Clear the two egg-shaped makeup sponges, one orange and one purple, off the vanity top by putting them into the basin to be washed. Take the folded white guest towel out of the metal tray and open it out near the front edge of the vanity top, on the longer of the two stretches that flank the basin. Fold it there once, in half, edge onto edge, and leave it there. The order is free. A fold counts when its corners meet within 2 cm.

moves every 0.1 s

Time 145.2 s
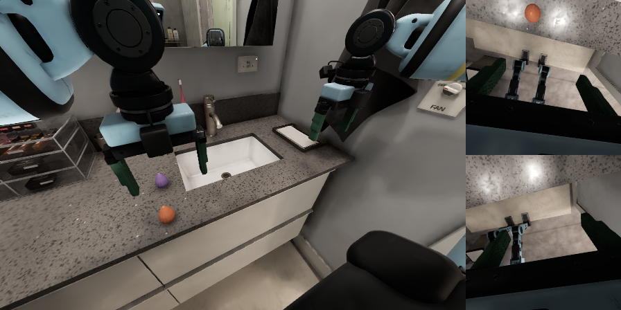C537 R566555345501600500590499544110e620510290 L471554300500600500590500543110e412512254

hold
hold
Re497491496
Re495487494
R499500500501500500462e497489494 L498500499500500500460
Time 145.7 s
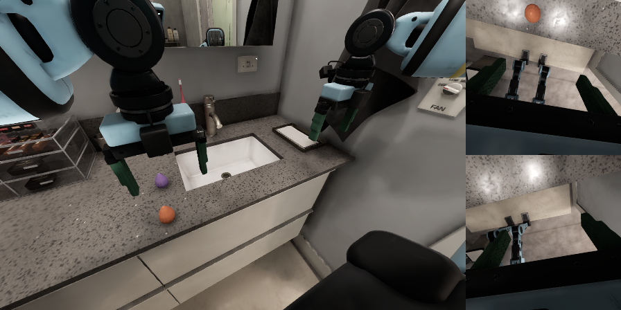C537 R566554345501600500590499544110e619507289 L471554300500600500590500543110e412512254

R498505499503498502500e504500495 L490501495500500500460
R496510499505495505500e514516497 L480502491500500500460
R495517498508493507500 L469504487501500500460
R493519498511492509500 L461504484501500500460
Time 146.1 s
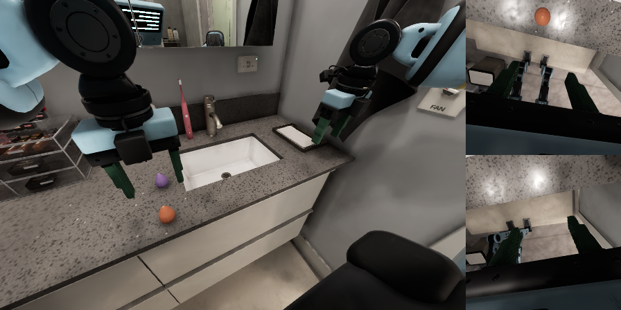C537 R565559345494600508587501549072e624513287 L463555297500600501590500543065e404513249

R492521498512491510500 L458505481501500501469
R491520498512490510500 L458505481
R492520498512491509500 L460505482e471505471
R492519498512492509500 L461504483500499500500
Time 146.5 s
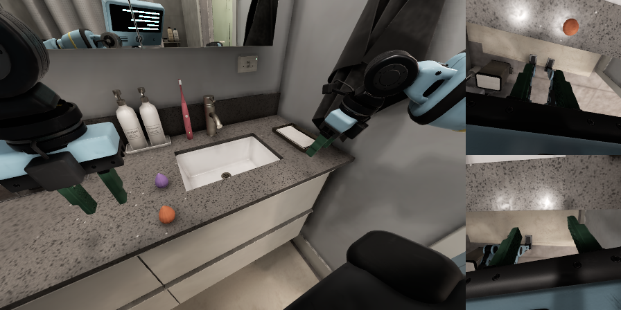C537 R562568344478595524579503561072e634535285 L445558289499600502590500543034e389516237

R490516497511491509500e500590506 L463504484
R490514497510491508500e488583506 L464504485500500501500
R490514498510492508500e485571499 L463504484
R489513497511492509500 L461505483501500501500
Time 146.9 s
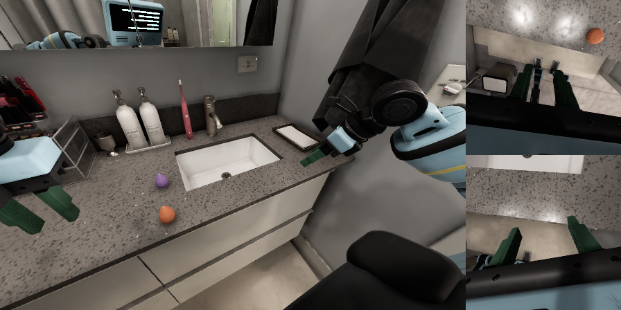C537 R558575343462586535570502572072e631571286 L429559281499600503590500544034e379520224

R483513493509494507500 L458506481
R474512489504497503500 L458504481501499500500
R469510488500499500500 L463504484
R472505490498501498500 L476503490500500501500
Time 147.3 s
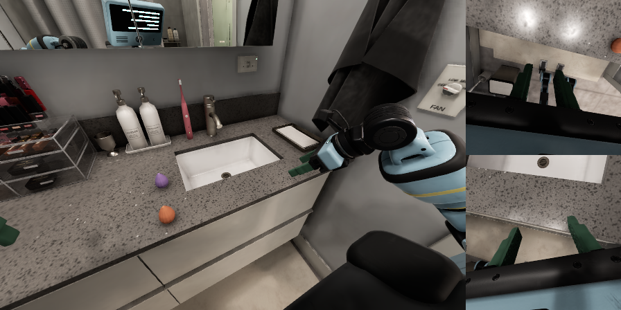C537 R548580339455580539565500576072e628579286 L411562274499600505590499545034e371526209

R476501492498501498500 L487502495
R479499492498501498500 L490501496
R478499491497502498500e489486521 L490501496e498500491
R474498491497502498500e476502528 L494500497
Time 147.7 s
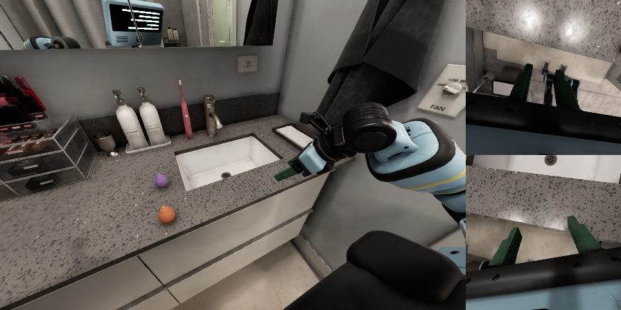C537 R538580335459583537567501574072e626569294 L406562272498600504590500544034e370528205

R471498490497501497500 L498500499
R469498489497501497500
R462497487497503497500e449509536
R455496484496503496500e444494538
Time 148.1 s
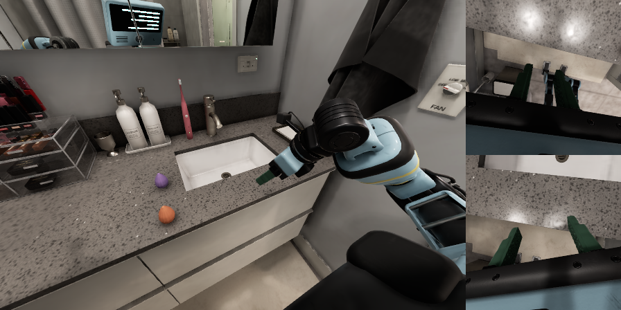C537 R523579330463586534570501571072e607575309 L405562271497600504590500544034e370528205

R452496482495503495500e444481536
R453497483495503495500e447474529
R453497483496503495500e449469524
R453497482496503496500e451466519
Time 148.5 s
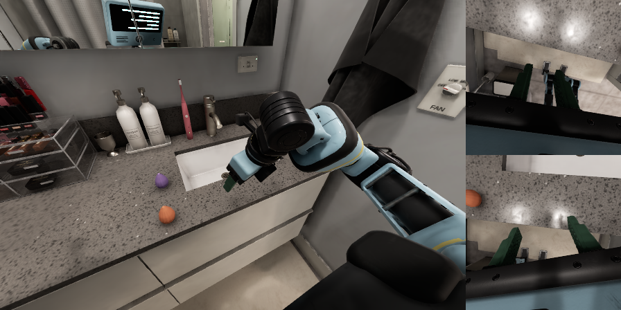C537 R502578323472591530574501568072e583564323 L405562271497600504590500544034e370528205

R453497482495503496500e451465513
R453497482495503495500e450462508
R453498482495503495500e451460503
R453498482495503496500e451466498
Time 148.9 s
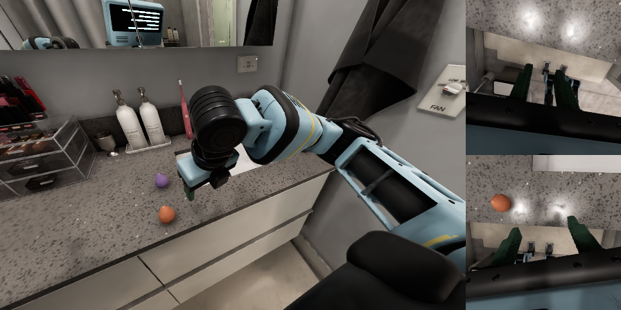C537 R481577315480595524577500564072e560547327 L406562271498600504590500544034e370528205

R453496483495503497500e448479493
R454497483495503496500e448490490
R461498485496502497500e457492489
R471499489498502498500e469486489
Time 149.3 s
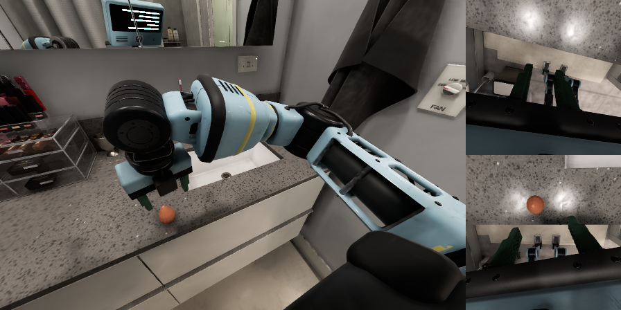C537 R462576308487597518580500560072e539540323 L406562271498600504590500544034e370528205

R484499494499501499500e485485493
R495499498
hold
hold
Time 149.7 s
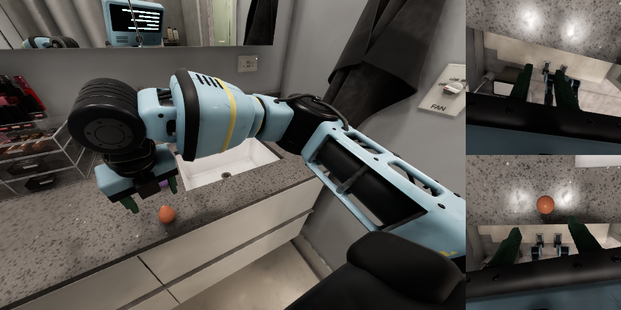C537 R457575307488598517581500559072e535536321 L406562271498600504590500544034e370527205

R499509502
R498519504
R498529506499500500500
R497534507
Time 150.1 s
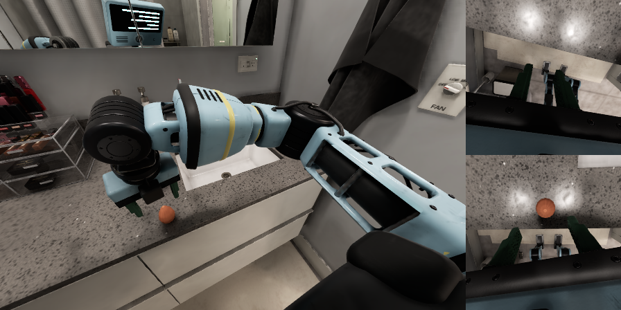C537 R457583308488598517581500559072e535540322 L406562271498600504590500544034e370527205

R497537507
R496536507500501501500
R497531506
R498523505e501509500
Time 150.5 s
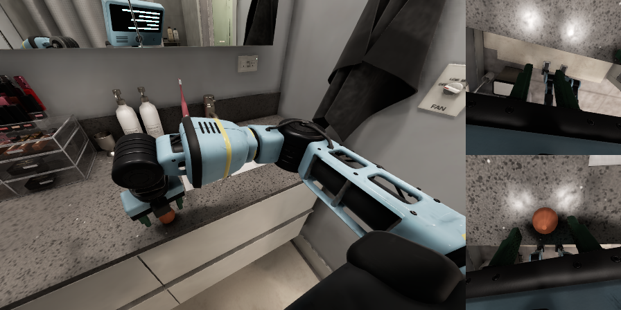C537 R455598311488598517581500559072e535549322 L406562271498600504590500544034e370527205

R499512503
hold
hold
R500499500500500500460
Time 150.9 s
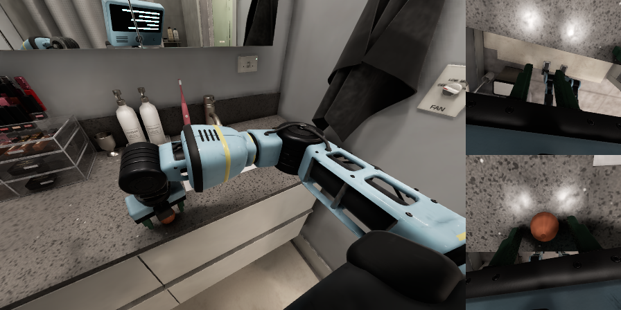C537 R455602312488598517581500558072e535551322 L405562271498600504590500544034e370528205

R500499500500500500460
R500500500500500500460
R500500500500500500474
hold
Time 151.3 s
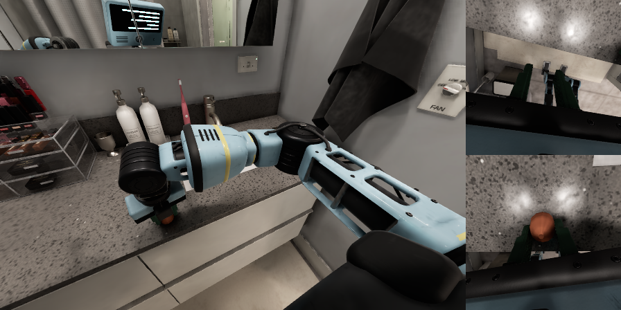C537 R455601312488598517581500558030e535551322 L405562271498600504590500544034e370528205

hold
R500498500
R500490500
R500479500
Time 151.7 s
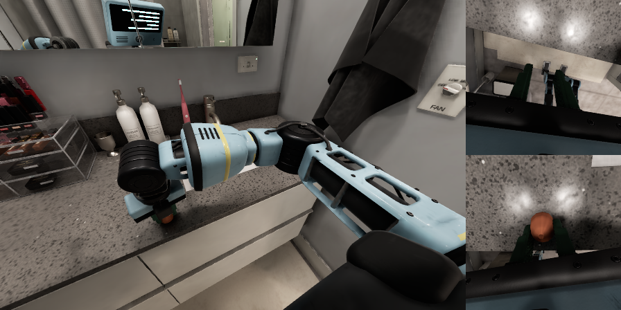C537 R455599312488598517581500558030e535550322 L405562271498600504590500544034e370528205

R500467500
R500462500
R500475499
R500491500
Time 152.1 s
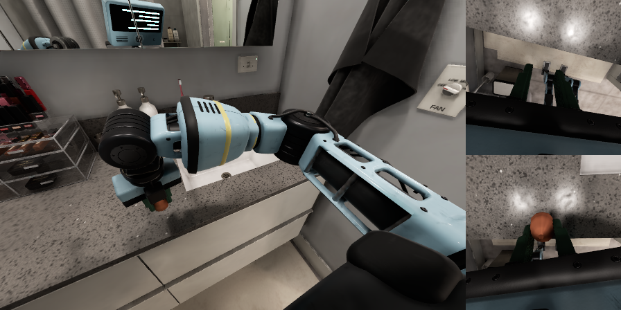C537 R455586312487598517581501559030e535543322 L405562271498600504590500544034e370528205

hold
R500500500
R501501502
R503500512500501500500
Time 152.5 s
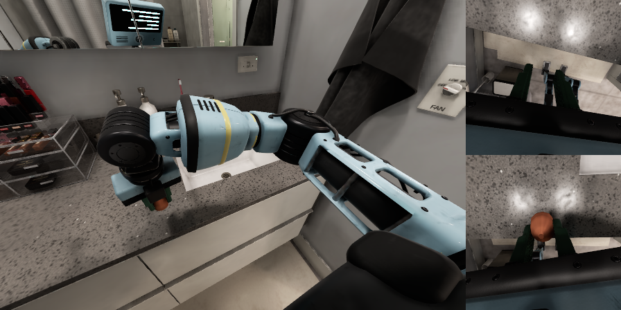C537 R455586312487598517581501559030e535543322 L405562271498600504590500544034e370528205

R506500526501502500500
R510500540501502501500e516497505
R512500548501502501500
R513498553501503502500
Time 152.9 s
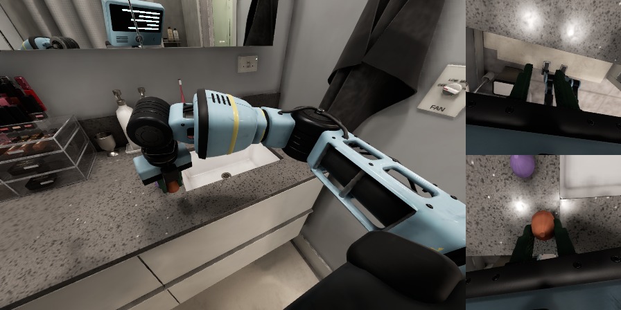C537 R459586328487597518583500556030e541543324 L405562271498600504590500544034e370528205

R513499553501503502500
R512499553502503501500
R512499553502503501500
R513499553502503501500
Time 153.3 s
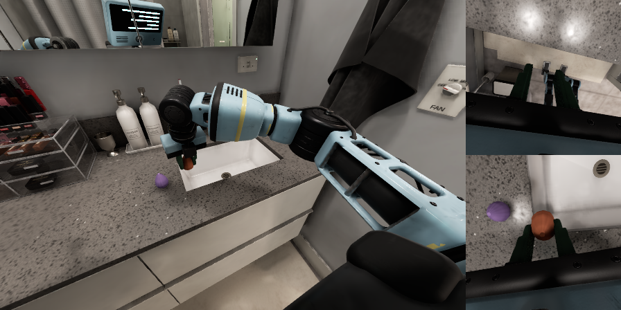C537 R465586352486597521585501552030e547544325 L405562271498600504590500544034e370528205

R513500553502503501500e502498500
R512502552502503502500e498498500
R511507551502503502500
R510520546502502501500
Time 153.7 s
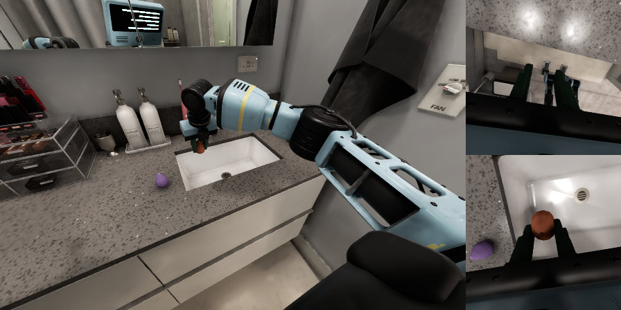C537 R472587375485596523588502548030e546544325 L406562271498600504590500544034e370528205

R508532539502502501500
R505543527
R502550514
R500554505
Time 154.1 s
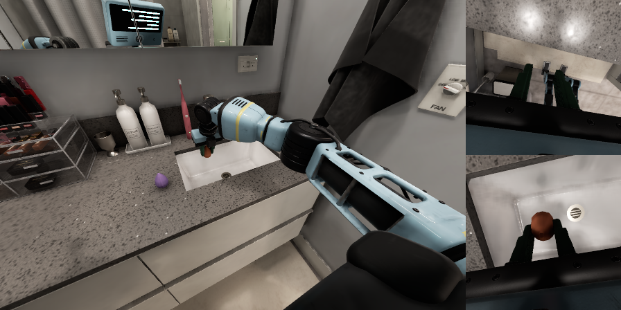C537 R475605387485596525588502547030e541553324 L406562271498600504590500544034e370527205

R498554501500500501500e495524496
R499555500
R499552500
R499544499
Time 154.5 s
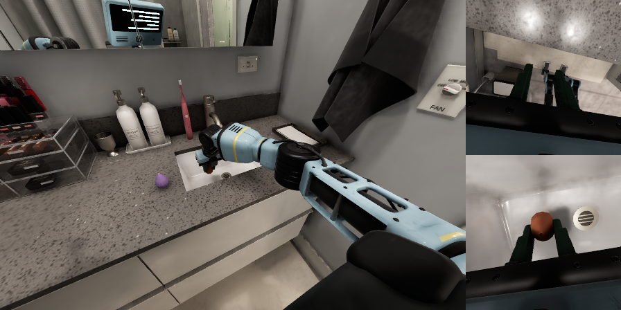C537 R475629387485596525589502547030e538565321 L405562271498600504590500544034e370528205

R499531500500500500534
R500517500
hold
hold
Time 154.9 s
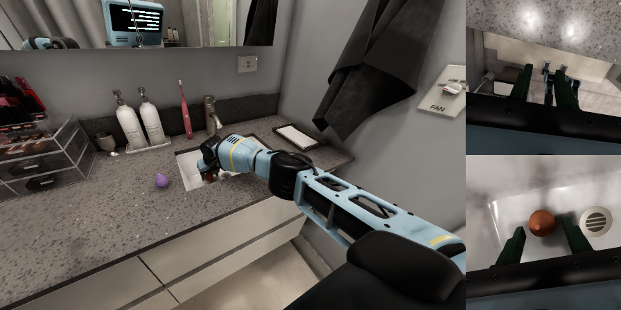C537 R475638387485596525588502547064e535569319 L405562271498600504590500544034e370528205

hold
R499500500
R499498500500500500508
R500486500
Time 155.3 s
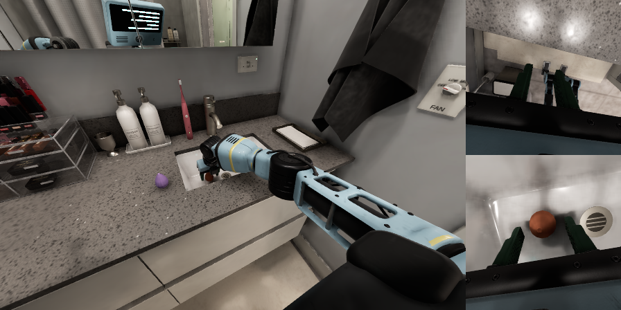C537 R475637387485596525588502547065e535569319 L405562271498600504590500544034e370528205

R501472500
R501457500
R501447499e512472509
R501442500e509468507
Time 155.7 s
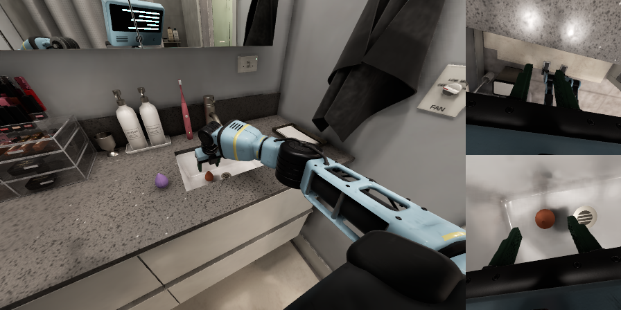C537 R475620387485596525588502547072e540560323 L405562271498600504590500544034e370528205

R500442499e505470504
R498443496500500499500e502471501
R495445491e498472500
R487450481500499500500e497475499
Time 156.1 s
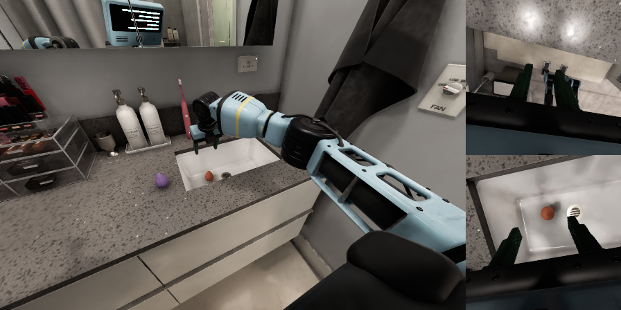C537 R474594385485596525589502547072e541547324 L406562271498600504590500544034e370528205

R479460470500497499500
R474474462499496498500
R469484456499496499500
R468493453499496499500
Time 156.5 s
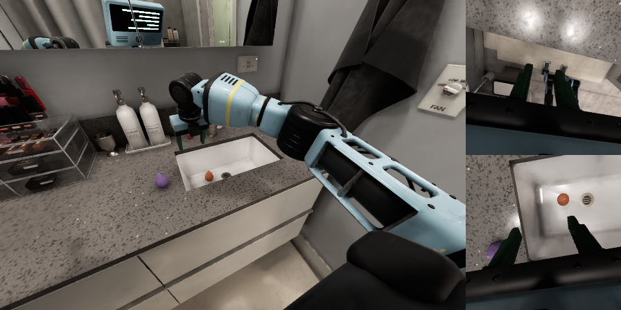C537 R462581370485596524586501551072e538541323 L406562271498600504590500544034e370528205

R468496452499496499500e483494493
R467498452499496499500
R468497454500496499500
R473500461499497499500
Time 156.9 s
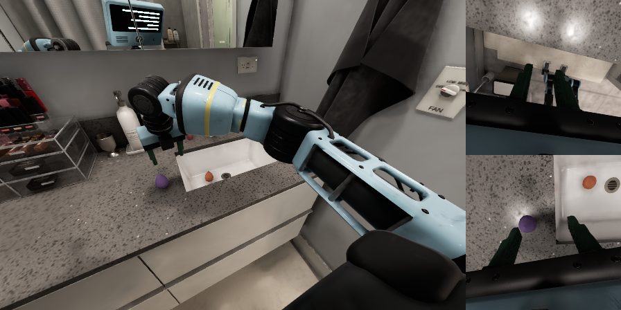C537 R447581349485596522583500556072e529540319 L405563272498600504590500544034e370528205

R480498471499497499500
R490499485
hold
hold
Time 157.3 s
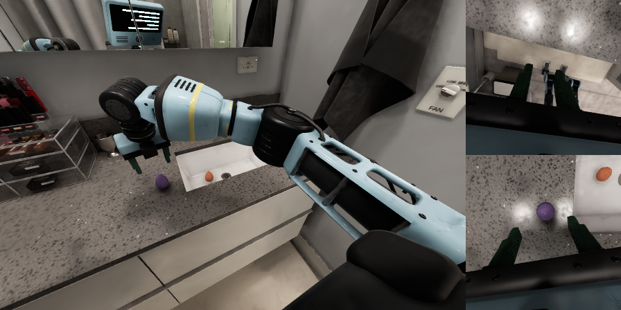C537 R442580341485597521581500558072e524540317 L405563272498600504590500544034e370528205

hold
R500500500
R500501500
R500508501
R499516502
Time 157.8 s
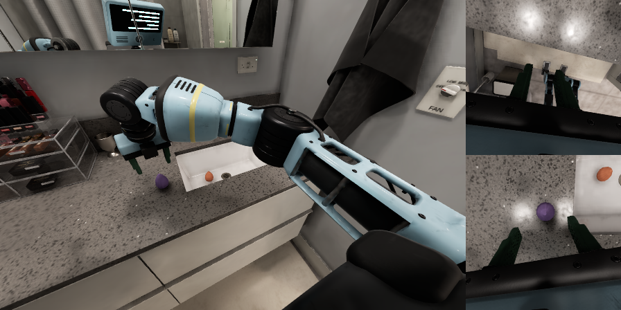C537 R442581342485597521581500558072e524541317 L405563272498600504590500544034e370528205

R499524503
R498529504e502512502
R498532504500500501500
R498530504
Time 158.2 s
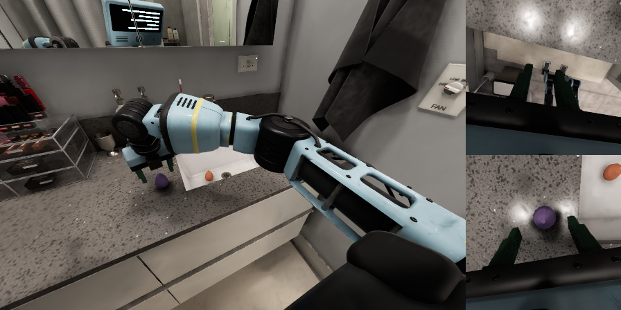C537 R441592343485597521581500558072e524545317 L406562271498600504590500544034e370527205

R498524503
R499520502
R499511501
hold
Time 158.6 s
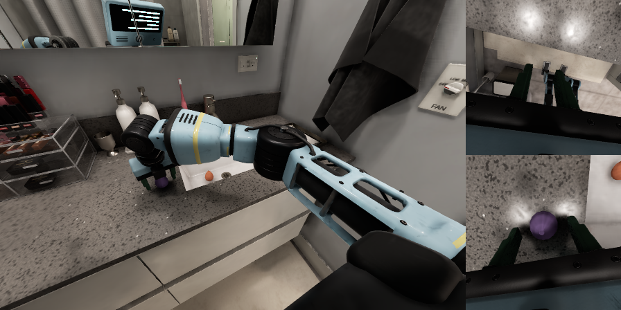C537 R441601344485597521581500558072e524550317 L406562271498600504590500544034e370527205

R500500500
R500500500500500500460
R500500500500500500460
R500500500500500500465
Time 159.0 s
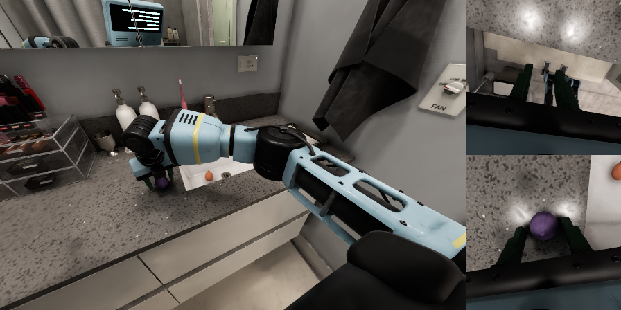C537 R441601344485597521581500558050e524550317 L406562271498600504590500544034e370527205

hold
hold
hold
R500498500
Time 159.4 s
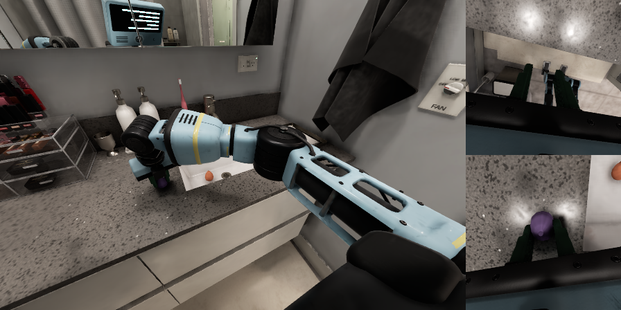C537 R441601344485597521581500558030e524550317 L406562271498600504590500544034e370527205

R500489500
R500478500
R500467499
R501462499e499477498
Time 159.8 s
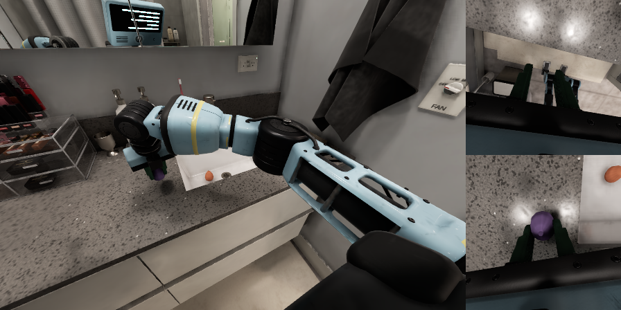C537 R441590344485597521581500558030e524546317 L406562271498600504590500544034e370527205

R501475500
R500491500
hold
R500500501
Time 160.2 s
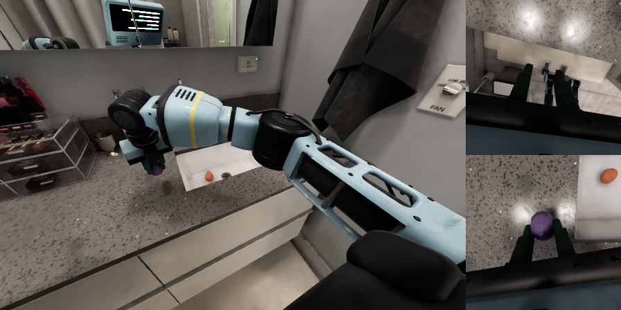C537 R441586344485597521581500558030e524542317 L405563271498600504590500544034e370528205

hold
hold
R509500509500503500500
R520500519500506501500
R530500528500508502500
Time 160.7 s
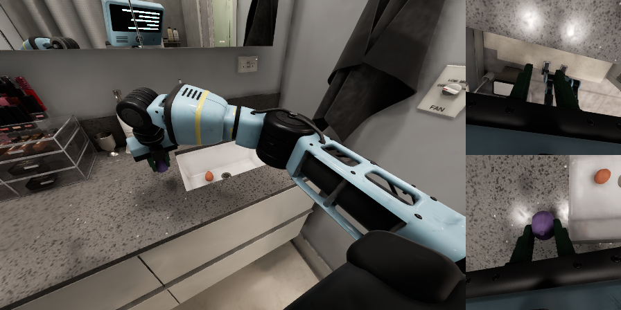C537 R445586348485596522584501555030e527543319 L406562271498600504590500544034e370528205

R536499533500510502500
R539499535499511502500e531500512
R539500536499512502500e532499509
R540499536500512502500
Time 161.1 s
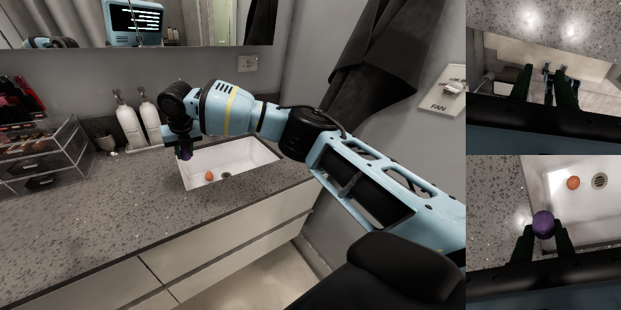C537 R462586363486596523592504540030e541543324 L406562271498600504590500544034e370528205

R539498536500511502500
R540501536499511501500
R539499536500512502500
R540499536500512502500
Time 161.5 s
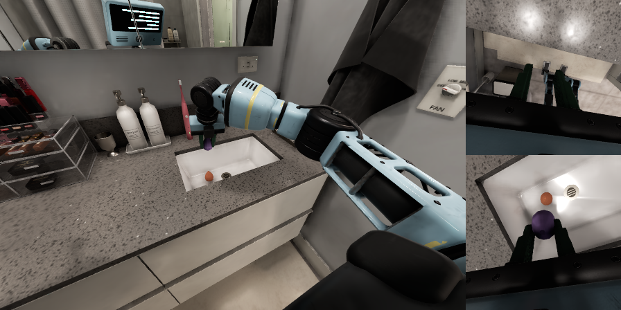C537 R480586378487596525597507523030e552544326 L405563271498600504590500544034e370528205

R540500537500512502500e517498502
R539504536500512502500e514499502
R537509534500512502500e510503502
R532521530500511502500
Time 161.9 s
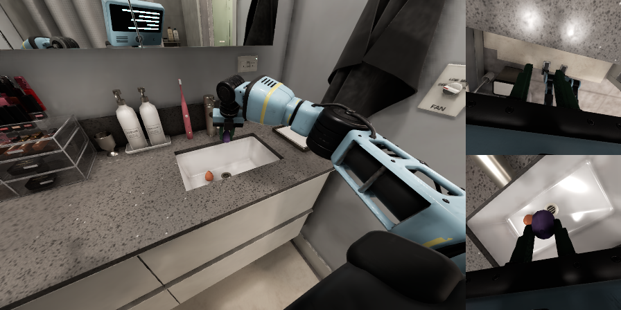C537 R497587394489596527599510505030e558544327 L406562271498600504590500544034e370528205

R526533525500508502500
R518544517500504501500
R509550510
R502552504
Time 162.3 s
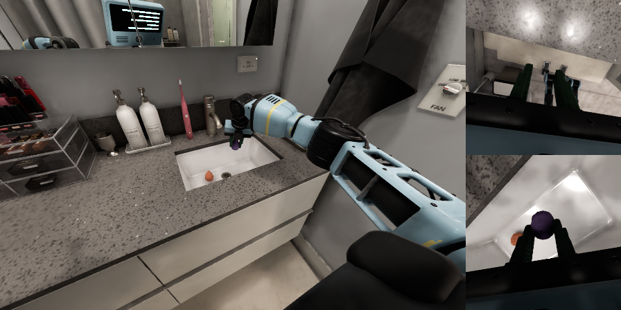C537 R506605401490596528599511497030e559553327 L406562271498600504590500544034e370528205

R500553501e495523498
R500553500e493522497
R499552500e490523496
R499544500
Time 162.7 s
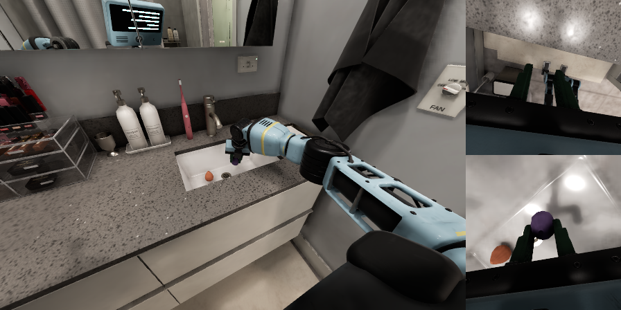C537 R506628402490596528599511497030e556564325 L405562271498600504590500544034e370528205

R499532501500500500534
R499515501
R500505499
hold
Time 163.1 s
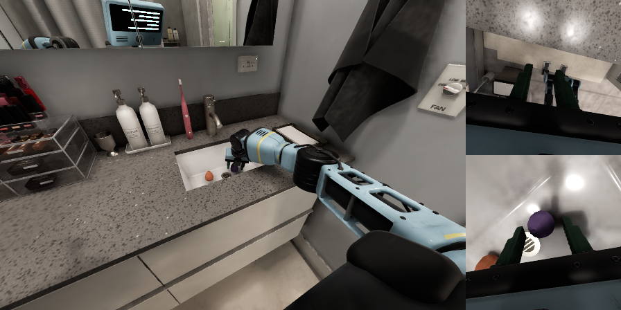C537 R506637402491596528599511498064e553568324 L406562271498600504590500544034e370528205

hold
hold
R500498500500500500508
R500486500
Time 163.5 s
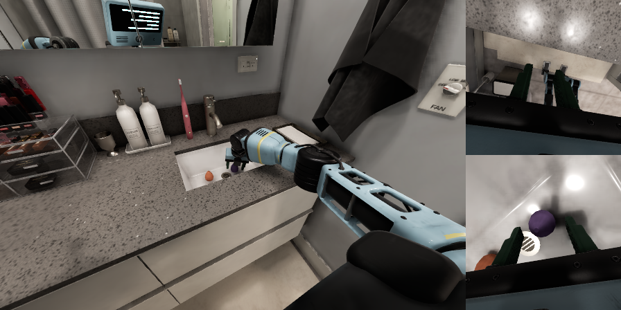C537 R506636401491596528599510497072e553568324 L406562271498600504590500544034e370528205

R500472500
R501457500
R501447499
R501442499e510471504
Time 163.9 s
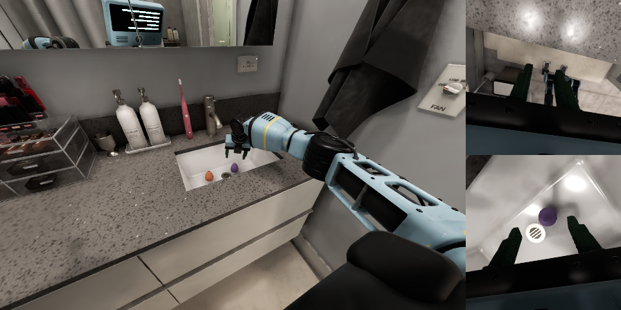C537 R506616402490595528599511498072e558560326 L406562271498600504590500544034e370528205

R501443499e506470503
R504443499e505472502
R508445497500501499460e509473500
R516452495502505498460
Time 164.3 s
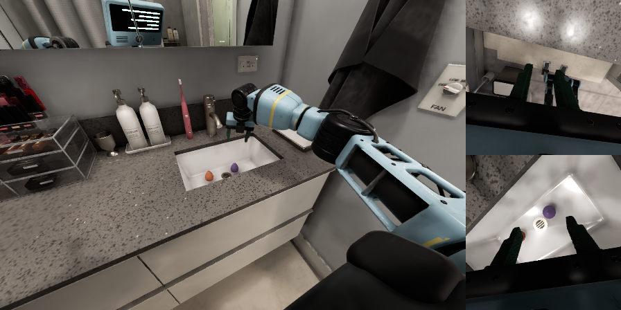C537 R509591401491595529599510496061e562547327 L406562271498600504590500544034e370527205

R524463492504510497462
R530473491506516495500
R534482491508521494500
R537489489509523493500
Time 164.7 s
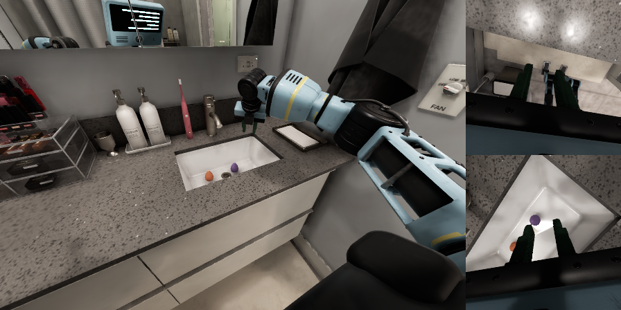C537 R522580396507592539596504471030e573542326 L406562271498600504590500544034e370528205

R541492488509523492500
R544494487509523493500
R545496488509523493500
R547500492508522493500e521498494
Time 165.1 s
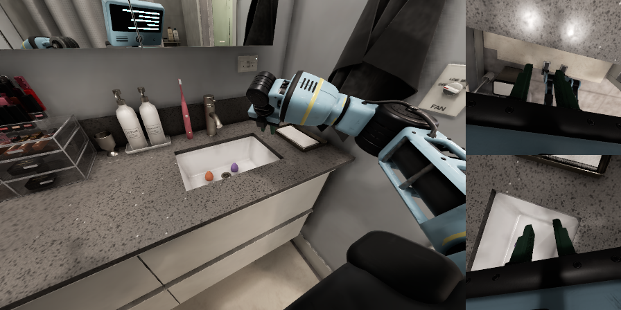C537 R541578391532584544580501441030e584541324 L406562271498600504590500544034e370528205

R547505499506520494500
R549511509503517495500
R551518517500514496500
R551520521499513496500
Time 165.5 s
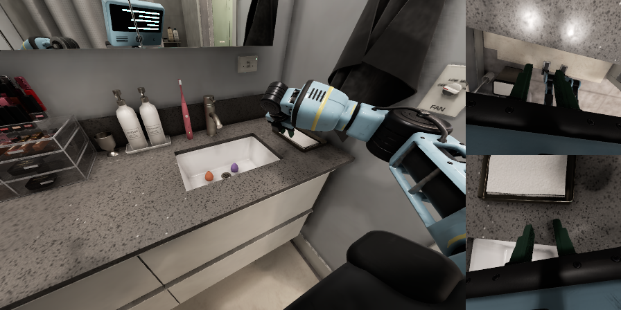C537 R563584395548579537563498423030e591543322 L405562271498600504590500544034e370528205

R550520522499512496500e501506500
R550520522499512497500e498505501
R547519522500512497500e493507502
R539517518500510497500
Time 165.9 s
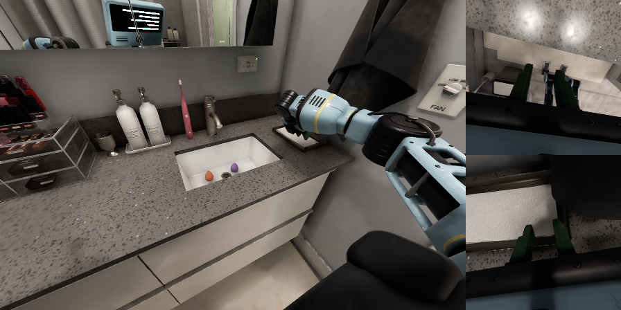C537 R585592404558577526547494412030e590546322 L405562271498600504590500544034e370528205

R528512513500507498500
R515506508
hold
hold
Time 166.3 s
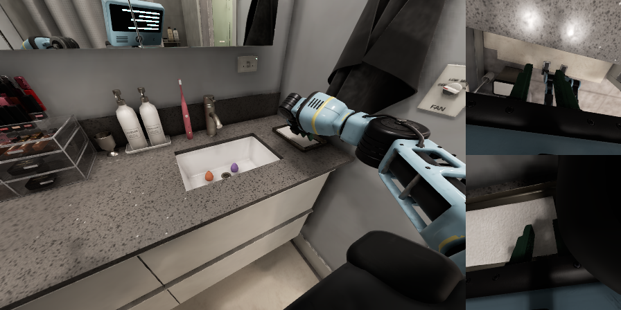C537 R591595407560576523543493410030e587548323 L406562271498600504590500544034e370528205

hold
R500500500
R501501499500501500500
R502503498
R502504498
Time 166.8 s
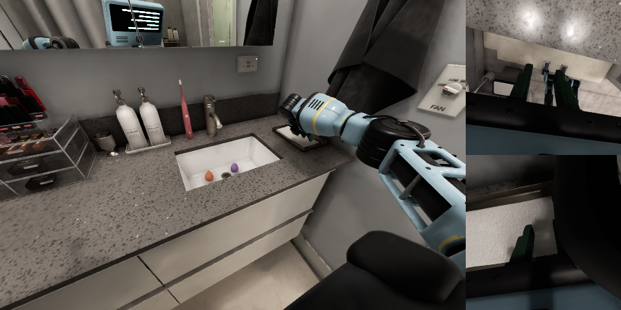C537 R591595406561576523543493410030e587549323 L406562271498600504590500544034e370528205

R503503498
R502503498
R502503498
R502503498
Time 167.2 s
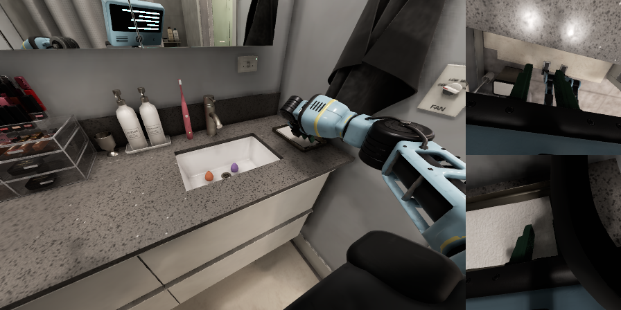C537 R592597405561576523543493410030e589549323 L406562271498600504590500544034e370528205

R502503498
R502504499
R501505500
R500506500
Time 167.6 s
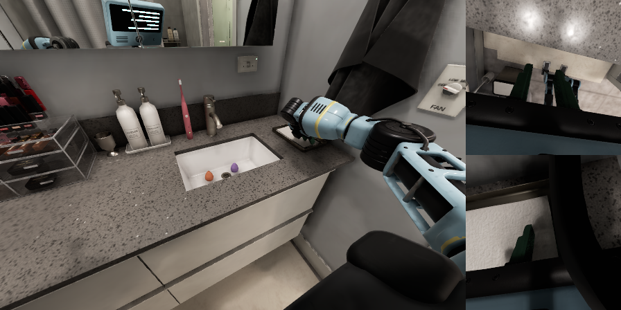C537 R593599405561576523543493410030e590550322 L406562271498600504590500544034e370528205

R499506500
R500506500
R500506500
R500506500
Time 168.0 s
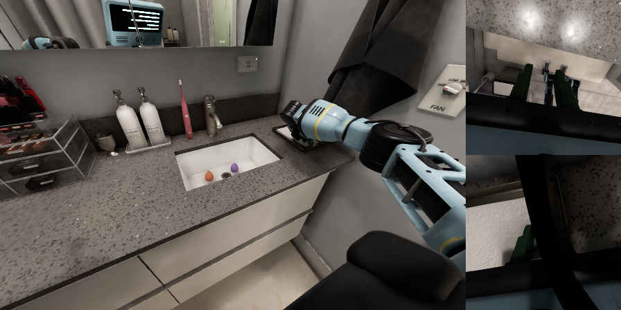C537 R593601405561576523543493410030e590551322 L406562271498600504590500544034e370528205

R500500500
hold
hold
hold
hold
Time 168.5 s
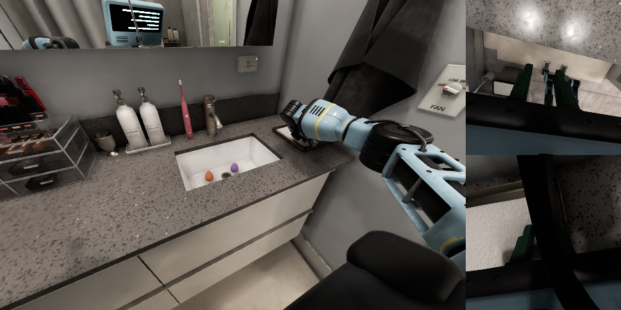C537 R593600405561576523543493410030e590551322 L406562271498600504590500544034e370528205

hold
R499501502503500502504
R499502503507500504510
R499503503510500505500
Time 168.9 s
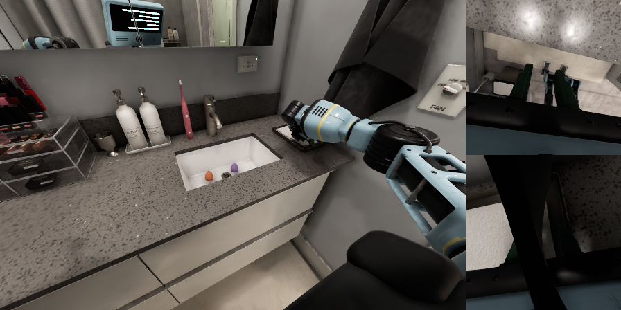C537 R592601406558576528543501410040e592551321 L406562271498600504590500544034e370528205

R499503502511500506500
R499503501512499507500
R499503501512499506495
R499503503508500504500
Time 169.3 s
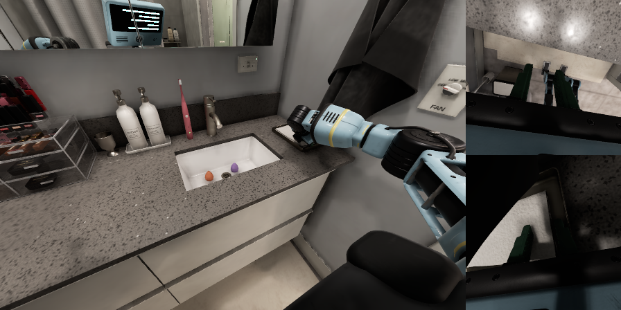C537 R592601406551575542542521412035e601553318 L405562271498600504590500544034e370528205

R498503504505500503495
R497503506505500503500
R497503507505500503495
R498503507506500503500
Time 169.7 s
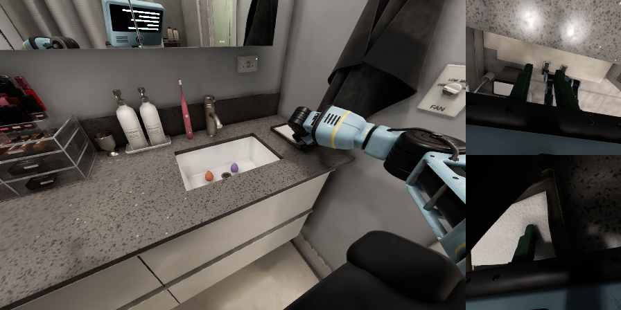C537 R591601409549573548541529414025e602553317 L406562271498600504590500544034e370528205

R497502506506500503495
R498502504503500502500
R500502502501500501495
R500502502
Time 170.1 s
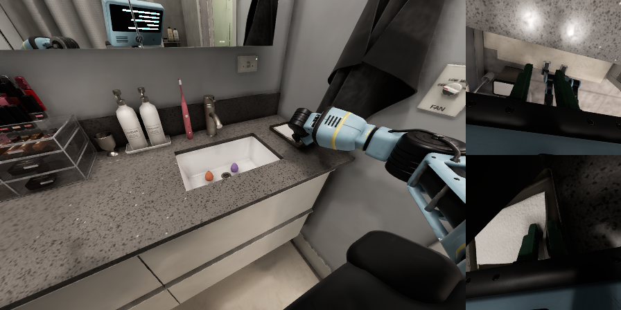C537 R590601409547572551540534415016e603554316 L406562271498600504590500544034e370528205

R500501501500500500495
hold
R501501500500500500497
hold
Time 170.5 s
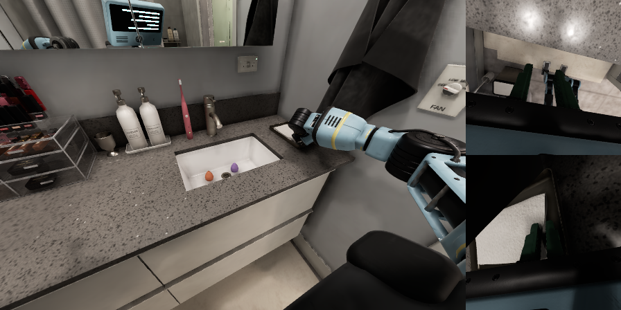C537 R590601410547572552540535415010e603554316 L406562271498600504590500544034e370528205

R500501500499500500497
hold
hold
hold
R501502500500500500497
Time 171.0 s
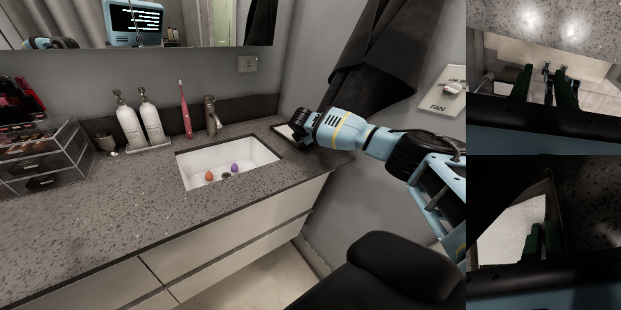C537 R590601410547572551540534415008e603554316 L406562271498600504590500544034e370528205

hold
hold
hold
R498495503497499499500
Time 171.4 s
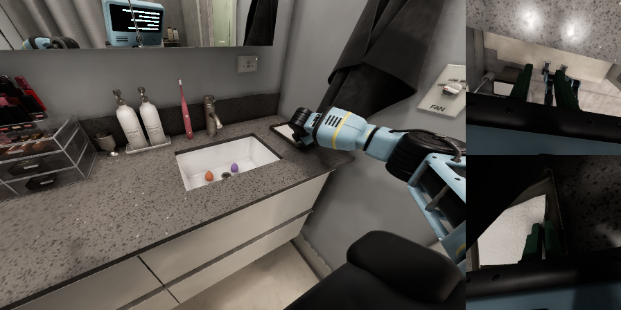C537 R590601410547572551540535415007e603554316 L406562271498600504590500544034e370528205

R494486505494499497500
R489476507492500496505e477486511
R485469507491500495505
R479461505490500495500
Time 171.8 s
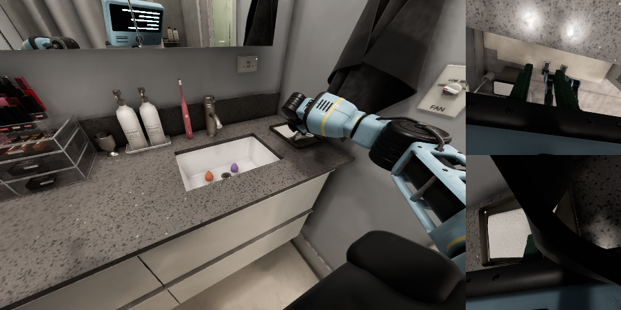C537 R585590413551575543543521412004e594549321 L405562271498600504590500544034e370528205

R475459502490500494500
R472456499491499495500
R470453496493497496500
R468450491496495497500
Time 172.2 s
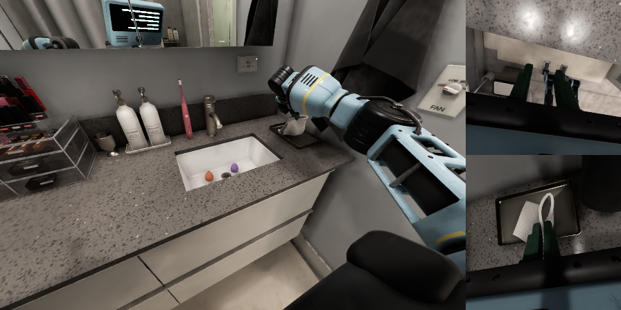C537 R572570412554577535546508412004e578540325 L405562271498600504590500544034e370528205

R465449486498493497500e485473499 Le500501500
R461454483498491498500e488474497
R458461482498489498500
R458474485499483498500
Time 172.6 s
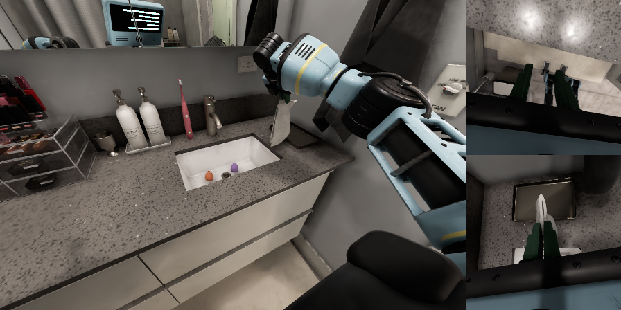C537 R554551405550576542560504420004e572530324 L406562271498600504590500544034e370528205

R460486487499477499500
R459493487499474499500
R458497486499474499500e507498499
R455499484499474499505e505498499
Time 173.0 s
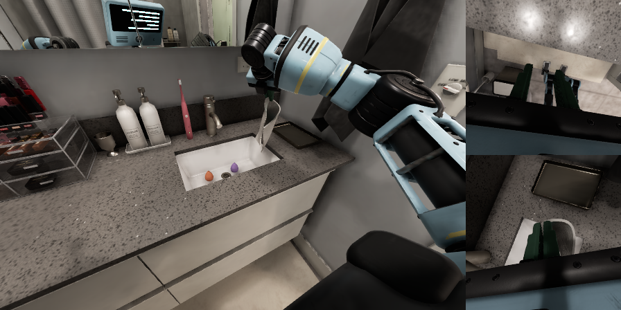C537 R535548399532576557586502449003e575529323 L405562271498600504590500544034e370528205

R455499484499474499500e503499499
R455500484498474500500
R455499484498474500500
R455498484499474499500
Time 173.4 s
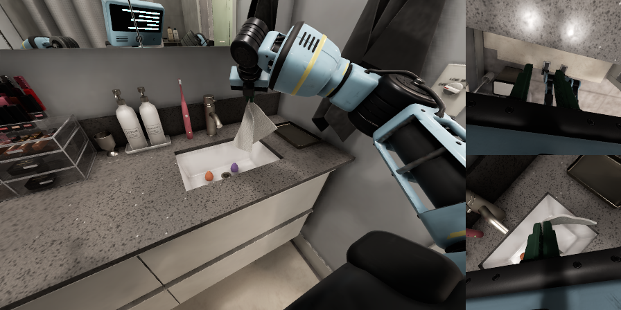C537 R515547392508577563599501486003e575528323 L406562271498600504590500544034e370527205

R455500484500474499500e494499501
R456500484501474499500
R458499485502474499500
R461500487503474499500
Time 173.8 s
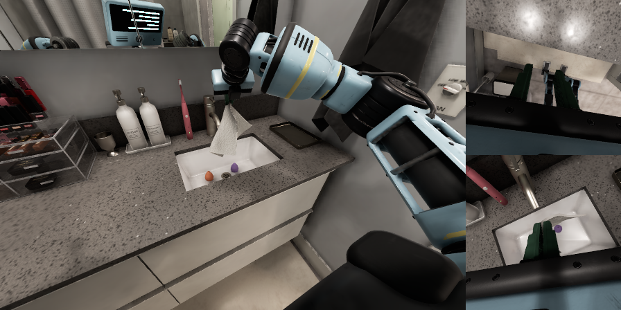C537 R496547386485575564597499525003e572529324 L405562271498600504590500544034e370528205

R462500488504474499500
R464500488505475500500
R464500487505475500500e496503501
R464500487505474500500
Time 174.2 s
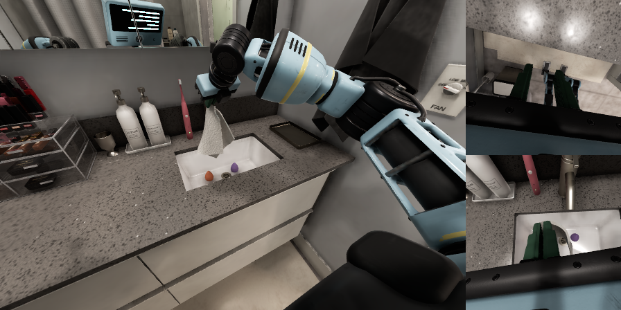C537 R480547381461571559580495559003e570531325 L406562271498600504590500544034e370527205

R464499487505474499500
R464500487505475499500
R465500486505475500500
R466500486505474500500
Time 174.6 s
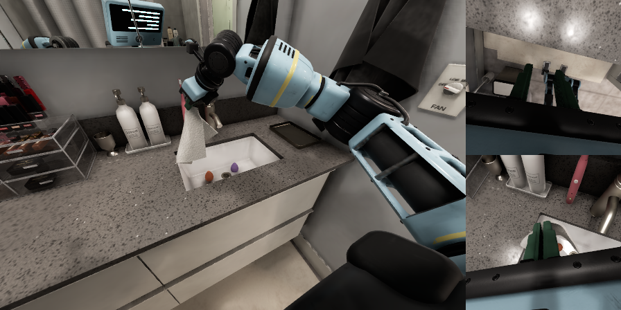C537 R464546375441567545552488585003e565534325 L406562271498600504590500544034e370527205

R467501486506474500500e485506501
R468501487507475499500e482504500
R469501487508476498500
R470501487511477497500
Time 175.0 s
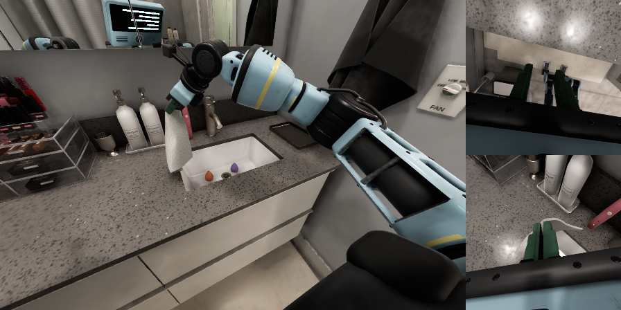C537 R450547370429565528517478596003e556537326 L405562271498600504590500544034e370528205

R471501488514479496500
R472501488515480496500
R473502488515480496500
R474502489516479496500
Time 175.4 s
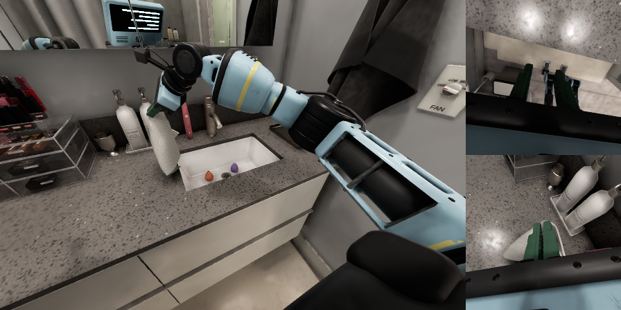C537 R438548365426564519485456589003e545538324 L405562271498600504590500544034e370528205

R474502489516479495500
R475502489516480495500
R475502489515480496500
R478504489514481496500
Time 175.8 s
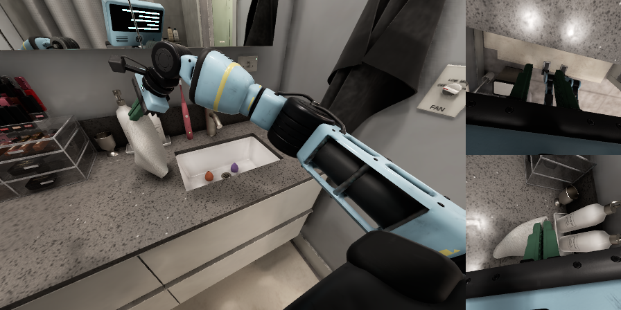C537 R427549360426566511457440568003e533538321 L405562271498600504590500544034e370528205

R482508486512483496500
R488515480505490497500e494504497
R495523474497497497500e504508503
R504526472493500497500e513512507
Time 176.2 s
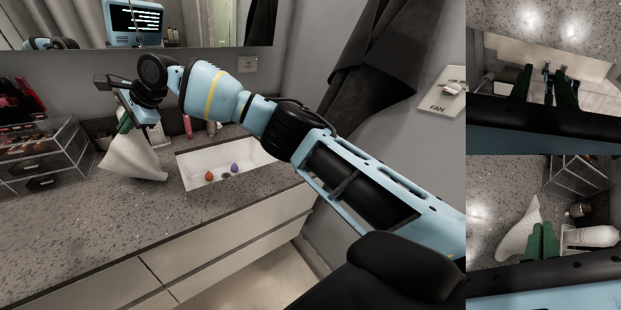C537 R422557350428569505446440560003e529539319 L405563271498600504590500544034e370528205

R511527472492500496500e518515508
R514525471492499496500e518513508
R515526471492499496500e518513507
R515525470493500496500
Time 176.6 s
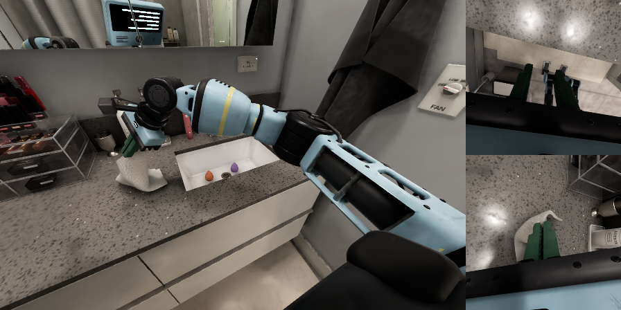C537 R428568338432573497444450566003e537545323 L406562271498600504590500544034e370528205

R515524470493500496500
R515526471493500496500
R515525472493500497500
R514525472494499497500
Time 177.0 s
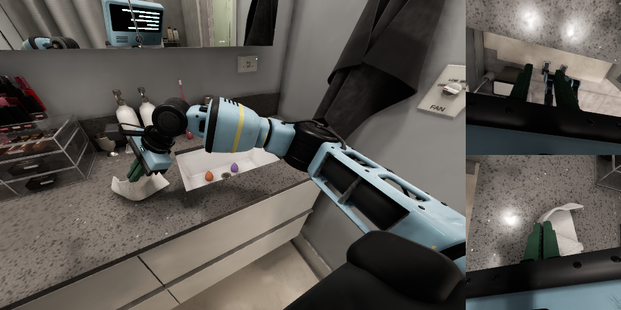C537 R435579325435575489442460570003e544551325 L405562271498600504590500544034e370528205

R514526473494499497500e512511502
R514526473494500497500
R514526473493500496500
R514526472494500497500
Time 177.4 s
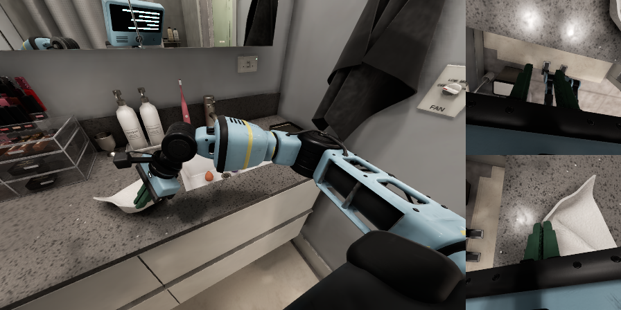C537 R440590312439577482440469573003e549557325 L405562271498600504590500544034e370528205

R513525474496500498500
R511522478497499498500
R507515485497500498519
R502507494498500499500
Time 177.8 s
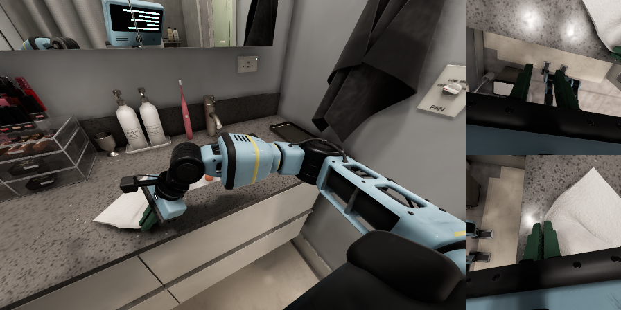C537 R444599304441578479439474575011e552562325 L405562271498600504590500544034e370528205

R498499501499500500523
R498496499
R502494494e499493501
R505487491
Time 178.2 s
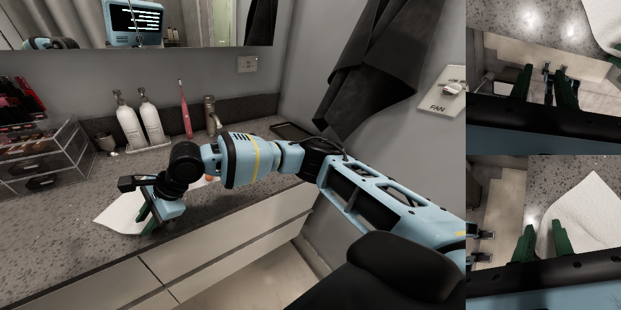C537 R444596303441577478439474575028e552561325 L405562271498600504590500544034e370528205

R506481490
R503486493
hold
hold
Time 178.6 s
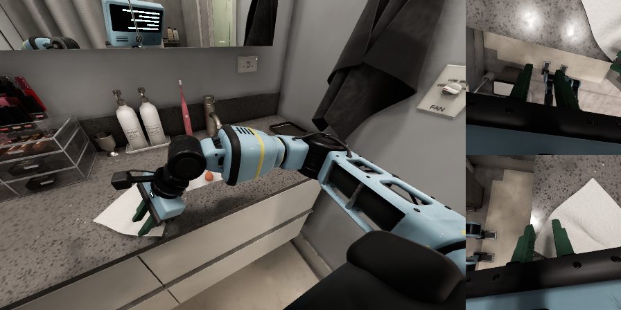C537 R445592300440577478439474575028e552558326 L405562271498600504590500544034e370528205

hold
R506497501499503498512
R513492502497507496500 L500501501500501500503
R520488504494511495500 L500505509500503500500
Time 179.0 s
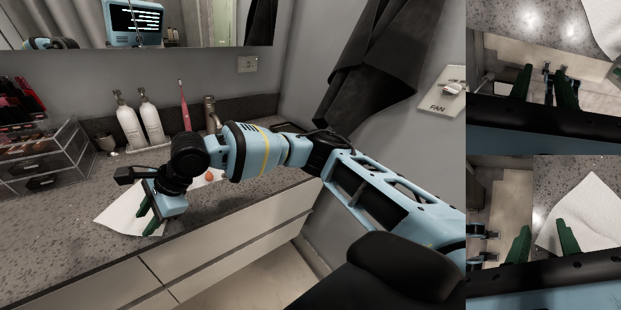C537 R449589301442579480444479580040e554557326 L405563272498600504590500543037e370528205

R525486505493513494500 L501510519500507500500
R526486505493514493500 L501515529501511500500
R526486505493515493500e518485501 L501519536501513500500
R527486505493515493500e522484501 L501521539501514500500
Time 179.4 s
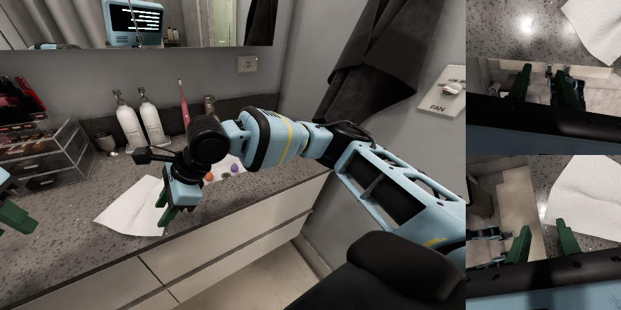C537 R461583303446582484462493592040e563552327 L406570285499600505596500528037e372530214

R530487507493515493500 L501521539501515501500
R533487510495515493500 L501520538501515501500
R536486512498516494500 L502520539501514500500e512507528
R537488514499517494500 L503522538501514500500e514508528
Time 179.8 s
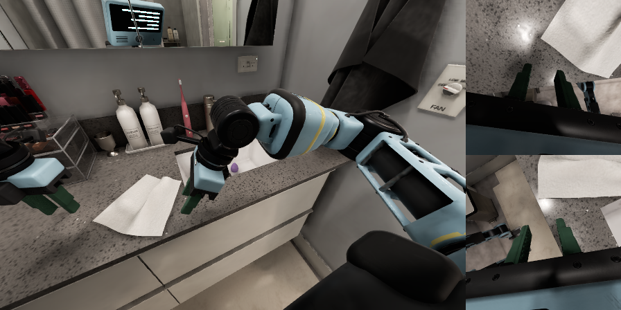C537 R476577307450586491485501599040e574546326 L407579302500600506600500506037e377534227

R538488515499517494500 L504523537501515500500e515508528
R539489515499516494500 L506525536501515499500
R539488515499516494500 L509525535501514498500
R540489515499517494500 L511527533500514497500
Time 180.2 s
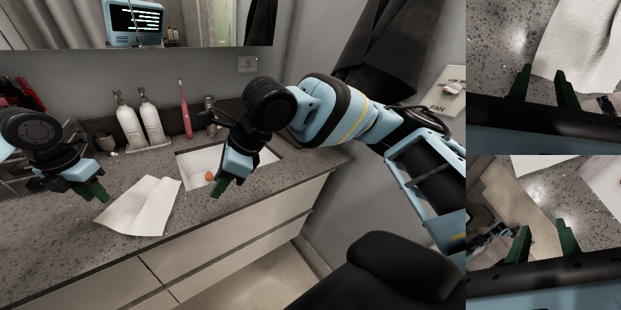C537 R493572314457590501511504599040e588541323 L410590318504600506599497484037e384539240

R540488515499517494500 L511527531500514497500
R539488515499516494500 L510523526500512497500
R539488515499516494500e524492487 L507516519500509498500
R540488515499517494500e523491486 L504508510
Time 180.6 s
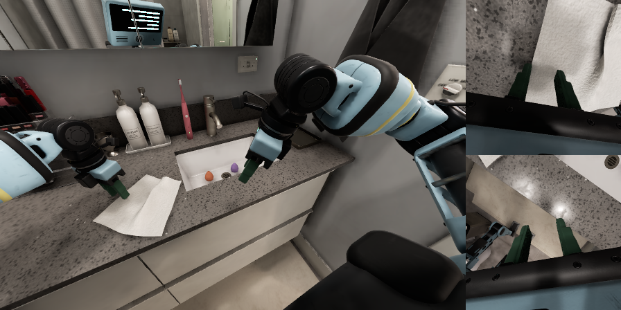C537 R511566320466594509535503593040e600538317 L413598328509600504595493468037e393545250

R540488514499517494500e524494486 L501503503501501500500
R540488514499517494500e522495486 L500500500
R539488514499516494500
R532491512500513495500
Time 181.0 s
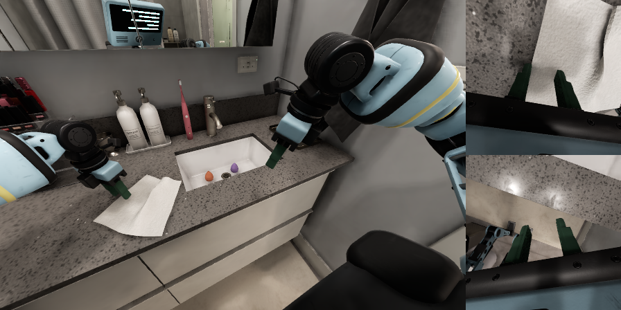C537 R528562326477596514557501582040e610536311 L414599328509600504594493468037e393546251

R523493509500510496500
R513496505500506497500
hold
hold
hold
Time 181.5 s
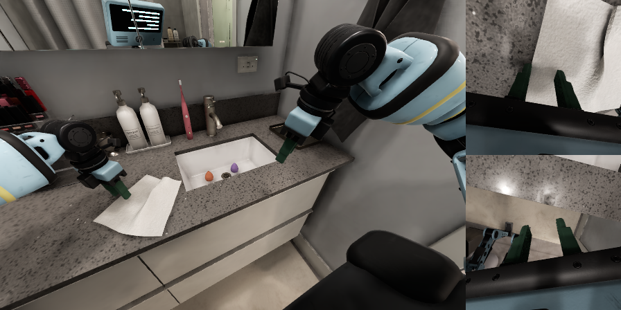C537 R533560328482597516563499577040e613536309 L414599328509600504595493468037e393546250

hold
hold
L499501501500501500500
L498502502500502500500
L498503502
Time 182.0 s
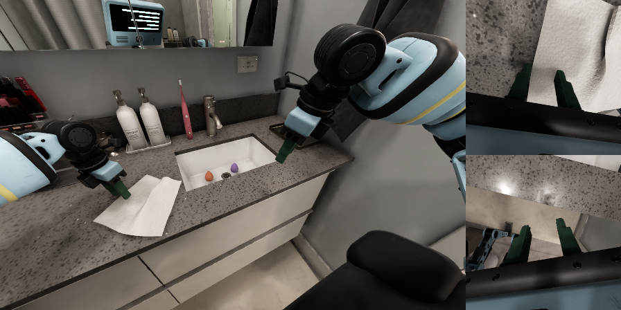C537 R533560328482597516563499578040e612536309 L413599329509600504594493466037e393546251

L498503502
L498503502
L498504502
L499505501
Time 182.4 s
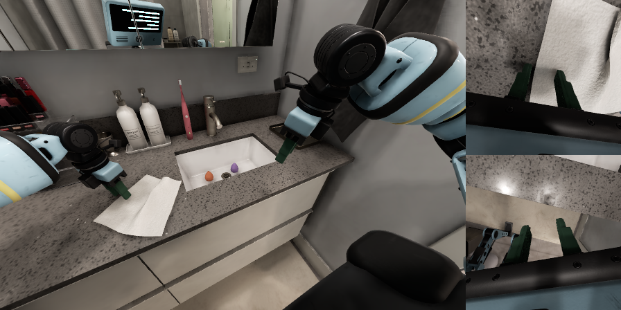C537 R533560328482597516563499578040e612536309 L412601329509600504594493466037e394547251

L500505500
L500505500
L500506500
L500506500
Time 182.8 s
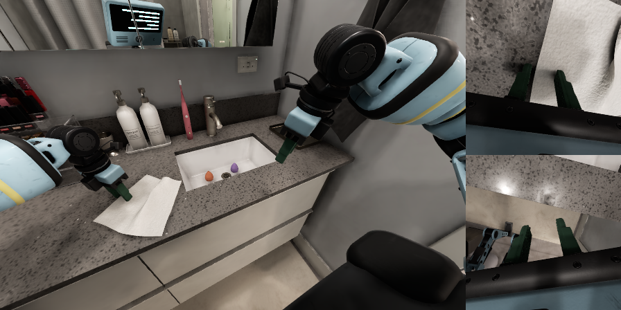C537 R533560328482597516563499578040e612536309 L412603329509600504594493466037e394548252

L500506500
L500500500
hold
hold
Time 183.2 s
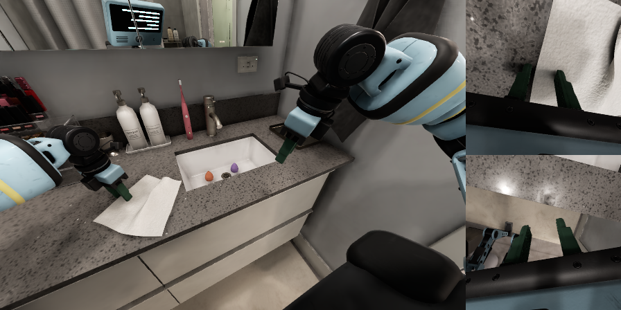C537 R533560328482597516563499578040e612536309 L412603329509600504594493466037e394548251

hold
hold
hold
L502500499500500500490
L504500499500500500482
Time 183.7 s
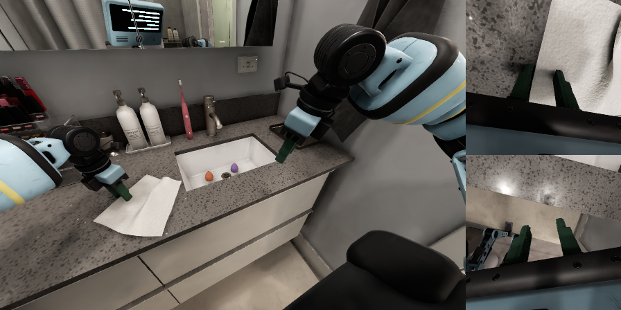C537 R533560328482597516563499578040e612536309 L413603329509600504594493466026e394548251

L505500499
L505501498500501500490
L505501498
L505501498500500500494
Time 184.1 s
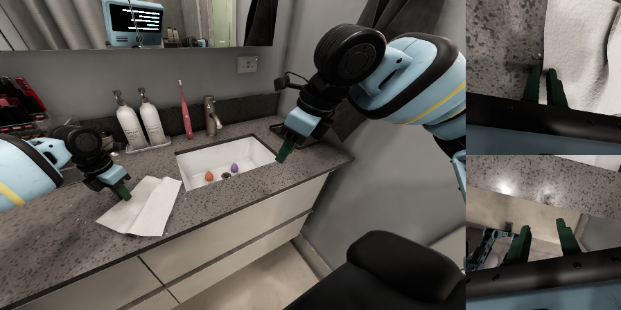C537 R533560328482597516563499578040e612536309 L415603329509600504594493466009e394548251

L503501499500500500494
hold
L501503500499500500500
L501502500
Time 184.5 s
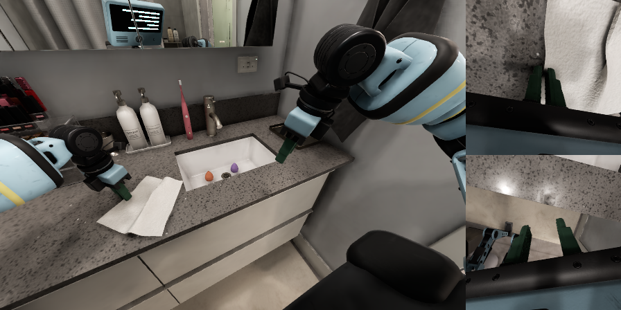C537 R533560328482597516563499578040e612536309 L416602328509600504594493466008e394548251

L502497500
L502491499
L504486499
L505483499
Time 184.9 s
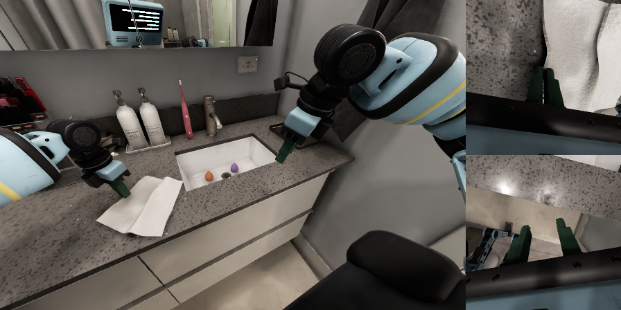C537 R533560328482597516563499578040e612536309 L417598328509600504594493466004e394546251

L503487499
hold
hold
hold
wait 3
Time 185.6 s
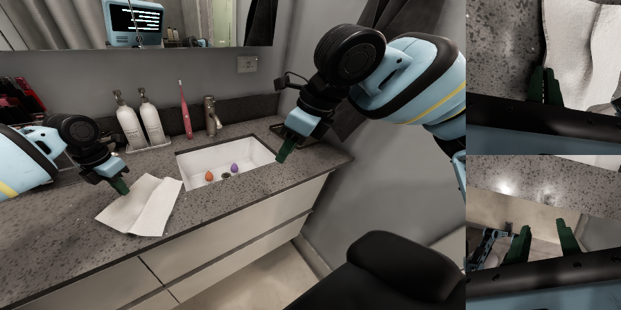C537 R533560328482597516563499578040e612536309 L417595328509600504594493466004e394545251

hold
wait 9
L495501499500497499500
L489501497500495497500
L484502496500492496500
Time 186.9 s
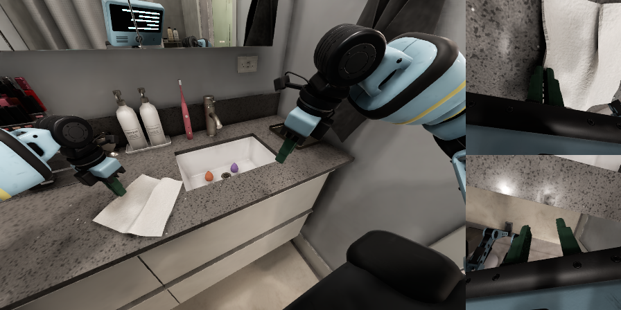C537 R533560328482597516563499578040e612536309 L414596327511599504595490471004e392545250

L480502496499490496500
L478503495499489495500e490501490
L479503494499490495500
L478503494499490495500
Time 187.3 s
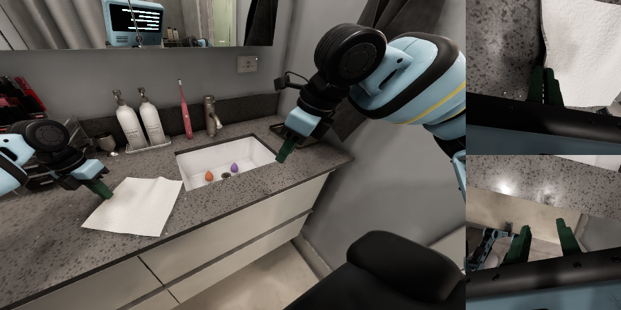C537 R533560328482597516563499578040e612536309 L405597325518598505598483486004e388546246

L479502494499491495500
L479503493499492494500
L480503493500493494500
L480504493500494493500
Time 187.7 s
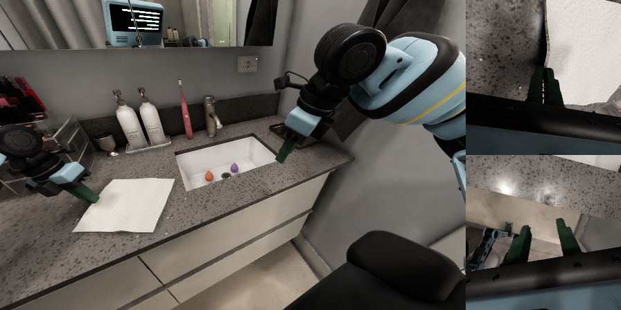C537 R533560328482597516563499578040e612536309 L396598322526596507597474498004e385549242

L481505493500496493500
L485506494500498494500
L490505496500499495518
L498502498
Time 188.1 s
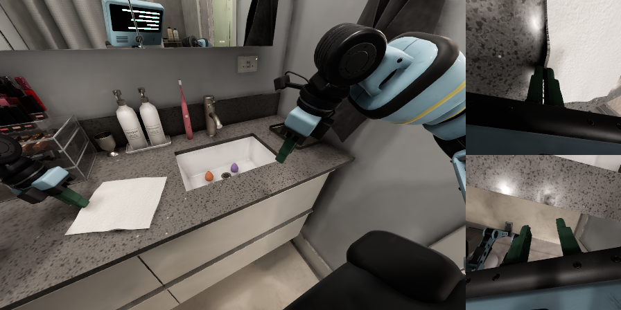C537 R533560328482597516563499578040e612536309 L390600319534594508594466501011e383552239

L504498500500500499524
L500495501500500500500
L493493500
L489486500
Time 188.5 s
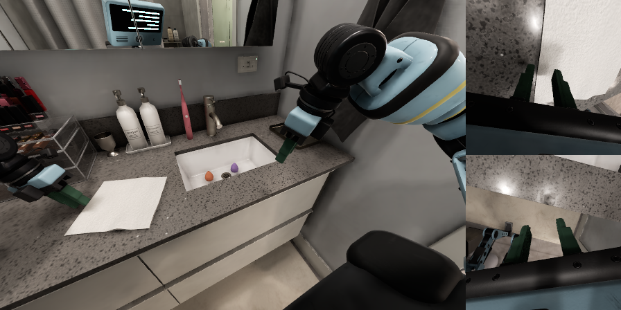C537 R533560328482597516563499578040e612536309 L389597319534594508594465501028e383551239

L489482500500500501508
L495489500500500504500e500489500
L501499500500500508500
L503505500500500513500
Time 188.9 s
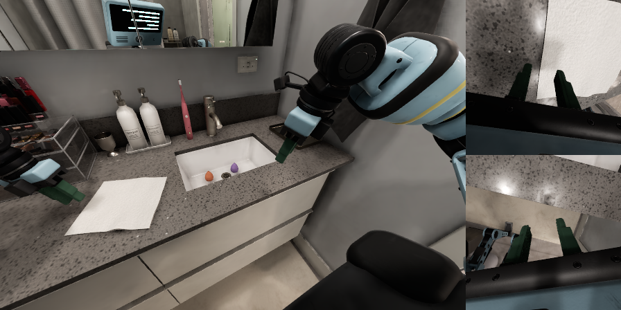C537 R533560328482597516563499578040e612536309 L387594320526596508596474501036e383547240

L504507500500500516500
L505506500500500514500
L503504500500500510500
L501502500500500505500
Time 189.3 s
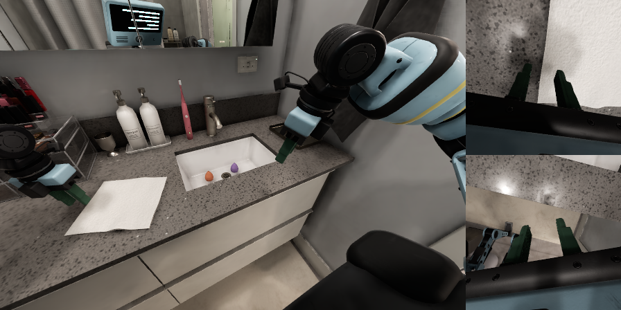C537 R533560328482597516563499578040e612536309 L389596319508599508600492501036e382545239

hold
hold
hold
L501501501499497500500
L502502501499491501500
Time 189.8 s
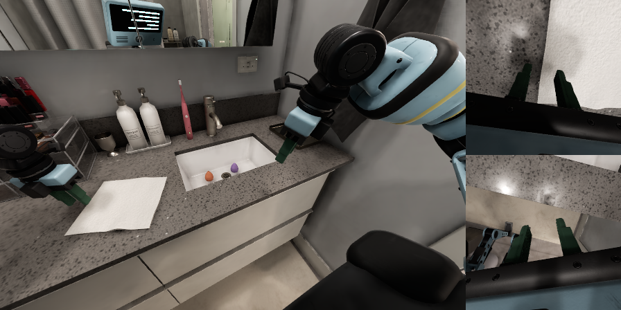C537 R533560328482597516563499578040e612536309 L389597320507599507600492503036e382545239

L502504502499490501500
L502504502
L502504502
L502503502
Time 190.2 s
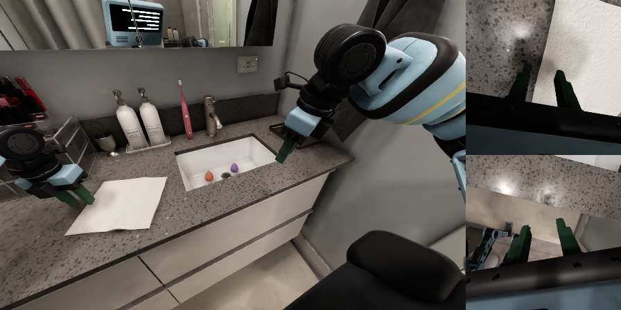C537 R533560328482597516563499578040e612536309 L390598320506600507599493512036e383546240

L502503502
L502504502
L502504502
L502504502
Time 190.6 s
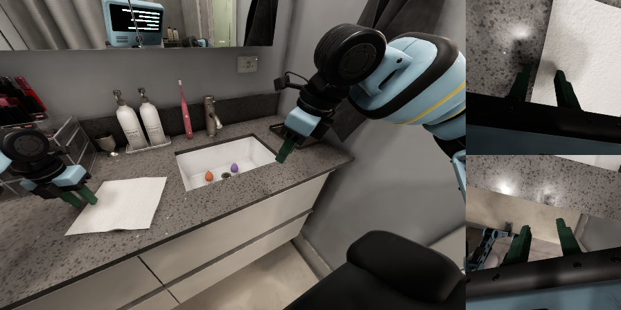C537 R533560328482597516563499578040e612536309 L391600321506600507599493512036e384547241

L502504502
L501505501
L500506500
L500506500
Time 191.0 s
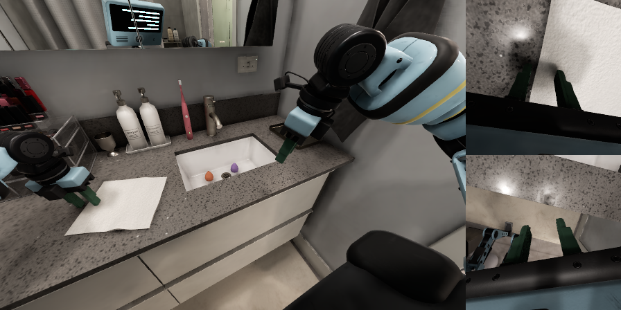C537 R533560328482597516563499578040e612536309 L391602322506600507599493512036e384548241

L500506500
L500505500
L500500500
hold
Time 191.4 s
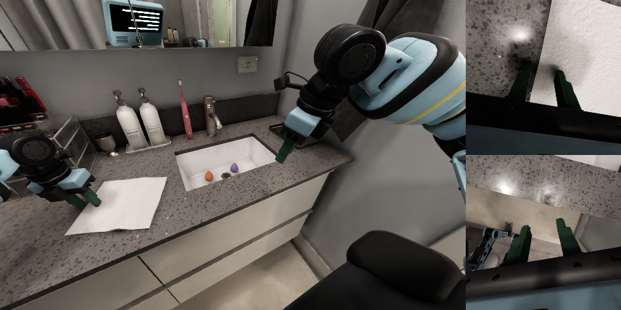C537 R533560328482597516563499578040e612536309 L391603322506600507599493512036e384549241

hold
hold
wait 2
L502500500500500500491
L504500500500500500482
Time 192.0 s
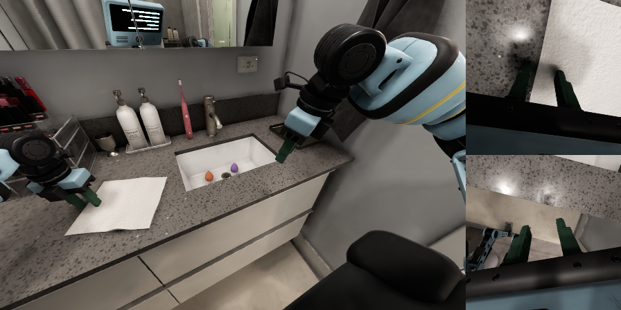C537 R533560328482597516563499578040e612536309 L392603322506600507599493512034e384548241

L505500501
L505500501500500500490
L505501501
L505501501500500500494
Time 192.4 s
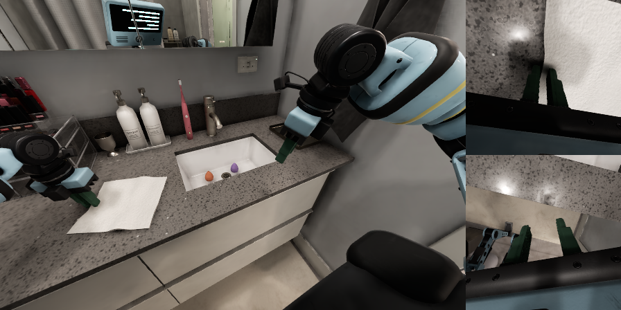C537 R533560328482597516563499578040e612536309 L394603322506600507599493512012e385548242

L504501500500500500494
hold
hold
L500500500
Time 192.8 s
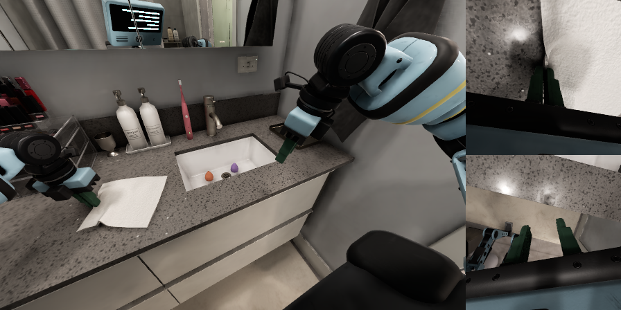C537 R533560328482597516563499578040e612536309 L395602322506600507599493512004e385548242

L500496500
L501491501
L504484501
L505481501
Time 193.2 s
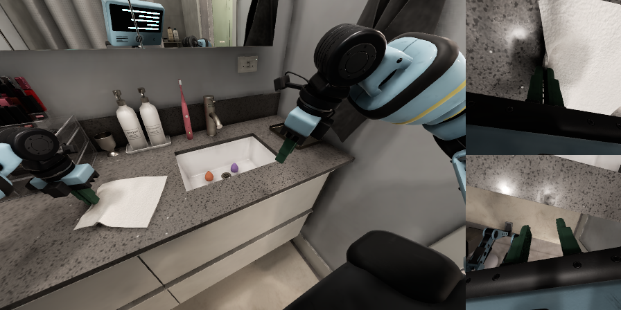C537 R533560328482597516563499578040e612536309 L396599322506600507599493512004e385547242

L503487500
hold
hold
hold
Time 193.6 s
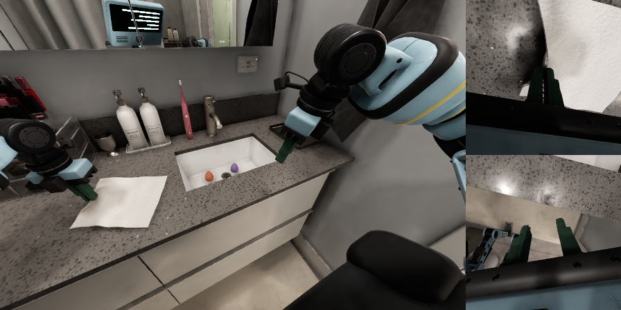C537 R533560328482597516563499578040e612536309 L396595322506600507599493512004e385545242

hold
hold
hold
L501500501500500501500
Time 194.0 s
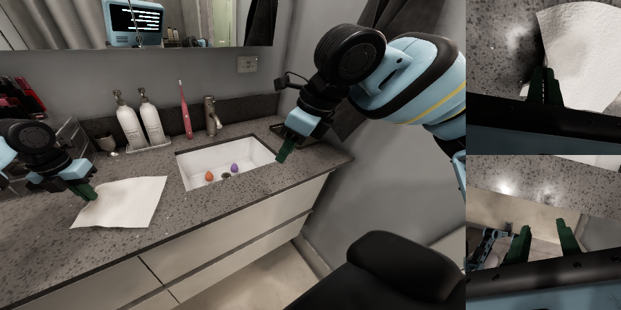C537 R533560328482597516563499578040e612536309 L396595322506600507599493512004e385545242

L505498501500500505500
L510497501499500511500
L515495502498500517500
L519494503497500520500e518485517
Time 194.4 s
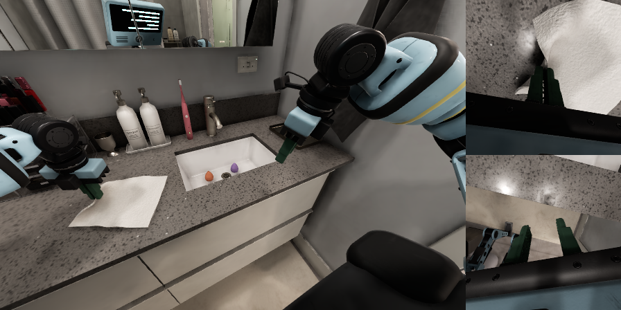C537 R533560328482597516563499578040e612536309 L401594323487599505598513512004e388543245

L522491503498500521500e521482518
L523491503498500520500
L525490503498500517500
L527491503498500514500
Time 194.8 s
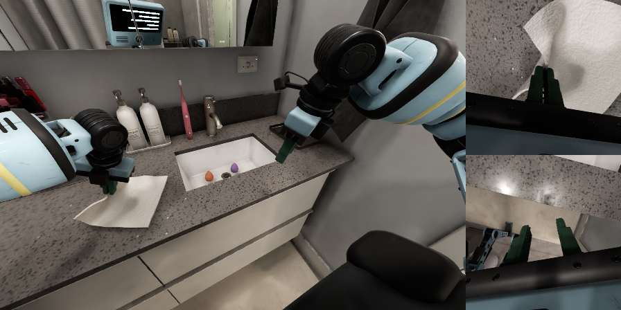C537 R533560328482597516563499578040e612536309 L412590324460592502591540511004e398536254

L528491503498500513500
L529494503498500512500
L529498504499500510500
L528501504499500507500e528497514
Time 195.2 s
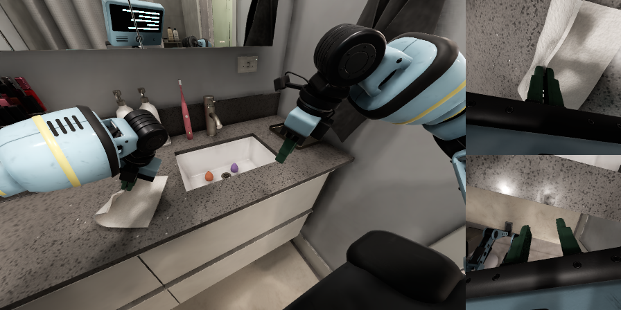C537 R533560328482597516563499578040e612536309 L424588326445584500583554510004e411535261

L524502503499500505500
L518501502499500504500
L509502501500500502500e510498504
hold
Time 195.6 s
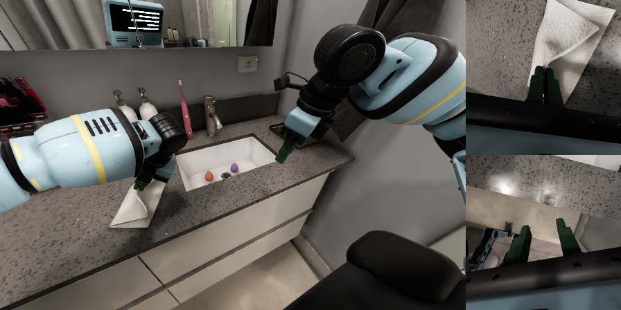C537 R533560328482597516563499578040e612536309 L431588327441581500580559510004e419534265

hold
hold
hold
hold
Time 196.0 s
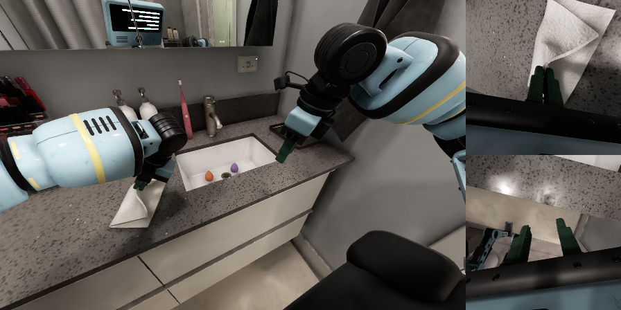C537 R533560328482597516563499578040e612536309 L431588327441581500581558510004e419533265

hold
L504503500500501502500
L508506501500501503500
L512510502499502504500
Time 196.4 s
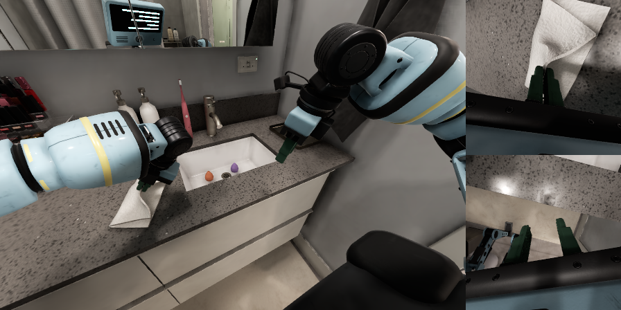C537 R533560328482597516563499578040e612536309 L433590327439579500579561509004e421534266

L513513503499502505500
L513515502500502504500
L513516501500501502500
L510514501
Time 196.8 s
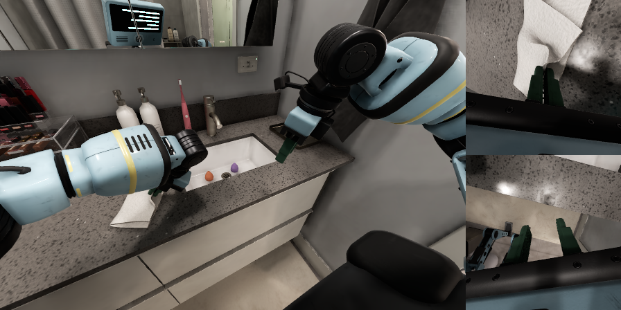C537 R533560328482597516563499578040e612536309 L439597328435576501576564507004e427538268

L506510501500500500518
L500504500
L496498500500500500523
L500493500
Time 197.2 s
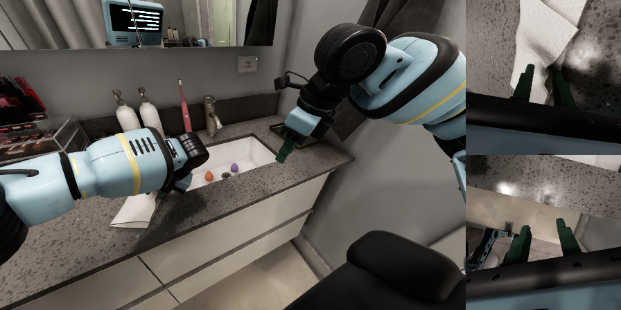C537 R533560328482597516563499578040e612536309 L439598328435576501576565507029e428540269

L508492500
L512486501
L512480501500500499540e510486501
L509481497501499495540e499480496
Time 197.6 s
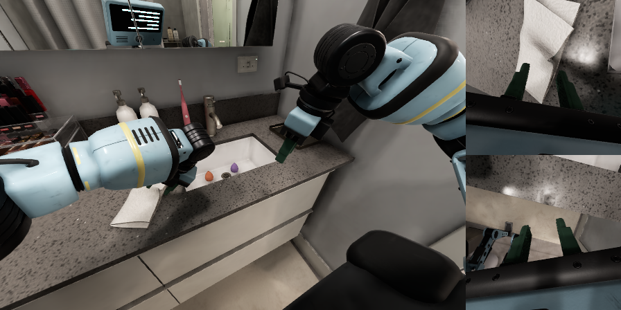C537 R533560328482597516563499578040e612536309 L443591328436577501577563507050e430537269

Re500500500 L506485491502499490540e487479493
L505484486502498485540e473483488
L505479482502498481539e465486485
L502479477503497479500e458487480
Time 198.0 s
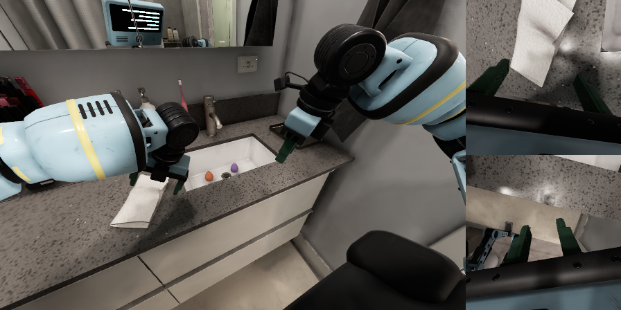C537 R533560328482597516563499578040e612536309 L446583321456590503590543511107e420529264

L497478473503496479500
L490479470502495481500
L484482468501494483500
L482483466501493484500
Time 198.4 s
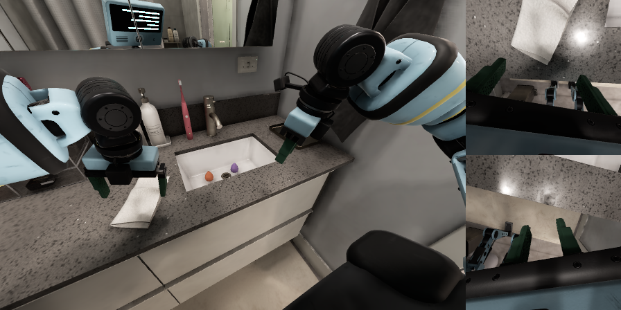C537 R533560328482597516563499578040e612536309 L441575308482598505597517520110e400526252

L482484467501493485500
L484486473500495488500
L488490480500496491500
L494495489500498495500
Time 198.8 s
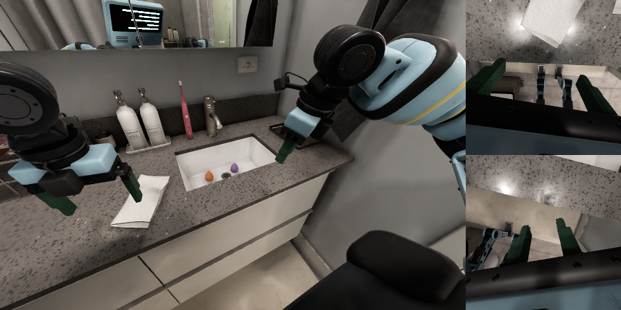C537 R533560328482597516563499578040e612536309 L435569297498600506596500527110e386528239

hold
hold
hold
hold
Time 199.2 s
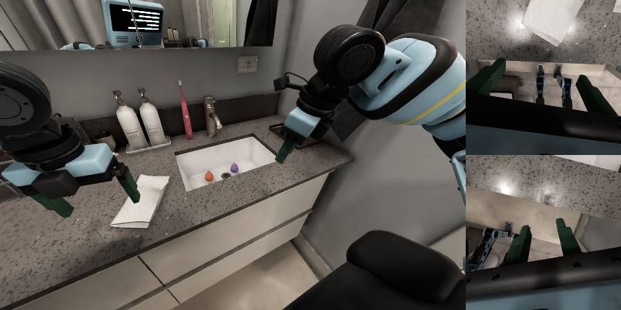C537 R533560328482597516563499578040e612536309 L435569297498600505596500527110e385528238

L500505510500503500460
L502510522500506500460e510502513
L504515533500509500460
L504518540501512500500
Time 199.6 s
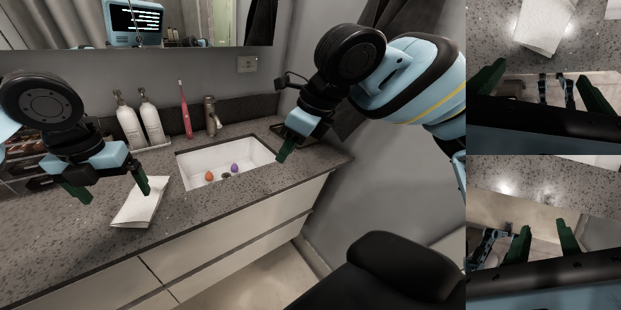C537 R533560328482597516563499578040e612536309 L436574308499600505599500516110e389529243

L504520542501513500500
L504520543501513500500
L505521544502513501460
L505523543502513501460
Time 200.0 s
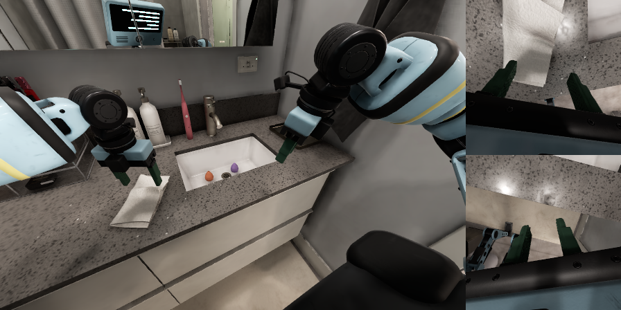C537 R533560328482597516563499578040e612536309 L438583326500600506600500496072e400535255

L504527538501512502460
L504531533501510503469e530513519
L503529525502507504500
L502522517502504503500
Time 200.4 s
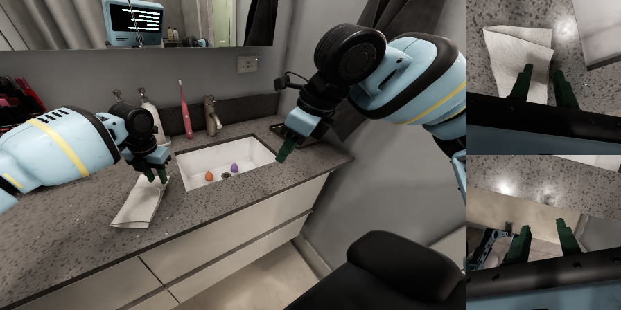C537 R533560328482597516563499578040e612536309 L439595339497600507599504483034e413541263

L501512509501502502500
L500504503
hold
hold
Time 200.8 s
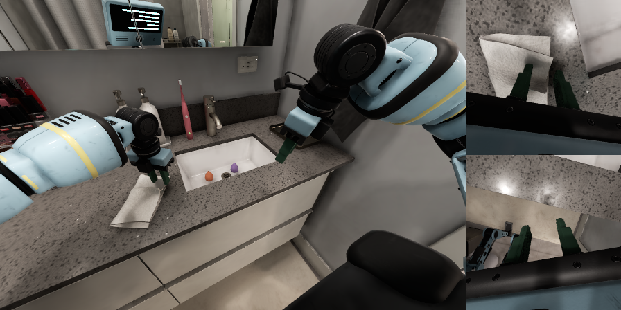C537 R533560328482597516563499578040e612536309 L440597341496600507598505482034e415543265

L500501500501501500500
L500503502501502500500
L501504502501502500500
L502504502
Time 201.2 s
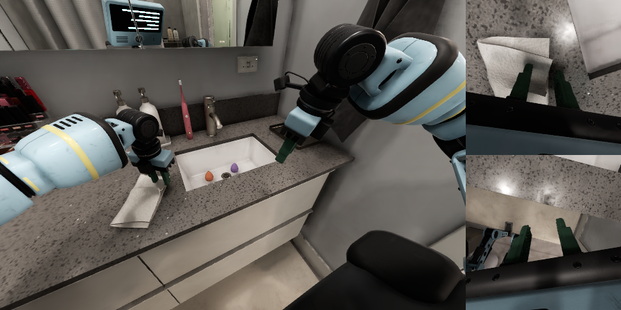C537 R533560328482597516563499578040e612536309 L440598341496600508598505480034e415544265

L501504502
L500505502
L500505501
L500505501
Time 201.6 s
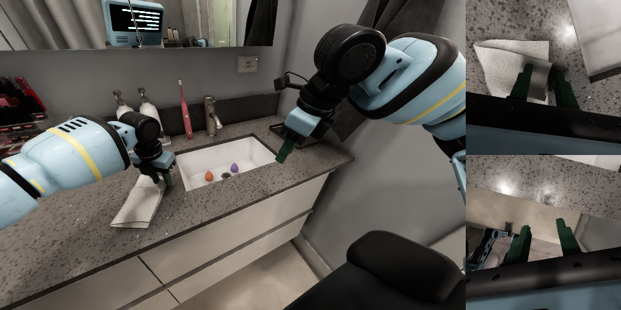C537 R533560328482597516563499578040e612536309 L440600342496600508598505480034e416545265

L500505500
L500506500
L500506500
L500506500
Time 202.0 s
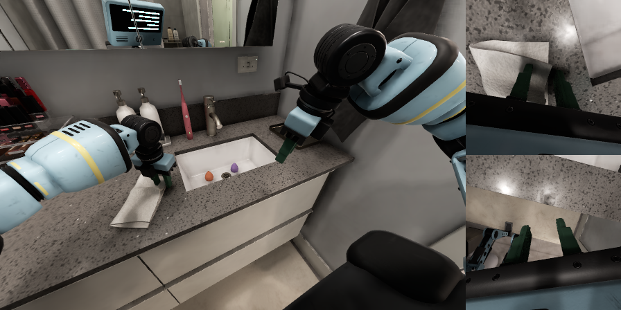C537 R533560328482597516563499578040e612536309 L440602342496600509598505480034e416546265

L500499500
hold
hold
hold
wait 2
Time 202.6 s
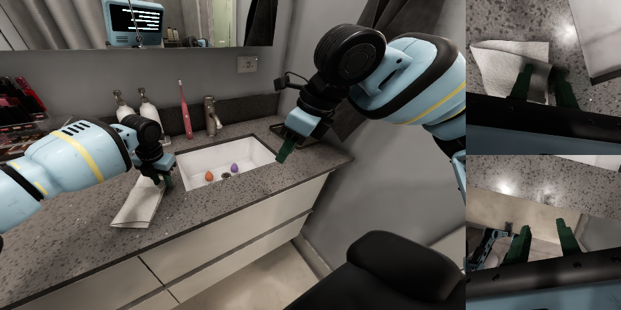C537 R533560328482597516563499578040e612536309 L440602342496600508598505480034e416546265

L498500501500500500492
L496500501500500500483
L495500501
L495501501500500500491
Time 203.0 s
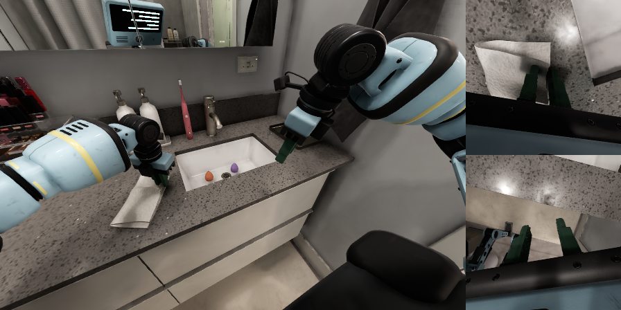C537 R533560328482597516563499578040e612536309 L439602343496600508598505480017e416546265

L495501501
L495501501500500500495
L496501501500500500495
hold
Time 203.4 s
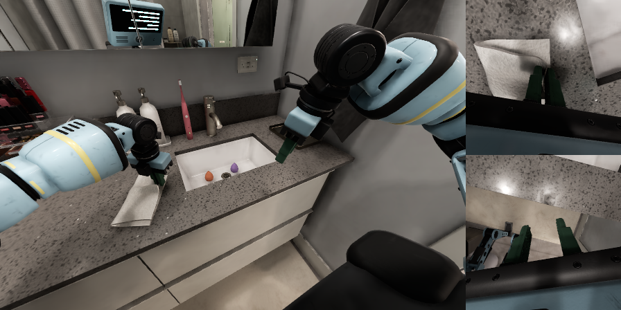C537 R533560328482597516563499578040e612536309 L437601343496600509598506480007e415546265

hold
L499502500
L499497500
L498492501
L496486502500500500490
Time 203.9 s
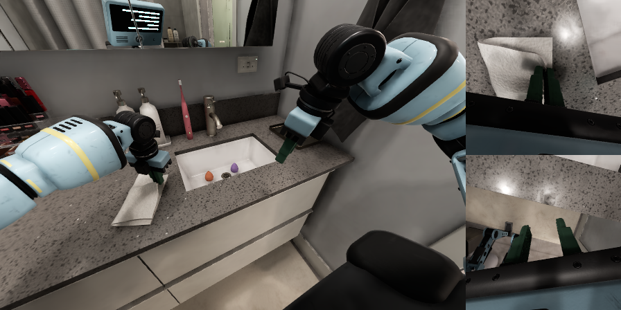C537 R533560328482597516563499578040e612536309 L436599343496600509598506480004e415545265

L496483501
L498487500
L499495500
hold
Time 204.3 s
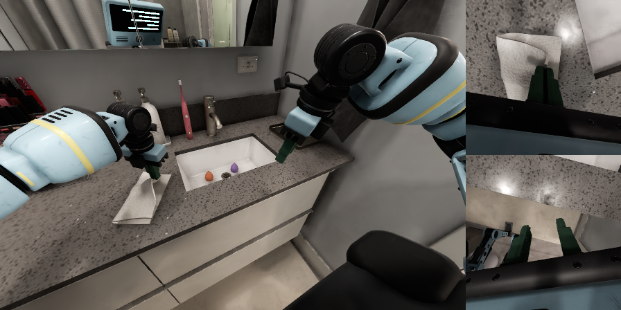C537 R533560328482597516563499578040e612536309 L435594343496600509598506480003e415543265

hold
hold
hold
L501501503501498501500
L501503507503495501500
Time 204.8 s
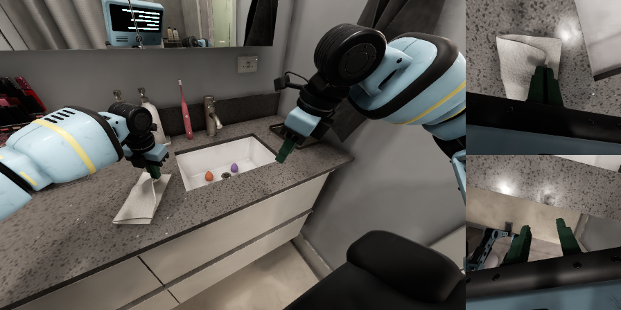C537 R533560328482597516563499578040e612536309 L436595344495599510598506482003e416543265

L502504511504492501500
L503505512505490502500
L503507512505490503500
L502509511504491503500
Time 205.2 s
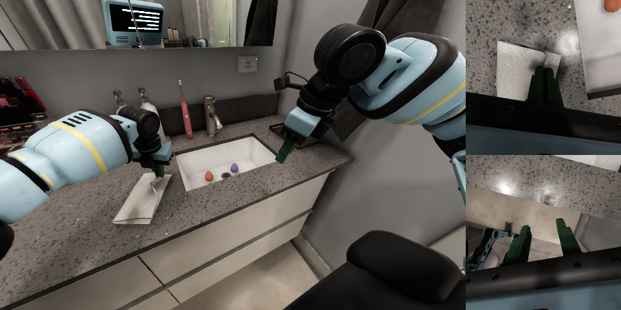C537 R533560328482597516563499578040e612536309 L436597349490598515599510496003e420544267

L502508509503493502500
L501506506502495502500
L500504503
hold
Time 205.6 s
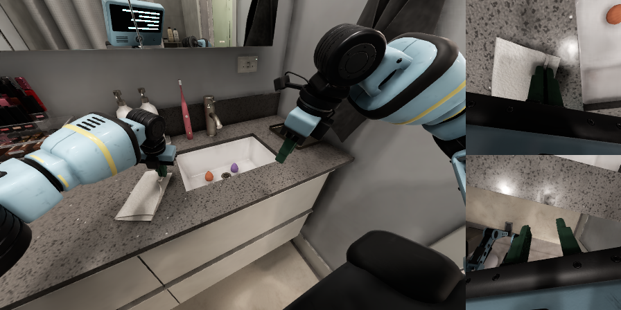C537 R533560328482597516563499578040e612536309 L437599351487598517599512503003e423545268

hold
L501501501500500502500
L502501502500500505500
L504500502500500507500
L505500502500500509500
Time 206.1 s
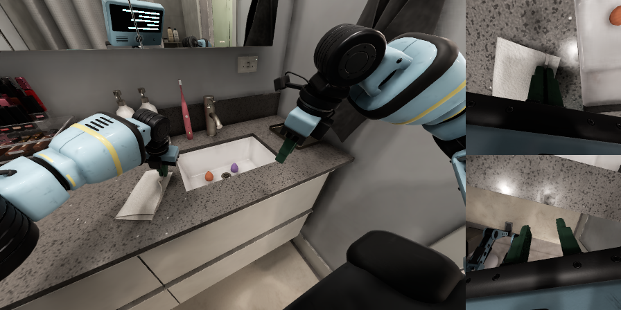C537 R533560328482597516563499578040e612536309 L438599352481597517598518503003e426545269

L505500502500500510500
L505500502500500509500
L504500502500499508500
L503499501500500506519
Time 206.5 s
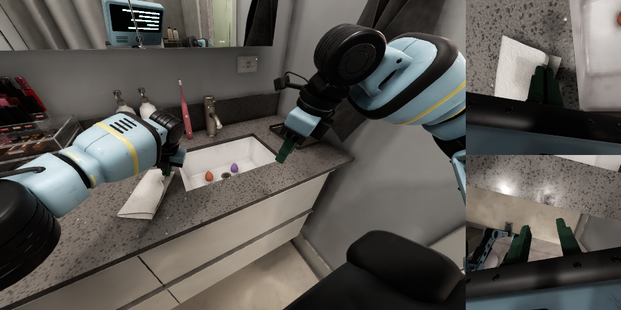C537 R533560328482597516563499578040e612536309 L440599353468593517595531503003e433545271

L498498501
L494497500500500501522
L498495500
L504493500
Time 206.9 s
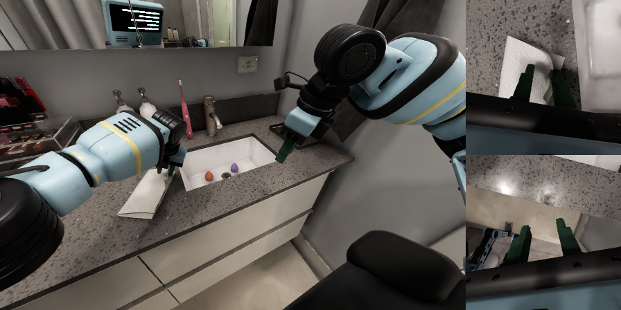C537 R533560328482597516563499578040e612536309 L439598353466593517594534503028e434544271

L506486500e506488501
L505480499500500499506e503485500
L504482494499500496500
L502489487498500492500
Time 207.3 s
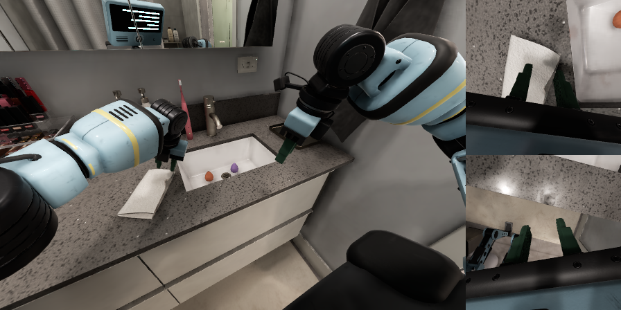C537 R532560328482597516563499578040e612536309 L441591352468593516595532503034e433540270

L500488481498499487500
L501485475497499484500
L501485472497499483500
L502488470497499484500
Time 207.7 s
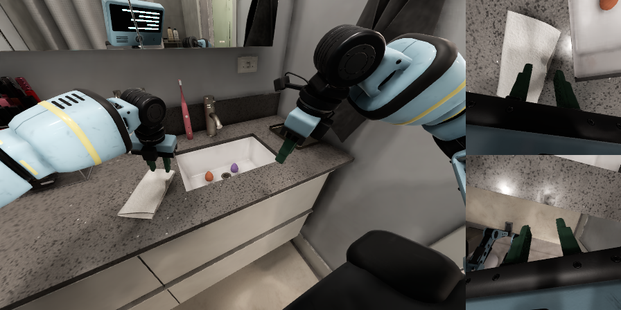C537 R533560328482597516563499578040e612536309 L442585342489599513599511503034e417537265

L501493466497500488500
L499497462497500494500e465497479
L499500459497500497500
L499503460
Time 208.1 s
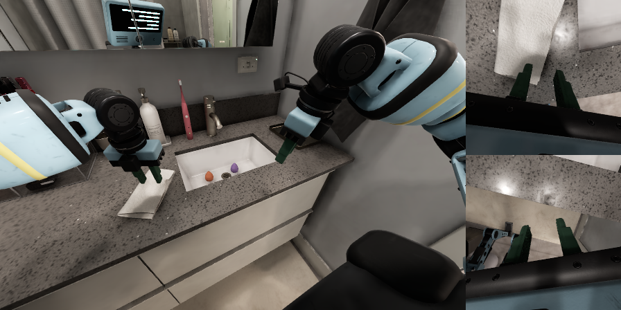C537 R533560328482597516563499578040e612536309 L442583326500600510600500503034e401536256

L499505466498500500500
L499504474498500500500
L500503486
hold
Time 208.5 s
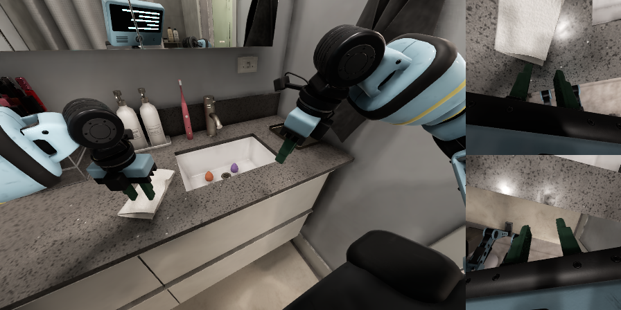C537 R533560328482597516563499578040e612536309 L441585314500600508600500503034e394537250

hold
hold
hold
L500507502499501501500
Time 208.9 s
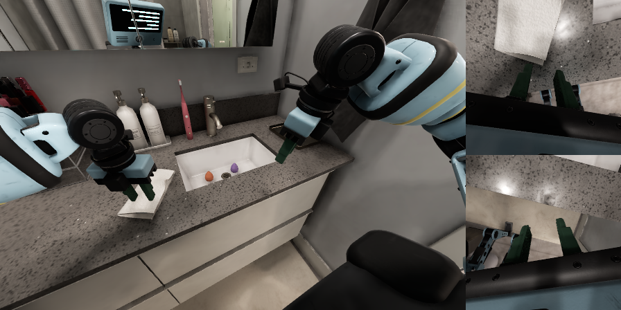C537 R533560328482597516563499578040e612536309 L441585314500600508600500503034e394537250

L500516505499502502500
L499524508500503502500
L499527509500503503500
L499525508500503503500
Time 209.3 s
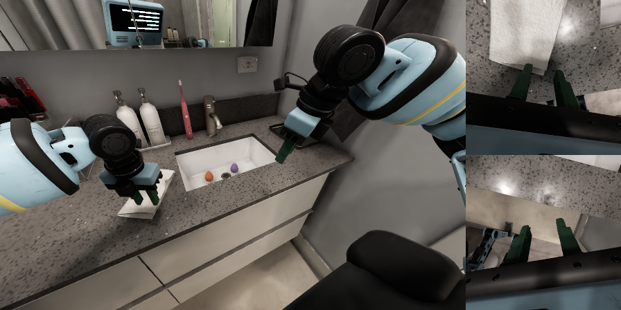C537 R533560328482597516563499578040e612536309 L441594317497600506600503499034e396542253

L499518506500503502500e505505505
L500509503
L500502501
hold
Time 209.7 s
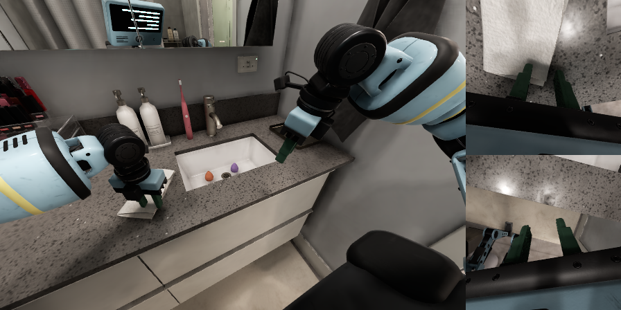C537 R533560328482597516563499578040e612536309 L441599319495600507600505496034e397543254

hold
L500501500
L500502500
L499504501501500500500
L499505501
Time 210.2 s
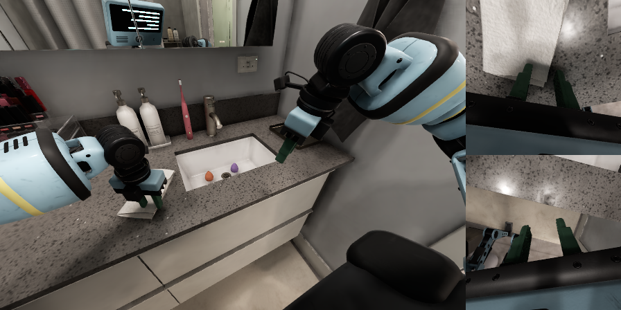C537 R533560328482597516563499578040e612536309 L441600319495600507600505496034e397543254

L500506500
L500506500
L500506500
L500506500
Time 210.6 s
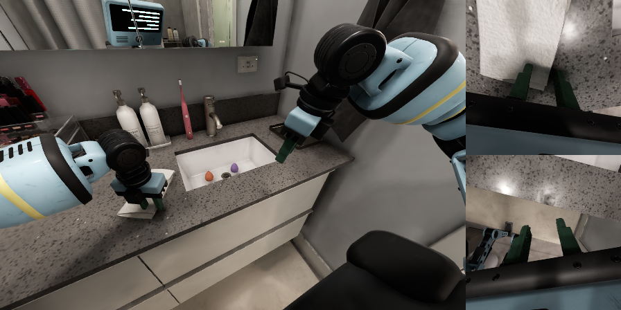C537 R533560328482597516563499578040e612536309 L440602319495600507600505496034e397545254

L500500500
hold
hold
hold
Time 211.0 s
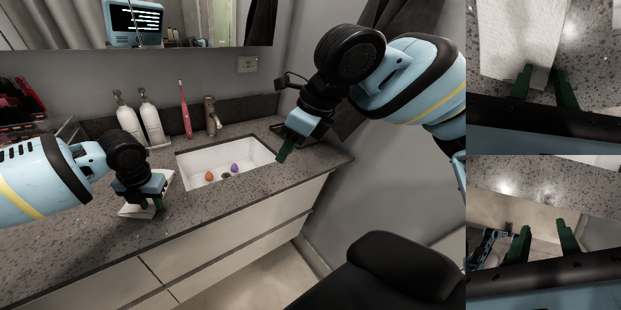C537 R533560328482597516563499578040e612536309 L440602319495600507600505496034e397545254

hold
hold
L500501500500500500491
L498500500
L496500500500500500491
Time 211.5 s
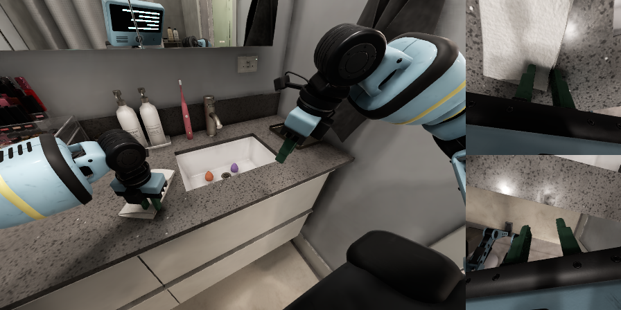C537 R533560328482597516563499578040e612536309 L440602319495600507600505496019e397545254

L495500500
L495501500500500500491
L495501500
L495501500500500500495
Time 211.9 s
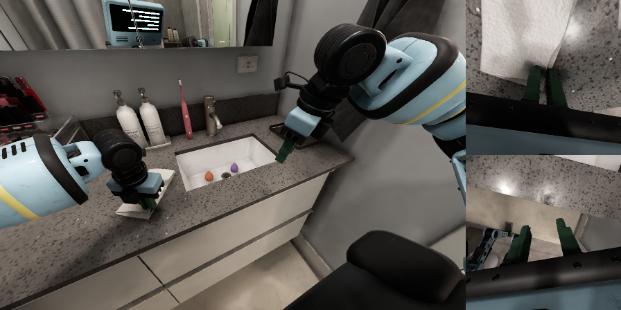C537 R533560328482597516563499578040e612536309 L438601319495600508600505496009e396545253

L496501501500500500495
hold
hold
L499501500
L498497500
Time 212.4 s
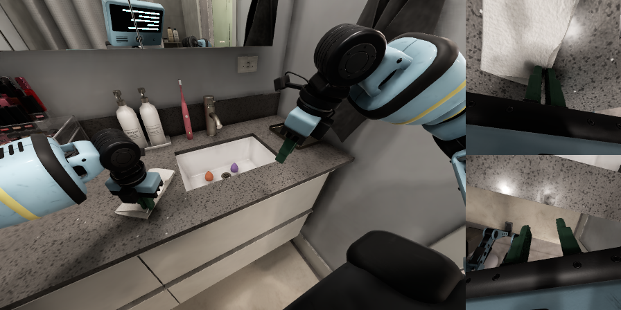C537 R533560328482597516563499578040e612536309 L437601319495600508600505496008e395545253

L497491500
L496485500
L496482501
L497487501
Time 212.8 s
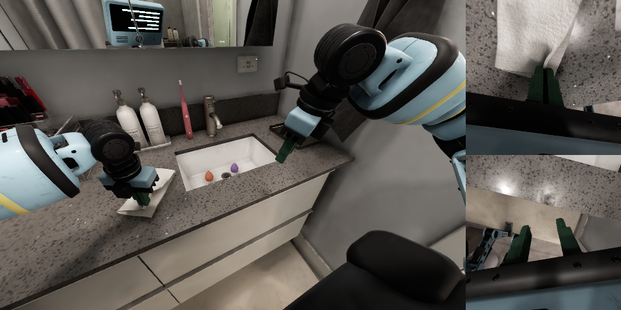C537 R533560328482597516563499578040e612536309 L436595319495600508600505496004e395542252

hold
hold
hold
hold
L501500498500500503500
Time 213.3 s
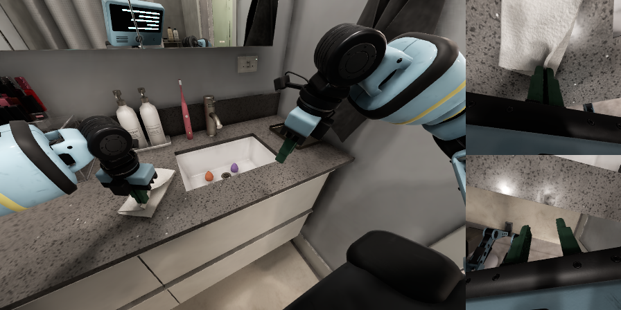C537 R533560328482597516563499578040e612536309 L436594319495600508600505496004e395542252

L501501496500501506500
L501501495500501509500
L502501494500501512500
L503503494500501513500
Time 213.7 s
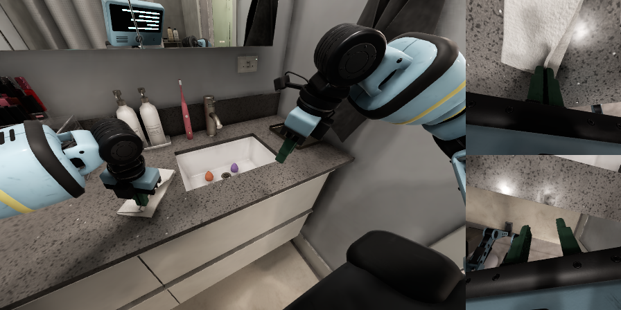C537 R533560328482597516563499578040e612536309 L436595317482598508598518495004e397540254

L505505495500501512500e512493508
L505506497501501511500e514492509
L506507499501502511500e514496509
L505507500500501509500
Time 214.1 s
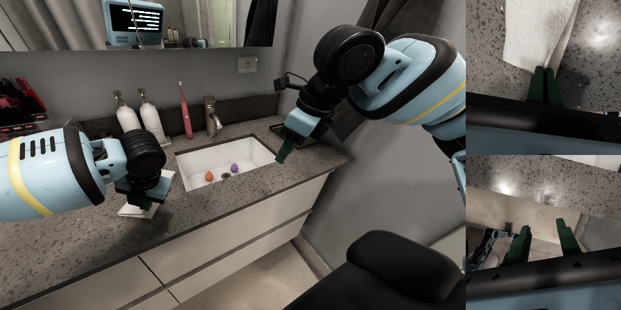C537 R533560328482597516563499578040e612536309 L438598316465593509593535493004e403537258

L503505500500500506518
L499500500
L496498500500500501522
L499495500
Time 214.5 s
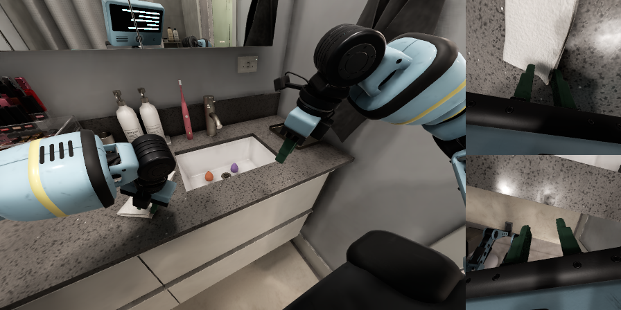C537 R533560328482597516563499578040e612536309 L438598316460591509591541493028e405537259

L505493500
L507486499
L506479499500500499540
L505479496500499496540
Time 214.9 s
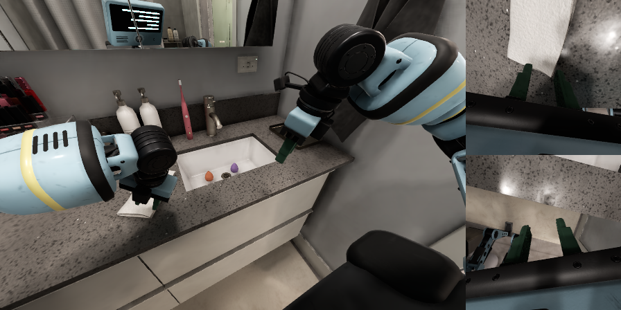C537 R533560328482597516563499578040e612536309 L441592316460591509591540493042e406534259

L503481492500497493540
L502478488500494489540
Re500500500 L501473484500492486539e482490485
L498473482500491486500
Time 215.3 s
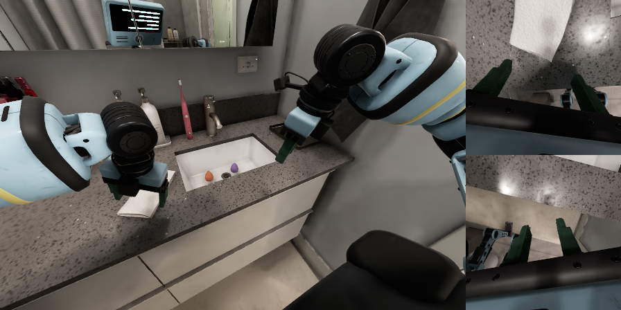C537 R533560328482597516563499578040e612536309 L442582310474596507597526501100e400531254

L495475481500490487500
L491477479500489487500
L488478479500488488500
L489482482500490490500
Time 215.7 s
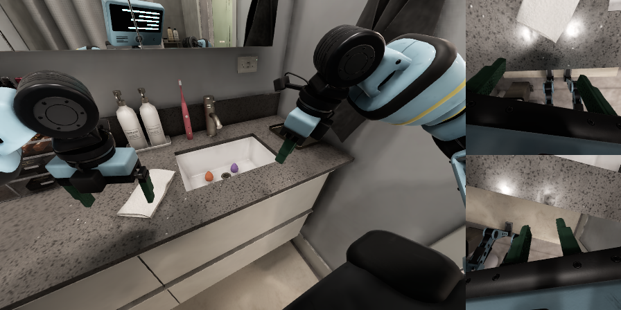C537 R533561328482597516563499578040e612536309 L438572302492600505598507517110e390530244

L492487486500493493500
L496493493
L499498498499499499500
hold
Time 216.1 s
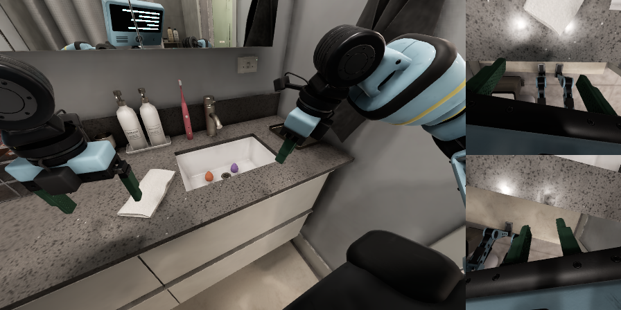C537 R533561328482597516563499578040e612536309 L436568298499600505597500523110e386529240

hold
L498507507500502500460
L496516515499505500460
L494524522499508500463
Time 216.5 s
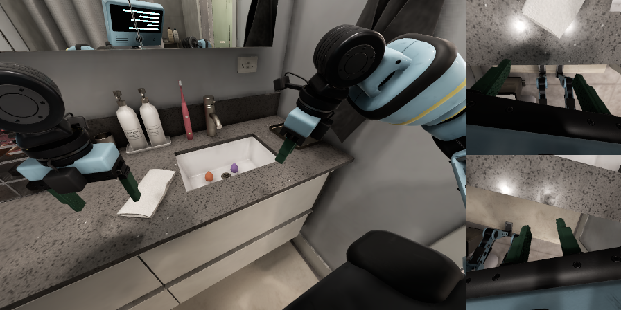C537 R533560328482597516563499578040e612536310 L435571301499600504598500520089e387532242

L493529527499510500500e508513513
L492532529499511500500e510513514
L493532529499511500500
L494533527499510500500
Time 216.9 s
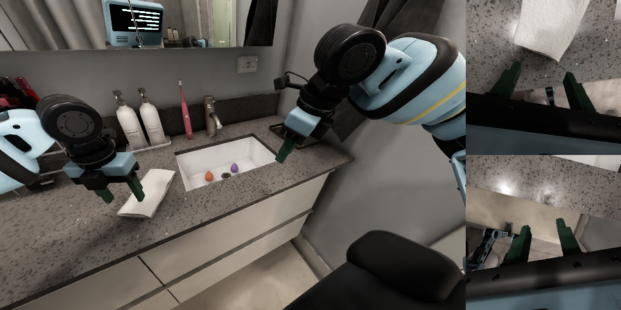C537 R533560328482597516563499578040e612536309 L432584313500600502600500504066e391538248

L494535524499509500500
L495530518499507500500
L497523512499505500500
L499512506
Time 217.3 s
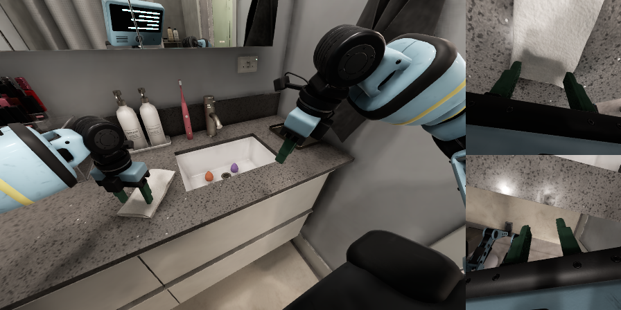C537 R533560328482597516563499578040e612536309 L430597321501600499600499493066e396545253

L499504502501501501500
hold
L500500499500500500500
hold
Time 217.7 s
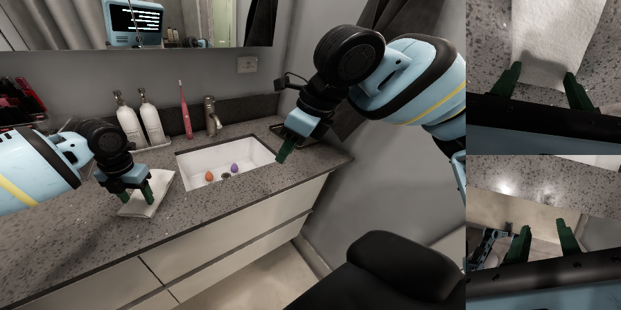C537 R533560328482597516563499578040e612536309 L430598322500600500600500492066e396546253

L500502500
L500503500
L500505500
L500506500
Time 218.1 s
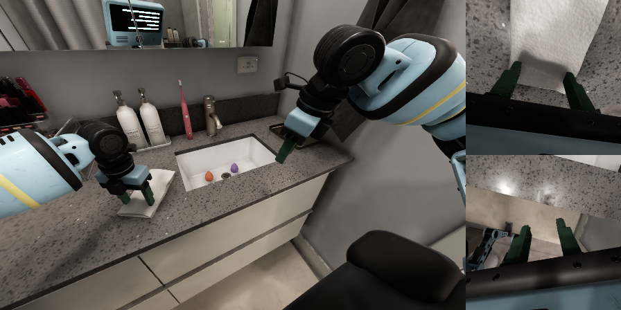C537 R533560328482597516563499578040e612536309 L430600322500600500600500492066e396546253

L500506500
L500506500
L500506500
L500506500
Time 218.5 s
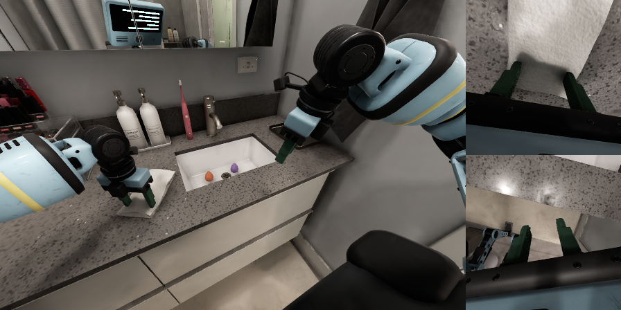C537 R533560328482597516563499578040e612536309 L430602322500600500600500492066e396548253

L500500500
hold
hold
hold
L500500500
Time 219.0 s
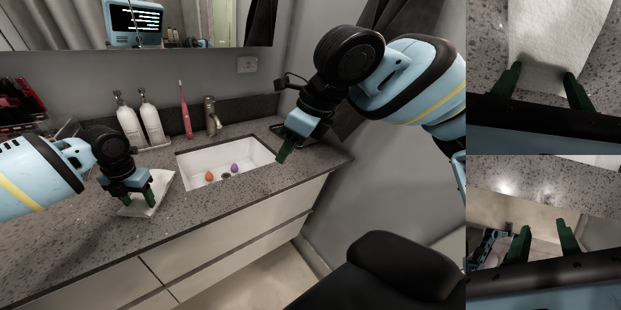C537 R533560328482597516563499578040e612536309 L430602322500600500600500493066e396548253

hold
L500500499
L500501497
L499501494
L498501491
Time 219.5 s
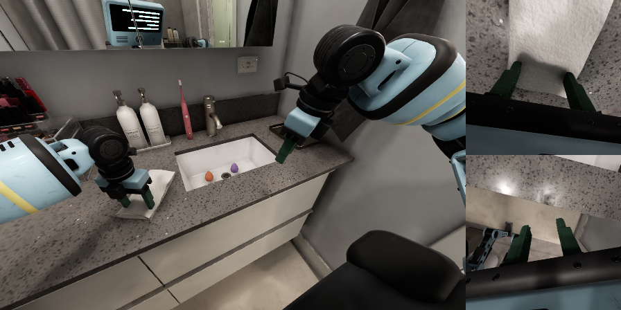C537 R533560328482597516563499578040e612536309 L430602320500600500600500493066e395548252

L498500490
L498500491
L499501492
hold
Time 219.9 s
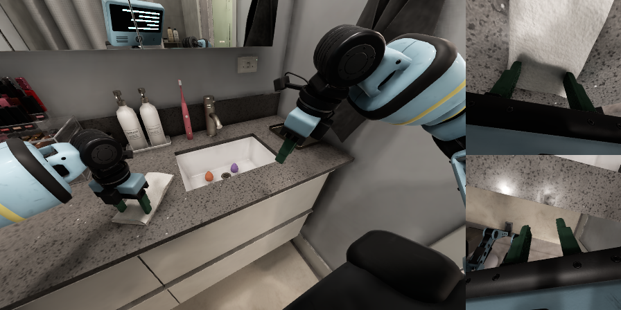C537 R533560328482597516563499578040e612536309 L429602316500600500600500493066e392548250

hold
hold
L499501496
L498501492
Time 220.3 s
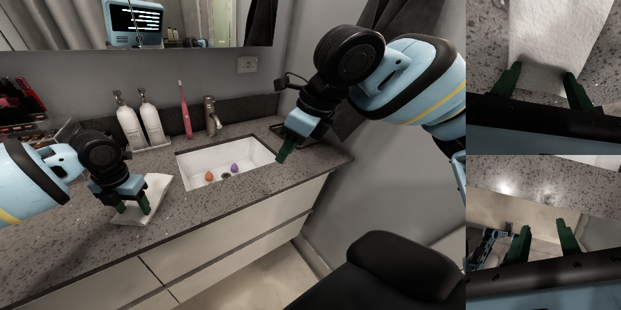C537 R533560328482597516563499578040e612536309 L429602315500600500600500493066e391548249

L498501489
L498501487
L497501486
L497501486
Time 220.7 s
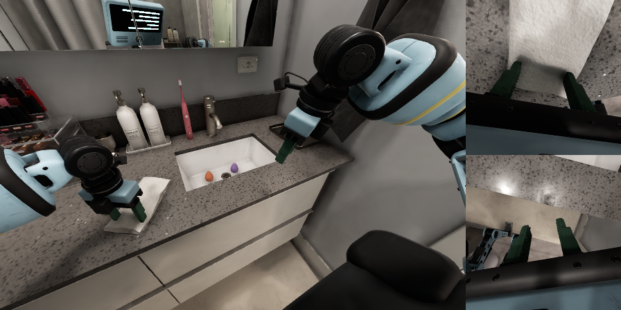C537 R533560328482597516563499578040e612536309 L428602310500600500600500493066e387548245

L498501488
L499501491
L499500495
L500499498
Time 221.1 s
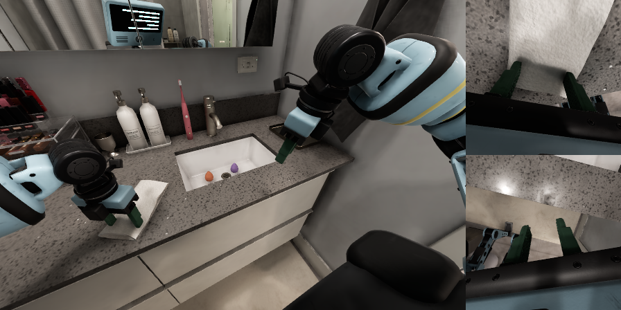C537 R533560328482597516563499578040e612536309 L427602306500600500600500493066e385548242

L500494500
L500487500500500500540
L500482499501499500540
L499479497501497500540e498487497
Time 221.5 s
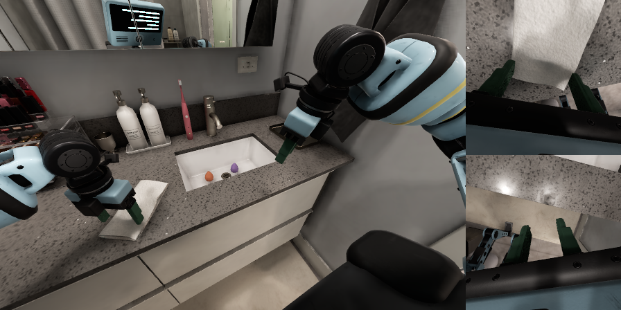C537 R533560328482597516563499578040e612536309 L427596306500600501600500494092e385546242

L499472493501496500500e497483495
L499466490501495500500e496482493
L501465485501493499500e493483488
L501467480501492500500
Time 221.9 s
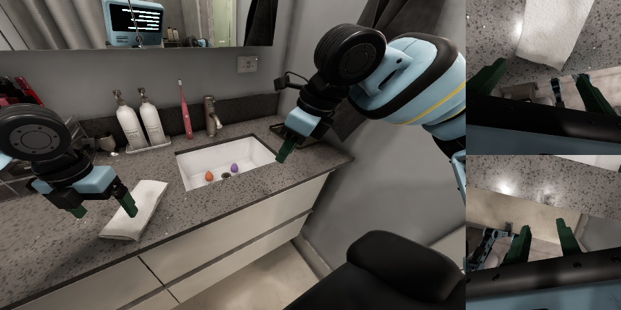C537 R533560328482597516563499578040e612536309 L427581300500600503600500503110e383539238

L501469476501492500500
L503473474501492500500
L503473474501492500500
L502473475501493500500
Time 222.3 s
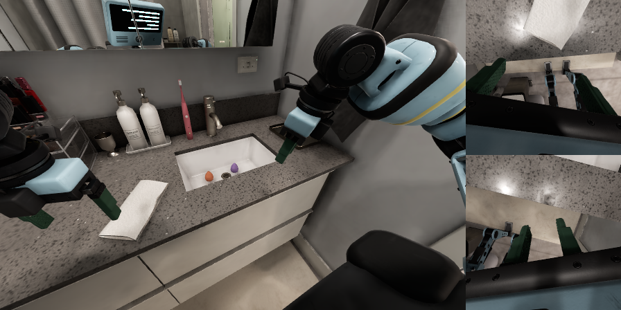C537 R533560328482597516563499578040e612536309 L428569289499600505599500515110e379533232

L502477479500494500500
L502483484500495500500
L501491491
hold
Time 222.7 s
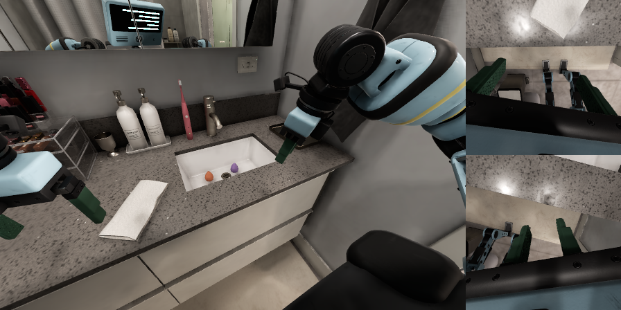C537 R533560328482597516563499578040e612536309 L429563283499600506598500521110e378529228

hold
hold
hold
hold
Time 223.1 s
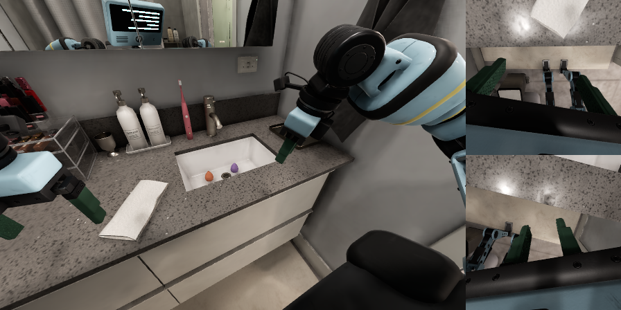C537 R533560328482597516563499578040e612536309 L429563283499600505598500521110e378529228

hold
hold
hold
hold
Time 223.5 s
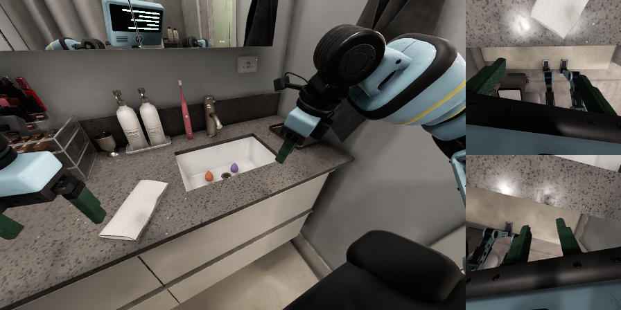C537 R533560328482597516563499578040e612536309 L429563283499600505598500521110e378529228

done
